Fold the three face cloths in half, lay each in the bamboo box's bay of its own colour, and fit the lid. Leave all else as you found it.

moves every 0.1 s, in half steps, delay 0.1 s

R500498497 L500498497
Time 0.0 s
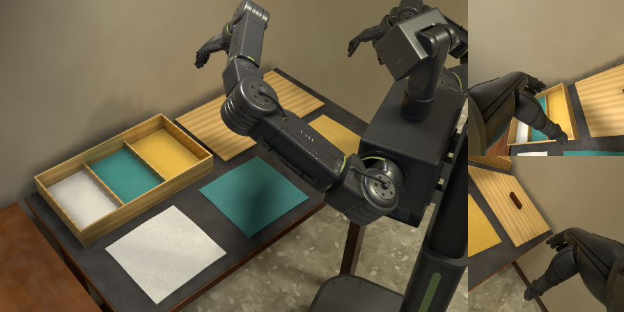C542 R599736620500600499413500549080t513490603i518589604m503589605r489590602l476588586e681726585 L488708564501600500587499451081t513510603i518411604m503410605r489410602l476412586e507673477

B495502500
B484507500
B471513500
B465515500
B470513500
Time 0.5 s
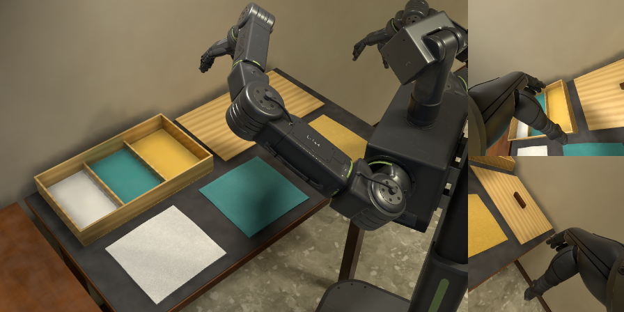C542 R605736611500600499413500549080t513490603i518589604m503589605r489590602l476588586e688727576 L495708555501600500587499451081t513510603i518411604m503410605r489410602l476412586e513672467

B484507500
hold
hold
hold
hold
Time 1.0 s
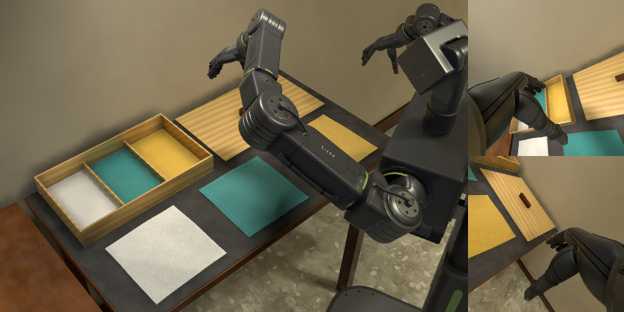C542 R607736609500600499413501549080t513490603i518589604m503589605r489590602l476588586e690726574 L497709553501600499587498451081t513510603i518411604m503410605r489410602l476412586e516673465

hold
hold
hold
hold
hold
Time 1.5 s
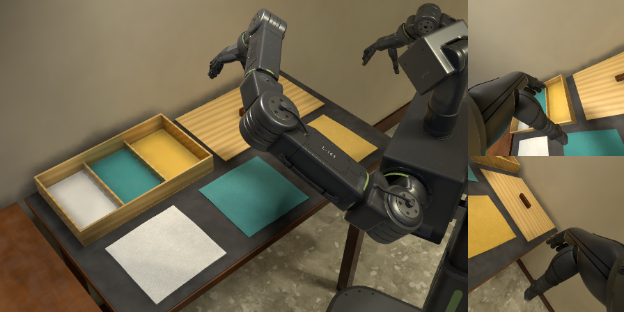C542 R608736608500600499413500549080t513490603i518589604m503589605r489590602l476588586e690726573 L497708552501600500587499451081t513510603i518411604m503410605r489410602l476412586e516673465

hold
L515502487t500498501i500502501m500502500r500502500l500501501e503488490
L528506477500502500500t500493501i500507501m500508500r500508500l500506503e507474480
L550514463t500489501i500512501m500512500r500512500l500509504e514458462
L569518449500504500500t500493500i500511500m500511500r500511500e525444452
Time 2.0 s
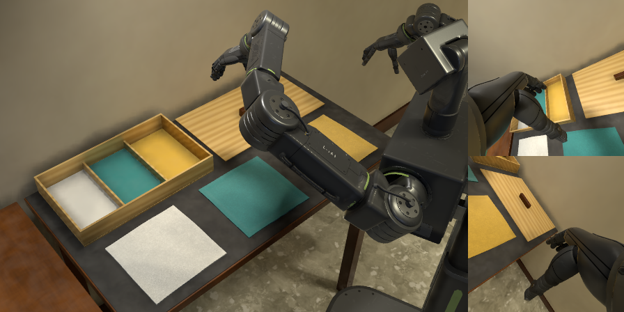C542 R608736608500600499413500549080t513490603i518589604m503589605r489590602l476588586e690726573 L501709550501600500587499450073t513504605i518418606m503417605r490417602l476417588e517669462

L590524434500504500500t500495500i500504500m500505500r500505500l500505502e539428442
L605528423500506500500m500501500r500503500e555416440
L615532416t500491501i500504500m500502500e560420439
L617534412499506498500t500497500i500502500e552436442
L617534412t500493500i500503500e541454450
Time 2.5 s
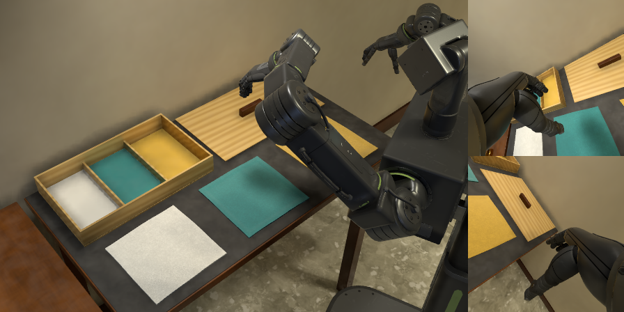C542 R608736608500600499413500549080t513490603i518589604m503589605r489590602l476588586e690726573 L520714536500600501585501447058t513495605i518426605m503424605r490424602l476422590e526655450

L618534414498506497500t500502500i500499500e533464456
L619534415498506497500i500499500e531470465
L619534415499506498500e533470471
L610532420499506498500e533474478
L600528427e533476484
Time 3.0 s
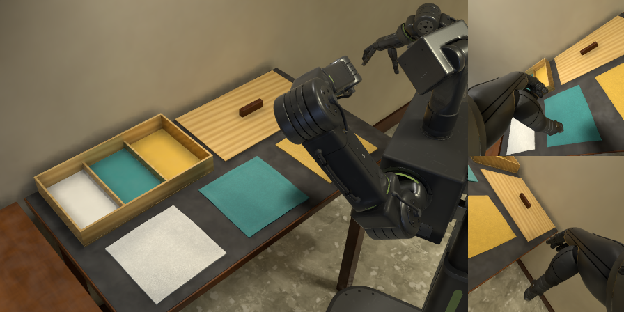C542 R608736608500600499413500549080t513490603i518589604m503589605r489590602l476588586e690726574 L543721520500600501583500444059t513497605i518425606m503425605r490424602l476422590e533648443

L581522441499504498500e529480492
L561516455e522484496
L539510472e514490499
hold
L507502492
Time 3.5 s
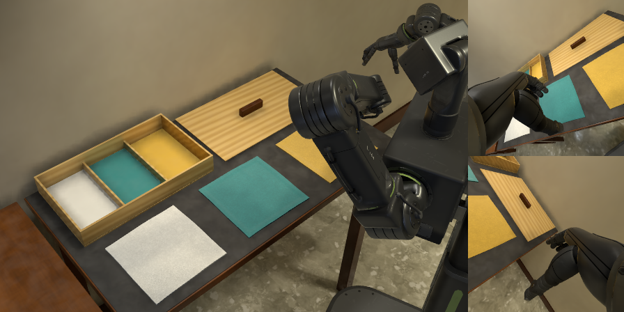C542 R608736608500600499413500549080t513490603i518589604m503589605r489590602l476588586e690726574 L554724512501600500582500443060t513497605i518425606m503425605r490424602l476422590e537646442

hold
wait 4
L502498496
hold
hold
hold
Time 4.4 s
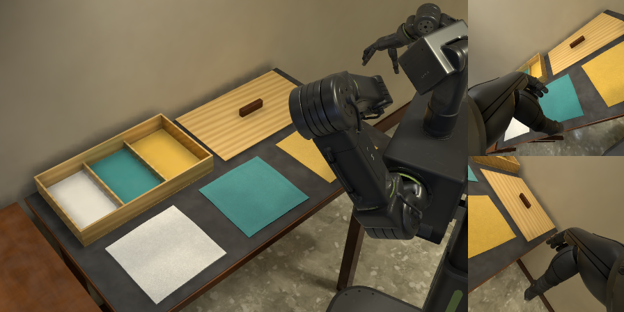C542 R608736608500600499413500549080t513490603i518589604m503589605r489590602l476588586e690726574 L555724512501600500582499443060t513497605i518425605m503425605r490424602l476422590e537646441

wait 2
R495502496500498500500
R485506493500494503500e493510508
R472512488496486505500e485518513
R457518485496480508500e477526519
R443522480495474511500e470530527
R428526473497468512500e462536533
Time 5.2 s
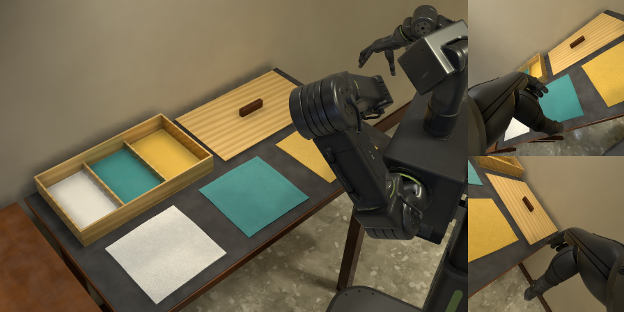C542 R603738607497600498409499542080t513490603i518589604m503589605r489590602l476588586e687729576 L555724512501600500582499443060t513497605i518425605m503425605r490424602l476422590e537645442

R417528464495462514500e452538540
R407526457498456514500e443538544
R398524448499450516500e437534549
R393522442502446516500e431528551
R393518435506444515500e427520553
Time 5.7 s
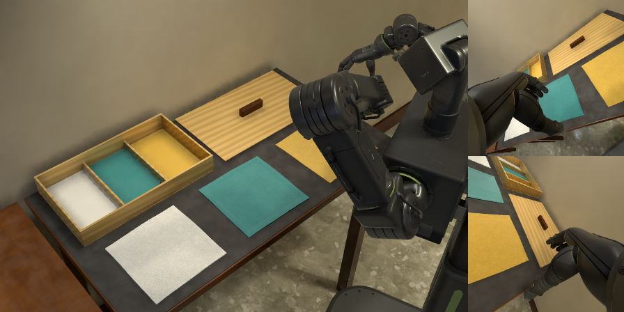C542 R586743600490599494402491516080t513490603i518589604m503590605r489590602l476588586e676736585 L555724512501600500582499443060t513497605i518425606m503425605r490424602l476422590e537645442

R395516428509442513500e425510553
R401514426514442512500e425498553
R411514429515444511500e427488549
R422516433519446509500e433480544
R435518441520450507500e440472539
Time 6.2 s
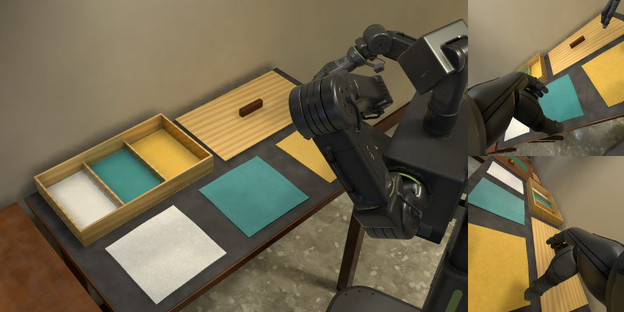C542 R566747587485599496404485477080t513490603i518589604m503590605r489590602l476588586e661734596 L554724512501600500582499443060t513497605i518425606m503425605r490424602l476422590e537645442

R447520452524454505500e449464535
R460524462522460503500e460460530
R471524474524466502500e468456524
R482526486523470501500e479454518
R491526494522476499500e486452515
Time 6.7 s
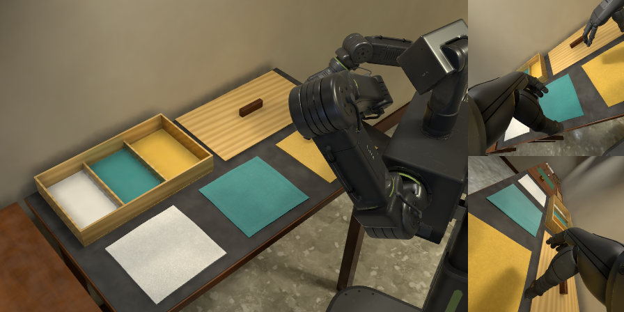C542 R556752579483598508416490447080t513490603i518589604m503590605r489590602l476588586e653727602 L554724512501600500582499443060t513497605i518425605m503425605r490424602l476422590e537645442

R498524504519480499500e495454511
R503522510517484500500e500460507
R507520512514488499500e505466504
R508518514512492499500e506472501
R508514511510494500500e507478500
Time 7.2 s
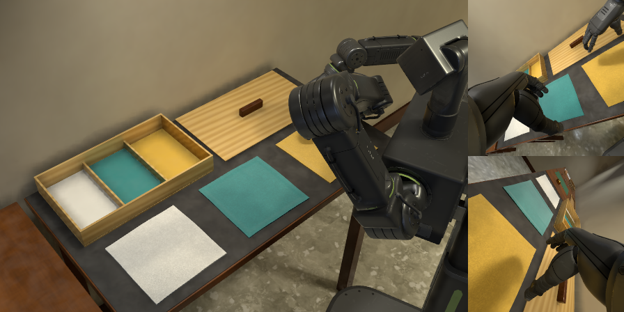C542 R556756581482597517422497437080t513490603i518589604m503590605r489590602l476588586e653719603 L555724512501600500582499443060t513497605i518425606m503425605r490424602l476422590e537646441

R507512510507496500500e504484499
R506508505e504490499
R504502502504498499500e503494500
hold
hold
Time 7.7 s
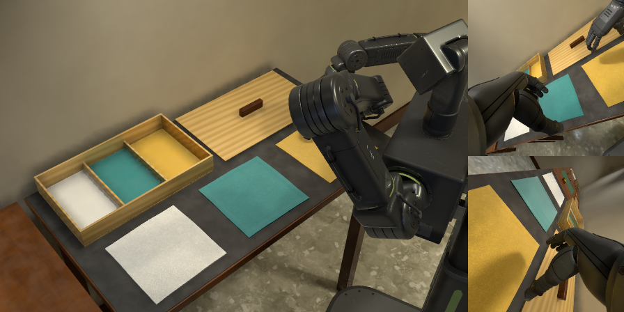C542 R557758583482596520424499436080t513490603i518589604m503590605r489590602l476588586e653717603 L555724512501600500582499443060t513497605i518425606m503425605r490424602l476422590e537645442

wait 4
R502498496
hold
hold
hold
R500498497
L505502496500500497500
L516508498501498487500e497504502
L540520500502494469500e491508509
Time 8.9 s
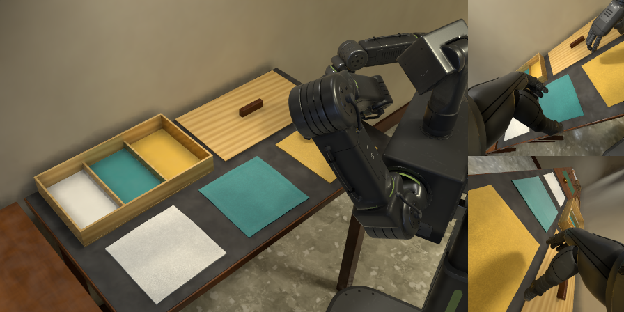C542 R557758583482596521424500435080t513490603i518589604m503590605r489590602l476588586e653716603 L555725512502600500582499443060t513497605i518425605m503425605r490424602l476422590e537645442

L569530506501486444500e487512517
R500498497 L603536512501476420500e481516524
L633530519502462394500e475522533
L658512530501446373500e468528541
L671482548497430354500e461536548
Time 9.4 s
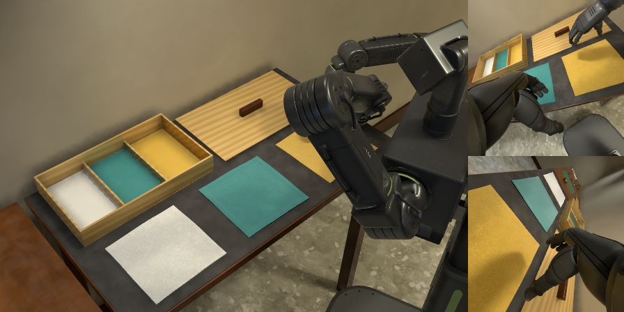C542 R557758583482596521424500435080t513490603i518589604m503590605r489590602l476588586e653717603 L577730515552585506578455457060t513497605i518425605m503425605r490424602l476422590e534648447

L666450572491412338500e453546557
L642422599481394328500e446558565
L596404628469378322500e440574571
L539408652455364320500
L481430667440356323500
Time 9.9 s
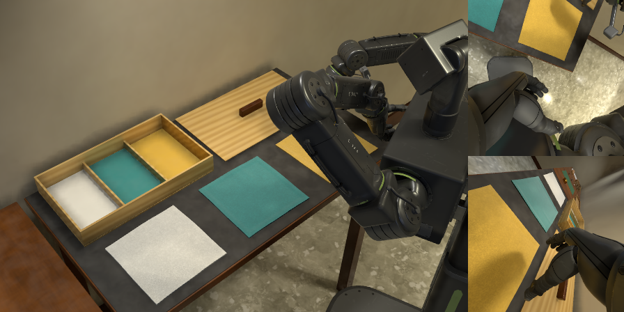C542 R557758583482596521424500435080t513490603i518589604m503590605r489590602l476588586e653717603 L604716533587510549513401497060t513497605i518425605m503425605r490424602l476422590e525658459

L431472670425352329500e439620579
L397522654412354339500e447630576
L382576626399358348500e455638570
L386622591390366360500e464642563
L405652550387376372500e474640556
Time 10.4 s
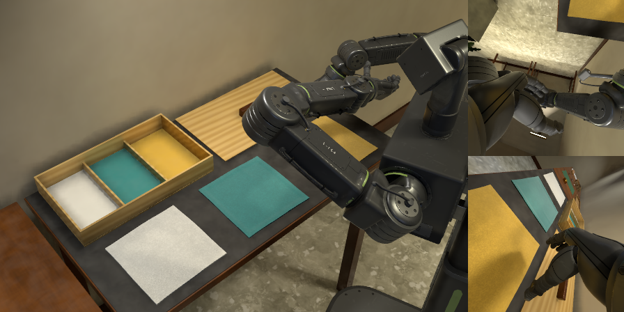C542 R557758583482596521424500435080t513490603i518589604m503590605r489590602l476588586e653717603 L587714566500501600413450501060t513497605i518425605m503425605r490424602l476422590e515682474

L433666514386388388500e485632548
L464664482389404403500e494620539
L490648460395420418500e501606532
L509622449408436431500e502588523
Re498498501 L518594447424452447500e506570518
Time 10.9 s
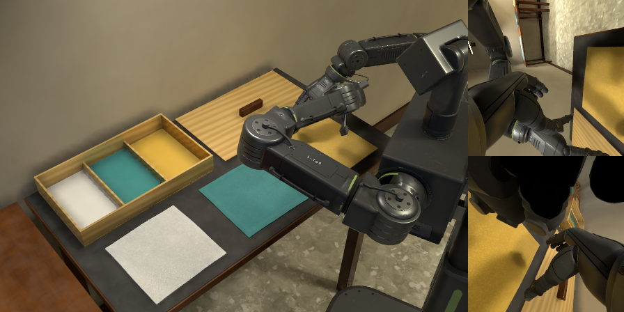C542 R557758583482596521424500435080t513490603i518589604m503590605r489590602l476588586e653717603 L574750565471583548415500448060t513497605i518425605m503425605r490424602l476422590e513705481

L521566455443468463500e507552512
L516542468463480477500e504536509
L510518483479490488500
hold
hold
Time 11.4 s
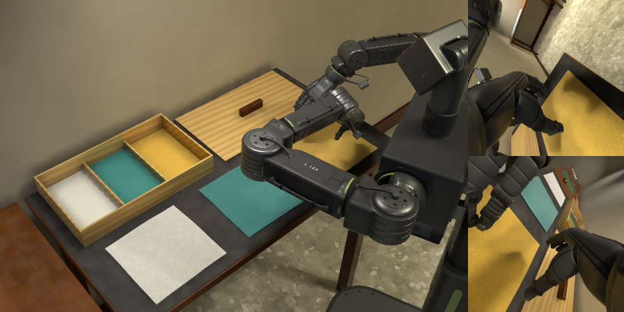C542 R557758583482596521424500435080t513490603i518589604m503590605r489590602l476588586e653717603 L577760559481596521423499436060t513497605i518425605m503425605r490424602l476422590e514712483

hold
hold
R500506497t500503501i500497501m500497500r500497500l500498501 L500508497
R500518497t500508501i500491501m500491500r500491500l500494503 L500518497
R500534497498498501500t500512501i500488501m500488500r500488500l500492504 L502534496502498499500
R500548497t500506501i500493501m500499500r500494500l500496502 L502548496
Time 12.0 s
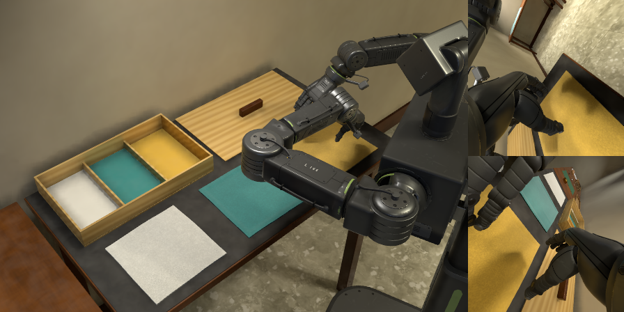C542 R557760583482596521424500435076t513495605i518583606m503584605r490584602l476584588e653717603 L578761558482596520423499436060t513497605i518425605m503425605r490424602l476422590e514713483

R500556497t500510501i500497501m500499500r500495500l500496502 L503558498502496499500
R500560497498498501500t500501500i500499500m500498500r500498500l501497502 L503562498
R500562497498496501500t500501499i500499499r500497500 L503562498502498499500
R500560497t500500499m500495500 L503560498502498499500
R500552497t500502500i500501500m500499500 L500552497502498499500
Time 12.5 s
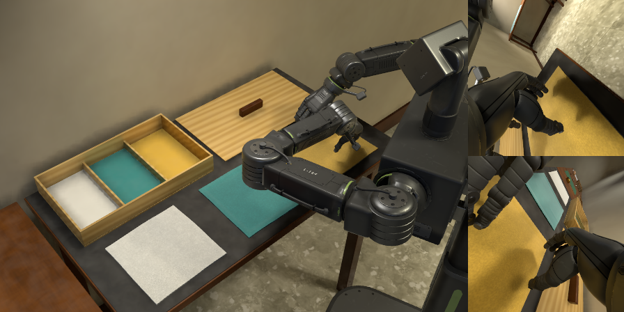C542 R557771583481596519425498434063t513502605i518577606m503579605r490577602l477577591e653720603 L578773558482596520425500434060t513497605i518425605m503425605r490424602l476422590e515721483

R502540496501498502500t501517500i500492501m500494500 L500542497502498499500
R500530497t500501500i500498500m500499500 L500530497
R502522496t500497500m500499500 L500522497
R502516496 L500516497
R502512496 L500512497
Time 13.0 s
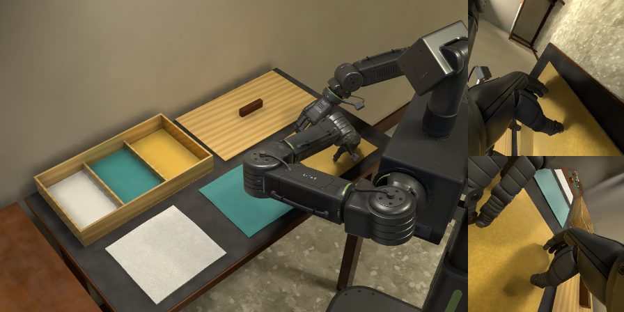C542 R557779583480596519426498433057t513506605i518575606m503575605r490576602l478576591e652722603 L578780558483596521425501433060t513497605i518425605m503425605r490424602l476422590e516726482

R500508497 L502508499
hold
L502502499t500498500i500501500m500501500r500504500l501504501
Lt500493500i500504500m500502500r500506500l501506501
Rt500500499i500501500 Lt500488500i500506500m500504500
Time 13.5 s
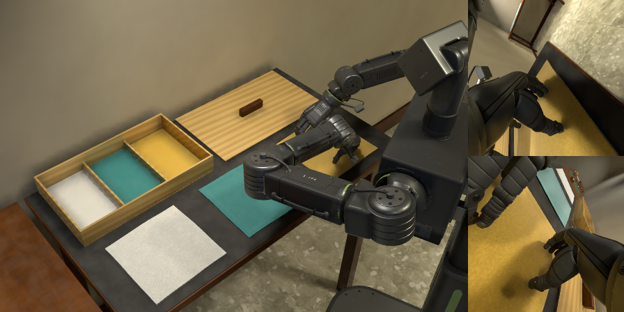C542 R557780583480596519426498433059t513503605i518575605m503575605r490576602l478576591e652723603 L578782558483596521425501433059t513497605i518425605m503425605r490426602l477424591e516727482

Li500506500r500504500
Rt500499499 Lt501493500m500503500r500503500l500503500
Lt501497500i500504500m500503500r500505500l500504500
Lm500503500r500505500l500505500
Rt500505501i500498500m500497500r500497500l499497500 Lt501497500i500504500m500503500
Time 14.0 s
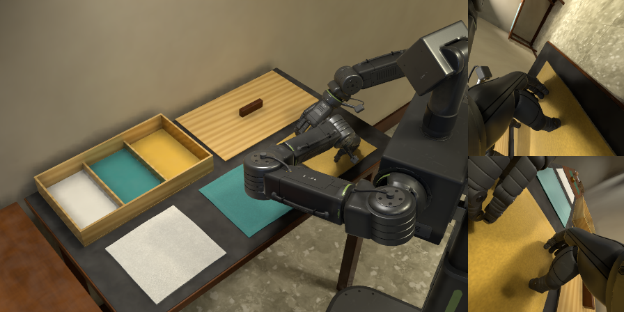C542 R557780583480596519426498433060t513503604i518575605m503575605r490576602l477576591e652723603 L578782559483596521425501433047t512490605i517429605m503430605r490433602l477431591e516727482

R500500497t500507501i500496500m500495500r500495500l499495501 Lt501486498i500509499m500505499l500503500
R500502497l499495500 L500502497t502476495i500514498m500508499r500502500
Ri500495500m500496500r500495500l500499499 Lt502477495i500515498m500508499r500504500l500503500
Ri500495500l500501499 Lt502488497m500508499r500507500l500507500
Rt501505500i500497500r500495500l500500498 Lt501500500i500505500m500506500r500508500l500508500
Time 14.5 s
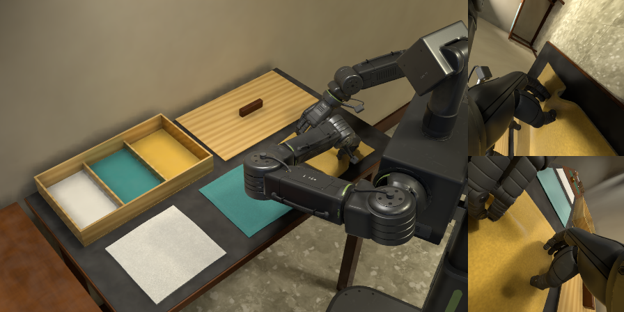C542 R557780583480596519426498433052t512507605i518573605m503570605r490571602l478568593e652723603 L578782559483596521425501433016t513469601i517442604m503439604r490438602l477436591e516727482

Rt501519498i500490500m500495499l499500498 Lt500505502r500508500l500508500
Rt503531493i500483498m500492498r500497500l499499498 L499500498t499506503l500505500
Rt503531491i500481497m500490498r500496500l499498499 Lt499505502r500504500l500504500
R500502500500500500500t502517495i500485498m500491499r500492500l500493500 Lt499504501i500501500m500501500
Rt500500501i500494499m500493500r500490500l500491500 Lr500502500l500502500
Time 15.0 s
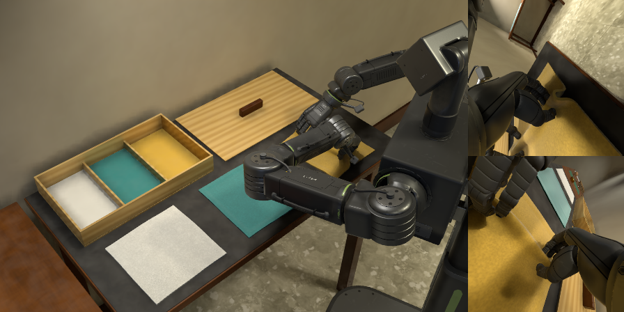C542 R557780583480596519426498433010t515537599i517558604m503561603r490565602l477566592e652723603 L578782559483596521425501433017t513473603i517444604m504444604r490447602l477446591e516727482

Rt499492504i500499501r500491500l500491500 Lt500504501i500501501m500501501
Rt499491504m500498501r500495500l500495500 Li500500501m500500501r499500500l500500501
Rt499489503i500502501m500502501r500501500l500501500 Lt500504501i500499501m500498501r500496500l500496500
Rt499488503i500503501m500504501r500504500l500504500 Lt500505501i500497500m500496500r500492500l500492500
Rt499489502i500504501m500504501r500505500l500505500 Lr500492500
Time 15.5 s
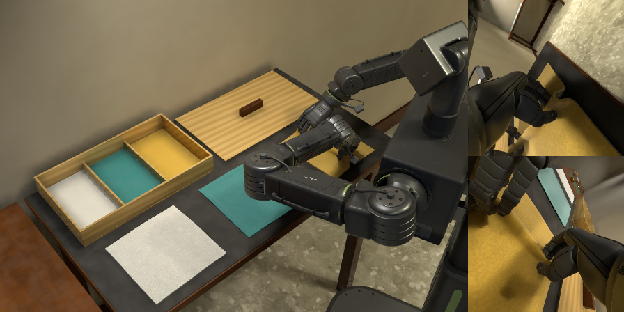C542 R557780583480596519426498433018t513526603i518556604m503557605r490557602l477559592e652723603 L578782558483596521425501433021t513477604i517444605m504443605r489445602l477444592e516727482

R500500497t499491502i500504501 Lt500505500i500496500l500495500
Rt499492501i500505501 Lt500505500i500496500
Rt500493501i500506501 Li501495501
Rt500494501 Lt500504500
Rt500495501i500506501 Li501495501
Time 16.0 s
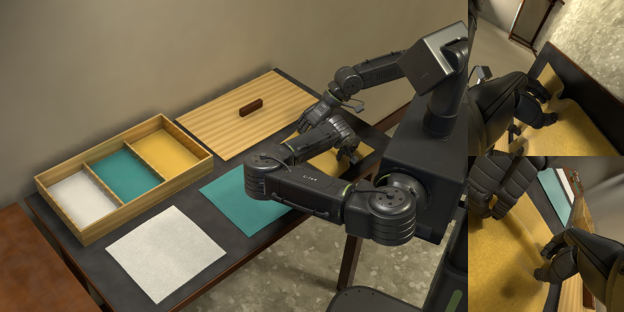C542 R557780583480596519426498433028t512519605i517558605m503560605r490560602l477562592e652723603 L578782558483596521425501433027t512481604i518442605m503441605r489440602l477439592e516727482

Lt500503501
Ri501505501 Li500494501
Lt501502501
hold
Rt501497500 Li500494501
hold
Rt501500500i500502501m500499500r500498500l500499500 Lt501500500i500497501m500501500r500502500l500501500
Rt500505500i500496500m500495500r500494500l500495500 Lt500494500i500504500m500505500r500505500l500505500
Ri500495500 Lr500505500
Rt500506500i500494500m500495500r500494500l500495500 Lt500494500i500505500m500505500r500505500l500505500
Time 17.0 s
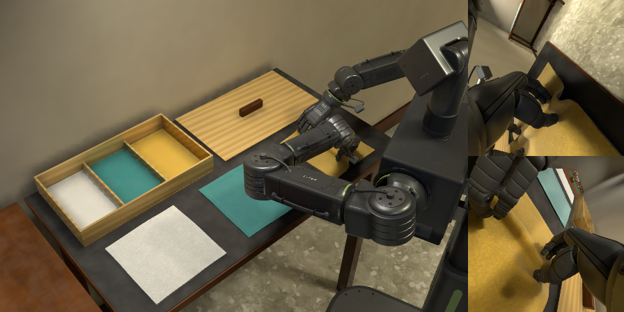C542 R557780583480596519426498433025t512520605i518559606m503556605r490556602l477558592e652723603 L578782558483596521425501433024t512479605i517442606m504444605r489444602l477442592e516727482

Rt501506500i500493500m500495500r500494500l500495500 Lt500494500i500506500m500505500r500505500l500505500
Rt501506500i500493500m500495500r500494500l500495500 Lt501494500i500507500m500505500r500505500l500505500
Rt500506500i500498499m500495500r500494500l500495500 Lt501494499i500506499m500505500r500506500l500505500
Rt500506500m500495500r500494500l500495500 Lt501493499i500503499m500505500r500506500l500505500
Rt500507500m500495500r500494500l501495500 Lt500494500m500505500r500506500l500506500
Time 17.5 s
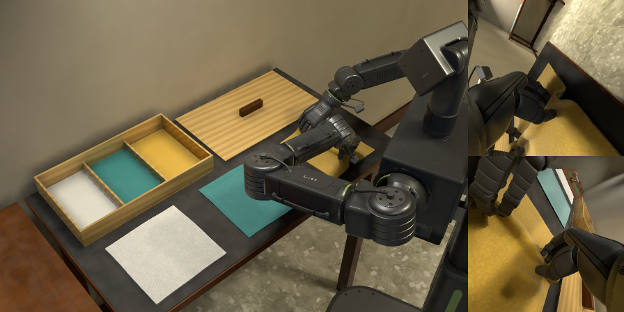C542 R557780582480596519426497433014t512527605i517558606m504549606r490547603l476551592e652723603 L578782559483596521425501433012t513472605i517443606m504451605r489452602l477450592e516727482

Rt500507499m500494499r500494500l501495500 Lt500495500m500505500r500506500l500506500
Rt500508499m500494499r500494499l500495500 Lt500495500m500505500r500506500l500506500
Rt500508499m500494499r500494499l500495500 Lt500493499m500506499r500506500l501506500
Rm500494500l500495500 Lt500492499m500507499l501505500
Rt501503499m500493499r500498500l500495500 Lm500507499
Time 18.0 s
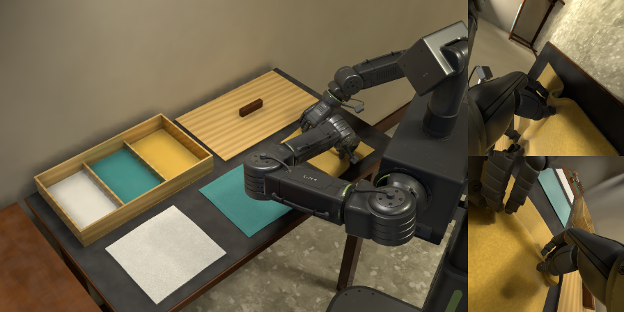C542 R557780582480596519426497433007t512532606i517558606m503545607r489538602l477542592e652723603 L578782559483596521425501433007t512469606i517443606m503456607r489461603l477459592e516727482

Rt501513496i500494499m500495498r500505500l500501500 Lt501486495i500509498m500505497r501498499l500498500
Rt503526489i500487496m501492495r500505500 Lt503473488i500516495m501509494r501498500l500498500
Rt505537481i500481494m502489493 Lt505463479i499522492m502513492
Rt505535480i500483494l500502500
Ri499486495
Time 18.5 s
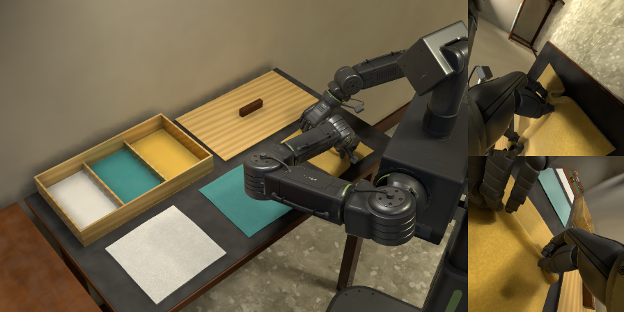C542 R557780583480596519426498433000t516538604i519552604m508546607r489543602l477544592e652723603 L578782559483596521425501433000t512464604i516449605m501456607r490459603l477458592e516727482

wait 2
R502498496 L499498498
R500494497 L500494500
R500488497 L500486500
R500480497 L502480499
R500470497 L500472497
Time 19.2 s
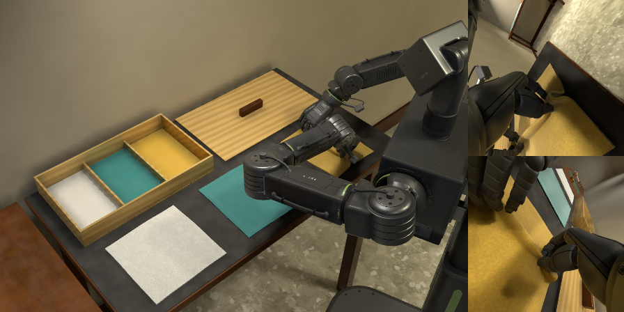C542 R557779583480596519426498433000t515538604i518552604m507547607r489543602l477545592e652722603 L578780559483596521425501433000t512464604i515449605m501456607r490459603l477458592e516726482

R500462497 L502464496
R500454497 L500454497
R500446497 L502446499
R500438497 L502436499e497458502
R500430497 L500430497e497450502
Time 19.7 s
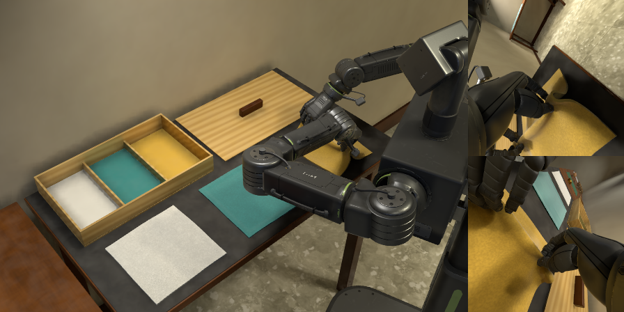C542 R557771583480596519426498433000t515538604i518552604m507547607r489543602l477545592e653719603 L578773559483596521425501433000t512464604i515449605m501456607r490459603l477458592e515721483

R500426497 L500424497
R500424497 L500424497
R502426499 L500426497
R502430499 L500430497
R500436497 L500436497
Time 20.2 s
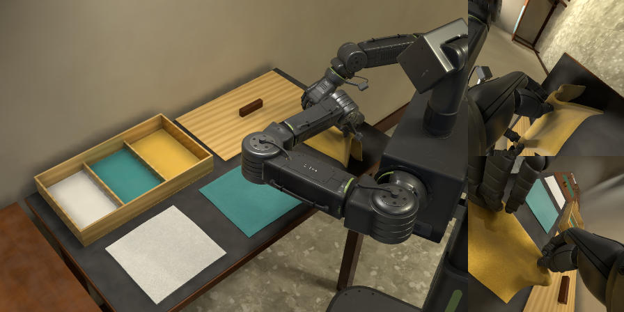C542 R557757583480596519426498433000t515538604i518552604m507547607r489543602l477545592e654715603 L578759559483596521425501433000t512464604i515449605m501456607r490459603l477458592e514711483

R500440497 L500440497
R500450497 L500450497
R500460497 L500460497
R500472497 L500472497
hold
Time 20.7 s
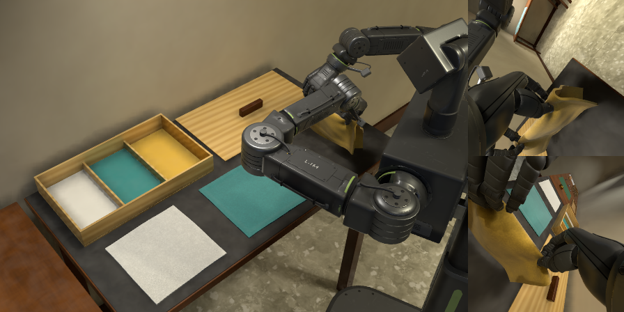C542 R557747583480596519426498433000t515538604i518552604m507547607r489543602l477545592e653714603 L578749559483596521425501433000t512464604i515449605m501456607r490459603l477458592e514706483

hold
hold
hold
hold
hold
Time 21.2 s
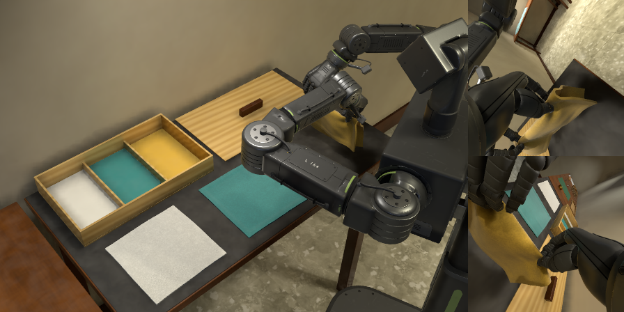C542 R557746583480596519426498433000t515538604i518552604m507547607r489543602l477545592e653714603 L578747559483596521425501433000t512464604i515449605m501456607r490459603l477458592e514706483

hold
hold
hold
hold
hold
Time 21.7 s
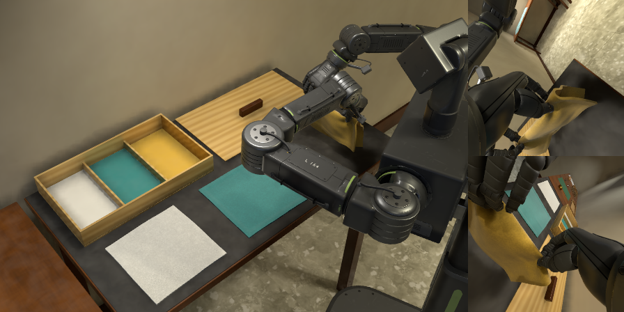C542 R557746583480596519426498433000t515538604i518552604m507547607r489543602l477545592e653714603 L578747559483596521425501433000t512464604i515449605m501456607r490459603l477458592e514706483

hold
hold
hold
hold
hold
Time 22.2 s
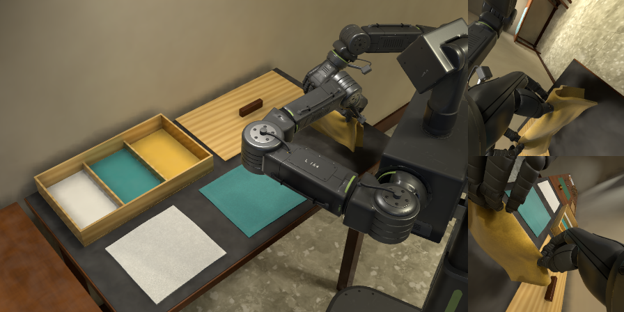C542 R557746583480596519426498433000t515538604i518552604m507547607r489543602l477545592e653714603 L578747559483596521425501433000t512464604i515449605m501456607r490459603l477458592e514706483

hold
hold
hold
hold
hold
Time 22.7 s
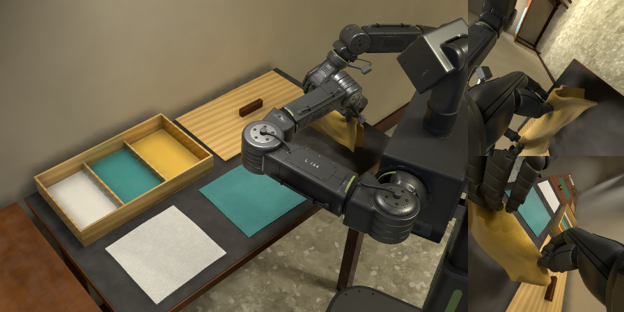C542 R557746583480596519426498433000t515538604i518552604m507547607r489543602l477545592e653714603 L578747559483596521425501433000t512464604i515449605m501456607r490459603l477458592e514706483

B504505500
B511515500
B520527500
B528537500
B534545500
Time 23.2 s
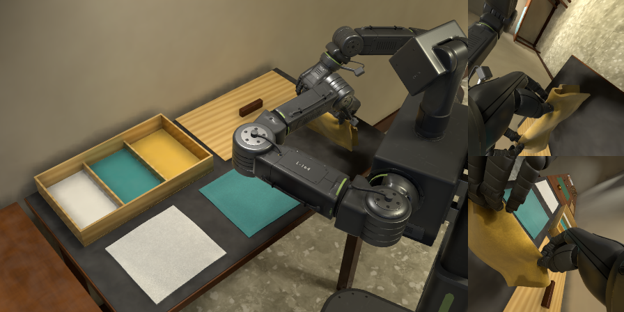C542 R546746578480596519426497433000t515538604i518552604m507547607r489543602l477545592e641715599 L567747554482596521425501433000t512464604i515449605m501456607r490459603l477458592e503706477

B537549500
B538550500
B537547500
B532542500
B526534500
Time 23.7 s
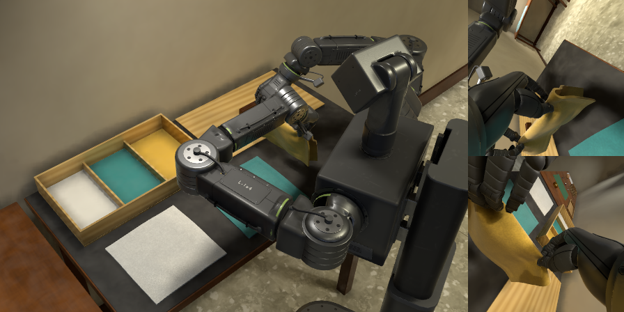C542 R517746565480596519426498433000t515538604i518552604m507547607r489543602l477545592e614714586 L538747541483596521425501433000t512464604i515449605m501456607r490459603l477458592e475706465

B518525500
B510513500
hold
hold
hold
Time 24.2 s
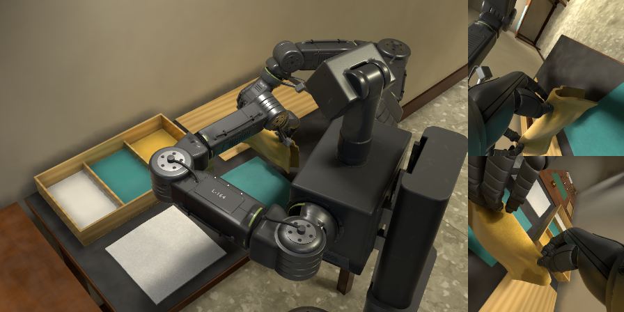C542 R510746562480596519426498433000t515538604i518552604m507547607r489543602l477545592e606714582 L531747538483596521425501433000t512464604i515449605m501456607r490459603l477458592e467706462

hold
hold
hold
hold
hold
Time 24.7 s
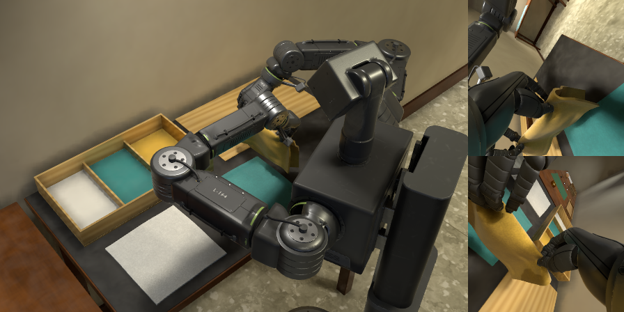C542 R510746562480596519426498433000t515538604i518552604m507547607r489543602l477545592e606714582 L531747538483596521425501433000t512464604i515449605m501456607r490459603l477458592e467706462

hold
hold
hold
hold
hold
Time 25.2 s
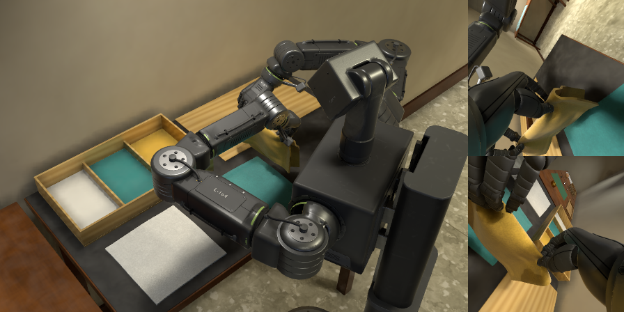C542 R510746562480596519426498433000t515538604i518552604m507547607r489543602l477545592e606714582 L531747538483596521425501433000t512464604i515449605m501456607r490459603l477458592e467706462

hold
hold
hold
hold
hold
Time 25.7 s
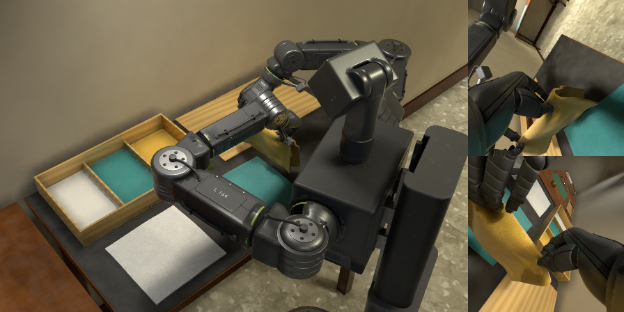C542 R510746562480596519426498433000t515538604i518552604m507547607r489543602l477545592e606714582 L531747538483596521425501433000t512464604i515449605m501456607r490459603l477458592e467706462

hold
hold
hold
hold
hold
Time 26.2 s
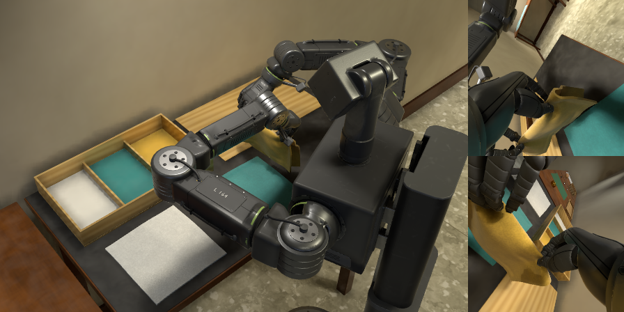C542 R510746562480596519426498433000t515538604i518552604m507547607r489543602l477545592e606714582 L531747538483596521425501433000t512464604i515449605m501456607r490459603l477458592e467706462

hold
hold
hold
hold
R491498509 L493498508
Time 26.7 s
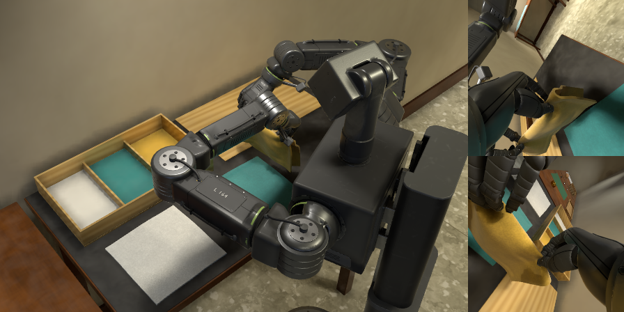C542 R510746562480596519426498433000t515538604i518552604m507547607r489543602l477545592e606714582 L531747538483596521425501433000t512464604i515449605m501456607r490459603l477458592e467706462

R480498520 L481498519
R464498536 L464498536
R451500551 L448500551
R436500562 L436500562
R425500567500502500500 L425502567
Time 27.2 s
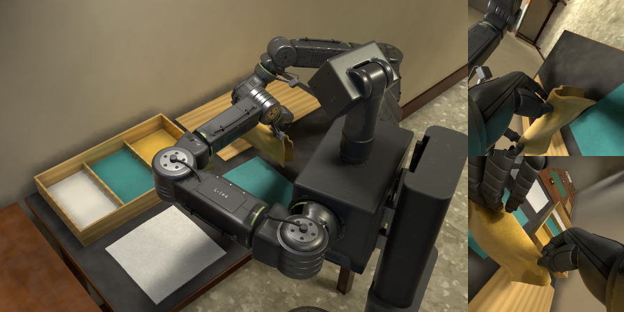C542 R503746569480596518426498433000t515538604i518552604m507547607r489543602l477545592e599720584 L524747545483596520425501434000t512464604i515449605m501456607r490459603l477458592e468707463

R420500566 L422500567501502502500
R417500563e436530504 L420500563e512512516
R420500556e410522502 L420500556e512496516
R422498552503502500500e414508501 L422500549e512492516
R423498544e414506498 L423500544503500500500e511498515
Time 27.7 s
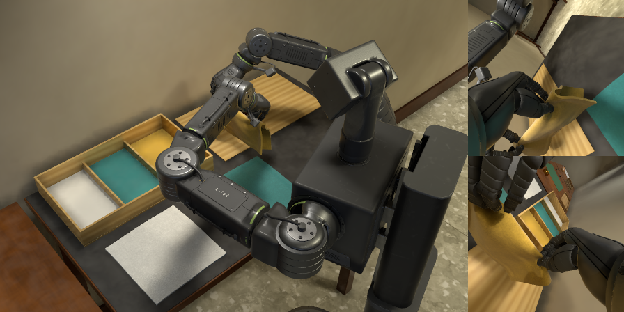C542 R486746583481596518425497434000t515538604i518552604m507547607r489543602l477545592e581726585 L507748559483596520425500434000t512464604i515449605m501456607r490459603l477458592e470709466

R424498538e420494496 L423502537e511508515
R426500532e425488495 L428502530
R430500526501502502500e427488492 L431502524
R433500520 L433504517500502500500
R433500514 L434504511e507504510
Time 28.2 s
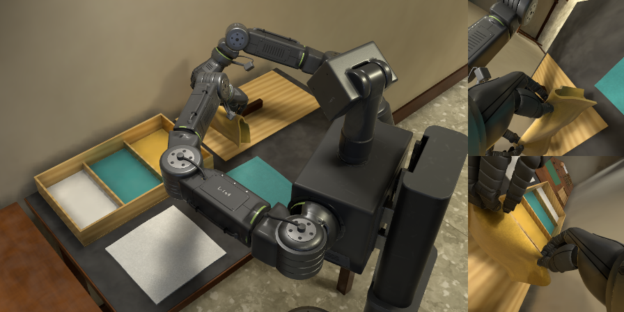C542 R473747589481596518425497434000t515538604i518552604m507547607r489543602l477545592e567725584 L494748565483596521424501435000t512464604i515449605m501456607r490459603l477458592e472710468

R431504504504502499500 L431508504502502499500e501502502
R428508493506502498500 L426508494504500499500e493504490
R423512477506502495500 L423512479506500495500e482514479
R423516462506502495500 L422516465508500494500
R425520451510502493500 L425522451509500491500
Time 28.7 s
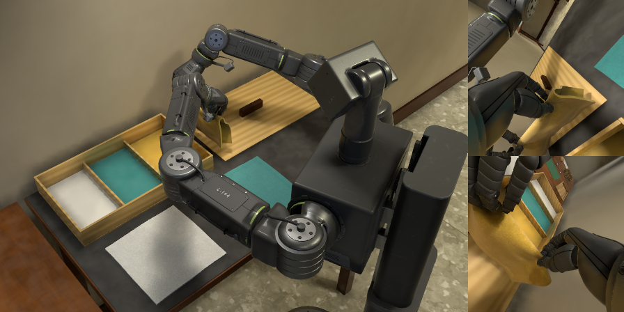C542 R457749587483596521424501435000t515538604i518552604m507547607r489543602l477545592e552724580 L478751563486596524424505436000t512464604i515449605m501456607r490459603l477458592e470712465

R430522445511500492500 L430526445509498491500
R437522444510500490500 L437524444509498491500
R445520449510500490500 L443522450509500491500
R457516457509500491500 L455520459507500492500
R469514468 L466514468505500494500
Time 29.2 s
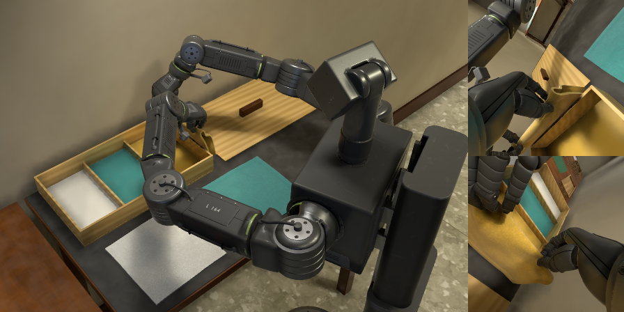C542 R446753579490596526425509435000t515538604i518552604m507547607r489543602l477545592e538723573 L468755554491595529424513436000t512464604i515448605m501456607r490459603l477458592e463719455

R482508479
L492502489
R498498494 L498500494
hold
hold
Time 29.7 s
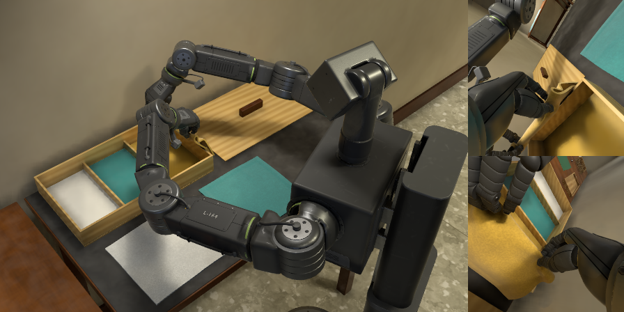C542 R444754576491596527425511435000t515538604i518552604m507547607r489543602l477545592e536723571 L465757552493595530425515436000t512464604i515448605m501456607r490459603l477458592e462721452

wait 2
R498502494502500499500 L498502494502500499500
R496506491 L496506491
R491512487503500498500 L491512487
R487518482 L487518482503500498500
R483524477503500498500 L482524479
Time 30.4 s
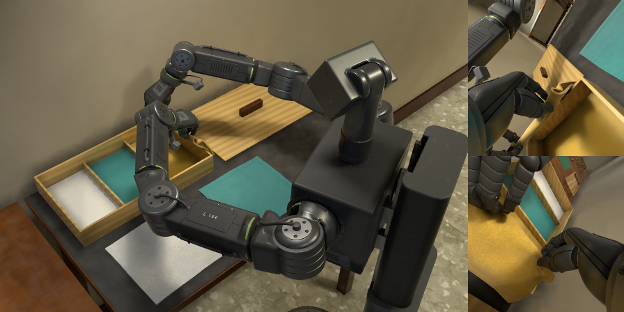C542 R443756576491596528425512435000t515538604i518552604m507547607r489543602l477545592e534723570 L464758551493595530425515436000t512464604i515448605m501456607r490459603l477458592e462722451

R481530474503500498500 L479530475502500496500
R478532474503500498500 L478534474502500496500e497520482
R477534475503500498500 L478534474502500496500
R478536477505500496500 L479536475505500496500
R481538477 L478536477
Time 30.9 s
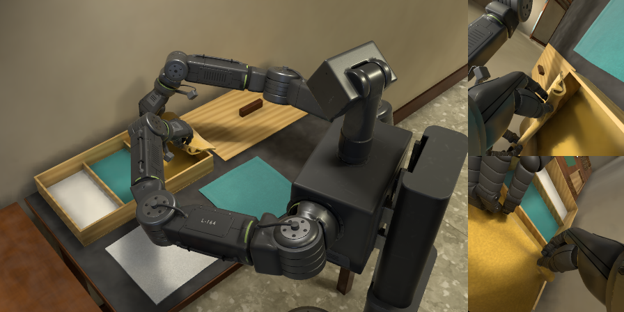C542 R439762571493595530425515435000t515538604i518552604m507546607r489543602l477545592e530725565 L460764547496595532425518436000t512464604i515448605m501456607r490459603l477458592e461726447

R481538477505500496500 L479536478503500498500
R482538479 L479536478502500496500
R481536477505500496500 L482536479504500495500
R481536477504500495500 L481538477504500495500
R478534477504500495500 L478538477505500496500
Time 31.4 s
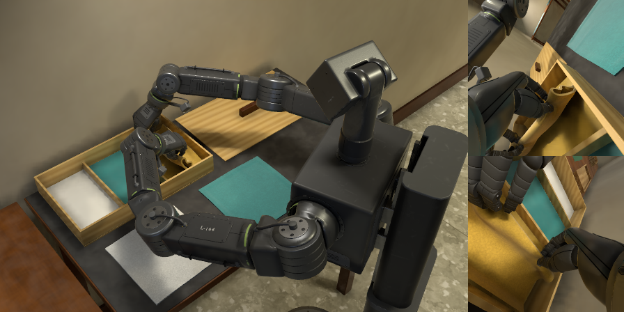C542 R434770567495595532426518436000t516538604i518552604m507546607r489543602l477545592e525727560 L456772543498594534426522437000t512463604i515448605m501455607r490459603l477458592e461732444

R478534477505500496500 L478536477505500496500
R479530478505500496500 L479530478505500496500
R482526479505500496500 L480526480504500495500
R486518481 L484518482
R488512484503502498500 L487514485
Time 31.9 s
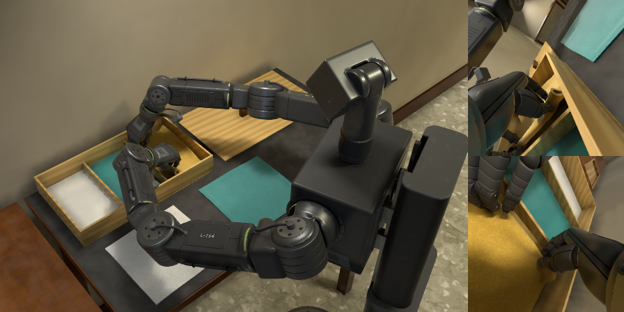C542 R430776564499594534426522436000t515538605i518551604m507546607r489543602l477545592e518727552 L451778540501593537426526438000t512463604i515448605m501455607r490459603l477458592e462736442

L490510490
Rm497487492
hold
Rt502534480m497487492r500499500
hold
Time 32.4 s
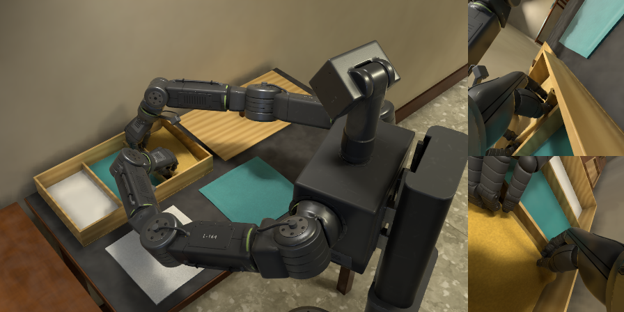C542 R429776563498594535426522437000t515537605i518550604m507545607r489543602l477545592e517726550 L450779538502593537426526438000t512463604i515448605m501455607r490459603l477458592e462737443

Rl500499500
hold
hold
L496500495
R497510490 L495500496
L495502496502500499500
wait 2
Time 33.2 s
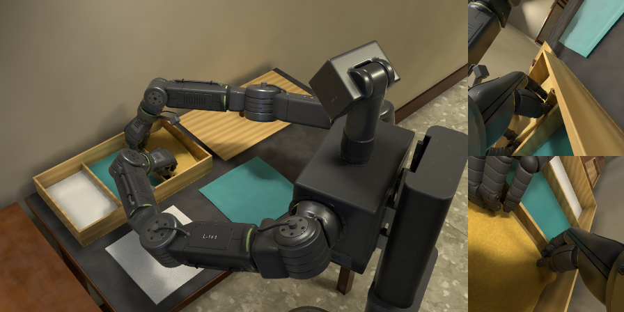C542 R429776563498594534426522437000t515537605i518550604m507545607r489542602l476544592e517726550 L450780538502593537426527438000t512463604i515448605m501455607r490459603l477458592e462737442

hold
R496502491498500504500 L498496497
R496494491491500511500 L496494495498500501500
R497486490485500516500 L496490495
R500478493484500519500i499487494 L498490494
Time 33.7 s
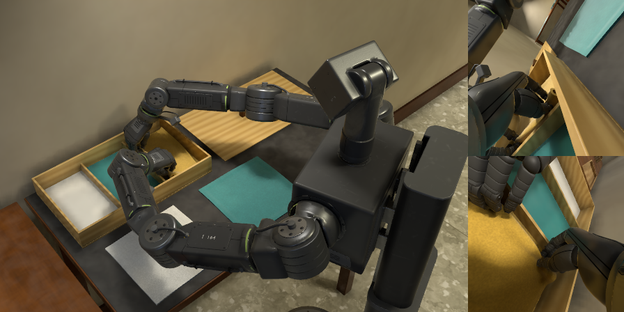C542 R428776562494595531425516435000t515537605i518551605m507546608r489542602l476544592e519728552 L449779538502593537426526438000t512463604i515448605m501455607r490459603l477458592e462737442

R504478495488500514500 L499490496500500503500
hold
hold
hold
hold
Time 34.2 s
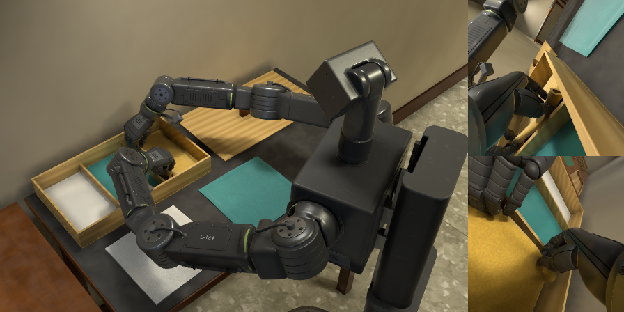C542 R428773562488596526425508435000t516538604i519552605m507547608r489542602l476544592e522729556 L449778537501593537426525438000t512463604i515448605m501455607r490459603l477458592e462736441

hold
R503498498
hold
L506498498
R503500498 L507498500
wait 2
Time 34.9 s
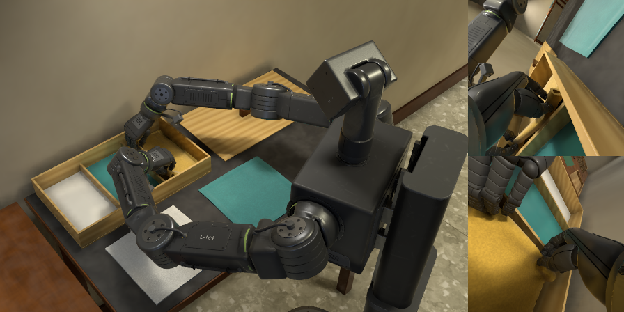C542 R428774562488596526425508435000t516538604i519552605m507547608r489542602l476544592e522729556 L449778538501593537426525438000t512463604i515448605m501455607r490459603l477458592e462736441

R504498499
L503498498
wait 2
R503496498t502531481m497487493r500501500l500501500 Lt505469482i501517494m503512494
R503494498t500519490i499492497m497492495r500506501l499506501 L502496499t504481490i502510496m503506496r499494501l499495500
R503492498t498495499i499502500m497505498r500512501l498512501 L502494499t502504499i502498500m502493499r499486501l498487501
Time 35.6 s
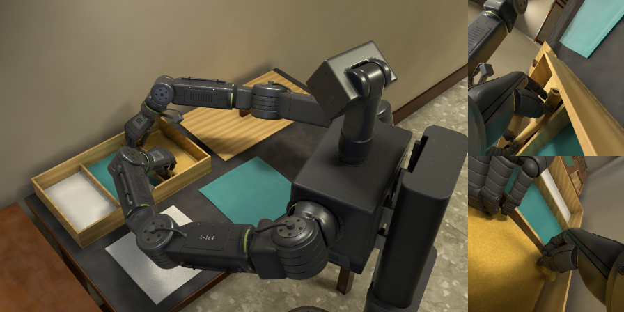C542 R428773562488596526425508435000t516538604i519552605m506547607r489544602l476545592e522729556 L449778538501593537426525438000t512463604i516448605m501455607r490458603l477457592e462736441

R503488498t497480500i499509501m498513498r500515500l500514500 L502490499t501519500i502491500m502485498r499481500l500481500
R503484498t497477500i499510501m498513499l501513499e497488502 L503484498498500501500t500521500i501490500m501485498r500487499l500487500
R503478498500500503500t498480500i499509501m499512499r500508499e499486506 L503476498497500502500t499519500i500491500m501487499r501493499l501493499e494480502
R503466500498500504500t499492500i500503500m499505500r500506500l501506499 L500464497495500506500i500497500m501495500r501496499l501495499e490470500
R502458499496500505500r500504500 L499452498493500508500t500510500r500497500e488460501
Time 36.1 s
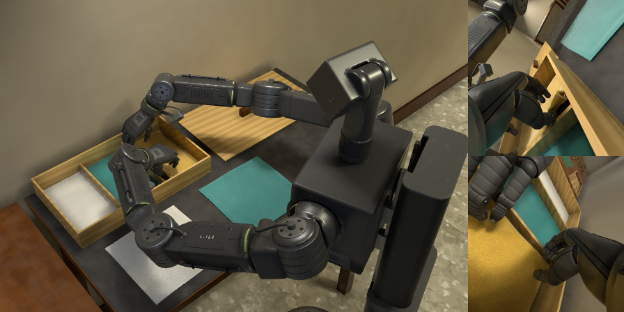C542 R428770562488596525424507435034t512516604i518563606m503562605r489560602l476562592e523728557 L450775538500593536426524437032t513482603i518437605m503438605r490440602l476439592e461734441

R503450498495500504500t500501500 L500444497491500509500e490458503
R504446499495500504500 L504438499491500509500t500502501e491456504
R507446500495500504500 L507436500493500510500t500497501
R510448500 L510438500493500510500t500496501
R511448502498500504500 L511440502491500509500t500496500
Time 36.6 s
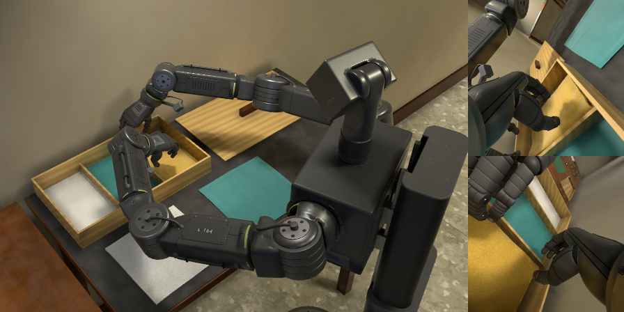C542 R429761562485596523424504435033t512517604i518562605m503562606r489562602l477564591e524725560 L450764538493595531425515436034t513485605i518438605m504438605r489438602l477436592e458725441

R514448502498500504500 L514440502491500509500
R514454502 L514448502493500508500
R513464501 L513460501495500506500
R509478499498500501500 L507476500496500505500
L504486499
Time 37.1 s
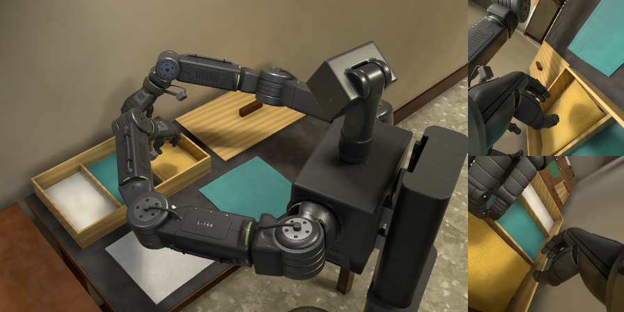C542 R431753563483596522424502435033t512517604i518562605m503562606r489562602l477564591e526722563 L451755538489596526424509436032t513483604i518438605m504438605r489438602l477436592e458719442

hold
hold
hold
R512498493t500497500i500503500m500503500r500503500l500503500 L512498493t500503500i500497500m500497500r500496500l500497500
R523498488t500492500i500508500m500509500r500509500l500508500 L522500486t500509500i500491500m500491500r500491500l500491500
R541498478t500487500i500513500m500513500r500513500l500513500 L539500476498500501500t500514500i500487500m500487500r500488500l500490500e492496471
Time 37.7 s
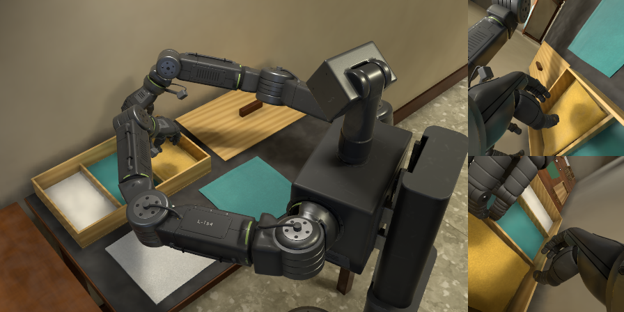C542 R431752562483596521424501435035t512515604i518563605m503563606r489564602l477565591e528723564 L452754538488596526424508436035t513484604i518437605m504437605r489436602l477435592e457718441

R556500469498502501500 L555500467497502502500r500489500l501492500e488492464
R572500462e566522546 L570498461496502505500i500494500
R583500457497502502500 L581498455l500499500
R590498454497502502500 L587498453495502504500m500499500l499498499
R595500453497502502500 L592500453495504504500
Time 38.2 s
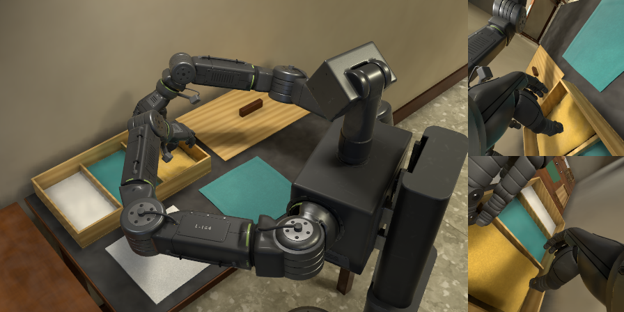C542 R444752555482596521423499436059t512504604i518575605m503575606r489576602l477577591e540727573 L465754531485596524423504436060t513497604i518425605m504425605r489424602l477424592e455716432

R596498455 L593498454495504504500l500498499
R595500458496502501500 L594498456495504504500
R599500460 L595500458
R601502458 L598504458e497486482
R607506459 L604508459
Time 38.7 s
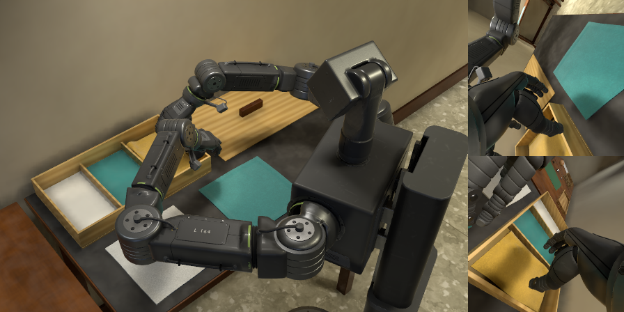C542 R461752548480596520422497437059t512503604i518575605m503575606r489576602l477577591e555730580 L481754523483596522422501437060t513497604i518425605m504425605r489424602l478425592e454713427

R609510460 L607512459
R612516460 L609518460
R610522461 L609522463
R606526465 L606526465
R598532468 L598530468e504514526
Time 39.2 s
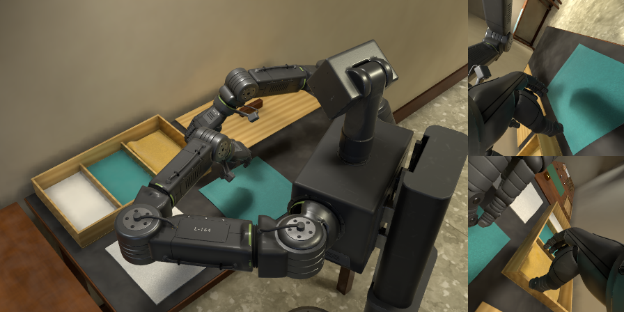C542 R482755541480596520422497437059t512503604i518575605m503575606r489576602l477577591e572730584 L502757516483596522422501437060t513497604i518425605m504425605r489424602l478425592e454713428

R586534472 L586532472e504518526
R573538474 L573536474e506524525
R558548478 L558546478e505534521
R545560480e539508499 L546558479
R534570482 L534570482
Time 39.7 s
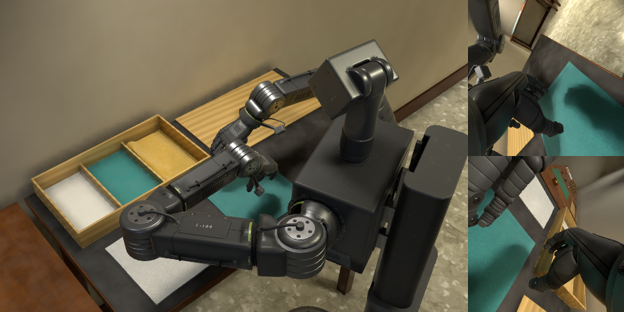C542 R497763536481596519422497437059t512503604i518575605m503575606r489576602l477577591e584731584 L517765511484596522422501437060t513497604i518425605m504425605r489424602l478425592e455718433

R525574487 L525576487
R517568490 L517570490
R510556493 L511556492
R505542494 L505542494
R502532496 L502530496
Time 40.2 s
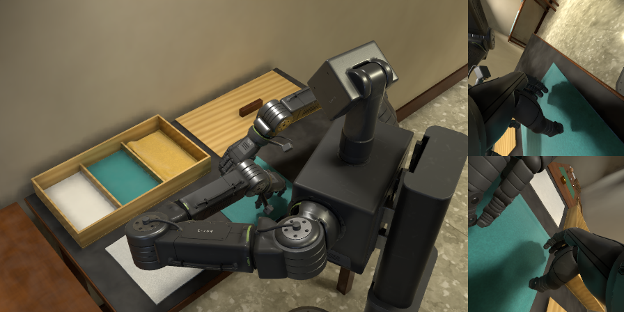C542 R501776534481596519423497437059t512503604i518575605m503575606r489576602l477577591e587734583 L521779509484596522422501437060t513497604i518425605m504425605r489424602l478426592e457728433

R502522496 L500522497
R500514497 L502514499
R500510497 L502510499
hold
R502504499
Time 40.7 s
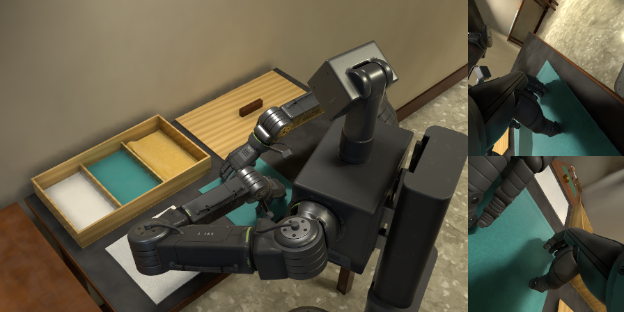C542 R501780534481596519423497437059t512503604i518575605m503575606r489576602l477577591e587735582 L521782509484596522422501437061t513498604i518425605m504425605r489424602l478426592e457730433

Lt500499500
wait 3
Rt501504501i500497500m500497500r500497500l500495501 L502502499t500495500i500503500m500503500r500502500l499502500
R502502499t500507500i500495500m500495500r500495500l500493501 Lt500493500i500505500m500505500r500504500l499504500
Rr500495500l500493501 L502504499r500504500l499503500
Rt500505500i500495500m500495500r500495500l500496500 Lt501494500i500506500m500505500r500504500l499500499
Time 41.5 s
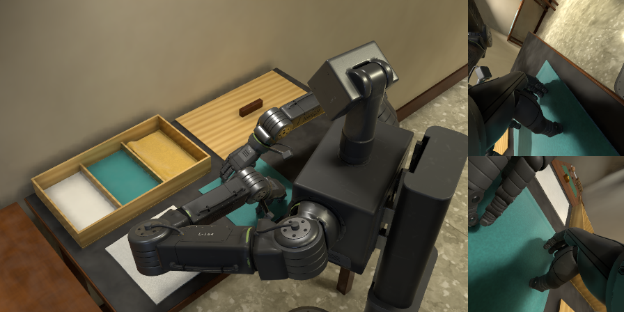C542 R501780534481596519423497437054t512506604i518574605m503572606r489572602l477571592e587735582 L521782509484596522422501437056t512496604i517426605m504428605r489426602l477431593e458730433

Rt501505500i500495500m500496500r500496500 Lt501494500m500505500r500505500l499498498
Ri500495500 Lr500505500
Rt501504500i500494500 Lt501493500l500493498
Rt501501500i500499500r500497500l500498500 Li501506500
Rt502514499i500492500m500496499r500496500l500496500 Lt501491500i501509500m500503500r500503500
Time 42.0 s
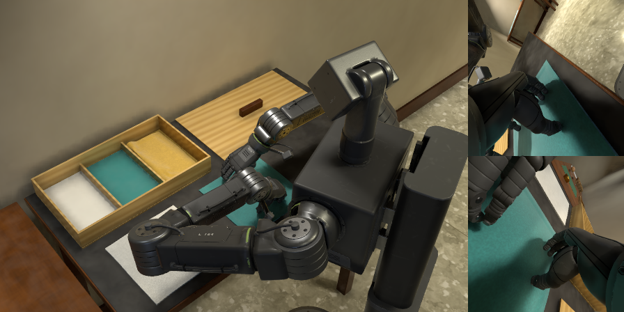C542 R501780534481596519423497437048t512509604i518571605m503567606r489568602l477569592e587735582 L521782509484596522422501437051t511494604i517426605m504433605r489432602l477426592e458730433

Rt503527495i500486499m501492498r500496500 Lt501486500i501513500m500505500r500505500
Rt504536490i500480497m501489497r500497500 Li500501500r500505500
Rt503530489i500480496m500489498r500495500l500495500 Lm500505500r500506500
Rt502519492i499483496m500489498r500492500l500492500 Lt502496500m500505500r500505500
Rt500507497i499488497m500491499r500491500l500491500 Lt502496500i500504501m500501500r500501500l500501500
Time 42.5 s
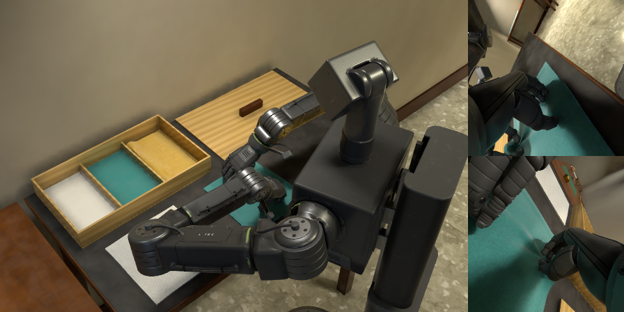C542 R501780534481596519423497437001t515541597i518556603m504555603r489561602l477563592e587735582 L521782509484596522422501437038t511484604i517428605m504439605r489439602l477424591e458730433

Rt500502501i500490498m500494500r500492500l500492500 Lt503482496i500512500m500503499
R500500500t499498502i500493499r500494500l500494500 Lt504470491i500519498m500506498r500499500l500502501
Rt499495503i500495499m500497500r500495500l500495500 Lt505468488i500521496m500508497r500501500l500503501
Rt499494503i500497500m500498500r500496500 Lt503478491i500521496m500509498r500504500l500502501
Rt499492504i500499501m500499501l501498500 Lt501490496i500516497m500508499r500506500
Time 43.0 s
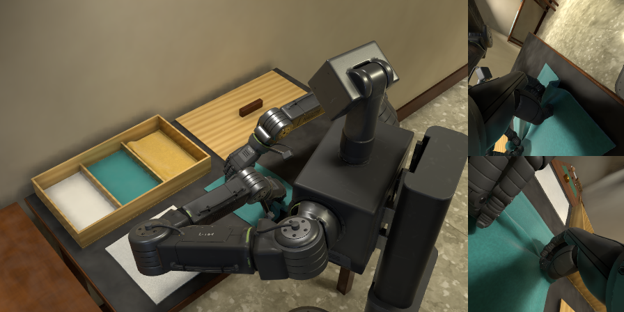C542 R501780534481596519423497437000t514538600i517553604m503550604r489550602l476552592e587735582 L522782509484596522422501437002t515458597i517440604m504446603r489440603l477427592e458730433

Rt499495502i500498500r500498500l501498500 Lt500495499i500512498r500506500l500499500
Rt500508497i500492498m500496499r500498500 L498502497t501491496i500515496m500510497r500506500
Rt502521490i500486495m500492497r500498500l500498500 Lt501489494i500516495m500510496
Rt503523488i499485494 Lm500511496r500504500
Ri499485494m501492497r500498500l500498500 Lt501488493i500516495
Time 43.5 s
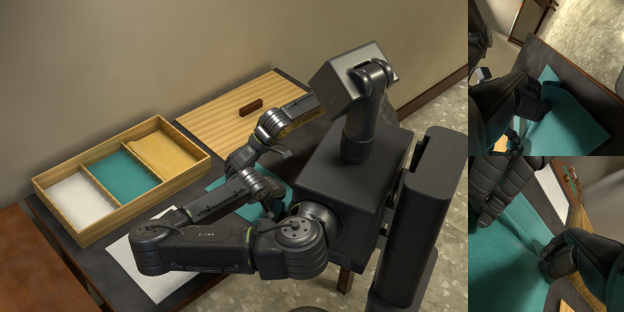C542 R501780534481596519423497437000t514538601i518551604m503547604r489547602l477549592e587735582 L521782509484596522422502437000t515457598i517442604m503448605r489448603l477427592e458730433

Rt503519489i499484494l500498500
Ri500483494m501492497r500498500 Li500516495
Rl500498500 Lm502510496r500501500
Rt503517491i499482493m500492497r500498500 Lt501488493i500517495
Rm500491496l500498500 Lm501510496
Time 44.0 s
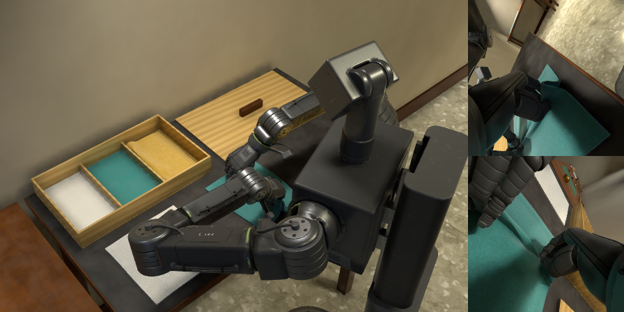C542 R501780534481596519423497437000t513542599i517551605m503545604r489544602l477546592e587735582 L521782509484596522422502437000t515457598i518443605m504449605r489451603l477427592e458730433

Rt503518490r500498500 Lt501487493
Ri501481492m501491496l500498500 Lr500501499
Rr500498500
Rt504518489 Lt501486492m501510495r500501500
Rt502510494i495492497m500495498r500498500l500499500 Li499517494r500501500
Rt502507496i496496499l500499500
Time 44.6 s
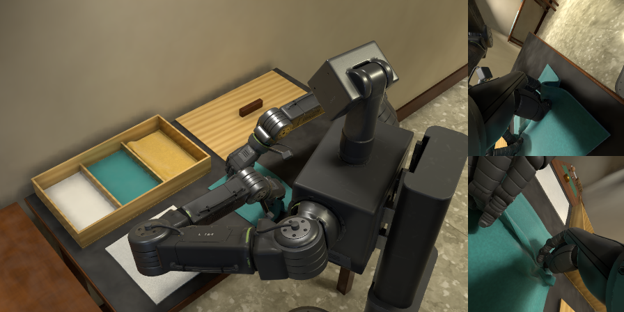C542 R501780534481596519423497437000t515553594i520538601m504539602r489542602l477544592e587735582 L521782509484596522422502437000t515457598i518443605m503450605r490451602l477427592e458730433

Rt498484510i498505504m499501503r500497500l500496500
Rm500500503
Rt501485509i500502503m500499503
Rt501489507i500499501
Rt501491506i500497500
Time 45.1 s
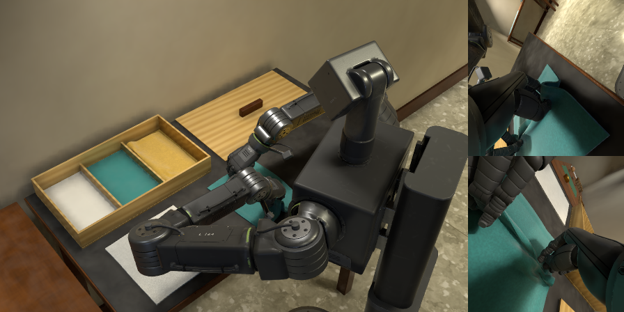C542 R501780534481596519423497437000t511550599i518542605m503538605r489539602l476540592e587735582 L521782509484596522422501438000t515457598i517443605m503450605r490452602l477427592e458730433

Rt502494503i499497499m500499499
Rt503507497i498488495m501495497
Rt505519488i497482491m501492495
Rt506522486i497480490m502491495
Rm501492495
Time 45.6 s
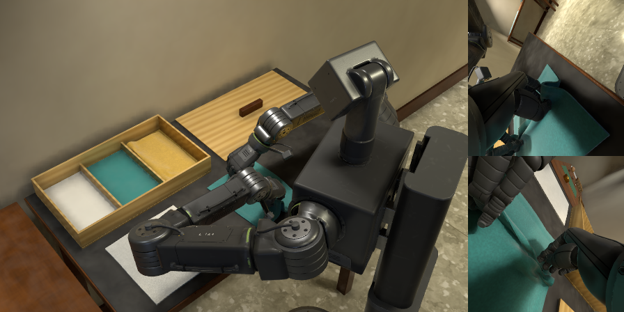C542 R501780534481596519423497437000t512552600i519541605m504536604r489539602l477540592e587735582 L521782509484596522422502438000t515457598i517443605m503450605r490452602l477427592e458730433

hold
hold
Ri497482490
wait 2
R502494499 L498496497
R502486499 L499488496
R502474499t505517489i497484492 L500476497
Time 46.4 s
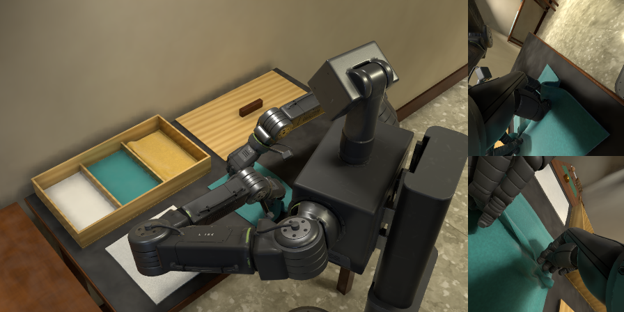C542 R501780534481596519423497437000t511554599i518538604m504534603r489539602l477540592e587735582 L521782509484596522422501437000t515457598i517443605m503450605r490452602l477427592e457730433

R502462499 L502462499
R500450497 L503450498
R500442497i497482490 L500444497
R500438497 L500440497
R499438498 L499438498
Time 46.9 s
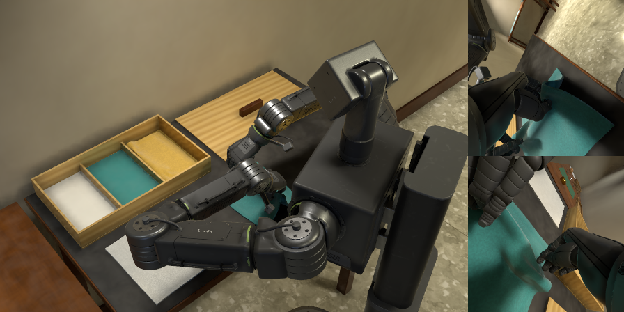C542 R501771534481596519422497437000t511554599i518539604m504534603r489539602l477540592e587732584 L521773509484596522422501437000t515457598i517443605m503450605r490452602l477427592e456724434

R497436500 L497436500
R492438503 L494436502
R489438505 L489436505
R485438506t501483505i500503501m499508502r500504500l500504500 L485440506
R481440509 L481442509
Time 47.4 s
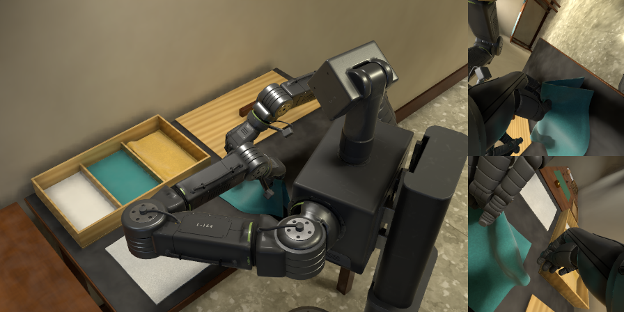C542 R500759535481596519422497437000t511553599i518539604m504534603r489539602l477540592e584728585 L520760510484596522422501437000t515457598i517443605m503450605r490452602l477427592e455715434

R480442510t501484506r500503500 L478444511
R475444511t503501499i499492497m500502501 L474446512
R472446513t504510494i498487494m500500501 L471446514
R468452514t503503499i498492497m500502502 L469452515e500466493
R468460514t501486507i499502501m500506504 L469458515
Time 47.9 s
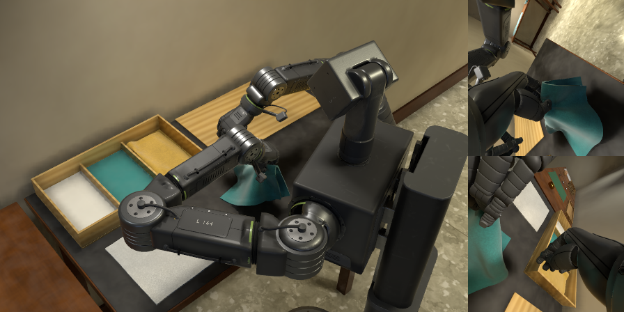C542 R495748538481596519423497437000t512553598i518539604m504535602r489542602l477543592e578725585 L514750513484596521422501437000t515457598i517443605m503450605r490452602l477427592e455708433

R473468510t502494503i499497499m500504502 L474468512
R480476507t502488505i500499500m500506503 L479476508
R488484504 L488484504
hold
Rt501490505i499498499 L499496498
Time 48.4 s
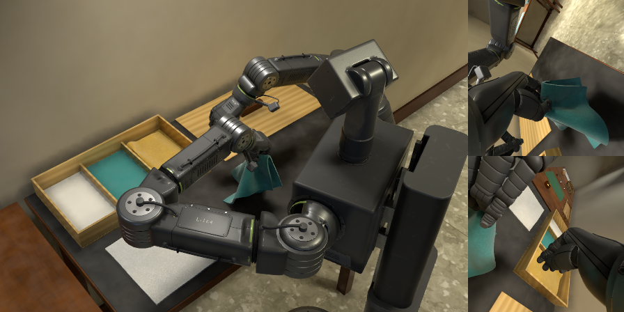C542 R490744540481596519423497437000t512552598i518541605m504534602r489542602l477543592e575724585 L510745515484596522422501437000t515457598i517443605m503450605r490452602l477427592e455705432

hold
hold
Rt501487505i499500500
Rm499507503
Rt501489505i500499500
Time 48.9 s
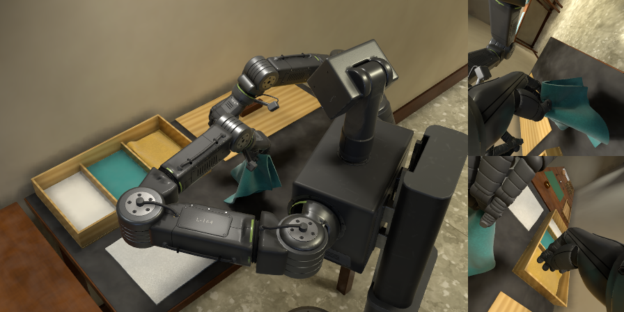C542 R490743540481596519423497437000t511551598i518541605m504534601r489542602l477543592e574724585 L510745515484596522422501437000t515457598i517443605m503450605r490452602l477427592e455705432

R499498498t502497502i499494498m500504502 L500500497
Rt503500501i499493497
Rt502496502i499496498m500505503
Ri499496498
Rt502500500i499494498m500503502
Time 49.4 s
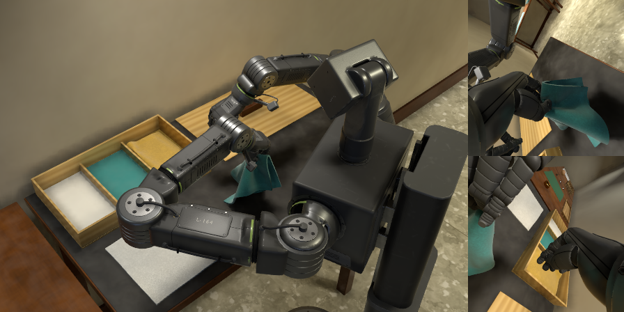C542 R490743540481596519423497437000t512552598i518539604m504535601r489542602l477543592e574724585 L510746515484596522422501437000t515457598i517443605m503450605r490452602l477427592e455706431

Rt503504497i499492496m500502501
L500498497
Rt503504498
Rt503511493i497491495m500499499
Rt503512492i497491495m500498499
Rt503508495i497492496m500499500
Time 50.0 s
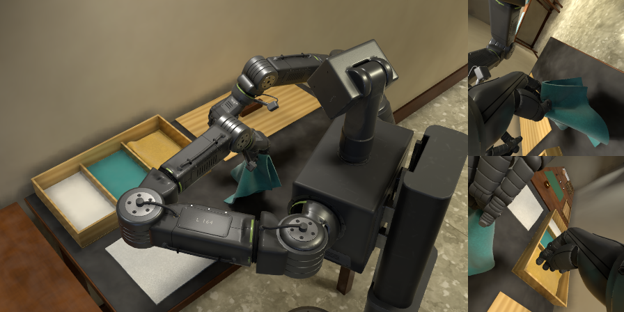C542 R490743540481596519423497437000t512554597i518536603m504535601r489542602l477543592e574724585 L510745515484596522422501437000t515457598i517443605m503450605r490452602l477427592e455705431

Rt504507496
Rt504504498i499493497m500501501
Rt503502499i499494497m500502501
Rt503500500i498495497
Rt501483508i499504502m499507504
Rt503505498i498492497m500501501
Rt503504498m500502501
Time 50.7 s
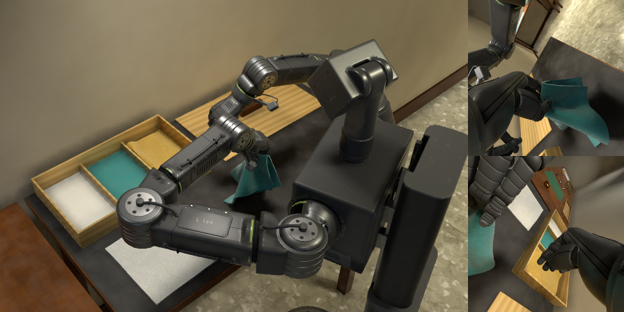C542 R490743540481596519423497437000t511553598i518540605m504535602r489542602l477543592e574724585 L510745515484596522422501437000t515457598i517443605m503450605r490452602l477427592e455705431

Rt501484506i499502500m500507503
Rm499507504
Ri497503501
Rt503510494i498488494m500499500
Rm500501500
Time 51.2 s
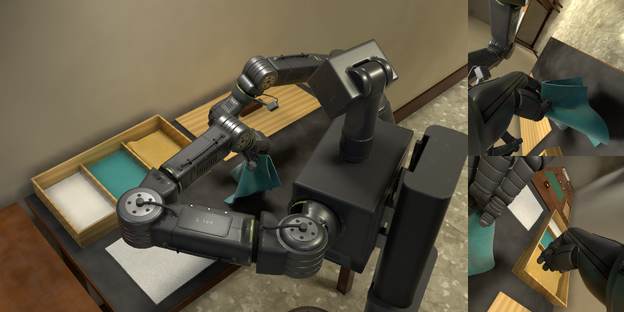C542 R490743540481596519423497437000t511552598i517539604m504534602r489542602l477543592e574724585 L510745515484596522422501437000t515457598i517443605m503450605r490452602l477427592e455705431

Rt503505498i499491496m500502501
Rt504504498
Rt504505498
Rt503500500i499494497m500502501
Rt503498502i499495498m500503502
Rt503498501
Rt503500500i500494497m500503501
Rt502490505i500498500m500505503
Rt502496502i499496498m500504502
Rt503505497i498491496m500501501
Rt503502499i499493497m500502501
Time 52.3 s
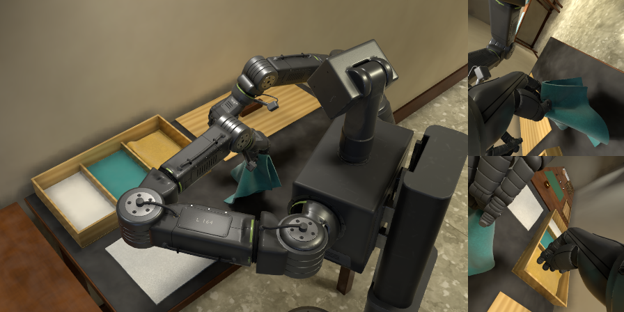C542 R490743540481596519423497437000t512553598i518539604m504535602r489542602l477543592e574724585 L510745515484596522422501437000t515457598i517443605m503450605r490452602l477427592e455705431

Rt503504498i498492497m500501501
Rt501487506i498502501m500506503
Rt501486506
Rt502495503i500495498m500504502
Rt502498502
Rt502500501i499493497m500503502
Rt502497502i499495498m500504502
Rt502493503i499497499
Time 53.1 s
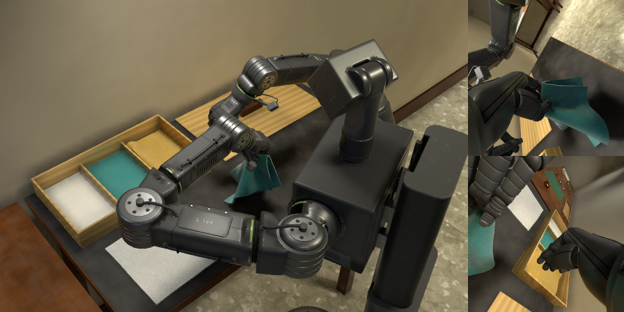C542 R490743540481596519423497437000t511552598i518540605m504535601r489542602l477543592e574724585 L510745515484596522422501437000t515457598i517443605m503450605r490452602l477427592e455705431

Rt502492504i499498499m500504502
Rt502490504i499498499m500505502
Rt502494503i499496498m500504502
Rt502495503
Rt503502500i499492497m500503502
Rt503501500
Rt502495503i499496499m500504503
Rt502489505i499500500m499506503
Rt502490505i500499500m500505503
hold
Rt502492504i500497499
hold
Rt501485506i499501500m499507503
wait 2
Rt502491504i499498499m500506503
Rt502495503i499496499m500505503
Rt502496502i499496498
R502500496t502497502i499496498
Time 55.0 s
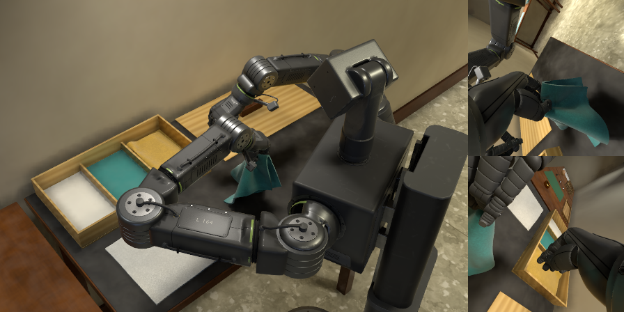C542 R490743540481596519423497437000t511551599i518540605m504535601r489542602l477543592e574724585 L510745515484596522422501437000t515457598i517443605m503450605r490452602l477427592e455705431

R504502495t502489505i500503501m499509504r500506501l499505501 L504502495
R507506492t501472507i501520503m499525505r499518502l498517502 L507508492
R510510490t500461507i501529503m499535505r499527501l499525501 L513516488
R516514488t499455507i502533501m499538505r501521499l500523500 L518522484
R519520486i501532503m498536507l502516498 L521530482
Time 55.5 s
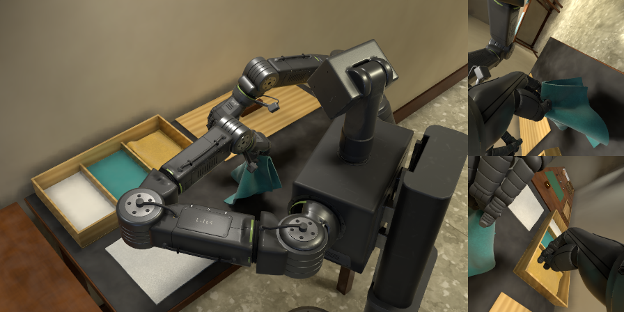C542 R491745539481596519423497437000t512551596i518540602m504538597r488562604l475563594e575724585 L511747514484596522422501437000t515457598i517443605m503450605r490452602l477427592e455706431

R523526483t499457509i502532504m499532508r501508498l502509498 L525534479
R520530483t499459509m498531510 L525540479
R520532483i500531506 L525542479
R518532484t499458509i500530506r500502500 L523544481
R518532484i500531507m499530511 L523546483
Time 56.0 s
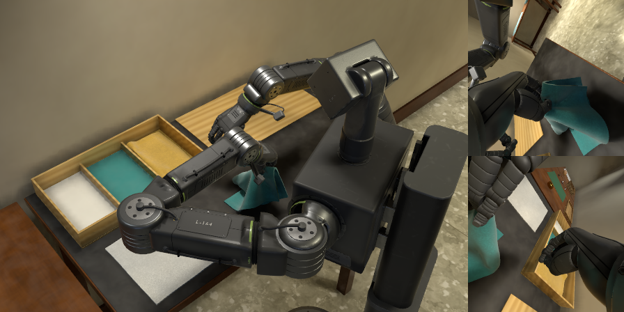C542 R495750536481596519422497437000t512550595i518540599m504542595r490573602l477575592e579726585 L515754510484596522422501437000t515457598i517443605m503450605r490452602l477427592e455711431

R518534487i502531507 L521548485
R518536487i500531507m498530511 L521548487
R516538488i502531507m499530511 L518548487
R515538489i500531507m498530511 L516548488e502530503
R512536489m499530511e509510499 L515548489
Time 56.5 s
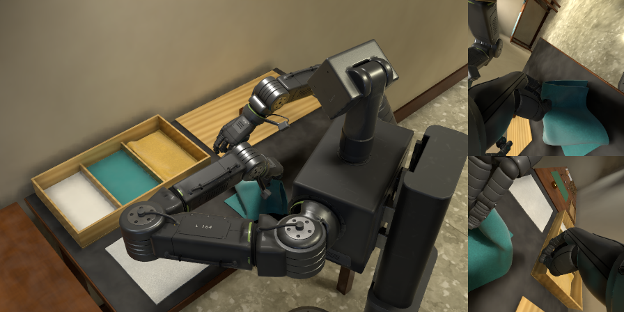C542 R498757534481596519423497437000t512549595i518540599m504542595r490574602l477575592e582728585 L519764508484596522422501437000t515457598i517443605m503450605r490452602l477427592e455718432

R510532490m498530511 L511544492
R509526491m499530511 L509536491
R508522494i502531507m498530511 L507530492
R505514496i500531507m499530511 L504518495
Ri502531507m498530511
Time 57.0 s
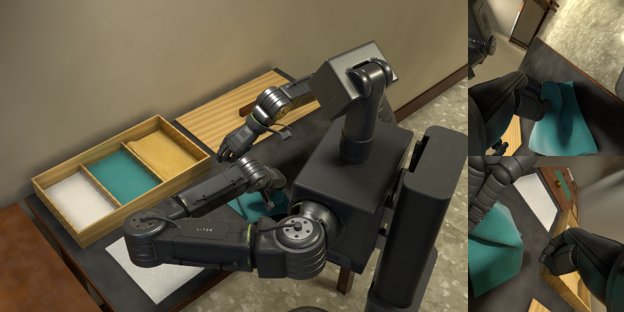C542 R500763533481596519422497437000t512549595i518540599m504542594r490574602l477575592e583730584 L521772507484596522422501437000t515457598i517443605m503450605r490452602l477427592e456723432

R500502497i500531507m499530511
Rm498530511
Rm499530511 L500500497
Rm498530511
Ri502531507m499530511
Ri500531507m498530511
Ri502531507m499530511
Ri500531507m498530511
Rm499530511
Rm498530511
Rm499530511
Ri502531507m498530511
Ri500531507m499530511
Ri502531507m498530511
Ri500531507m499530511
Rm498530511
Rm499530511
Rm498530511
Ri502531507m499530511
Ri500531507m498530511
Ri502531507m499530511
Ri500531507m498530511
Rm499530511
Rm498530511
Rm499530511
Rt500457510i502538507m498537511r500506500l500506498
Rt500447510i501544507m498542511r500512500l501507497
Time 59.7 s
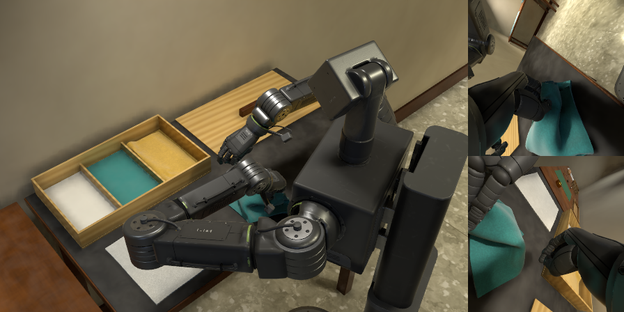C542 R500764533481596519423497437000t512549595i518540599m504542594r490575602l477576591e583730584 L521772507484596522422501437000t515457598i517443605m503450605r490452602l477427592e456723432

Rt500445509m498541512r500514500l500511495
Rt499449508i501538505m500543510
Rt501478496i499515497m502516499r500505500l499506497
Rl499503498
hold
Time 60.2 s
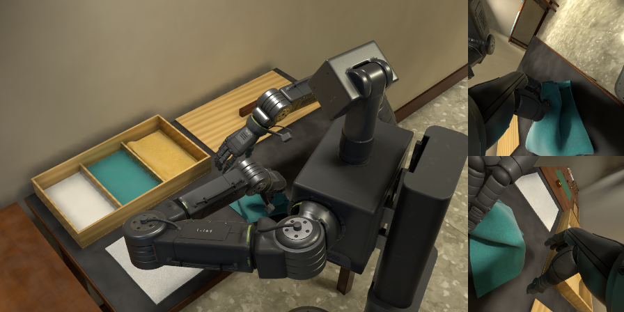C542 R500764533481596519423497437080t512492604i518588605m503589606r490590602l477587586e583730584 L521772507484596522422501437000t515457598i517443605m503450605r490452602l477427592e456723432

hold
Rt500501501i499500500m500499500l500499500
R500498500498500497500t500510501i500494501m500494500r500494500l500495503 L502494499
R498496501492500493500i500488501m500488500r500488500 L500486500
R497492502486500488500i500488501m500488500r500488500l500495502 L498476501
R495490504483500483500t500505500i500495500m500495500r500496500 L497466500
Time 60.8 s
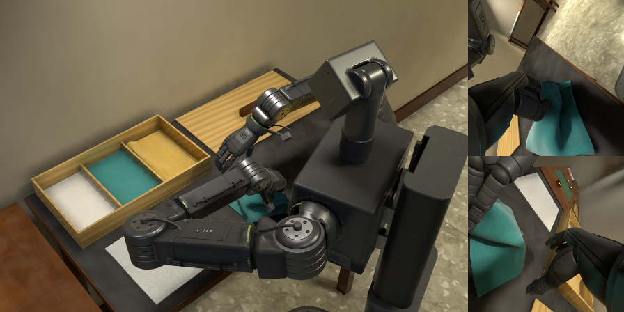C542 R499764533483597517422498437069t512499604i518580605m504582605r490582602l477581590e583730584 L521771507484596522422501437000t515457598i517443605m503450605r490452602l477427592e456722432

R494488505479500481500r500497500 L497460500
R494488505476500478500t500509501i500497500m500499500r500498500 L497456500
R492488506475500479500t500502500i500498500m500498500r500498500 L497456500
R492488506475500479500t500505500r500499500 L497456500
R492488506475500479500t500497500m500498500l500499501 L500456497
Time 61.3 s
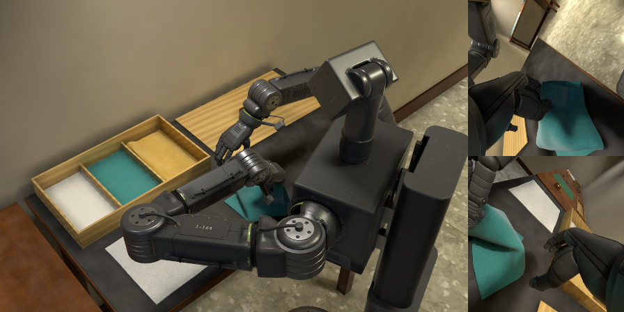C542 R498762534497600502422499437058t512505605i518575605m504577605r490577602l477578590e580729584 L520764507484596522422501437000t515457598i517443605m503450605r490452602l477427592e455716432

R494488505475500476500 L501456494
R494488505475500476500 L502456493
R494488505476500478500l500501500 L502456493
R495490504480500483500l500501500 L501462494
R495492504485500486500 L502470496
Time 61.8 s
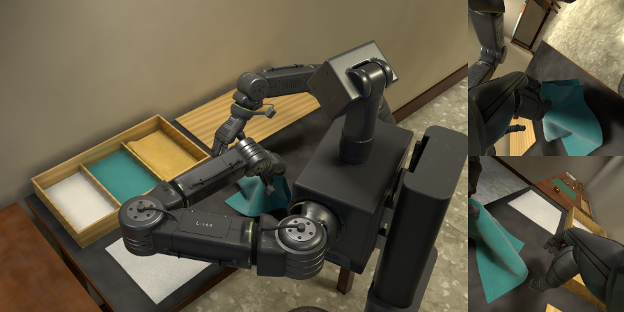C542 R497760535512598485422500437060t512503605i518575605m504576605r490577602l477578591e576730584 L520755507484596522422501437000t515457598i517443605m503450605r490452602l477427592e455711432

L502482496
R499496498495500496500
hold
hold
hold
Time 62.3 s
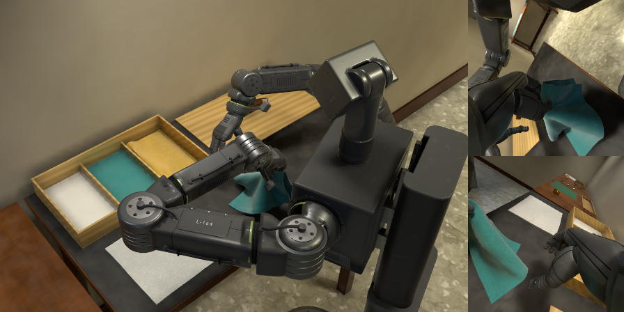C542 R497759535516597480422500437060t512503605i518575605m504576605r490577602l477578591e575730584 L520753506484596522422501437000t515457598i517443605m503450605r490452602l477427592e455709432

hold
hold
hold
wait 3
R505502494498500497500t500501500i500498500m500498500r500498500l500499500
R509506489496500495500t500504500i500496500m500496500r500496500l500496501
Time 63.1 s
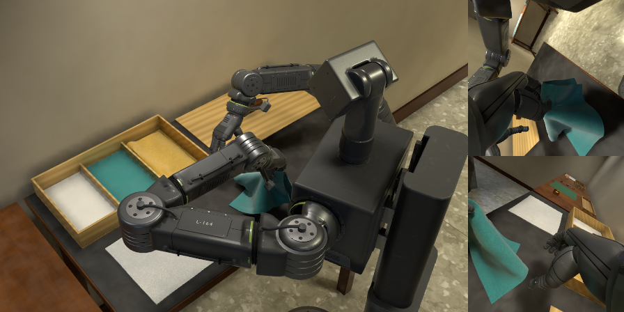C542 R497759535517596479422500437059t512503605i518574605m504575605r490576602l477577591e575730584 L520753506484596522422501437000t515457598i517443605m503450605r490452602l477427592e455709432

R514514482492500493500r500496500
R519520476489500491500t501500500i500500499m500499500
R523526473487500489500t501508500i500496500m500497500
R524530472486500488500t500501500i500499500m500499500
R523532473487500489500t500505500i500496501m500498500
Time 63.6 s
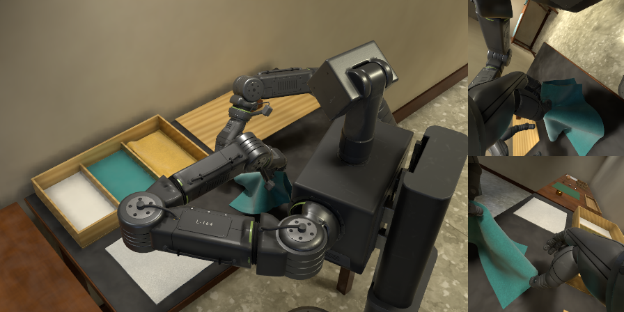C542 R500763531522594473422500437048t513509605i518570605m504571605r490572602l477574592e577732583 L520752506484596522422501437000t515457598i517443605m503450605r490452602l477427592e455709432

R524534475490500493500t500498500i500502500m500501500 L500498497
R522538476492500493500
R521540477
R517536480496500495500
R513528483
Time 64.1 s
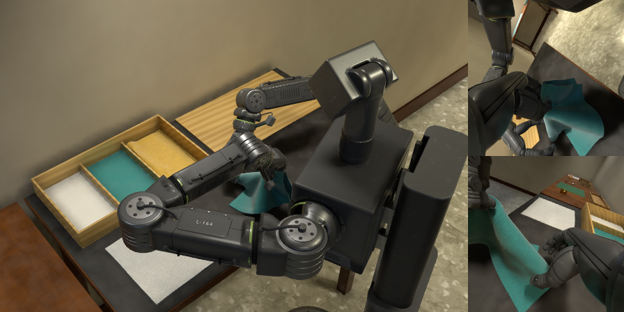C542 R505771527527591468422501437051t513508605i518572605m504572605r490572602l477574592e579735583 L520752506484596522422501437000t515457598i517443605m503450605r490452602l477427592e455709432

R509516489
hold
hold
R502500499
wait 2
Rt500501500i500497500m500497500r500497500l500497500
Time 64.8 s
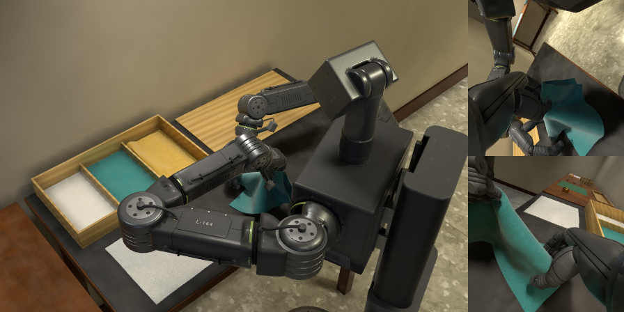C542 R506773526527590467422501437051t513508605i518572605m504572605r490572602l477574592e580736582 L520752506484596522422501437000t515457598i517443605m503450605r490452602l477427592e455709432

Rt500504500i500495500m500495500r500495500l500495500
Ri500495500m500495500r500495500l500495500
Ri500495500m500495500r500495500l500495500
Rt500503500i500495500m500495500r500495500l500495500
Rt500504500i500495500m500495500r500495500l500495500
Ri500495500m500495500r500495500l500495500
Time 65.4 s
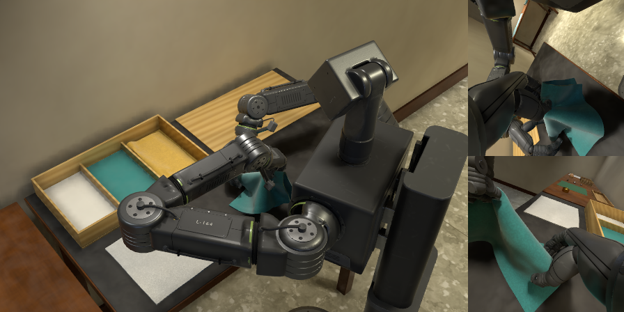C542 R506773526527590467422501437039t513512605i518564605m504564605r490565602l477565592e580736582 L520752506484596522422501437000t515457598i517443605m503450605r490452602l477427592e455709432

Rt500504500i500495500m500495500r500495500l500495500
Rt500505500i500495500m500495500r500495500l500495500
Rt500505500i500495500m500495500r500495500l500495500
Rt500506500i500495500m500495500r500495500l500495500
Rt499506500i500495500m500495500r500495500l500495500
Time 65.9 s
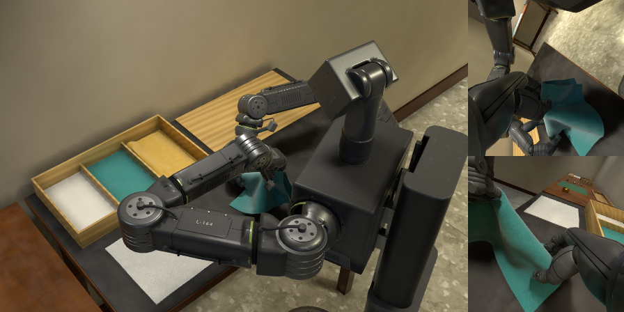C542 R506773526527590467422501437025t513518605i518557605m504556605r490557602l477558592e580736582 L520752506484596522422501437000t515457598i517443605m503450605r490452602l477427592e455709432

Rt499506500i500495500m500495500r500495500l500495500
Rt500506500i500495500m500495500r500495500l500495500
Rt500506500i500495500m500495500r500494500l500495500
Rt500506500i500495500m500495500r500494500l500494500
Rt500506500i500494500m500494500r500494500l500494500
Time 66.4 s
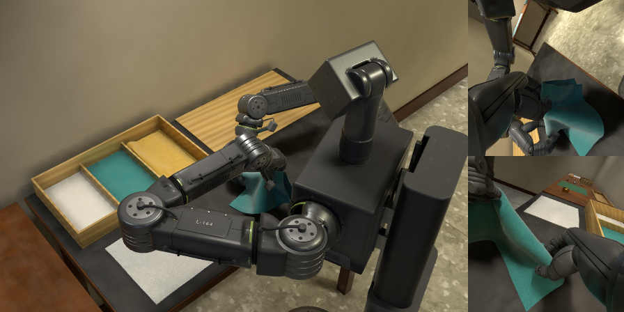C542 R506773526527590467422501437009t513527605i518549606m504549606r490549602l476550592e580736582 L520752506484596522422501437000t515457598i517443605m503450605r490452602l477427592e455709432

Rt500507500i500494500m500494500r500494500l501494500
Rt500507499i500494499m500494499r500494500l501494500
Rt500509499i500493498m500493499r500494500l501494500
Rt500505499i500492498m500493499
Rt501512497i499495498m500497498r500497499
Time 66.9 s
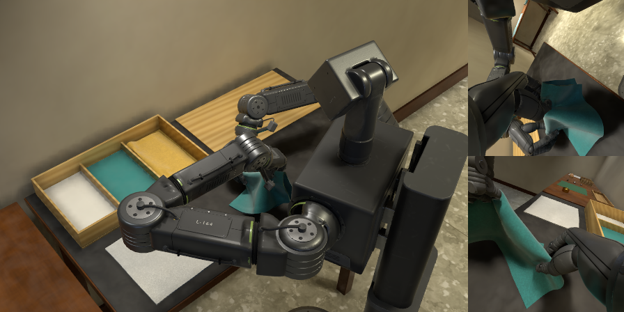C542 R506773526527590467422501437003t512528607i519545606m503544607r490540603l477540592e580736582 L520752506484596522422501437000t515457598i517443605m503450605r490452602l477427592e455709432

Rt501518494i499491497m500495496
Rt501521494i498491497m500495497
hold
hold
Rm501493497
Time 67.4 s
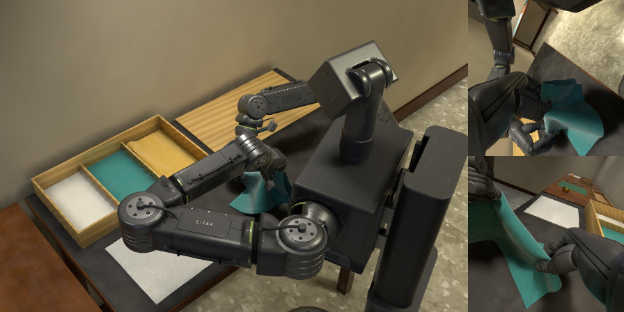C542 R506773526527590467422501437002t512530606i517545606m502545607r490538602l477539592e580736582 L520752506484596522422501437000t515457598i517443605m503450605r490452602l477427592e455709432

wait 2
R499496498501500502500
R498492501504500505500
R494486505509500509500 L500498500
R490480507514500512500 L498496501
R487472509516500515500 L496496501
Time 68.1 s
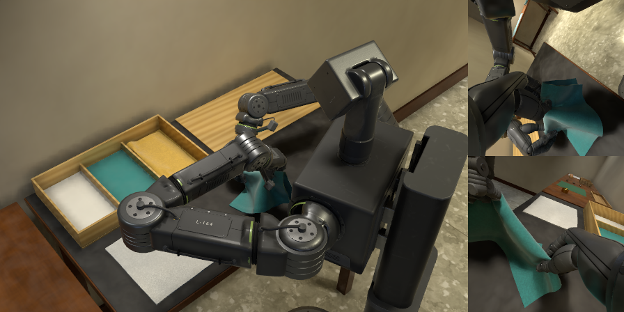C542 R505771527524592470422500437002t512530606i517545606m503545607r490538602l477539592e580735583 L520752507484596522422501437000t515457598i517443605m503450605r490452602l477427592e455709432

R485466513521500519500 L494494502
R483462515523500521500 L492492503
R482458516525500521500e494474509 L492492503
R482458516525500521500 L492490506
R480454517525500521500 L490490507
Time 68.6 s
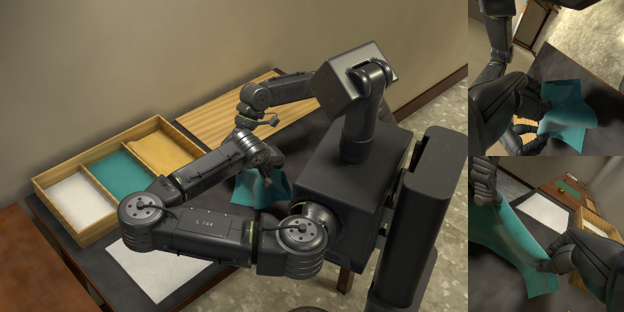C542 R501764530511598485422499437002t512530606i517545606m503545607r490538602l477539592e579731584 L519751508484596522422501437000t515457598i517443605m503450605r490452602l477427592e455709432

R480454517524500522500 L489488508
R481452514524500522500 L486488508
R481452514524500522500 L486488508
R482452513525500521500 L484488509
R482450513525500521500 L484486509
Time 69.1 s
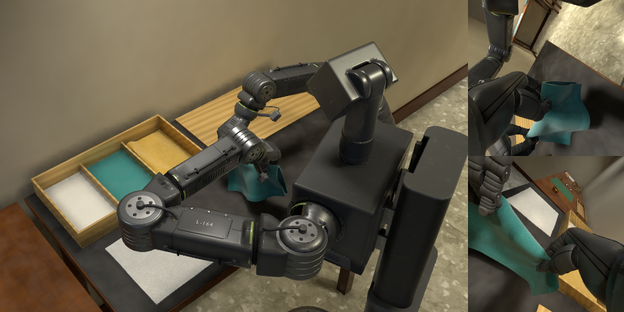C542 R496755535496600503422498437002t512530606i517545606m503545607r490538602l477539592e578727585 L515749510484596522422501437000t515457598i517443605m503450605r490452602l477427592e455708431

R484450512525500521500 L483486510
R484452509523500521500 L484486509
R488458507520500517500 L486488508
R489466505516500515500 L489490505
R492472503513500511500 L491492504
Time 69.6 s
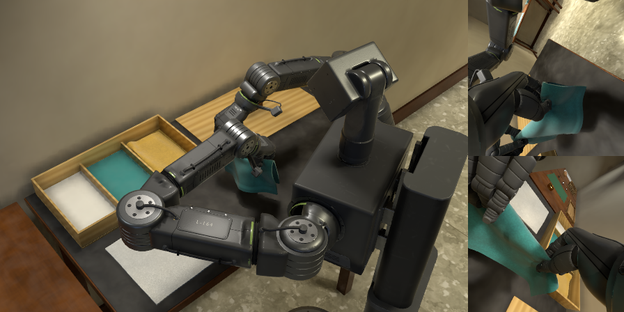C542 R493747537484597516423498437002t512530606i517545606m503545607r490538602l477539592e576724585 L513747512484596522422501437000t515457598i517443605m503450605r490452602l477427592e455707431

hold
R500490500505500504500
hold
hold
R500498497
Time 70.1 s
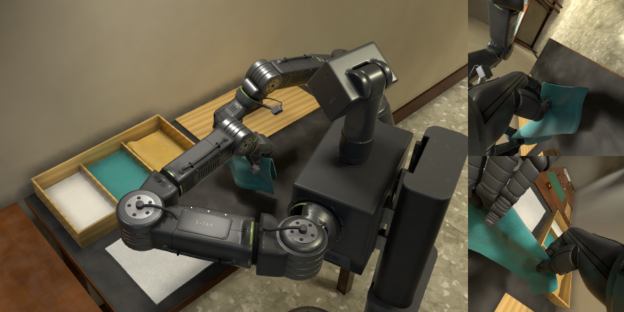C542 R493745538481596520423498437002t512530606i517545606m503545607r490538602l477539592e576724586 L512746512484596522422501437000t515457598i517443605m503450605r490452602l477427592e455706431

hold
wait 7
Rt502519494
Rt502512496i500497499m500499498r499506502l497506501
Rt501493499i501513501m500510499r498521503l496519503
Rt501478498i501527500m500525499r498533501l499528501
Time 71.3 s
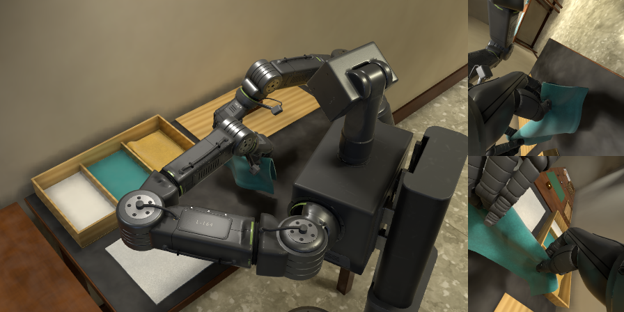C542 R493745538481596520423498437003t512530606i517545606m503546607r489541603l476542593e575724586 L512746512484596522422501437000t515457598i517443605m503450605r490452602l477427592e455706431

Rt501474498i500526499m501528499r499529499l502528499
Rt500480499i500518498m501520499r502516498l503519497
Ri500509498r502507498
Rl501504499
hold
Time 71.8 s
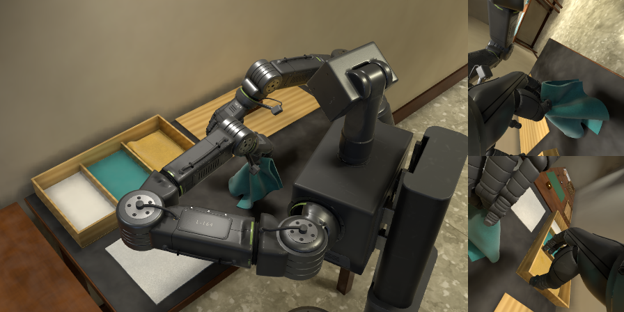C542 R493745538481596520423498437055t513505605i518573606m503574605r489573602l476575592e575724586 L512746512484596522422501437000t515457598i517443605m503450605r490452602l477427592e455706431

hold
hold
R502496499t500501500
R502492499
R498490501496500498500 L500496497
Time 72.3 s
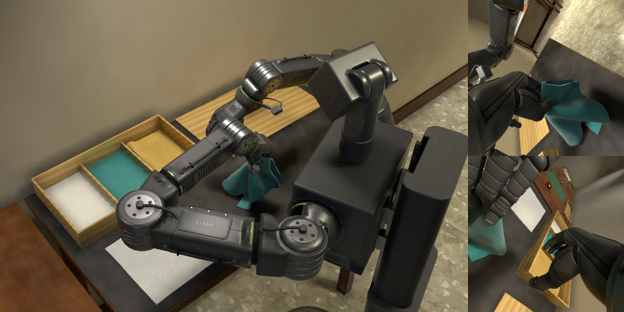C542 R493745538481596520423498437056t512505605i518574606m504574605r489574602l477575592e575724586 L512746512484596522422501437000t515457598i517443605m503450605r490452602l477427592e455706431

R495488504492500493500 L500490497
R491484509485500486500 L500482497e502484499
R489482513479500481500 L500476497
R488480514471500474500e477482499 L500470497
R486478515468500469500e476470501 L502464496
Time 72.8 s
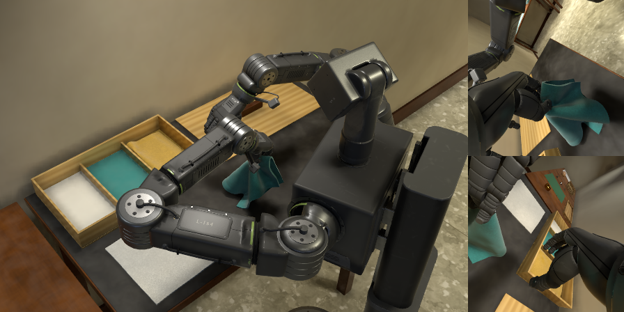C542 R491742539488599512423498437056t512505605i518574606m504574605r489574602l477575592e573723585 L512744512484596522422501437000t515457598i517443605m503450605r490452602l477427592e455704430

R489482513464500467500e476460501 L502462496
R491488511462500466500e478464501 L502460496
R495494506461500467500e477474499 L502460496
R496496505461500467500e476480498 L503458498
R497500502461500467500e476486498 L503460498
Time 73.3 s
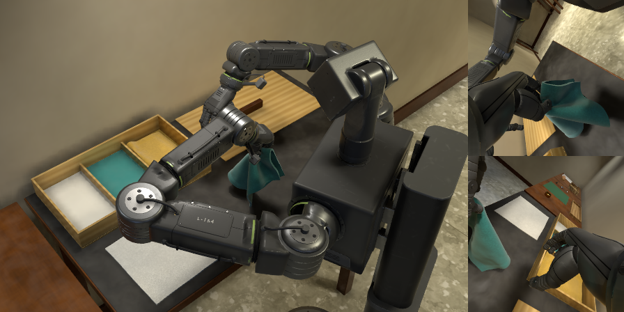C542 R490740541511599487423500437056t512505605i518574606m504574605r489574602l477575592e569717586 L512736512484596522422501437000t515457598i517443605m503450605r490452602l477427592e455699430

R498504501461500467500e475488496 L503460498
R499508498462502468500e478496497 L502462496
R500508497464502472500e479500495 L502464496
R502508496471500477500e485500496 L502470496
R502506496477500482500e488498497 L502476496
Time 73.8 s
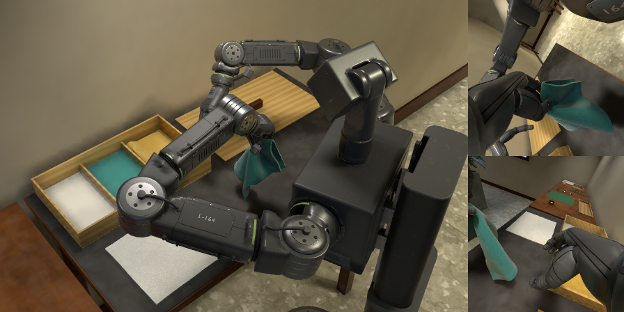C542 R490741541531587462422500437056t512505605i518574606m504574605r489574602l477575592e565715585 L512729512484596522422501437000t515457598i517443605m503450605r490452602l477427592e456695430

R502506496486500488500
L502492499
hold
hold
hold
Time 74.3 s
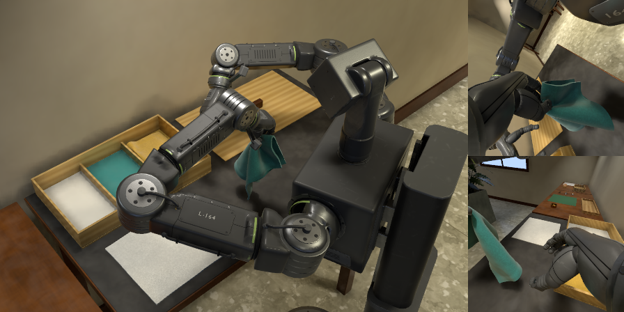C542 R490742541537581455423500437056t512505605i518574606m504574605r489574602l477575592e564715585 L512727512484596522422501437000t515457598i517443605m503450605r490452602l477427592e456694431

hold
hold
hold
hold
hold
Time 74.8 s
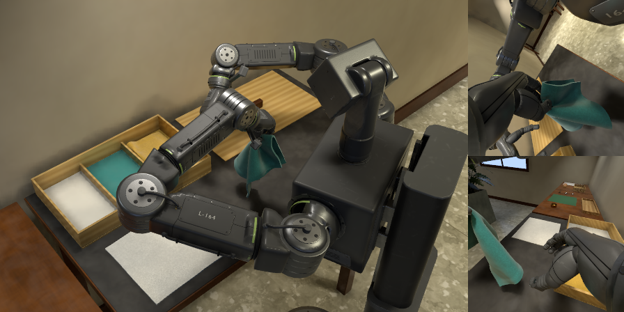C542 R490742541537581455423500437056t512505605i518574606m504574605r489574602l477575592e564715585 L512727512484596522422501437000t515457598i517443605m503450605r490452602l477427592e456694431

hold
hold
hold
hold
hold
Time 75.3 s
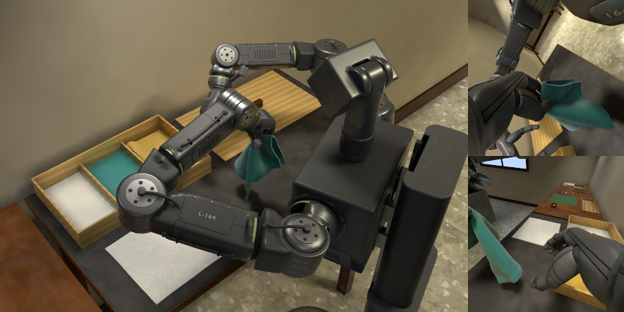C542 R490742541537582455422500437056t512505605i518574606m504574605r489574602l477575592e564715585 L512727512484596522422501437000t515457598i517443605m503450605r490452602l477427592e456694431

hold
hold
hold
hold
hold
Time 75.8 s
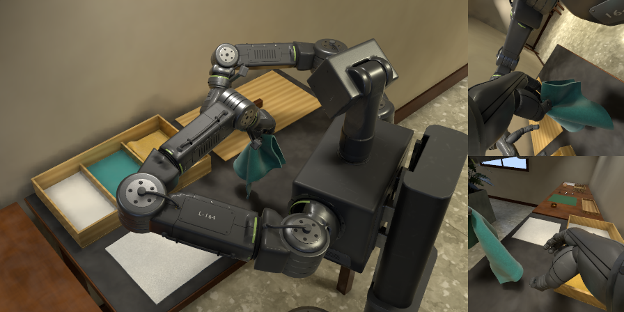C542 R490742541537582455422500437056t512505605i518574606m504574605r489574602l477575592e564715585 L512727512484596522422501437000t515457598i517443605m503450605r490452602l477427592e456694431

hold
hold
hold
hold
hold
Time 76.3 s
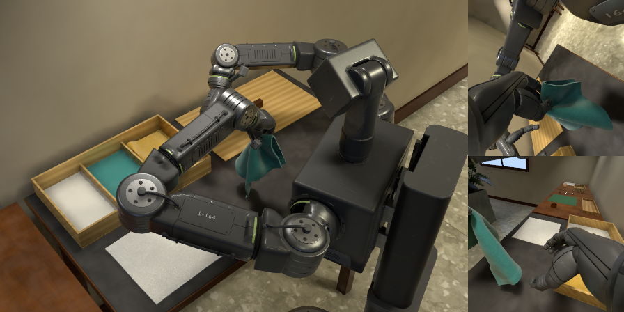C542 R490742541537582455422500437056t512505605i518574606m504574605r489574602l477575592e564715585 L512727512484596522422501437000t515457598i517443605m503450605r490452602l477427592e456694431

hold
hold
hold
hold
hold
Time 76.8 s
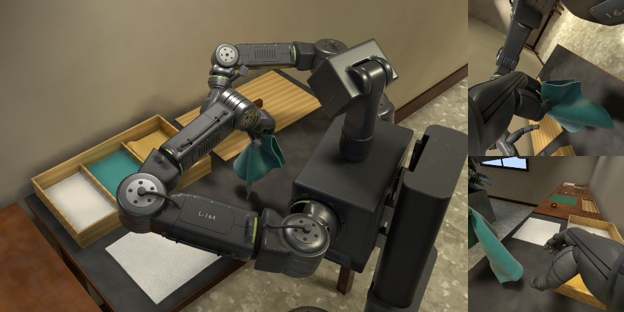C542 R490742541537582455422500437056t512505605i518574606m504574605r489574602l477575592e564715585 L512727512484596522422501437000t515457598i517443605m503450605r490452602l477427592e456694431

hold
hold
hold
hold
hold
hold
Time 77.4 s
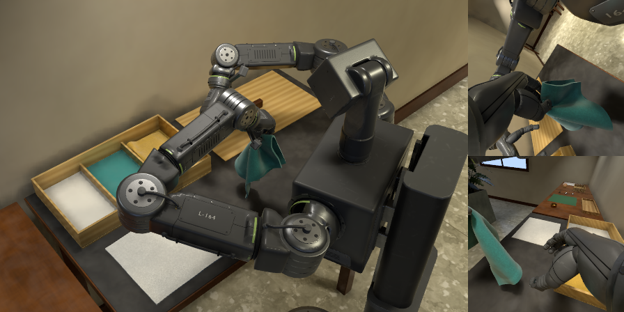C542 R490742541537582455422500437056t512505605i518574606m504574605r489574602l477575592e564715585 L512727512484596522422501437000t515457598i517443605m503450605r490452602l477427592e456694431

hold
hold
hold
L500498497498500497500
L500498497492500493500
L500496497485500486500
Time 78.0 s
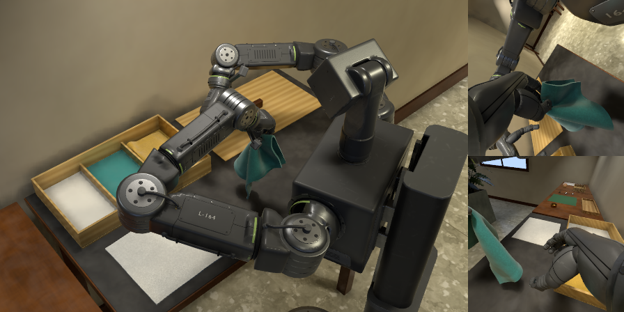C542 R490742541537582455422500437056t512505605i518574606m504574605r489574602l477575592e564715585 L512727512484597521422501437000t515457598i517443605m503450605r490452602l477427592e456694431

L500496497477500482500
L500496500473502477500
L500498500468502474500
L498498501466502470500
L498498501463500470500
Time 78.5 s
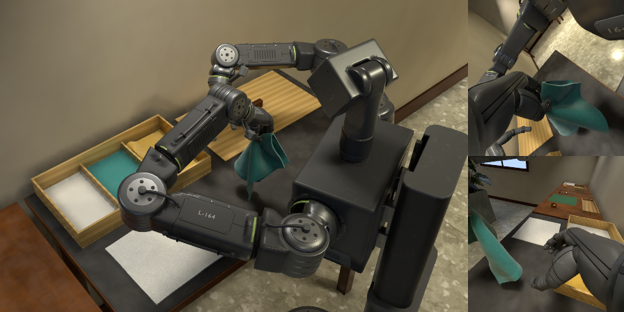C542 R490742541537582455423500437056t512505605i518574606m504574605r489574602l477575592e564715585 L513727512498600505422502438000t515457598i517443605m503450605r490452602l477427592e456698435

L497496500463500470500m501510496e505518531
L499498498463500470500e507506527
L499498498463502470500e508498524
L500498500463502470500i500517494e508502529
L500498500463502470500e508510531
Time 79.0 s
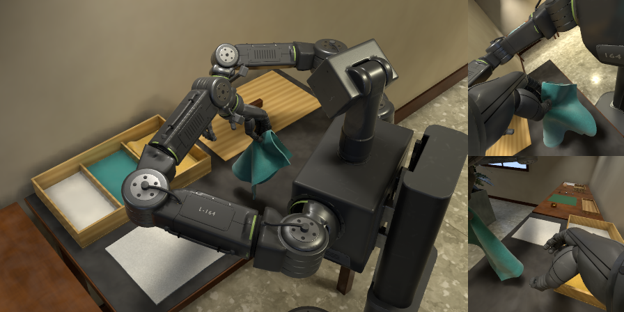C542 R490742541537582455423500437056t512505605i518574606m504574605r489574602l477575592e564715585 L513726511518596480422502438000t516457598i517443605m503451605r490452602l477427592e458699440

L500500500463500470500e508510529
L499500498463500470500e509506526
L499500498464500472500e509510526
L499498498467500472500e508514524
L500500500469500475500e508512524
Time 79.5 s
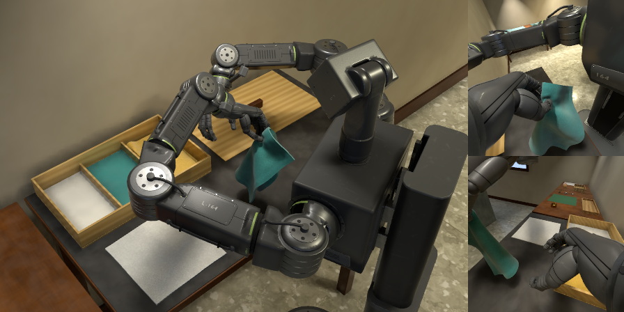C542 R490742541537582455423500437056t512505605i518574606m504574605r489574602l477575592e564715585 L513726510536583457422502438000t516457598i517444605m503451605r490452602l477427592e459701446

L500500500476500481500m501509496e508502521
L499502498482500486500e507492512
L500500497e504490509
L500500497494500495500e504494505
Le502496503
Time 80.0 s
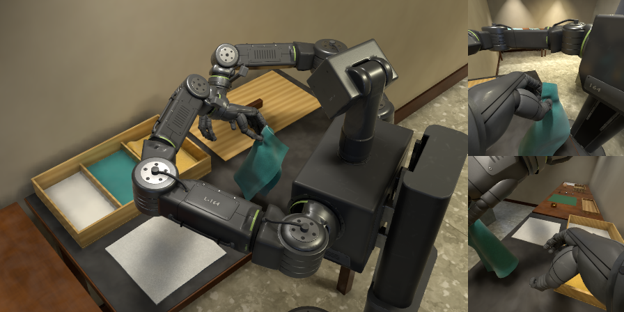C542 R490742541537582455423500437056t512505605i518574606m504574605r489574602l477575592e564715585 L514726510545571446422502438000t516457598i517444605m503452605r490452602l477427592e460700448

hold
hold
hold
hold
hold
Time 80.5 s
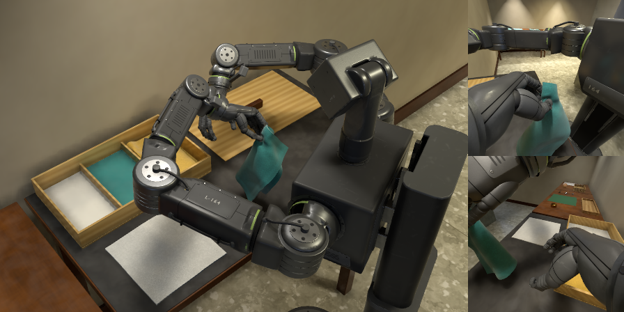C542 R490742541537582455422500437056t512505605i518574606m504574605r489574602l477575592e564715585 L514726510546570445422502438000t516457598i517444605m503452605r490452602l477427592e460700448

hold
hold
hold
hold
hold
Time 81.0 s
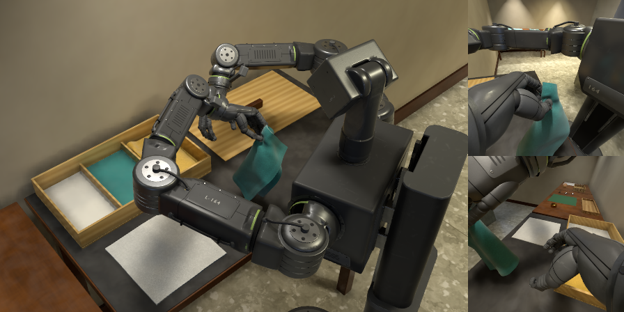C542 R490742541537582455423500437056t512505605i518574606m504574605r489574602l477575592e564715585 L514726510546570445422502437000t516457598i517444605m503452605r490452602l477427592e460700448

hold
hold
hold
hold
hold
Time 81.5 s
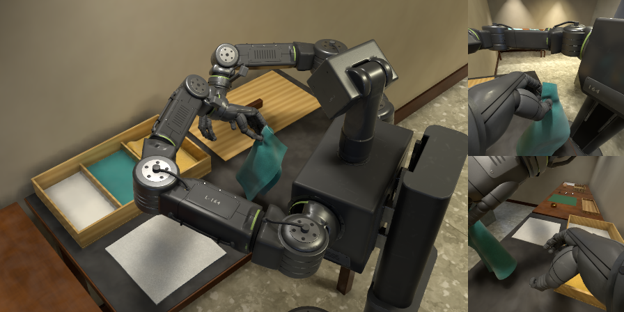C542 R490742541537582455422500437056t512505605i518574606m504574605r489574602l477575592e564715585 L514726510546570445422502437000t516457598i517444605m503452605r490452602l477427592e460700448

hold
hold
hold
hold
hold
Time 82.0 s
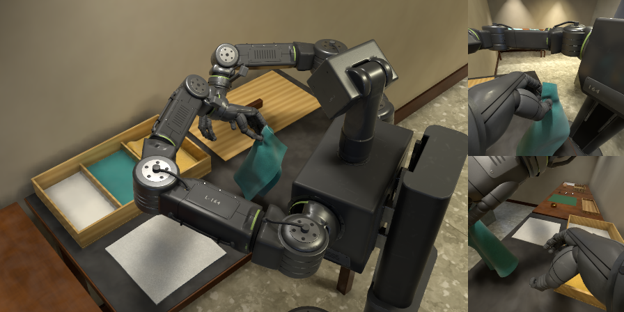C542 R490742541537582455422500437056t512505605i518574606m504574605r489574602l477575592e564715585 L514726510546570445422502437000t516457598i517444605m503452605r490452602l477427592e460700448

hold
hold
hold
hold
hold
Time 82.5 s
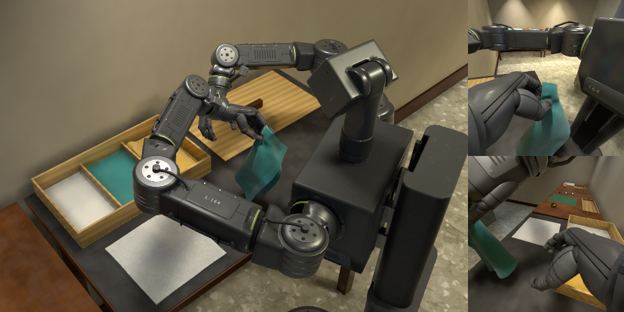C542 R490742541537582455422500437056t512505605i518574606m504574605r489574602l477575592e564715585 L514726510546570445422502437000t516457598i517444605m503452605r490452602l477427592e460700448

hold
R505500494499500498500t500497500i500503500m500503500r500503500l500503499
R508504487496500498500
R513510481492498493500
R516516474489498491500
R520522466486498488500
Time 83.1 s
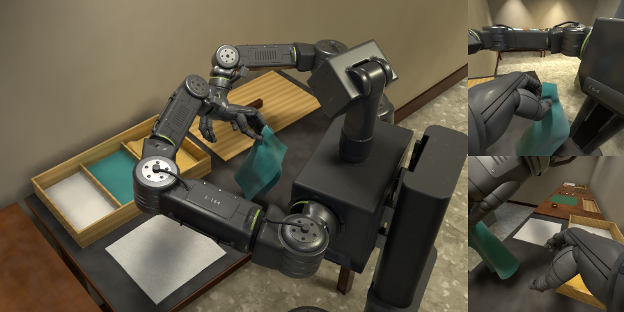C542 R492743539538580454423500437061t512503605i518577606m503577605r489577602l477578591e565717585 L514726510546570445422502437000t516457598i517444605m503452605r490452602l477427592e460700448

R523526461485498486500
R527528456484498485500
R530528456482498486500
R533528456486498488500
R535528457489500491500
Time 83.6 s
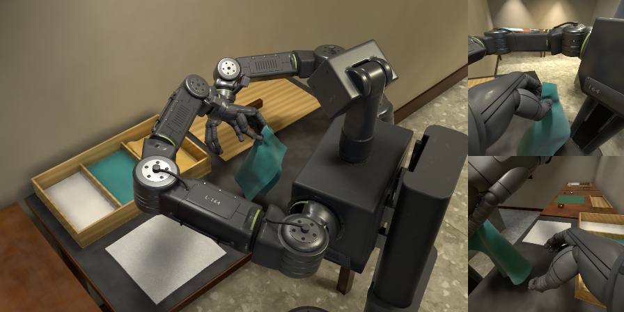C542 R496748531546570446424501435062t512502605i518577606m503577605r489577602l477578591e566721585 L514726510546570445422502438000t516457598i517444605m503452605r490452602l477427592e460700448

R537528456492500493500e518510501
R537526456494500495500
R534524455495500496500
R530522460495500496500
R526518468
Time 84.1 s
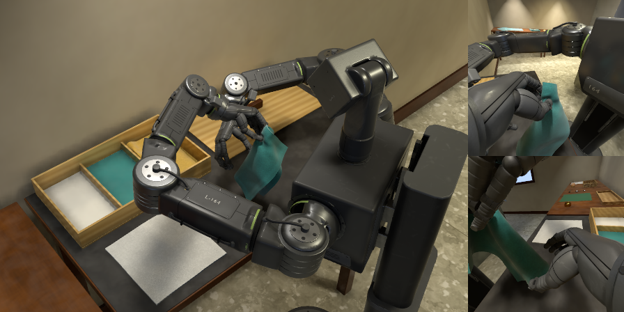C542 R503753523549566443424500435062t512502605i518577606m503577605r489577602l477578591e570723585 L514726510546570445422502437000t516457598i517444605m503452605r490452602l477427592e460700448

R521514475498500497500
hold
hold
hold
hold
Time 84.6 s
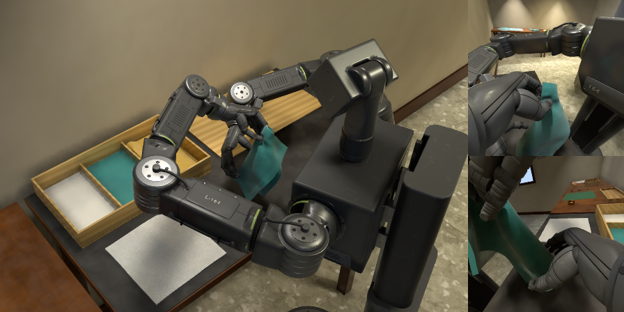C542 R506756520550564442424501435062t512502605i518577606m503577605r489577602l477578591e571724585 L514726510546570445422502438000t516457598i517444605m503452605r490452602l477427592e460700448

hold
Rt500502500i500498500m500497500r500497500l500498501
Rt500504500i500496500m500495500r500495500l500495501
Rt500504500r500495500
Rt500504500i500496500m500495500r500495500l500494500
Rt500504500i500496500m500495500r500495500l500495500
Rt500504500i500496500m500495500r500495500l500495500
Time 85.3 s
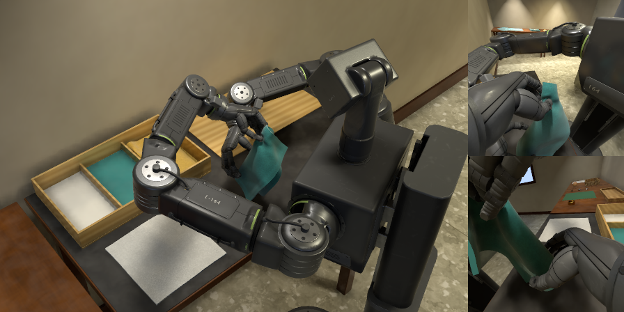C542 R506756520550564442424501435052t512507605i518572606m504571605r489571602l477571592e571724585 L514726510546570445422502438000t516457598i517444605m503452605r490452602l477427592e460700448

Rt500504500i500496500m500495500r500495500l500495500
Rt500504500i500495500m500495500r500495500l500495500
Rt500504500i500495500m500495500r500495500l500495500
Rt500504500i500495500m500495500r500495500l500495500
Rt500504500i500494500m500495500r500495500l500495500
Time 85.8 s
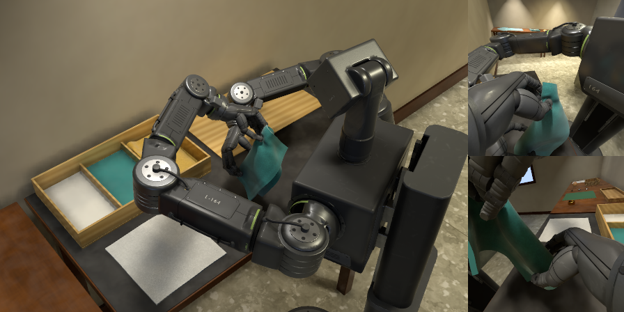C542 R506756520550564442424501435039t512512605i518565606m504563605r489563602l477563592e571724585 L514726510546570445422502438000t516457598i517444605m503452605r490452602l477427592e460700448

Rt500504500i500494500m500495500r500495500l500495500
Rt500505500i500494500m500495500r500495500l500495500
Rt500505500i500494500m500495500r500495500l500495500
Rt500505500i500494500m500495500r500495500l500495500
Rt500505500i500494500m500495500r500495500l500495500
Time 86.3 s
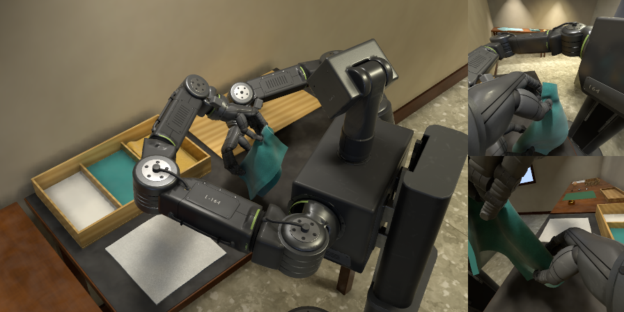C542 R506756520550564442424501435024t513519605i518556606m504556606r489556602l477556592e571724585 L514726510546570445422502438000t516457598i517444605m503452605r490452602l477427592e460700448

Rt500505500i500494500m500494500r500495500l500495500
Rt500505500i500494500m500494500r500495500l500495500
Rt500505500i500494500m500494500r500495500l500495500
Rt500506500i500493500m500494500r500495500l501495500
Rt500506500i500493500m500494500r500495500l501495500
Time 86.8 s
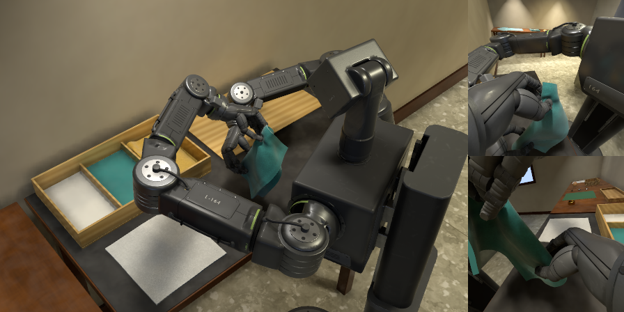C542 R506756520550564442424501435009t513526605i518547606m504547606r489548602l476548592e571724585 L514726510546570445422502438000t516457598i517444605m503452605r490452602l477427592e460700448

Rt500506499i500492498m500494499r500495500l500495500
Rt500507499i500493498m500494499r500495500l500495500
Rt500508499m500494499r500495500l500495500
Rt500507498i499496499m500498499r500495500
Rt501514496i499493497m500496497
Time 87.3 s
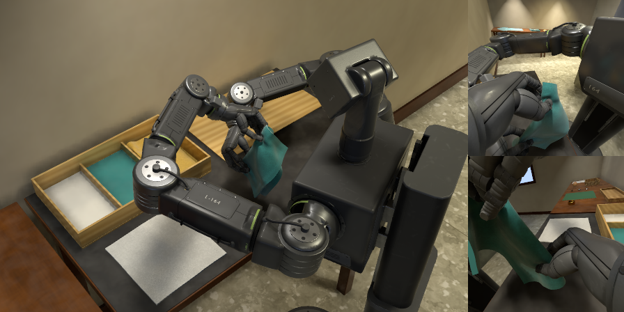C542 R506756520550564442424501435002t513528606i519543606m503542607r489541602l476541592e571724585 L514726510546570445422502438000t516457598i517444605m503452605r490452602l477427592e460700448

Rt501517495i498491497m500494497
hold
hold
hold
hold
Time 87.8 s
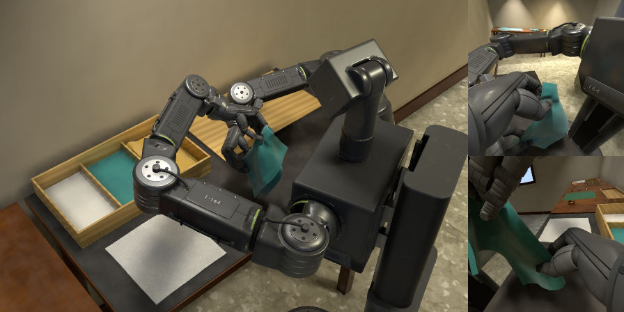C542 R506756520550564442424501435001t512529606i517543606m502542606r489538602l477539592e571724585 L514726510546570445422502438000t516457598i517444605m503452605r490452602l477427592e460700448

hold
hold
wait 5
R500500500501500502500 L502500496504500502500
R498498501505500504500 L502500496505500504500
R493496508510500510500 L504500495510500507500
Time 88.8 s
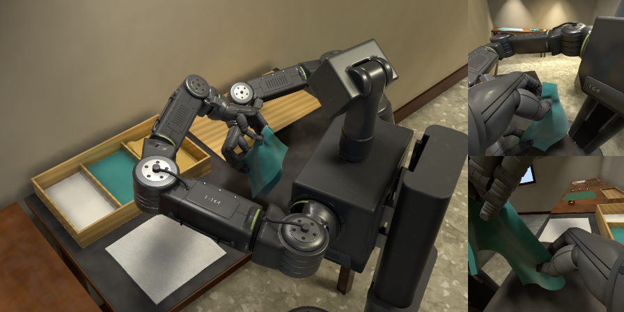C542 R506756520550564442424501435001t512529606i517543606m502542606r489538602l477539592e571724585 L514726510545571446422502438000t516457598i517444605m503452605r490452602l477427592e460700448

R489494513515500514500 L502502493514500512500
R484490519521500519500 L504504492520500517500
R479486523528502524500 L504508492525500521500
R476484525530502528500 L505510494529500523500
R477482527534502530500 L505512494531500525500
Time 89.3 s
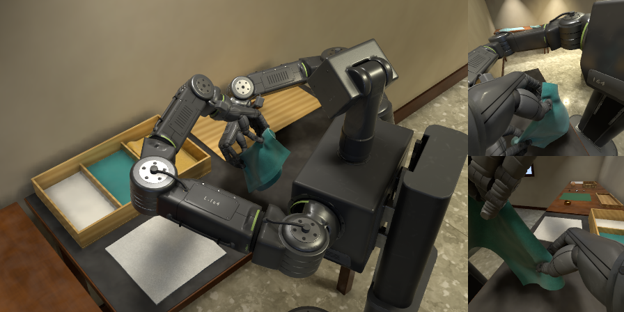C542 R503754524541578452424500436001t512529606i517543606m502542607r489538602l477539592e571721585 L514728510537582456422502438000t516457598i517444605m503451605r490452602l477427592e459697444

R477482527534500530500 L504514495531500525500
R479482525534500530500 L502516493531500525500e493480470
R479480525534500530500 L502518493531500525500r500501500e495480469
R481478524534502530500e507472502 L501520494531498525500e495480469
R482478523534502530500e508472504 L502520496531498525500e496482471
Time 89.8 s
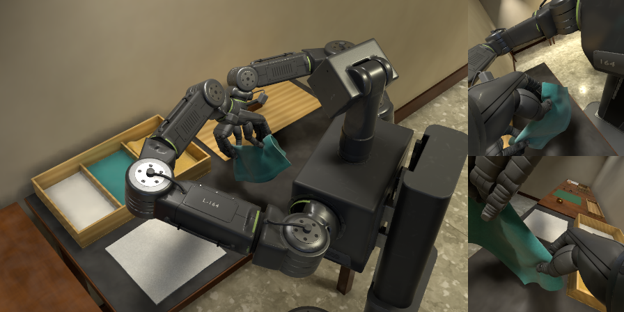C542 R498751530523593471423499436001t512529606i517543606m502542607r489538602l477539592e573716586 L514732510522594475422501438000t516457598i518444605m503451605r490453602l477427592e458693439

R481476521534502530500 L500520497533498525500e497484472
R483478520534502530500 L500522497532500526500e497484475
R481476519534502530500 L499524498531500525500e497484475
R484476519534500530500 L497524502531500525500
R487476517534500530500 L497526502531500525500
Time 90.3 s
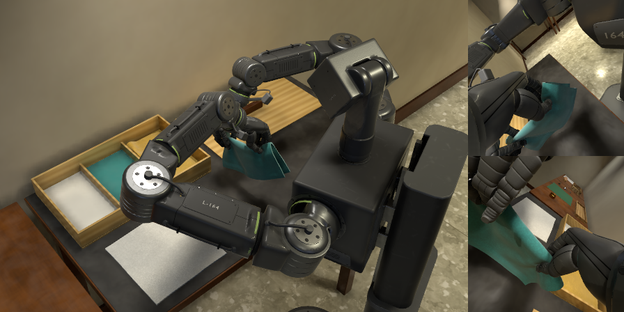C542 R494747535504600493423499437001t512529606i517543606m502542607r489538602l477539592e574711587 L513736511505600495422501438000t516457598i518444605m503451606r490453602l477427592e458690434

R489476515534500530500 L495526504532498526500
R488476514533502528500 L495526504531498525500
R490478510530502528500 L495524504529500523500
R491480509528502524500 L495522504526500518500i499517494m501510495
R492484506521500519500 L495516504522500516500t501485492
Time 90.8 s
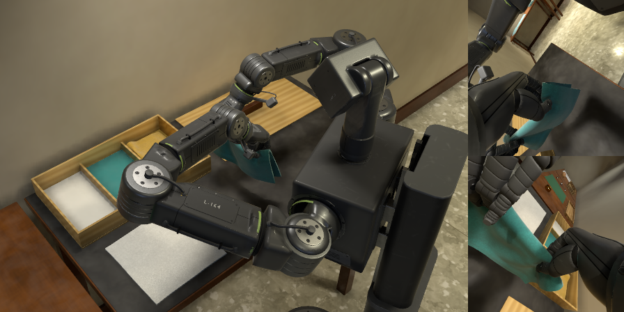C542 R491743539485598515423498437001t512529606i517543606m502542607r489538602l477539592e576709587 L511741514489598515422501437000t516457599i517444605m503451606r490453602l477427592e458687431

R495488504516500515500 L497512502517500513500e505488496
L498508501m500510495e504490499
Li500518494
L502500499t501485491
Lr500501500
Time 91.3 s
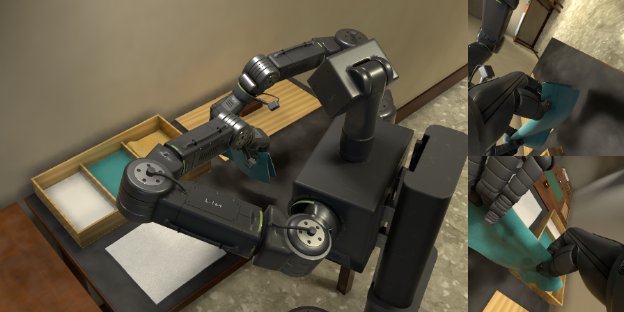C542 R490742540479595522423497437001t512529606i517543606m502542607r489538602l477539592e577709587 L510743515484596522422501437000t516457599i518443605m503451606r490453602l477427592e458685430

Lm501511495
hold
B500501500
B503507500
Lm500511494 B508519500
B513533500
B518544500
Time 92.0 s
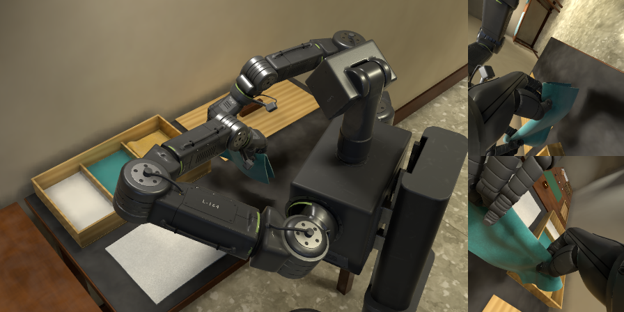C542 R485742536478595521423497437001t512529606i517543606m502542607r489538602l477539592e570709582 L505743511484596522422501437000t516457599i518444605m503451606r490454602l477427592e452685425

B521552500
B523557500
B523557500
Li499519494 B522553500
B519546500
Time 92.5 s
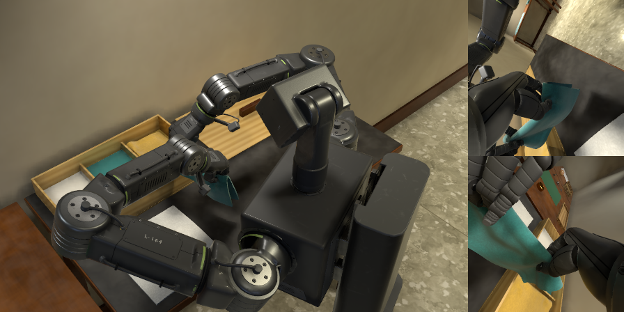C542 R460742515479595522423497437001t512529606i517543606m502542607r489538602l477539592e548709563 L480743490484596522422501437000t516457599i518444605m503452606r490454602l477427592e429685406

B514536500
Lt501484490i499519493r500501500 B509523500
Lm501511495 B504510500
hold
hold
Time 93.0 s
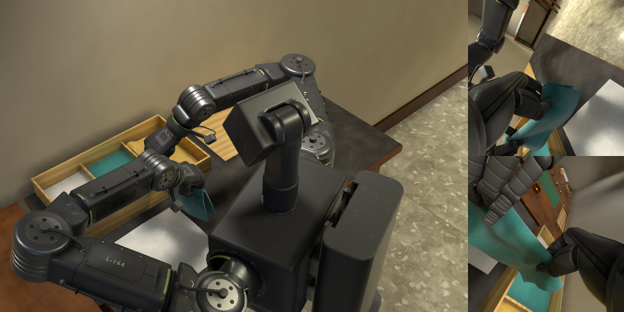C542 R452741508479595522423497437001t512529606i517543606m502542607r489538602l477539592e539709555 L471743483484596522422501437000t515457599i517444606m503452606r490455602l477427592e420685399

Lt501483490
hold
hold
hold
hold
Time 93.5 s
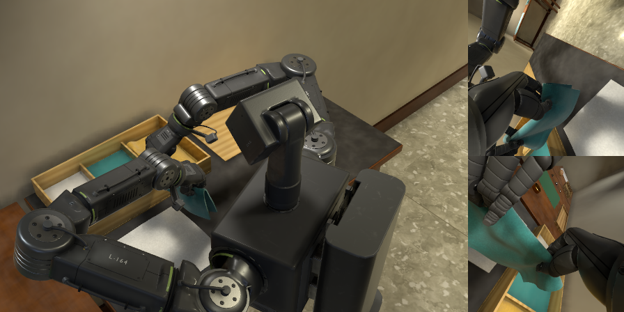C542 R452742508479595522423497437001t512529606i517543606m502542607r489538602l477539592e539709555 L471743483484596522422501437000t515457599i517444606m503452606r490455602l477427592e420685399

hold
hold
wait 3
R493498500e490510500 L493498500e499514496
R484498502 L485496503
R470498507 L470494507
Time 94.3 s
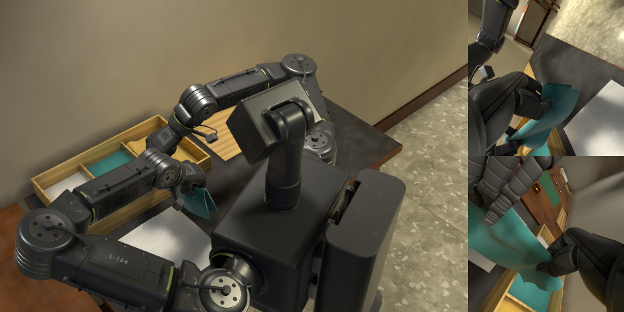C542 R451742509479595522423497437001t512529606i517543606m502542607r489538602l477539592e538710555 L471743484484596522422501437000t515457599i517444606m503452606r490455602l477427592e420686399

R457498509502498499500 L457492509500498500500
R445498513 L445492513
R435498513 L435494516
R429496515 L429494518500498503500
R426496517503498500500 L427494519500498503500
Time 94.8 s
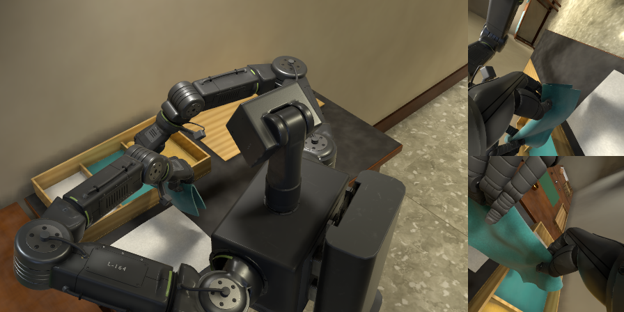C542 R442741511480595522423498436001t512529606i517543606m502542607r489538602l477539592e529710554 L462742486484596521423501437000t515457599i517444606m503452606r490455602l477427592e418691396

R426496517 L427494519500496503500e495518496
R427498516503498500500 L427496519e496516498
R427498516 L426496517
R427498516501498502500 L427498516
R427498516501498502500e440498479 L427498516500496503500
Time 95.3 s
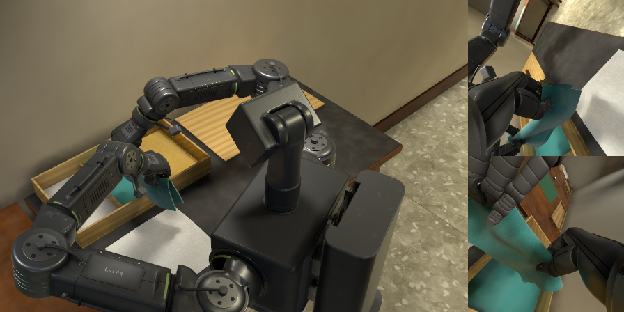C542 R427741515480595522424499435001t512529606i517543606m502542607r489538602l477539592e517711551 L447741490483596521424500436000t515457599i517444606m503452606r490455602l477427592e417694396

R426500514503498500500e440496475 L427498516e499510506
R428500513503498500500e438496473 L427498516e498516511
R427498516503498500500e438498469 L427498516e498522514
R426498517 L423500519e500524520
R421500521 L418500523
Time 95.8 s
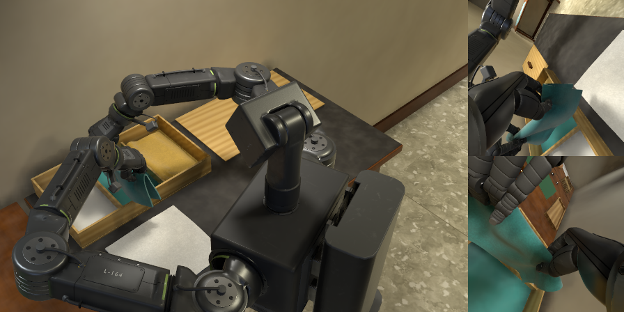C542 R413741518480595522425500434001t512529606i517543606m502542607r489538602l477539592e506710546 L432741494482596520425499434000t515457599i517444606m503452606r490455602l477427592e417698397

R417502521 L414504525
R415504523 L413504524
R417508521e427500444 L417508521
R421512518 L422510515
R434514511 L436514507
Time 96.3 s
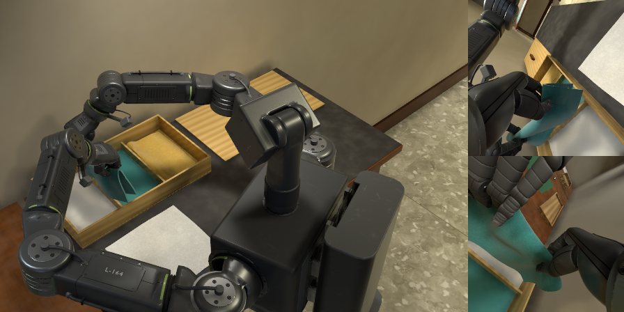C542 R396742523480596522425500434001t512529606i517543606m502542607r489538602l477539592e492711536 L416742499482596520425499434000t515457599i517444606m503452606r490455602l477427592e418702404

R446518505 L450520499
R460528497 L465534493
R473542490 L476552488
R485560489500500503500 L487568489
R491572491498500504500 L498578494e498538501
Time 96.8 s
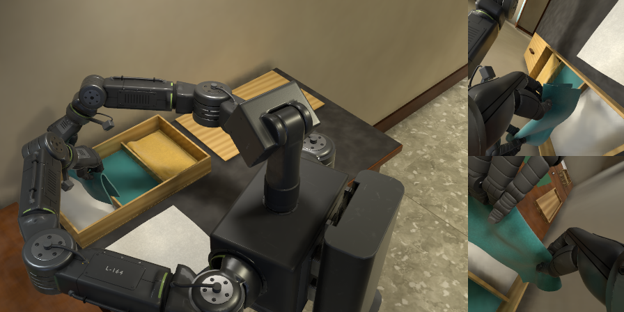C542 R386748523480595522425500434001t512529606i517543606m502542607r489538602l477539592e484714529 L407748499482596520425499434000t515457599i517444606m503452606r490455602l477427592e417708405

R503576500495500506500 L511572505
R514570509494500509500 L522560513
R532552524491500511500 L538540529
R546532536488500514500 L552524541
R557516545486500515500 L560514548
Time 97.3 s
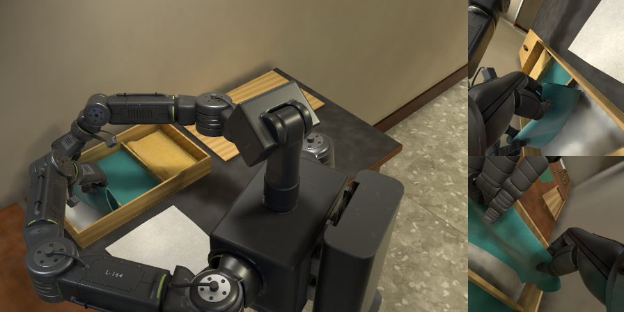C542 R388761525475595519425494434001t512529606i517543606m502542607r489538602l477539592e490722533 L409761501481596520425499434000t515457599i517444606m503452606r490455602l477427592e418712407

R561510550486500515500e573526556 L564510550
R560508548489500513500 L557510545500498500500e515502544
R552508541490500510500 L550510541e515500541
R542506534493500508500 L538508532e513498535
R532506524495500506500 L529506523e510500527
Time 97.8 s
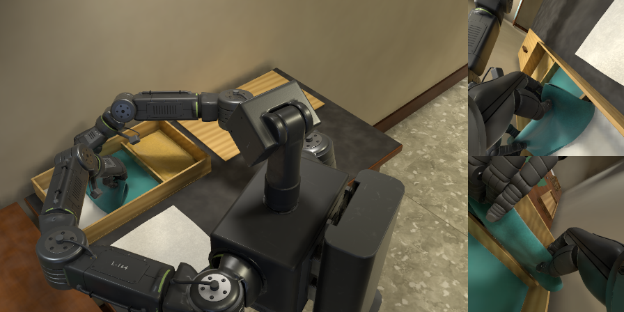C542 R398764534467594512426482435001t512530606i517543606m502542607r489538602l477539592e503726542 L420763510481596519425499434000t515457599i517444606m503452606r490455602l477427592e421713415

L519502513
hold
R504496499
hold
hold
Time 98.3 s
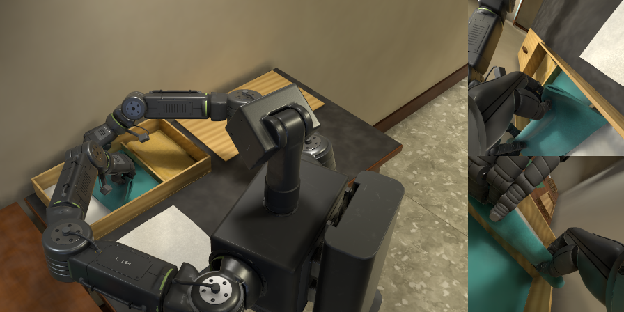C542 R401764536465593510427479435001t512530606i517544606m502542607r489538602l477539592e506728544 L423764513481596520425499434000t515457599i517444606m503452606r490455602l477427592e421712417

hold
R504502499498500501500 L503500500
R507504502 L507502502
R512508506497500502500 L510506507
R515510511497500502500 L515510511
R518512514496500505500 L521514515
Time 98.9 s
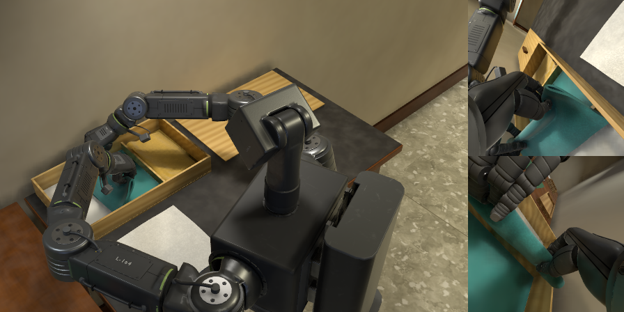C542 R402765537464593509427478435001t512530605i517544606m502542607r489538602l477539592e507729545 L424765514481596520425499434000t515457599i517444606m503452606r490455602l477427592e422713418

R522514516495500506500 L525516517
R523518518495500506500 L525518517
R523518518495500506500 L523518518
R522522516495500506500 L523520518500500503500
R522522516495500506500 L523522518
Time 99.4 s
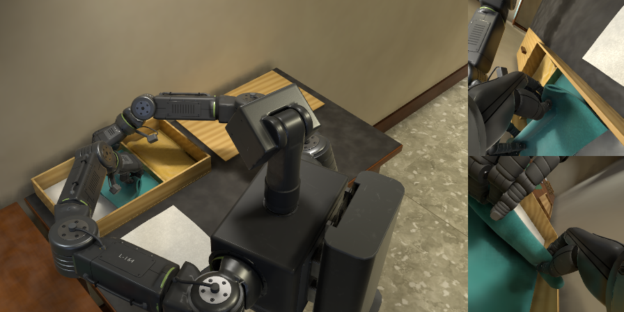C542 R406769541461592506428473436001t512530605i517544606m502542607r489538602l477539592e512733546 L428768518481596520425499434000t515457599i517444606m503452606r490455602l477427592e424715422

R523524515495500506500 L523522515498500504500
R523524515495500506500 L523522515497500502500
R522522513495500506500 L523522518496500505500
R523520515 L523522518
R522516516496500505500 L522520516496500505500
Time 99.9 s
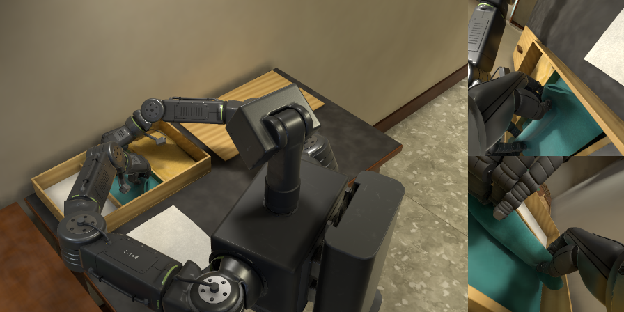C542 R410773544457590502429468437001t512530605i517544606m502542607r489538602l477539592e517737547 L432773521479596518425496434000t515457600i517444606m503452606r490455602l477427592e427716427

R521516515496500505500 L521516515
R515510511 L517512510498500504500
R513508508497500502500 L515508507498500504500
R508504504 L510504503
hold
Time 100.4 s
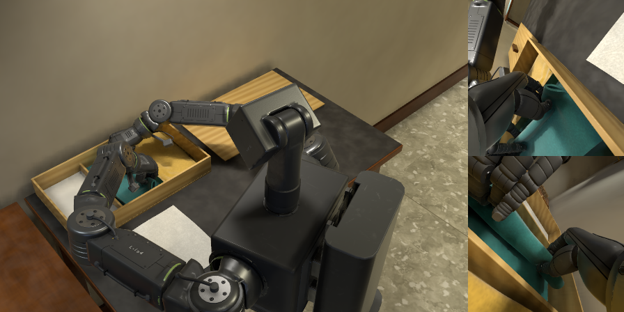C542 R413776547454589500430464438001t512530605i517544606m502542607r489538602l477539592e519739547 L436776524476596516425492434000t515457600i517444606m503452606r490455602l477427592e429717430

L502500499
hold
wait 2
Rt502512496i500492497m502496497r500503500l499503500 Lt501486492i500517494m501509495r500499500
R500494497t501502498i501503500m501507499r499509501l498511501 L502496496t499501499i500508497m501500497r500496500l500502500
R500492497t501489499i501515500m500516499r499519501l498521501 L502494496t498519504i500498499m501490499r499486501l500506500
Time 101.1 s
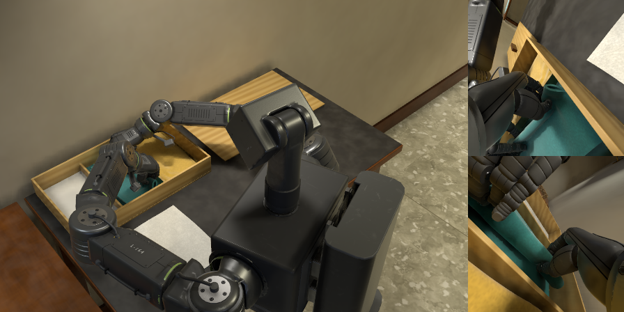C542 R413777547454589500430464438001t512530605i517544606m503543607r489539602l476541592e519740547 L436776525476596515425492434000t515457600i517444606m503452606r490454602l477427592e429717431

R500488497t500485500i500519500m500518499r499522501l501523500 L502490496t497526505i500495500m501487499r500488500l500507500
R502482499502500499500t500484500i500517499m501512499r501515500 L500484497t497527505i500493501m500487500r500492500
R502474499505500496500t500492500i500509499m501508499r501507499l502507499 L500476497502500499500t499515502m500493500r500494499
R503460498507500492500i500503499r501504499l501503499 L500464497t500504500i500498500m500498500l500502499
R502448496510500490500e491458511 L502452496502500496500
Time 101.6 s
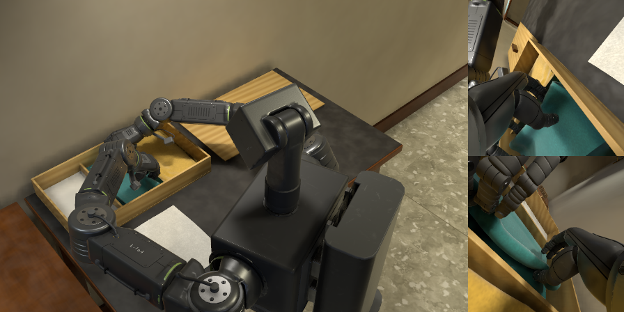C542 R413774548455589501430465438035t512515605i518564605m504562605r489561603l477565592e519737548 L436774525476596515425492434035t513485605i517438606m503437605r489440602l477434592e429716430

R502440496511500487500e488450511 L502444496m500501500
R500436497512500486500 L501440494502500496500
R501436494513500483500 L499440491505500496500
R500436493513500483500 L496440488505500496500
R500434490513500483500 L495442484505500496500
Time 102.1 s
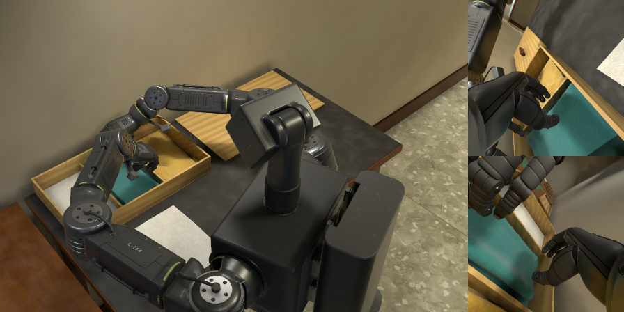C542 R414763547463593508427477435036t513515605i518564605m503564605r489564602l477566591e517728549 L436763524478596517425495434033t513483604i517438605m503438605r489438602l477436591e427711428

R499436488513500483500 L493442483504500495500
R499444488511500487500 L494450485504500495500
R499458488509500489500 L496460488
R500474493 L499474491
R501486494
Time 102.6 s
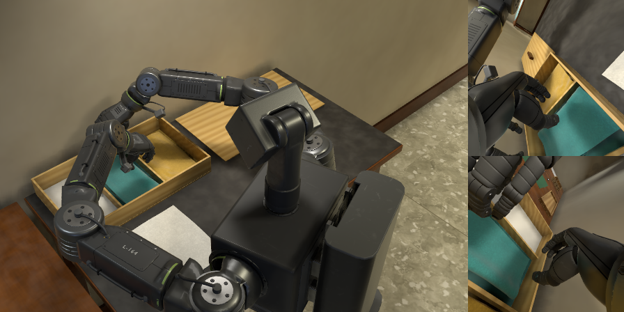C542 R413752546472595514426488434036t513515605i518564605m503564605r489564602l477566591e514721549 L435754522481596519425499434033t513483604i517438605m503438605r489438602l477436591e426708425

hold
hold
hold
R505498486t500498500i500502500m500503500r500503500l500502500 L505500486t500503500i500497500m500497500r500496500l500497500e497494492
R509498476502500499500t500492500i500508500m500508500r500508500l500508500e507496502 L509500476t500509500i500491500m500491500r500491500l500492500
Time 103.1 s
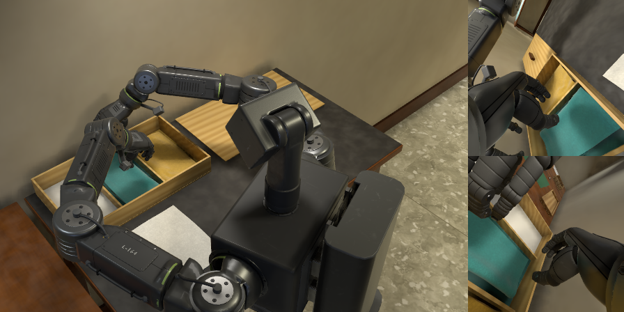C542 R414751546473595515425490434037t513515605i518564605m503564605r489564602l477566592e514721549 L435753521481596519425499434034t513484604i517437605m503438605r489438602l477435591e425707424

R518498457t500489500i500510500m500510500r500511500e512492506 L518500457502500499500t500512500i500488500m500488500r500487500l501491500
R525496440502498496500m500508500 L526496441m500490500l501493500
R532498422504498495500 L533498424
R538498410504498492500 L541498413
R542498405504498492500 L543498407500500497500
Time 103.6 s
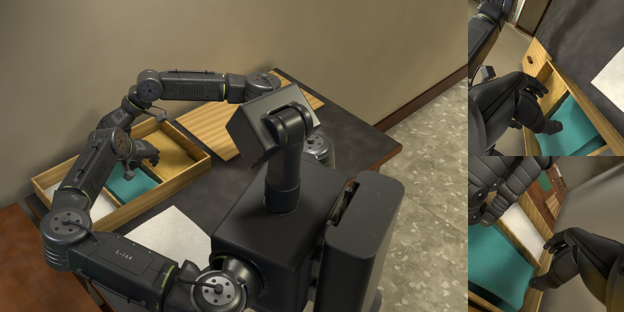C542 R418751535476596517426493434058t513504605i518574605m503574605r489575602l477574591e517719551 L439753511481596520425500434057t513495604i517426605m503425605r489425602l477426592e421703414

R544498404504498492500 L546498404
R544500404 L546500404500498497500l500499500
R544500404502500493500 L548502403e488478422
R547504401e501494502 L548506400l500499500e491478423
R550510399 L552510398l500499500e493480423
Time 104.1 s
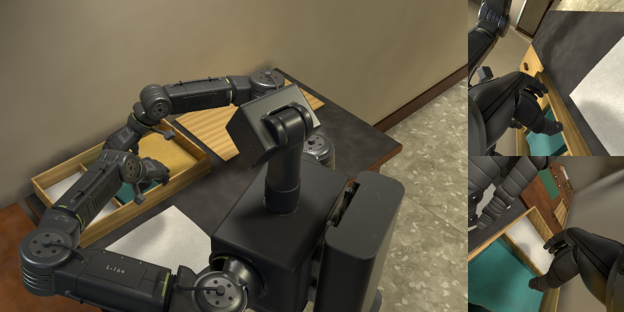C542 R427752516480596519426498433058t513504605i518574605m503574605r489575602l477574591e519718552 L448753493482596521426501433058t513496604i517426605m503425605r489425602l477424591e417699398

R553516397 L555516395e495484425
R556524397 L555522395e498490427
R556528400 L554528398e499498431
R552534405 L552534402499502498500e500506436
R545538415 L546538414
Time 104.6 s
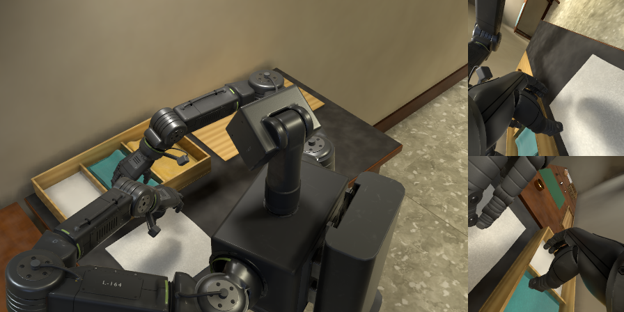C542 R437756497480596519425498433058t513504605i518574605m503574605r489575602l477574591e519719551 L458757473482596521426501433058t513496604i517426605m503425605r489425602l477424591e417697384

R540542426 L540544426
R532552442 L532554442
R526562454 L525564457
R518572467 L518572467
R515576477 L515576477
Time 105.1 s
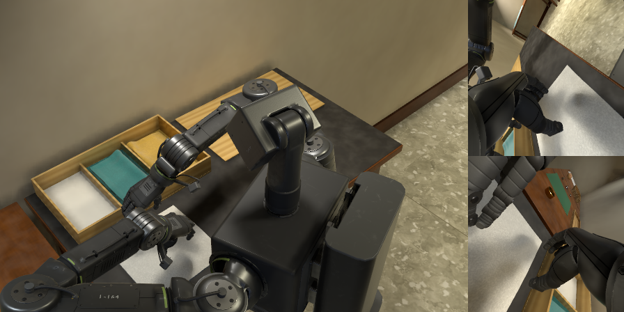C542 R443767485480596519425498433058t513504605i518574605m503574605r489575602l477574591e516726549 L464768462483596521426501433058t513496604i517426605m503425605r489425602l477424591e416704377

R509570486 L511570485
R506558491 L507558490
R504542495 L504544495
R502530496 L503532498
R502520499 L502522499
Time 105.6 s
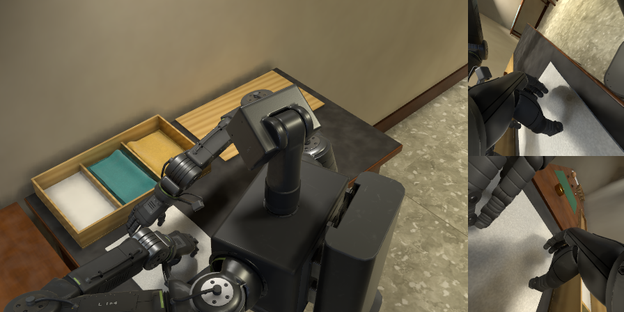C542 R444778484481596519426498433058t513504605i518574605m503574605r489575602l477574591e516732548 L465780460483596521425501433058t513496604i517426605m503425605r489425602l477424591e416713377

R502516499 L502514499
L502508499
R502506499 L502506499
hold
hold
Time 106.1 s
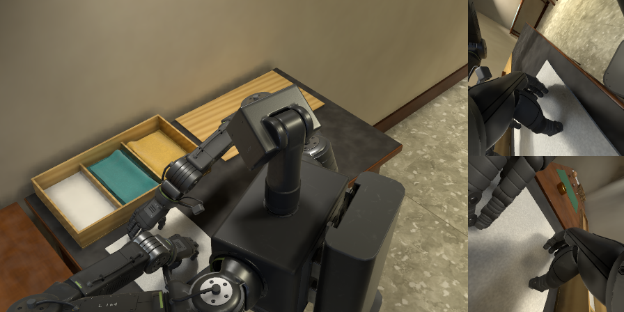C542 R444780483480596519426498433058t512504605i518574605m503574605r489575602l477574591e516734548 L465782460483596521425501433058t513496604i517426605m503425605r489425602l477424591e416715377

hold
Rt500501500i500501500
Li501500500
R501500502
hold
Ri500501501 Lt500501501
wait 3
R500502500 Lt500499500i500502500m500501500r500505500l500504500
Lt500494500i500504500m500502500r500506500l500505500
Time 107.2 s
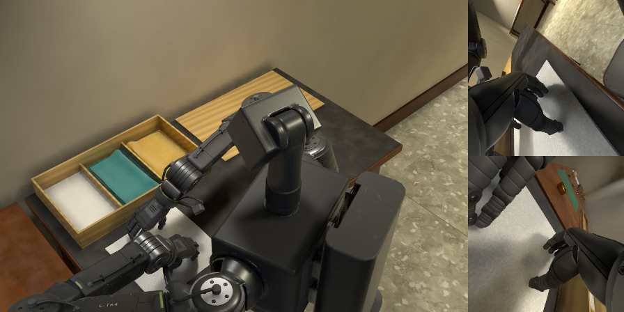C542 R444780484480596519426498433058t513504605i518575606m503574605r489575602l477574591e517734548 L465782460483596521426501433058t512496605i518426605m503425605r489425602l477425592e416715377

Rt500505500i500499499m500495500r500496500l500494500 Lt500492500i500505500m500503500l500504500
Ll499501499
Ri500497499m500495500r500496500l500495500 L503502500t501493500i500504500m500502500r500502500l499500499
Rt500504500i500495500m500495500r500495500l500495500 L503502500t501493499i500504500m500503500r500503500l499500498
Rt500504500i500494500m500495500r500495500l500495500 Lt501493499i500504500
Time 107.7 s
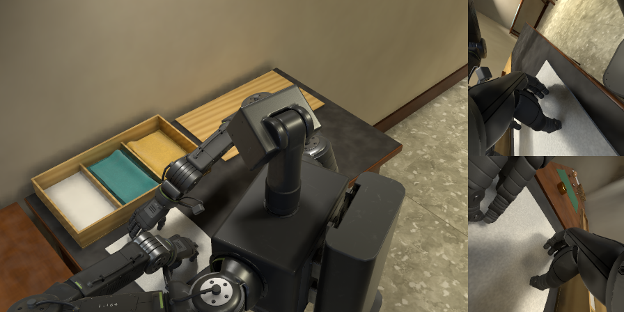C542 R444780484480596519426498433052t512507605i518574605m503569605r489570602l477567592e517734548 L465782460483596521426501433050t512491605i518429605m503429605r489432602l477433594e416715377

Rt500504500i500494500m500495500r500495500l500495500 Lt501493499i500505500m500503500r500503500l499501498
Rt500505500i500494500m500495500r500495500l500495500 Lt501492500i500507500m500504500r500504500l500502499
Ri500494500m500495500r500495500l500495500 Lt501493500i500508500m500504500r500505500l500504500
Rt500505500i500494500m500495500r500494500l500495500 Lt501493499i500508499m500504499
Rt501505500m500495500r500494500l500495500 Lt501493499i500508499m500504499r500504500l500504500
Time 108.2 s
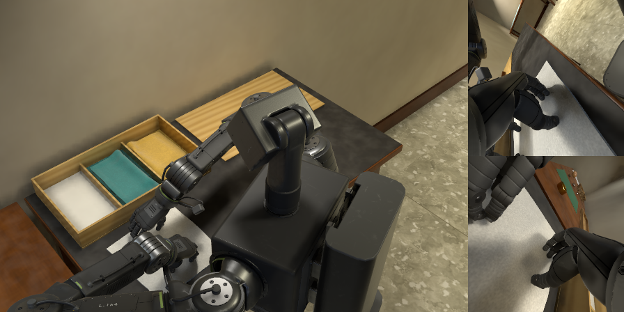C542 R444780484480596519426498433042t512510605i518569605m504561605r489562603l477559592e517734548 L465782460483596521425501433038t512484604i517433605m504434605r489437602l477436592e416715377

Rt501505500i500495500m500495500r500494500l500495500 Lt501493499i500508499m500504500r500504500l500504500
Rt500505500i500495500m500495500r500494500l500495500 Lm500504500r500504500
Rt500506500m500495500r500494500l500495500 Lt501495499i500506499m500504500r500504500l500503500
Rt500506500i500495500m500495500r500494500l500495500 Lt501495499i500506500l500503500
Rt500507500m500495500r500494500l500495500 Li500506500m500503500r500503500l500503500
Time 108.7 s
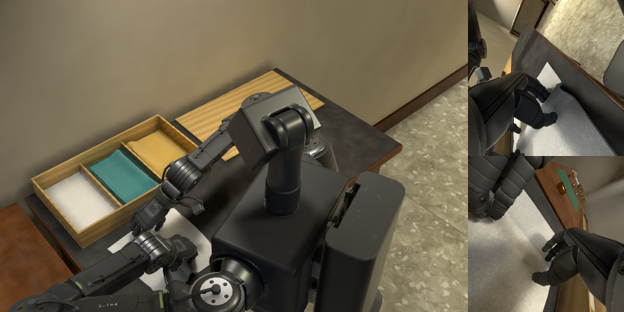C542 R444780484480596519426498433032t512515605i518567605m504553605r489553603l477551592e517734548 L465782460483596521425501433026t512478603i517440605m504440605r489443602l477441592e416715377

Rt501507500i500495500m500495500r500494500l500495500 Lt501496500l500503500
Rt501507500i500495500m500495500r500494500l500495500 Lt501496500i500506499m500503500r500503500l500503500
Rt501508500i500495500m500495500r500494499l500495500 Li500506499
Rt500508500i500495500m500495500r500494499l500495500 Lt501496499i500507499m500503500r500503500l500503500
Rt500508499i500494500m500495500r500494500l501495500 Lt501496499
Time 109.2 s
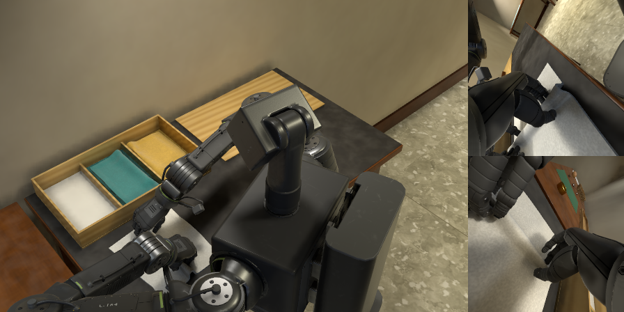C542 R444780484480596519426498433020t512522605i518565606m504546606r489544602l476544592e517734548 L465782460483596521425501433018t513474603i517443605m504444605r489447602l477445592e416715377

Rt500509499i500494500m500494500r500495500l501496500 Li500506499m500502500r500502500l500502500
Rt500509499i500493499m500494499r500496500 Lm500502500r500502500l500502500
Ri500492499m500494499 Lt500498500i500505499
Rt501507499 Lt500498500m500502500r500502500l500502500
Rt501503499 Lt500498500i500505499
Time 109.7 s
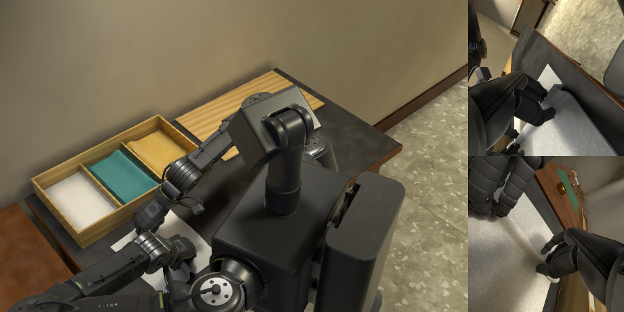C542 R444780484480596519426498433010t512528605i518559606m503542607r489538602l477540592e517734548 L465782460483596521425501433011t513471603i517447605m504447605r489450602l477448592e416715377

Ri500494500m500497499 Lt500498500m500502500r500502500
Lt501494499i500506499m500502500l500501500
R503500500i500494499 L502498499t501493498i500506499m500503499r500502500l500502500
R503500500t501507498i499496499m501496498r500503500l500504500 Lt501493498i500506499
Rt501512496i499494498m501495497 Li500506498m500503499r500502500l500502500
Rt502517495i499493498m501493497l500503500 Lr500502500l500502500
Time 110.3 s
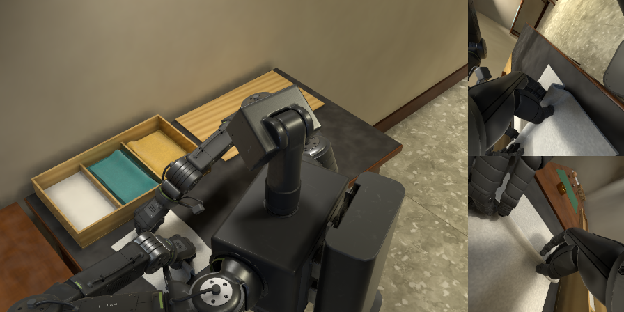C542 R444780484480596519426498433008t512528605i518557606m503541607r489539602l477541592e517734548 L465782460483596521425501433004t513466602i517450605m504450604r489452602l476451592e416715377

Rt502517494i500493498 Lt501495498
Lt501494498i500505499m500502500
Rt501514495m501492496 Lr500501500
hold
Li500506498m500502499r500502500l501501500
Lt501493498m500503499
Ri500499500
Ll500501500
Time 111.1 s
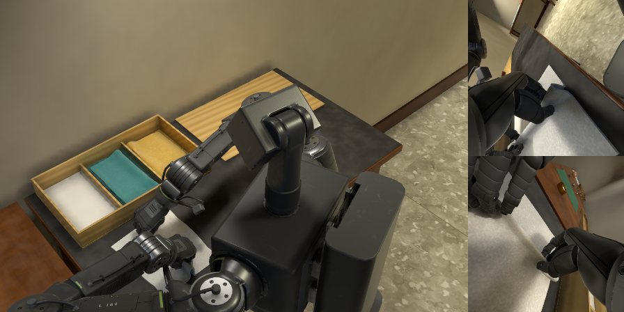C542 R444780484480596519426498433001t513533604i518550604m503542608r489541602l477543592e517734548 L465782460483596521425501433002t513466603i517451605m504452604r489455602l477454592e416715377

Li500506498
Li500507498
R502496499 L502498499
R502492499 L502494499t501493497r500501500l500501500
R502486499 L500488497t501492497
R502480499 L500480497
R500474500 L500474497
R500472500 L502472499
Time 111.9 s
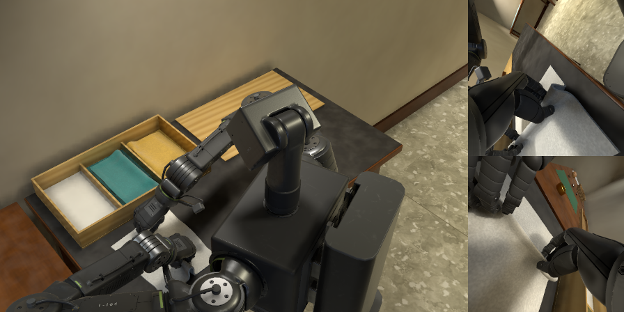C542 R444778484480596519426498433001t514533604i518550604m503543608r489541602l477543592e517732548 L465780460483596521425501433002t513467603i518452605m504452604r489456602l477455592e416713377

R500470500 L503470500e499470498
R502470499e495478504 L503470500e501470502
R502472499 L503470500
R502476499 L502476499
R502484499 L502482499
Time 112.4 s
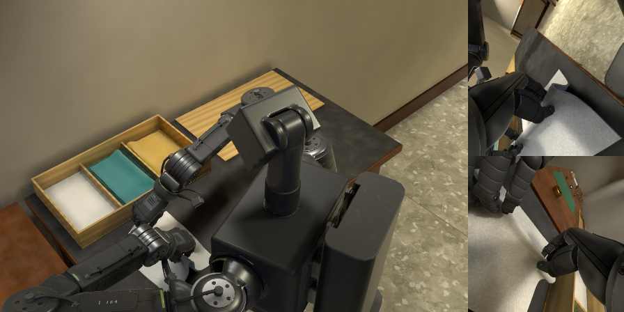C542 R444772484480596519426498433000t514533604i518550604m503543608r489541602l477543592e516729549 L465774460483596521425501433002t513467603i518452605m504452604r489456602l477455592e416708377

hold
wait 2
R502498499
hold
hold
R502490499 L502492499
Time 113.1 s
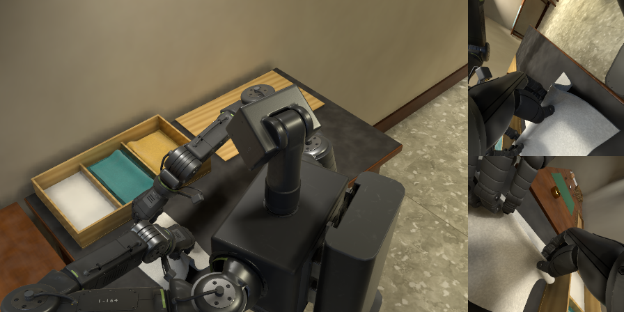C542 R444771484480596519426498433000t514533604i518550604m503543608r489541602l477543592e516728549 L465772460483596521425501433002t513467603i518452605m504452604r489456602l477455592e416707377

R500482500 L502482499
R500468500 L500466500
R498454501 L500454500
R497440502 L497442502
R495432504 L495436506
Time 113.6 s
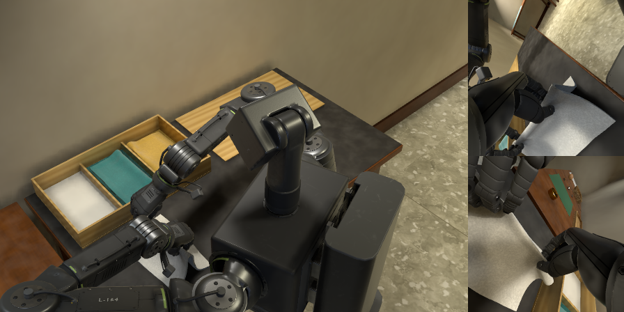C542 R443765484480596519426498433000t514533604i518550604m503543608r489541602l477543592e515725549 L465766460483596521426501433002t513467603i518452605m504452604r489456602l477455592e416702376

R492428506 L491430509
R487426509 L488430511
R481428511 L484430512e510456490
R478430514 L481432514
R475432516 L476432515
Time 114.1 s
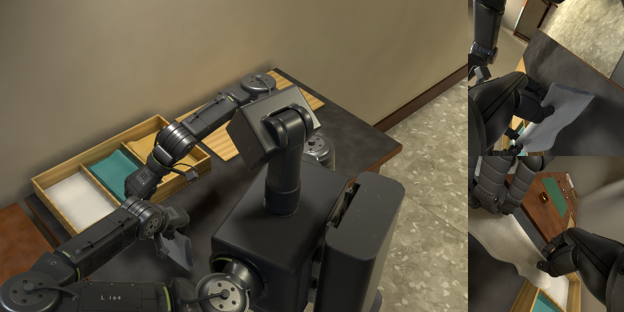C542 R440751486480596519426498433000t514533604i518550604m503543608r489541602l477543592e513718550 L462753462483596521426501433002t513467603i518452605m504452604r489456602l477455592e418694374

R473436520 L474434519
R471442518 L471440518
R471448518 L473448520
R475460516 L476460515
R481468514 L482470513
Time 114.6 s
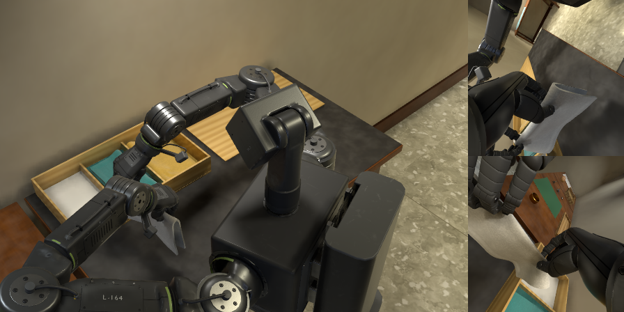C542 R435740490481596519426498433000t514533604i518550604m503543608r489541602l477543592e511713549 L456742466483596521425501433002t513467603i518452605m504452604r489456602l477455592e419690374

R489480508 L489482508
L495490504
hold
L502498499
hold
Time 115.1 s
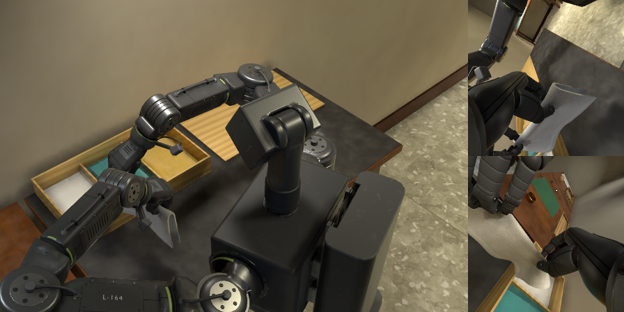C542 R433738491480596519426498433000t514533604i518550604m503543608r489541602l477543592e510712549 L455740467483596521425501433002t513467603i518452605m504452604r489456602l477455592e419690374

hold
hold
hold
hold
L503498500
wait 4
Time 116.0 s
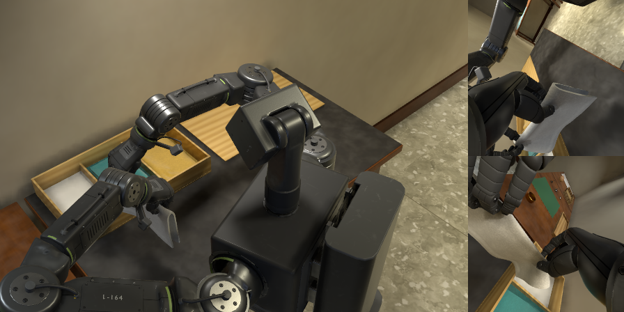C542 R433738491480596519426498433000t514533604i518550604m503543608r489541602l477543592e511712549 L455739467483596521425501433002t513467603i518452605m504452604r489456602l477455592e419690374

B500501501
B503509505
B506524513
B509537521
B510541524
L497500490m500503499 B509535520
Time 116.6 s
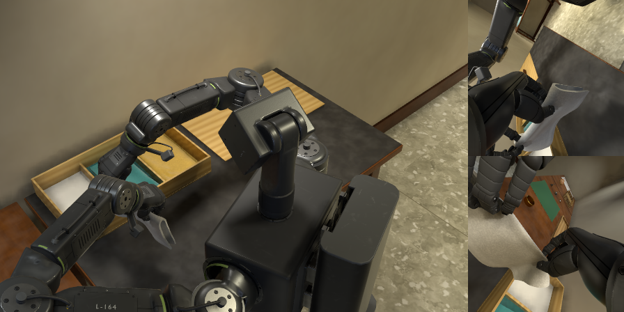C542 R423738479480596518429498430000t514533604i518550604m503543608r489541602l477543592e495711537 L446740456482596520428501430002t513467603i518452605m504452604r489456602l477455592e413691358

B505520511
hold
hold
hold
hold
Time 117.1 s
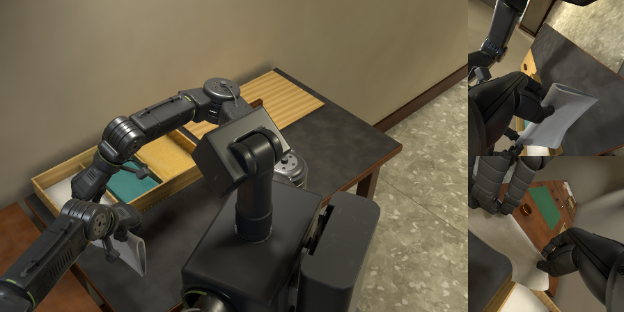C542 R417738471479596517430497428000t514533604i518550604m503543608r489541602l477543592e490712533 L441739449481596519430501428002t513467603i518452605m503452604r489456602l477455592e411690353

hold
hold
hold
hold
hold
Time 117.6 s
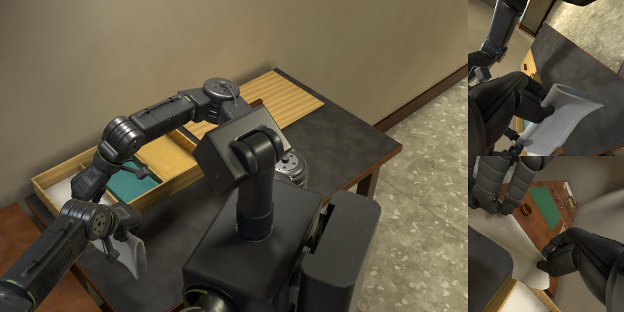C542 R416738470479596518431498428000t514533604i518550604m503543608r489541602l477543592e490712533 L440740448481596520430501428002t513467603i518452605m503452604r489456602l477455592e411690352

hold
hold
hold
hold
hold
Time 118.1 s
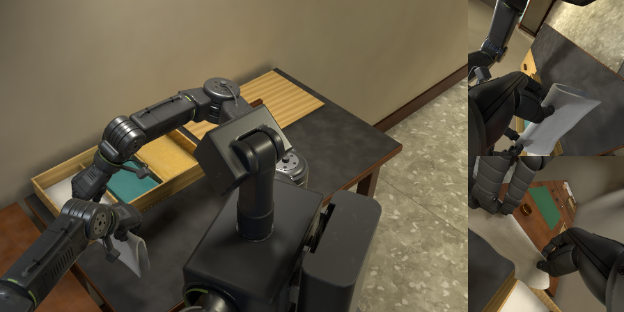C542 R416738470479596518431498428000t514533604i518550604m503543608r489541602l477543592e490712533 L440740448481596520430501428002t513467603i518452605m503452604r489456602l477455592e411690352

hold
hold
hold
hold
hold
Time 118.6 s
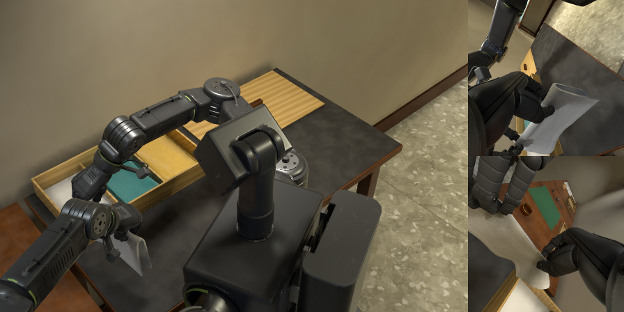C542 R416738470479596518431498428000t514533604i518550604m503543608r489541602l477543592e490712533 L440740448481596520430501428002t513467603i518452605m503452604r489456602l477455592e411690352

hold
hold
hold
hold
hold
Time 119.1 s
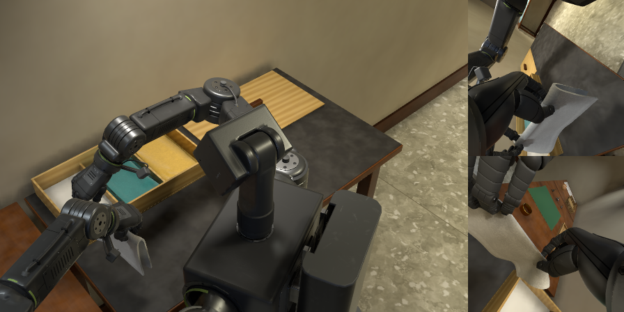C542 R416738470479596517431498428000t514533604i518550604m503543608r489541602l477543592e490712533 L440740448481596520430501428002t513467603i518452605m503452604r489456602l477455592e411690352

hold
hold
hold
hold
hold
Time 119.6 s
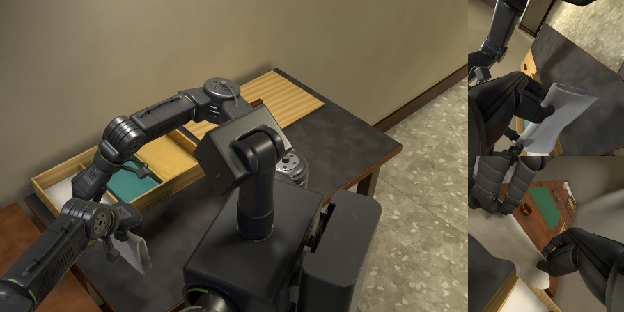C542 R416738470479596517431498428000t514533604i518550604m503543608r489541602l477543592e490712533 L440740448481596520430501428002t513467603i518452605m503452604r489456602l477455592e411690352

hold
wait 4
R495498504 L494500502
R486498508 L485500506
R473500514500502500500 L469498512500502500500
R460500520 L456498517
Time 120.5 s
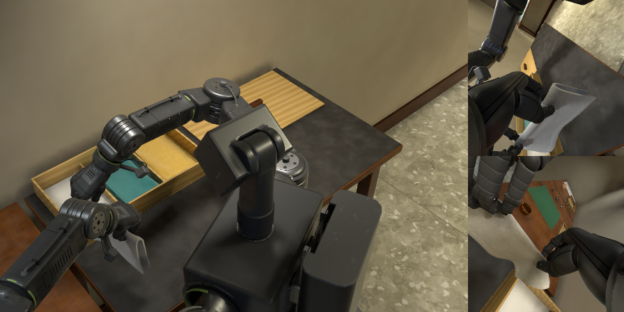C542 R414738471479596517430498428000t514533604i518550604m503543608r489541602l477543592e489712533 L437740449481596520430501428002t513467603i518452605m503452604r489456602l477455592e410691353

R448500528500504500500 L444498521498504501500
R442500532 L434500526
R437500536503504500500 L431500528500504503500e491516524
R436500537503504500500 L431500531e491516529
R436498537503506500500 L432498532501504502500e491514531
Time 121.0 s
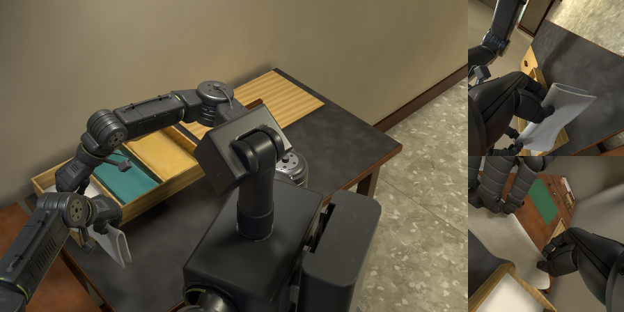C542 R403738477480596518429499430000t514533604i518550604m503543608r489541602l477543592e485712530 L425740454481596519428500430002t513467603i518452605m503452604r489456602l477455592e409695357

R437498539 L432498532501504502500e492516536
R436498542501506502500 L433498534500504503500
R436500542 L433502534500504503500
R436500542500504500500 L433500537
R436502542500504500500 L434500538500504503500
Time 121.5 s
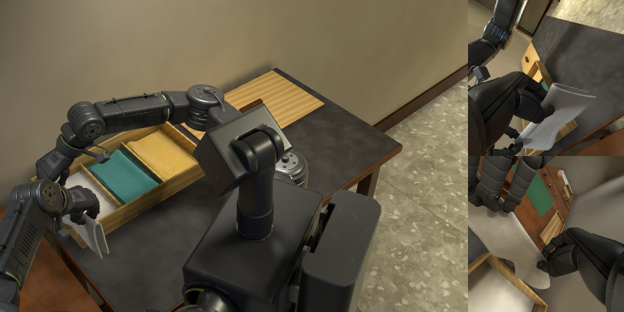C542 R390738486481596519427499432000t514533604i518550604m503543608r489541602l477543592e479712526 L411740461481596520426500432002t513467603i518452605m503452604r489456602l477455592e407698364

R436500542501504502500 L435500540
R436500542501504502500 L435500540498504501500e499510560
R434500546e458492459 L433502544e501510566
R432502550 L429502549e504512574
R427504553501502502500 L427504553501500502500e506516582
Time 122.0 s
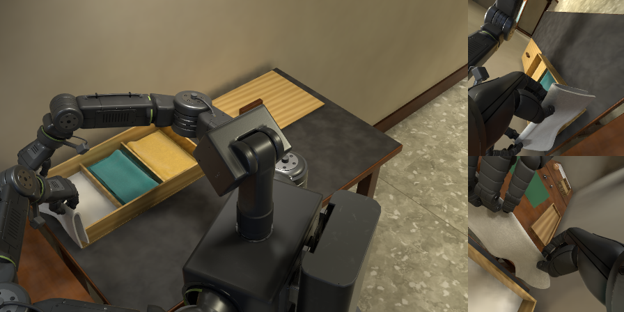C542 R377739494482596519426500433000t514533604i518550604m503543608r489541602l477543592e471712519 L398740469482597519425499434002t513467603i518452605m503452604r489456602l477455592e407700376

R427508553 L427508553e511518589
R435512547 L435514547
R450518539 L447520539
R469532525 L467534526
R488546514 L485548516
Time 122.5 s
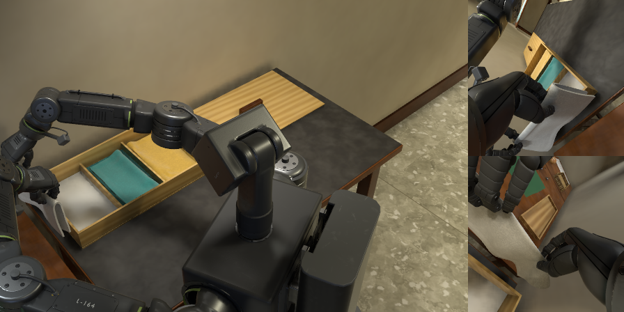C542 R364743504482596519425499434000t514533604i518550604m503543608r489541602l477543592e461710506 L385745479482596520425499434002t513467603i518452605m503452604r489456602l477455592e409704391

R503556510500500503500 L500556510
R513556511498500507500 L510556510
R525548521494500509500 L524546519
R541538532491502511500 L537538530e505516521
R553526543489502513500 L550526541e508506529
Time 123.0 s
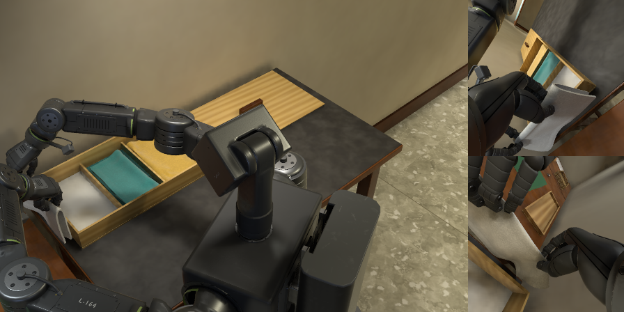C542 R366752507478596517425495434000t514533604i518550604m503543608r489541602l477543592e465718512 L387754482481596520425499434002t513467603i518452605m503452604r489456602l477455592e409710393

R557518547489500513500 L555516544
R553510543490500510500l500499500 L552508541
R543504535493500508500 L544502533
R528500522495500504500 L529500519
L516500508
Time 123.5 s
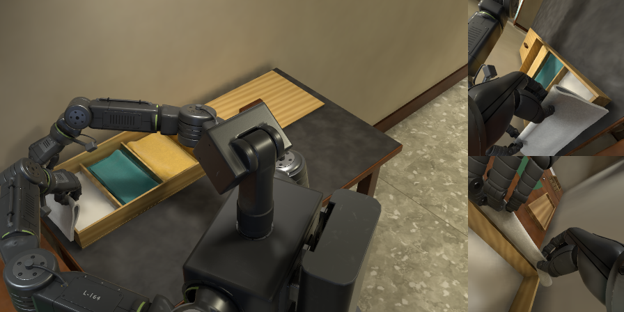C542 R375755515472595512426486435000t514534604i518550604m503543608r489541602l477542592e477723523 L396756490481596519425499434002t513467603i518452605m503452604r489456602l477455592e411710397

hold
hold
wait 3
L502498496
R502496496 L504496495
hold
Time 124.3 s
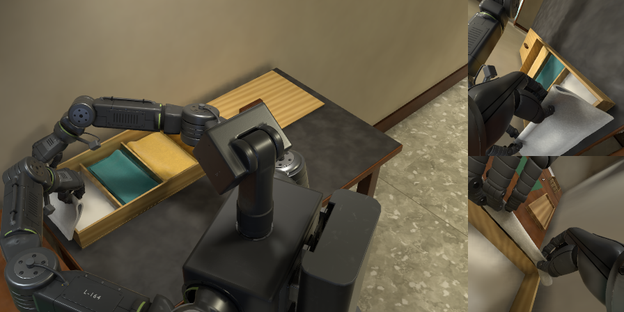C542 R376755515472595512426486435000t514534604i518550604m503543608r489541602l477542592e477723523 L397756490481596520425499434002t513467603i518452605m503452604r489456602l477455592e411710398

hold
L502498496
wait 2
R506502501 L504502499
R508506504498500501500 L507506502
R513510508 L512512506
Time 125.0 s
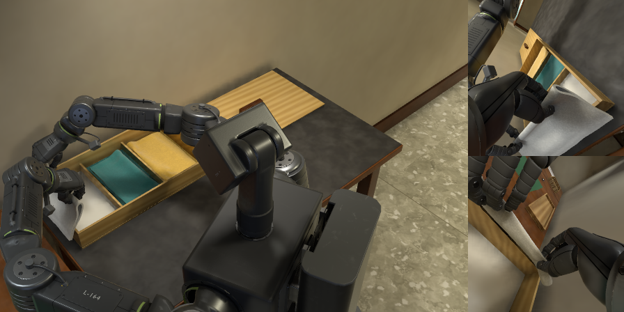C542 R376755515472595511426486435000t514534604i518550604m503543608r489541602l477542592e478724524 L397756490481596520425499434002t513467603i518452605m503452604r489456602l477455592e411710398

R515516511497500502500 L515516511
R521520515496500505500 L518522514
R523524518496500505500 L521524515
R526528518496500505500 L522528516
R525530517496500505500 L523530518
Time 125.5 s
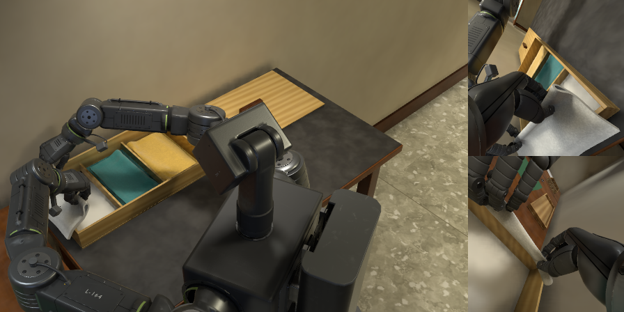C542 R380759518469595509426482435000t514534604i518550604m503543608r489541602l477542592e482727526 L400761493481596519425499434002t513467603i518452605m503452604r489456602l477455592e412712400

R525532517496500505500 L523530518
R523534515496500505500 L522530516500500503500
R523534515495500504500 L523532515
R522534513495500504500 L521532515
R521534515495500504500 L521532515498500501500e513512521
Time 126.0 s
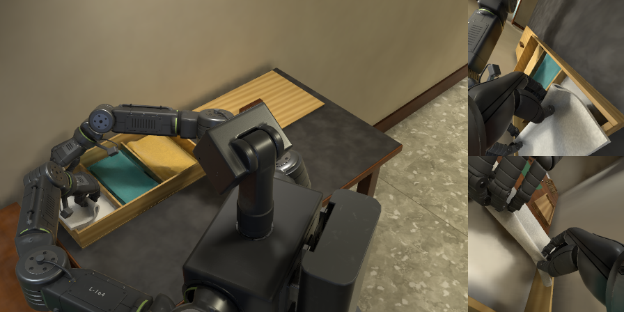C542 R384766522466594506427478435000t514534604i518550604m503543608r489541602l477542592e488732529 L404767497480596519425498434002t514467603i518452605m503452604r489456602l477455592e413715403

R521534515496500505500e519520506 L522530513498500501500
R521534515495500506500e519520506 L523530515
R522532516495500506500 L523528515498500504500
R521530515495500506500 L523526515498500504500
R519526513496500505500 L522522513498500504500
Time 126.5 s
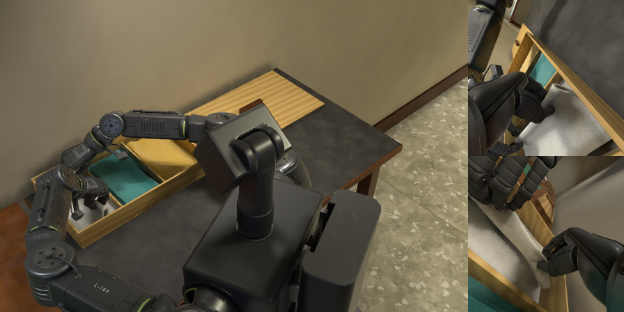C542 R388772525463593503428473436000t514534604i518550604m503543608r489541602l477542592e492736530 L408773501479596518425496434002t514467603i518452605m503452604r489456602l477455592e416717407

R518520511 L518518511498500504500
R514514509497500502500 L515512507
L510506503
R504502499498500501500
hold
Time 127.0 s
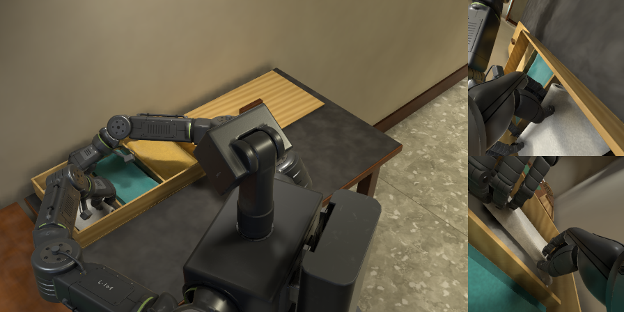C542 R390776527461592501428471437000t514534604i518550604m503543608r489541602l477542592e495738530 L410776502477596517425494434002t514467603i518452605m503452604r489456602l477455592e417718410

hold
R502498499
hold
Rl500501500
R500496497t500506498i500501500m500497497r500504501l499505501 L500496497t500497499i500502499m500499500r500497500l499496501
R502492496t499494500i500506501m500508498r500509500l498511501 L500494497t499507501i500494500m500493501r500493500l499490501
R502488496t499486500i500508501m500515499r499520501l499515500 L500490497t499513502i500489501m500489501r500484500l500489500
R502484496t498483501i500508501m501515498r500515500l501514499 L503488498t499514502i500489501m500490501r500487500l501490499
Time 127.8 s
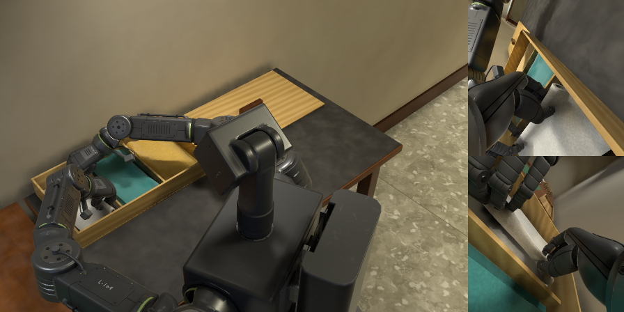C542 R390775527461592501428471437010t514530604i518555605m503550606r489550603l476552593e495738531 L410776502477596517425494434013t513472604i518447605m503446605r489449602l476447593e417718410

R500478497502500499500i500504501m500511499 L503482498i500493500m500494500
R500472497503500498500t499495500i500502500l501505499 L502476496t500504500l500494500
R500460497505500496500t500499500m500501500l500502500 L502464496l500496500
R500450497505500494500 L502452496
R502442496507500492500 L502444496
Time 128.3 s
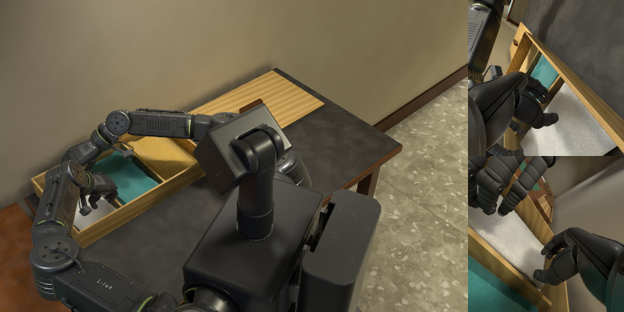C542 R390770527463593503428473436029t512519604i518560605m503560605r489560603l477562592e494735531 L411771502477596517425494434028t513481604i518440605m503441605r489440602l477439592e416715409

R502436496509500491500 L501440494500500497500
R504436495510500490500 L500438493502500496500
R504436495511500487500 L499438488504500495500
R504436492511500487500e482452503 L497440485
R505438489511500487500 L495442484505500496500
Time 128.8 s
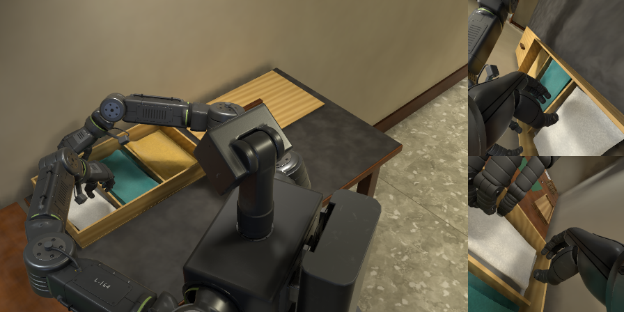C542 R390758527469595509426482435029t512519604i518560605m503560605r489560603l477562592e492728533 L410759501479596518425496434028t513481604i518440605m503441605r489440602l477438592e415710407

R506446491510500490500 L495450484
R504458492507500492500 L498460487503500498500
R504472495
L500486493500500497500
R500492497502500499500
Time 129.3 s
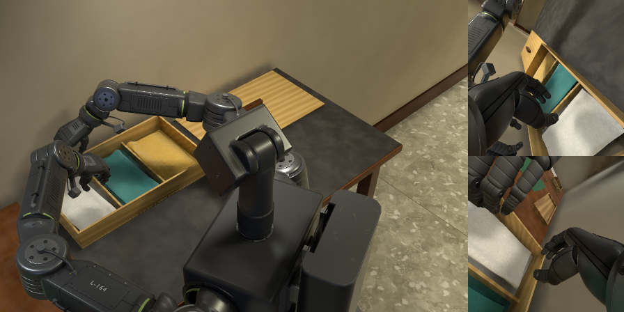C542 R391750526474596513426489434029t512519604i518560605m503560605r489560603l477562592e491722533 L410752500481596519425498434028t513481604i518440605m503441605r489440602l477438592e414708404

hold
hold
hold
R511496502499504498500t500495500i500506500m500506500r500506499l500506500 L502498493501500502500
R523494508499508498500t500489500i500511500m500511500r500510500l500511500 L506498488
R540490518498514497500t500490500r500510500 L509496481502500503500
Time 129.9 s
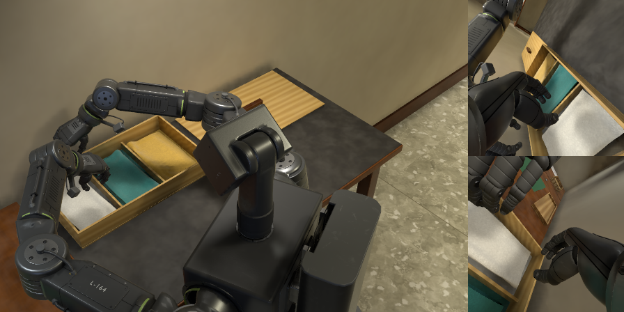C542 R391750526475596513425489435033t512517604i518563605m503563605r489562602l477565592e492722533 L410752499481596520425499434028t513481604i518440605m503441605r489440602l477438592e414707403

R554486527496518495500 L513494473
R569482536494524495500 L514494465504502502500e484488462
R581480543492526493500 L516494461505502504500
R586480546491530491500 L517494458505502504500
R588482549491530491500 L515494457505502504500
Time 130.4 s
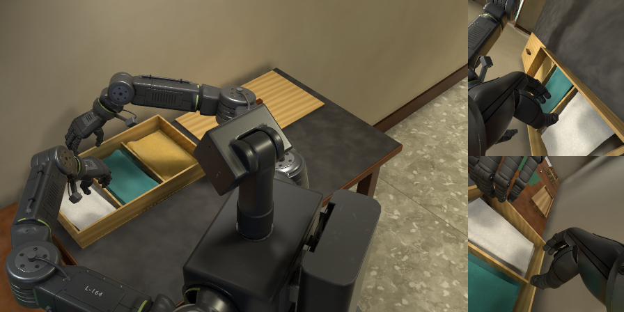C542 R403747533479597513416490446050t512508604i518571605m503571605r489571602l477573592e505720539 L412751494479595522425499434028t513481604i518440605m503441605r489440602l477438592e411705396

R587484551491530491500 L515496457505502504500
R586486553493530490500 L515496457
R585490552493532490500 L517498458505502504500
R586492553493532490500 L515498457
R586494553492532493500 L515498457505500504500
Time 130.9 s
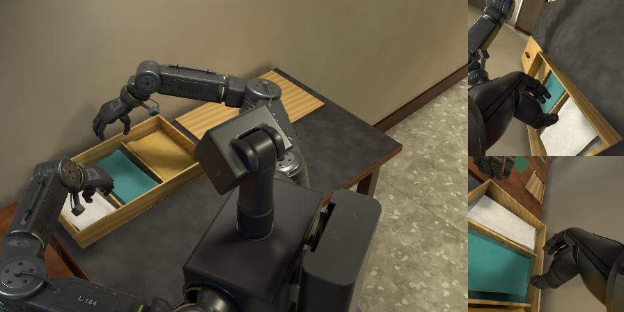C542 R420745543488599512406492465050t512508604i518571605m503571605r489571602l477573592e520717542 L414750487477594525424499435028t513481604i518440605m503441605r489440602l477438592e408704386

R586496556494534495500 L515498457504500505500
R587496558493534498500 L515500457504502505500
R587498558493536498500 L514500458505502504500
R586500561493536498500 L514502458505500504500
R586500561496536498500 L514502458505500504500e498492460
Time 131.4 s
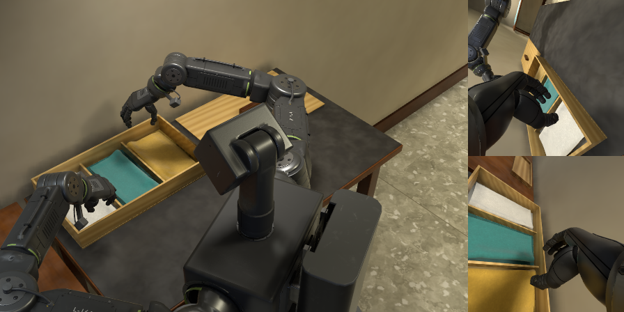C542 R437744555493599509401494488050t512508604i518571605m503571605r489571602l477573592e536715542 L417750479474592529424498436028t513481604i518440605m503441605r489440602l477438592e407703377

R586502561496536498500 L514504458
R587504558496536498500 L512504459504500502500
R586504561496536498500 L511506457505500504500
R585506559496536498500 L513506456
R584508560496536498500 L511508455504500505500
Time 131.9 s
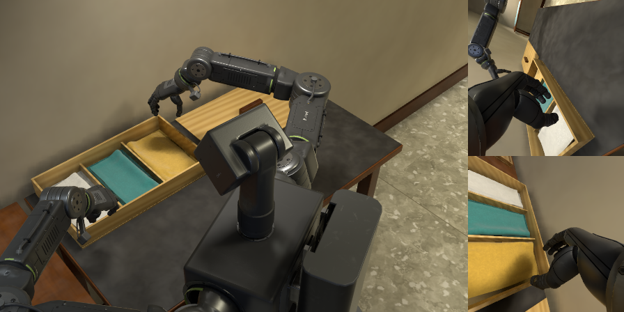C542 R454745567495600507401495513050t512508604i518571605m503571605r489571602l477573592e550712539 L419751471472591532424499435028t513481604i518440605m503441605r489440602l477438592e406702369

R584508560494536499500 L513508456504500505500
R585510562494536499500 L510508460
R585510562494536499500 L510508463504500502500
R585510562496536498500 L508506470
R582512561496536498500e532494486 L505506476503500500500
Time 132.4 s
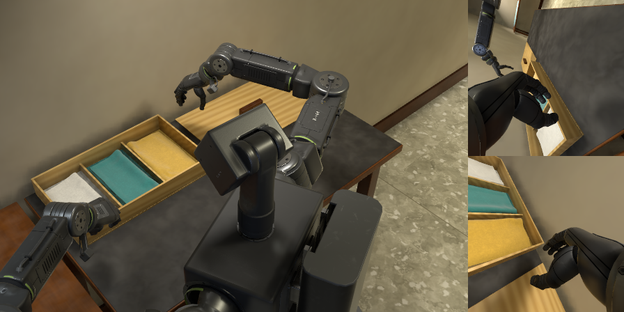C542 R470748579497600504407496537050t512508604i518571605m503571605r489571602l477573592e560708535 L421753464469589534424498435028t513481604i518440605m503441605r489440602l477438592e407702361

R582512561496536498500 L504504485501500502500
R580512563496536498500
R580512563496536498500
R579514564496534498500
R579516564496532498500
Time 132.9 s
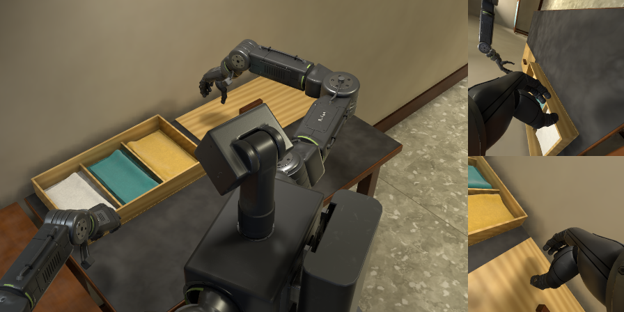C542 R486750591499600501419499558050t512508604i518571605m503571605r489571602l477573592e565707532 L421754462469588534424498435028t513481604i518440605m503441605r489440602l477438592e407702359

R579520564497526500500
R583528566499522498500
R583536566502520499500
R579546564502518499500
R570554555502518499500
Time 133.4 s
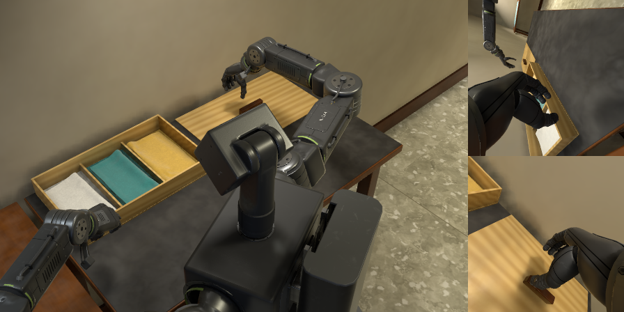C542 R502756604500600499429500571050t512508604i518571605m503571605r489571602l477573592e565707532 L421754462469588534424498435028t513481604i518440605m503441605r489440602l477438592e407702359

R553562543502514499500
R537570527502512499500
R523576515
R513576508
R508566504
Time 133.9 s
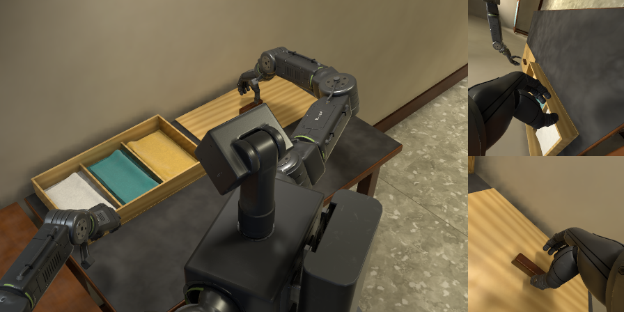C542 R510769612500600499436501576050t512508604i518571605m503571605r489571602l477573592e563709533 L421754462469588534424498435028t513481604i518440605m503441605r489440602l477438592e407702359

R503552500
R502532499
hold
hold
hold
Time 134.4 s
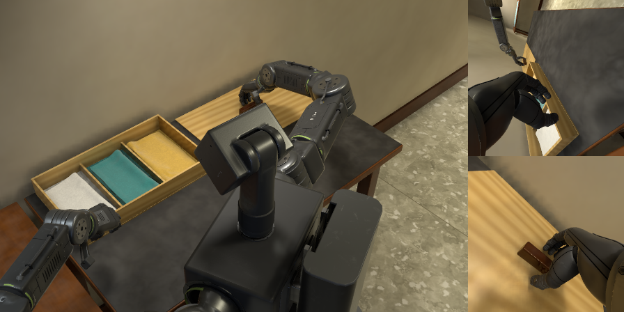C542 R511778612500600500436500577050t512508604i518571605m503571605r489571602l477573592e561710534 L421754462469588534424498435028t513481604i518440605m503441605r489440602l477438592e407702359

hold
hold
R500498497
hold
R498498497
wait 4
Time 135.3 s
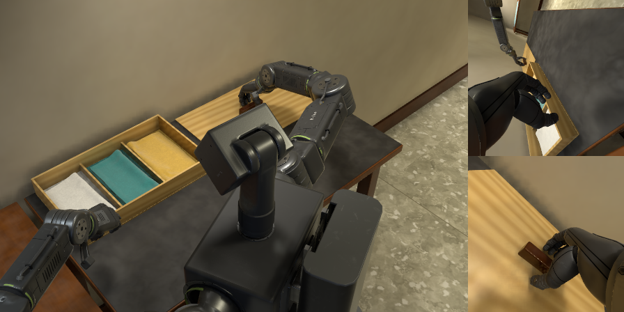C542 R511778612500600500436500577050t512508604i518571605m503571605r489571602l477573592e561711534 L421754462469588534424498435028t513481604i518440605m503441605r489440602l477438592e407702359

R502498496t500506500i500494500m500495500r500495500l500495500
R504500495
Rm500495500r500495500
Rt500504500i500495500m500495500r500495500l500496500
Rt500504500i500495500m500495500r500494500l500495500
Rt500504500m500495500r500494500
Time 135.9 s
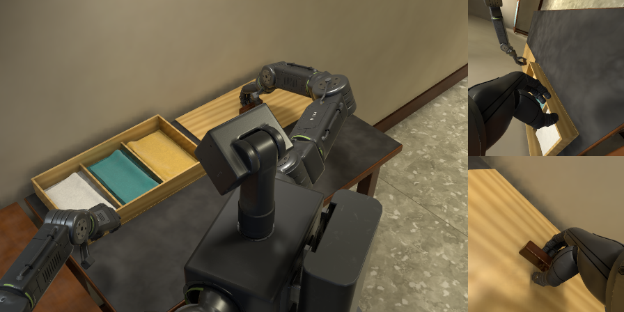C542 R511778612500600500436500577035t513515604i518562605m503563605r489563603l477565592e561710534 L421754462469588534424498435028t513481604i518440605m503441605r489440602l477438592e407702359

Rt500504500i500496500m500495500r500494500l500495500
Rt500504500i500496500m500495500r500494500l500495500
Rt500504500i500496500m500495500r500494500l500495500
Rt500504500i500496500m500495500r500494500l500495500
Rt500505500i500496500m500495500r500494500l500495500
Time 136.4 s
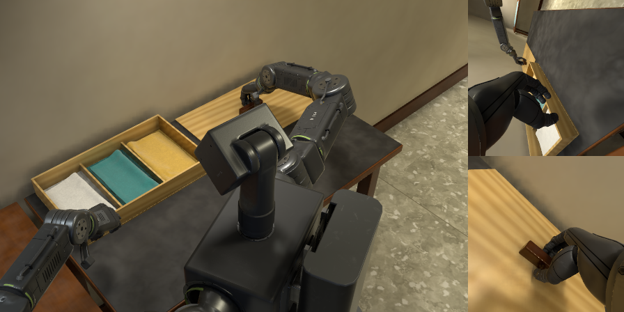C542 R511778612500600500436500577021t513521605i518556605m503555605r489553603l476557592e561710534 L421754462469588534424498435028t513481604i518440605m503441605r489440602l477438592e407702359

Rt500505500i500496500m500495500r500494500l500494500
Rt500505500i500496500m500494500r500499499l500494500
Rt500503500i500496500m500497500l501494500
Rt500500499i500495500m500500499l501494500
R502492496t500507498i500498499m500496498r501498499l501499500
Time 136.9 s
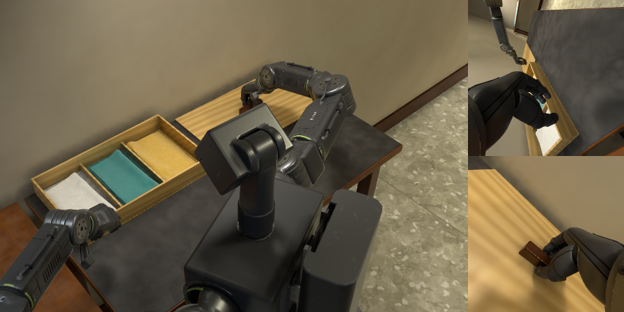C542 R511778612500600500436500577016t513523605i518551606m503552606r489552602l476550593e561710534 L421754462469589534424498435028t513481604i518440605m503441605r489440602l477438592e407702359

R504486495t502521493i499492497m500493497l500498499
R504476492t504532486i499486494m500490496r501496499l501497499
R506464491t504534483i499484493m501489495
R507454490t504533484r500496499
R506444488i500482492m501489495
R505442486t501530485i500481492r500497499l500498500
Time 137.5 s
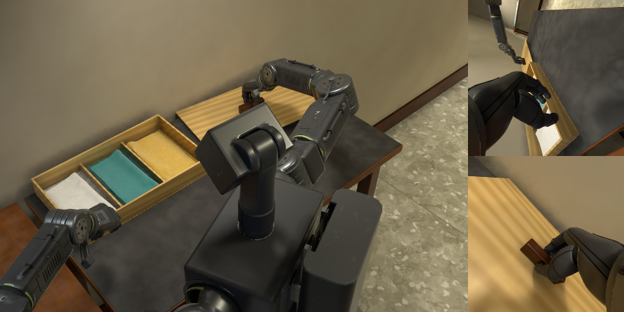C542 R512774611500600500436500577011t515527604i516552605m504551605r490550602l477548592e564708533 L421754462469589534424498435028t513481604i518440605m503441605r489440602l477438592e407702359

R502440486
R499442486e516496491
R497442485501498502500
R490446483
R486450481t500530485i503480492
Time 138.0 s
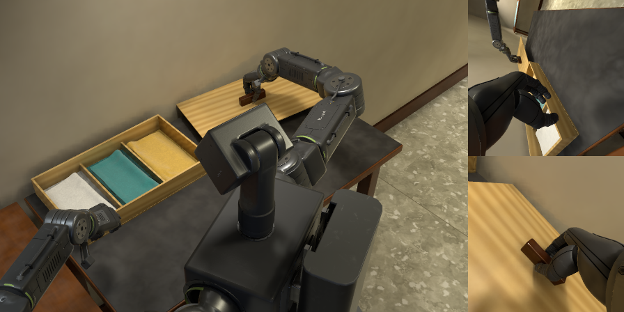C542 R512763609500600500435500576011t515527604i514552605m503550605r490549601l477546592e568707530 L421754462469589534424498435028t513481604i518440605m503441605r489440602l477438592e407702359

R482458479
R479462478
R482472479t498530485
R484478482
hold
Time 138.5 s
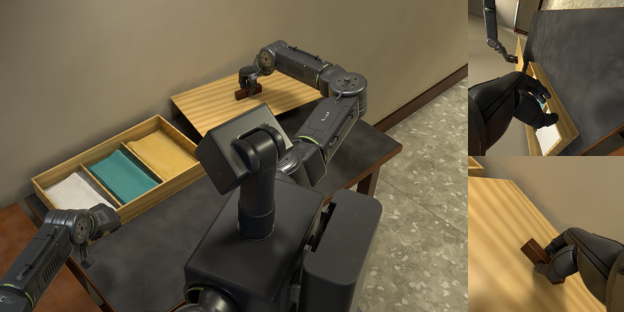C542 R508757605500600500435500576011t515527604i516552605m503551605r490549601l477547592e569706529 L421754462469589534424498435028t513481604i518440605m503441605r489440602l477438592e407702359

hold
R501492494
hold
hold
Rt497530485
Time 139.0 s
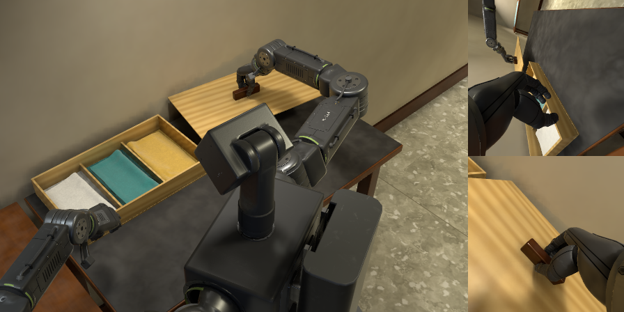C542 R507756605500600500435500576011t515527604i516552605m503551606r490549601l477547592e569705529 L421754462469589534424498435028t513481604i518440605m503441605r489440602l477438592e407702359

R500494497
hold
R501492494500498500500
R502492489501494502500
R502488479500490503500
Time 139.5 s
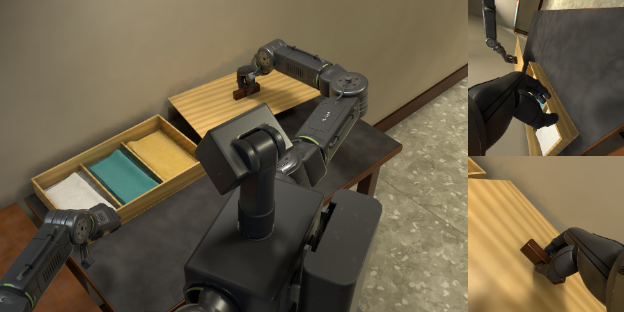C542 R507756604500600500435500576011t514527604i516552605m503551606r490549602l477547592e569705529 L421754462469589534424498435028t513481604i518440605m503441605r489440602l477438592e407702359

R499486468499486506500
R493484463500484507500t496530485l501498499
R483486460500484507500
R472488458499486506500
R464490457500488503500
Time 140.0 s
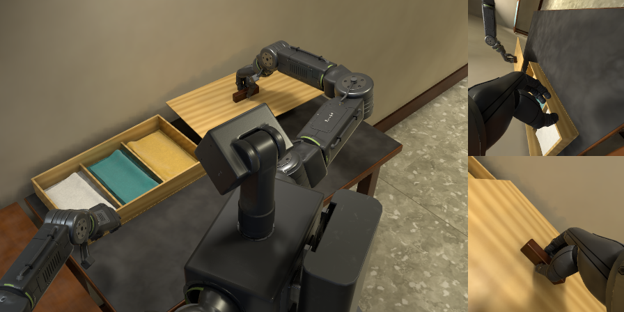C542 R506754599496600500428497570012t513527604i516552605m503551606r490549602l477547592e572705527 L421754462469589534424498435028t513481604i518440605m503441605r489440602l477438592e407702359

R455492456
R450492452500494500500
R446492450500494500500
R442492448500494500500
R437492444500494500500
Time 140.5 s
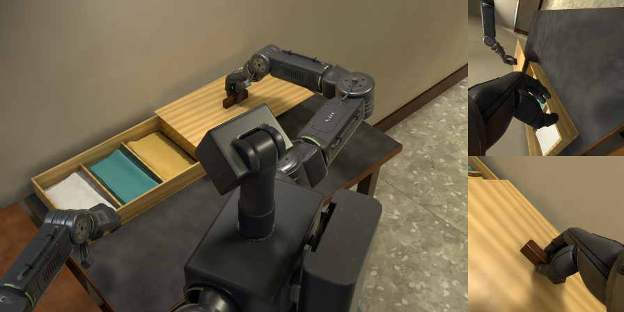C542 R497754591496600499425497566012t513527604i516552605m503551606r490549602l477547592e572704527 L421754462469589534424498435028t513481604i518440605m503441605r489440602l477438592e407702359

R430492442501494502500
R430492442501494502500
R433492445
R440494452498496501500
R450494459
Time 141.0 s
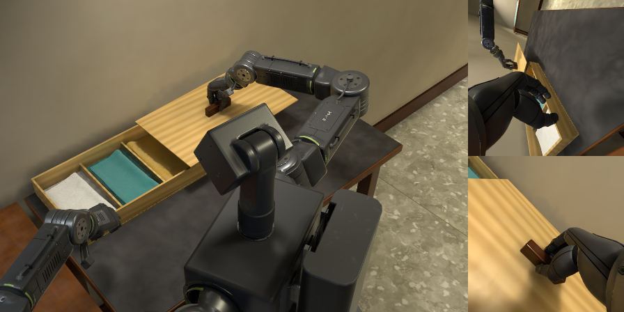C542 R483754580495600500422497563012t513527604i516552605m503551606r490549602l477547592e568705530 L421754462469589534424498435028t513481604i518440605m503441605r489440602l477438592e407702359

R466494470
R480494480500498500500
hold
Rt496530485m500490496r500498500l502497499
hold
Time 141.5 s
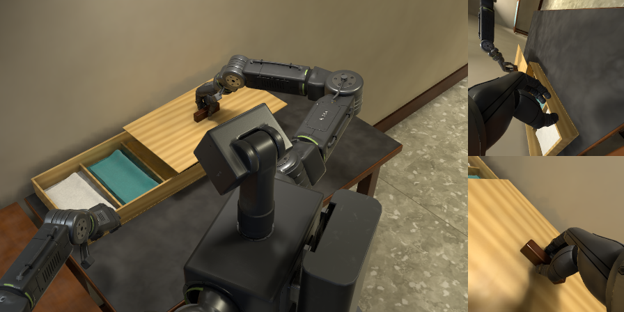C542 R478754576495600499422497562012t513527604i516552605m503551606r490549602l477547592e566705531 L421754462469589534424498435028t513481604i518440605m503441605r489440602l477438592e407702359

hold
R494494492
R485494483
R473494473r500497499l501498499
R460494462
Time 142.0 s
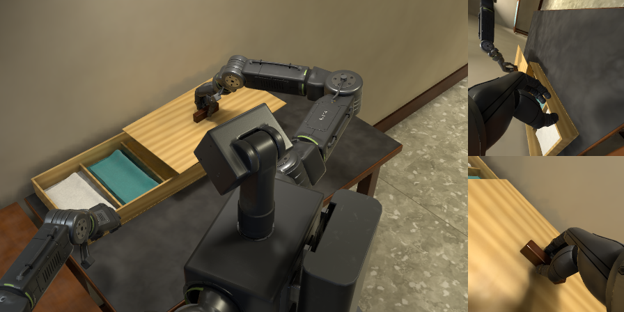C542 R476754575495600499422497562012t512526604i516552605m502550606r489550602l477547592e565706532 L421754462469589534424498435028t513481604i518440605m503441605r489440602l477438592e407702359

R449496453
R441496446500502500500
R436496443
R436496443
R436496443501502502500
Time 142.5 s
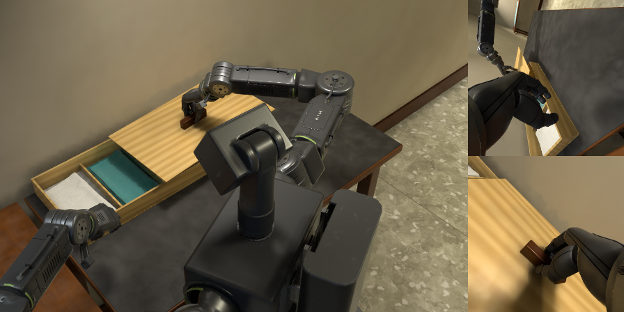C542 R466754566495600499422497562012t512526604i516551605m502550606r489549602l476548592e558709536 L421754462469589534424498435028t513481604i518440605m503441605r489440602l477438592e407702359

R434496444
R434494444501502502500
R435494446
R435494446500502500500
R437496447
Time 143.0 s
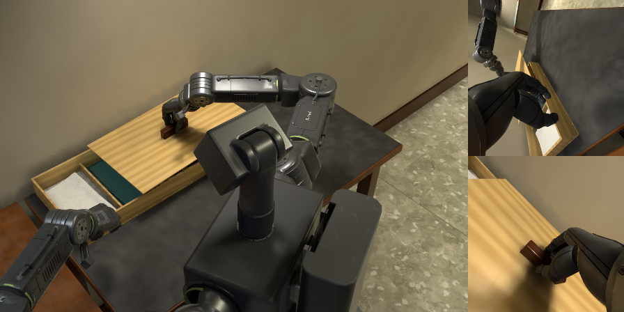C542 R453754556495600499423497563012t511526604i516551605m502550606r489549602l476548592e547714539 L421754462469589534424498435028t513481604i518440605m503441605r489440602l477438592e407702359

R434496447500502500500e425522515
R434496447e425520513
R434496447e423518509 Le500496503
R437496447500502500500e423518507
R437496447
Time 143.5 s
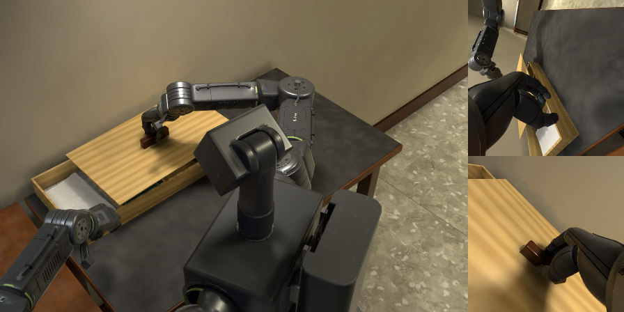C542 R440754547495600499423497564012t511526604i516551605m502550606r489549602l476548592e533718542 L421754462469589534424498435028t513481604i518440605m503441605r489440602l477438592e407702359

R437498447
R438500449501502502500
R439504450e426510494
R444510454e434502494
R450516459e441494494
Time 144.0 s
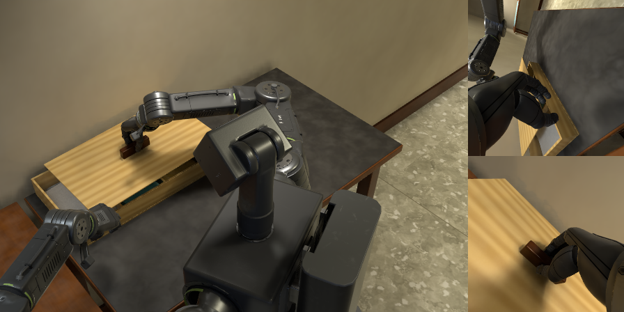C542 R426756536495600499424497565012t511526604i516551605m502550606r489549602l476548592e519721541 L421754462469588534424498435028t513481604i518440605m503441605r489440602l477438592e407701359

R461518467t498530486r500496499l500498499e451494494
R469514475e464494494
Re478496497
R493500490
hold
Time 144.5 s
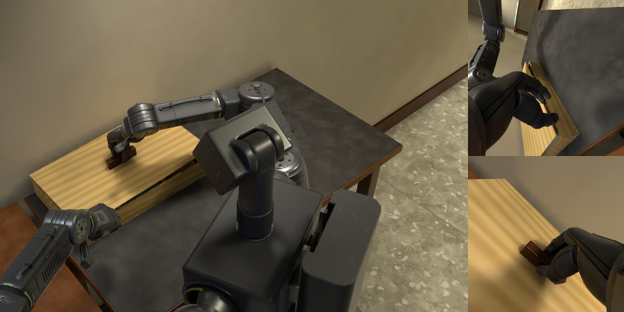C542 R420759532495600499424497565012t511526604i516551605m502550606r488549602l476548591e512720541 L421754462469588534424498435028t513481604i518440605m503441605r489440602l477438592e407701359

hold
hold
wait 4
Rt500531485i501482492m502491496l501498500
hold
hold
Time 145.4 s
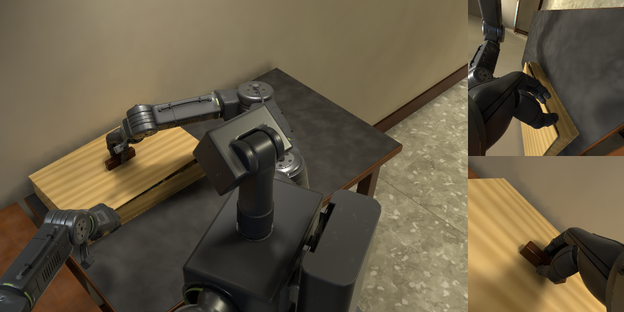C542 R420759532495600499424497565012t511526604i518551605m504550606r488549602l476548592e512720541 L421754462469589534424498435028t513481604i518440605m503441605r489440602l477438592e407702359

R502496499i499485493r501496498
R502498499499502498500
R503500500497504500500
R502504499497506500500
R503504500497506500500
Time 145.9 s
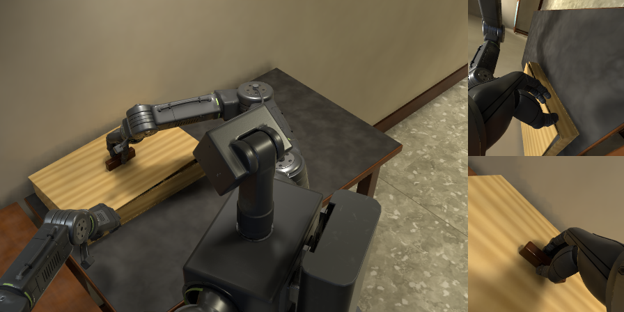C542 R420760532495600498425498567012t511525604i518550605m504550606r489549602l476548592e512720541 L421754462469589534424498435028t513481604i518440605m503441605r489440602l477438592e407702359

R503506500499506498500e494494499
R503504500499506498500e496490501
R502502499e496486501
hold
Rt501532486m500492497l501497499
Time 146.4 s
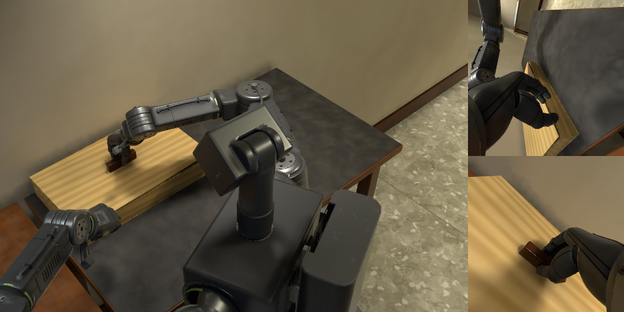C542 R420762533496600497428499569012t511525604i518550605m504550606r489549602l476548592e512719541 L421754462469589534424498435028t513481604i518440605m503441605r489440602l477438592e407702359

hold
hold
R502496496500502500500
hold
R500496497499504498500
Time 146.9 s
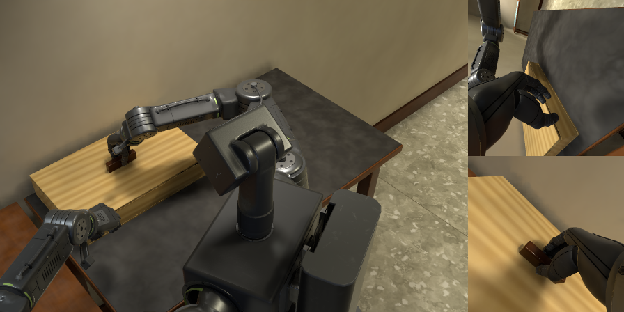C542 R420762533496600497428499570012t511525605i518551605m504550606r489549602l476548592e512718541 L421754462469589534424498435028t513481604i518440605m503441605r489440602l477438592e407702359

R502496499499504498500e492492499
R502496499499506498500e489488498
Rt502532485l501497499e488484501
R500494497500504500500
hold
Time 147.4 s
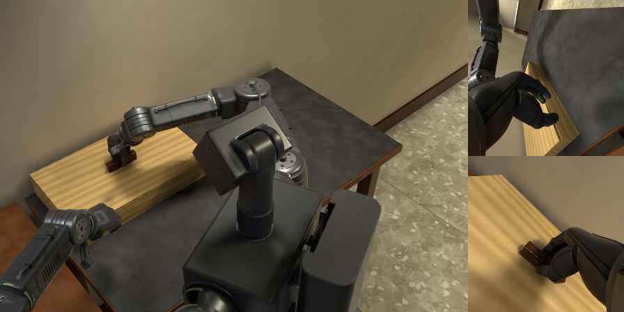C542 R420762533497600496430500572012t512525605i518550605m504550606r489549602l476548592e511717541 L421754462469589534424498435028t513481604i518440605m503441605r489440602l477438592e407701359

hold
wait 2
R502496496500498500500
R502496496502498499500
R502498496
R502500496
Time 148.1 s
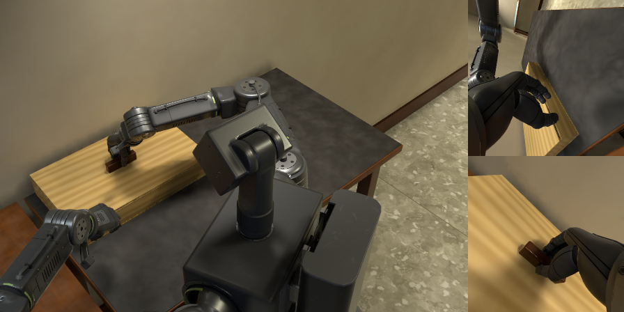C542 R420762532497600497430500571012t512525605i518550605m504550606r489549602l476548592e510717541 L421754462469589534424498435028t513481604i518440605m503441605r489440602l477438592e407701359

R500502497
hold
R502498499
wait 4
Rt503532485i499485494l502497499
hold
R502496499
hold
hold
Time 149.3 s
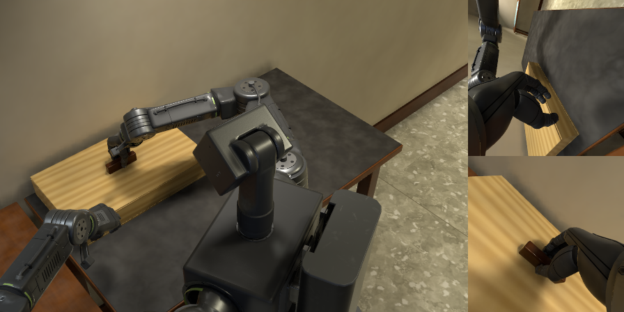C542 R420763532497600497430500571012t512525605i518550605m504550606r489549602l477548592e510717540 L421754461469588534424498435028t513481604i518440605m503441605r489440602l477438592e407701359

R502500499
R502502499
R502504499
R502506499
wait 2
R502500499t502525490i500489496m500494497l500498499
R502496499t500509498i500496499m500498499r500499500l500499500
R502494499t500499500i500501500m500501500r500501500l500501500
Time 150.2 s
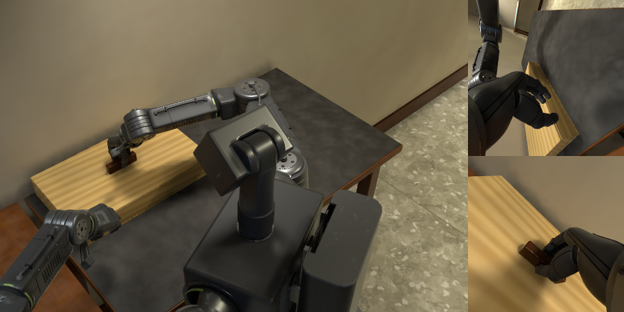C542 R420763533497600497430500571012t512525605i518551605m504550606r489549602l477548591e510717540 L421754461469588535424498435028t513481604i518440605m503441605r489440602l477438592e407702360

Rt500499500i499501500m500501500r500502500
R502494499t500499500i500502500m500502500r500502500l500502500
R502490499t500499500i500502500m500503500r500503500l500503500
R503480498t500495499i500506500m500507500r500507500l500506500e496478501
R502466496t500490499i500511500m500511499r500511500l500511500e496466501
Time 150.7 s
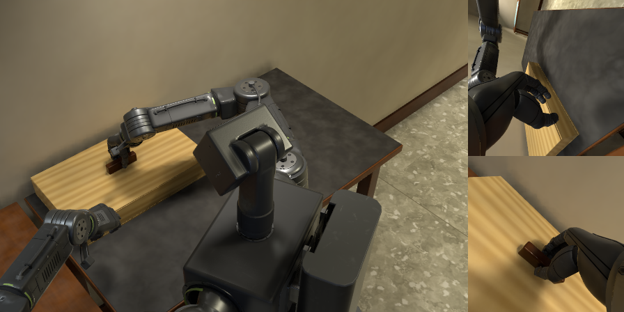C542 R420762533497600497430500571020t512521605i518554605m504554606r489553602l477552592e510717541 L421754461469588534424498435028t513481604i518440605m503441605r489440602l477438592e407702359

R504448495t500487499i500516500m500512499r501515500l500516500e498456501 Le500500500
R509432496t500486500i500518500m500514500r501512501l498521500e503460500
R529424496504496502500t500487500i500516500m500516500r501516500l499518499e525466504
R555422497509494506500i500509500l500511498
R584426500511490509500l501504498
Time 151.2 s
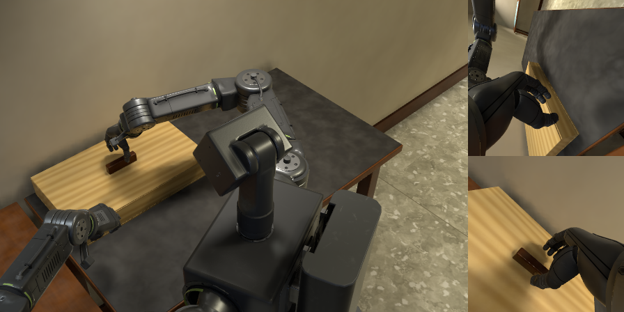C542 R422752532497600498429499571058t512504605i518576605m504574606r490573603l476576591e514709541 L421754461469588535424498435028t513481604i518440605m503441605r489440602l477438592e407702359

R606434502511490509500
R615446508513490508500
R616456509515490507500
R615466512514492505500
R614472513514492505500
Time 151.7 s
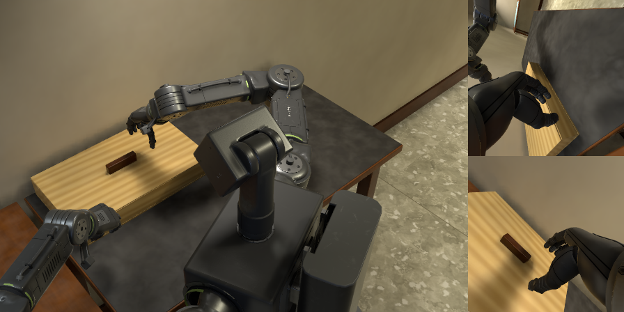C542 R442740534490599507425488565064t512501604i518578605m504578605r490578602l477576591e537709542 L421754461469588535424498435028t513481604i518440605m503441605r489440602l477438592e407702359

R608480515514492505500
R599484514512492503500
R582490514511494502500
R563494511
R539496506
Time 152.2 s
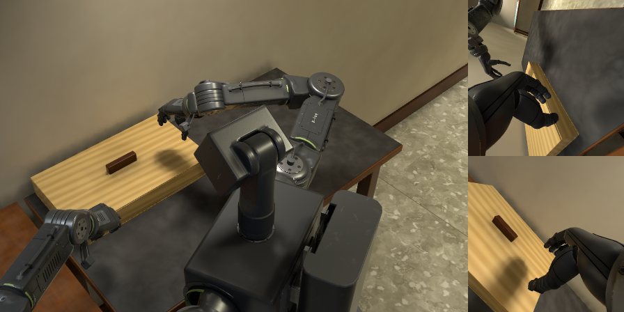C542 R461737537486598514423480560064t512501604i518578605m504578605r490578602l477576591e558712535 L421754461469588535424498435028t513481604i518440605m503441605r489440602l477438592e407702359

hold
hold
hold
R502498499501500502500
hold
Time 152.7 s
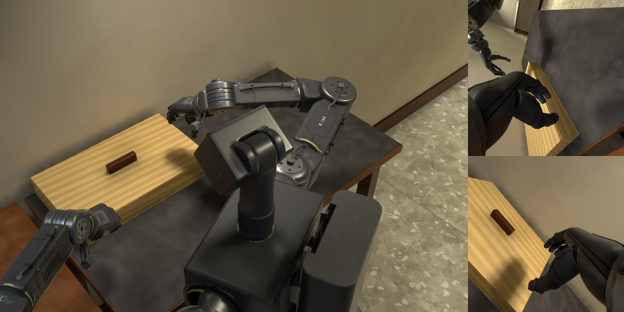C542 R464737538487598515422480560064t512501604i518578605m504578605r490578602l477576591e561713534 L421754462469589534424498435028t513481604i518440605m503441605r489440602l477438592e407702360

hold
R502500496
hold
hold
R500498497
hold
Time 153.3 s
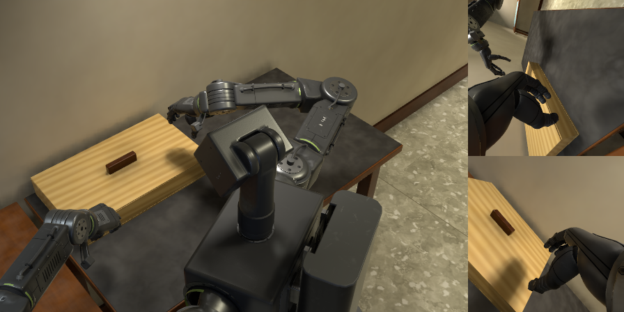C542 R464737538486598516422479560064t512501604i518578605m504578605r490578602l477576591e561713534 L421754462469588534424498435028t513481604i518440605m503441605r489440602l477438592e407702360

hold
hold
hold
hold
hold
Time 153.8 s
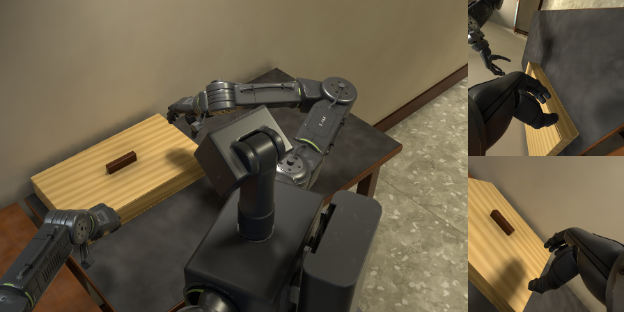C542 R464737538486598516422479560064t512501604i518578605m504578605r490578602l477576591e561713534 L421754462469588534424498435028t513481604i518440605m503441605r489440602l477438592e407702360

done
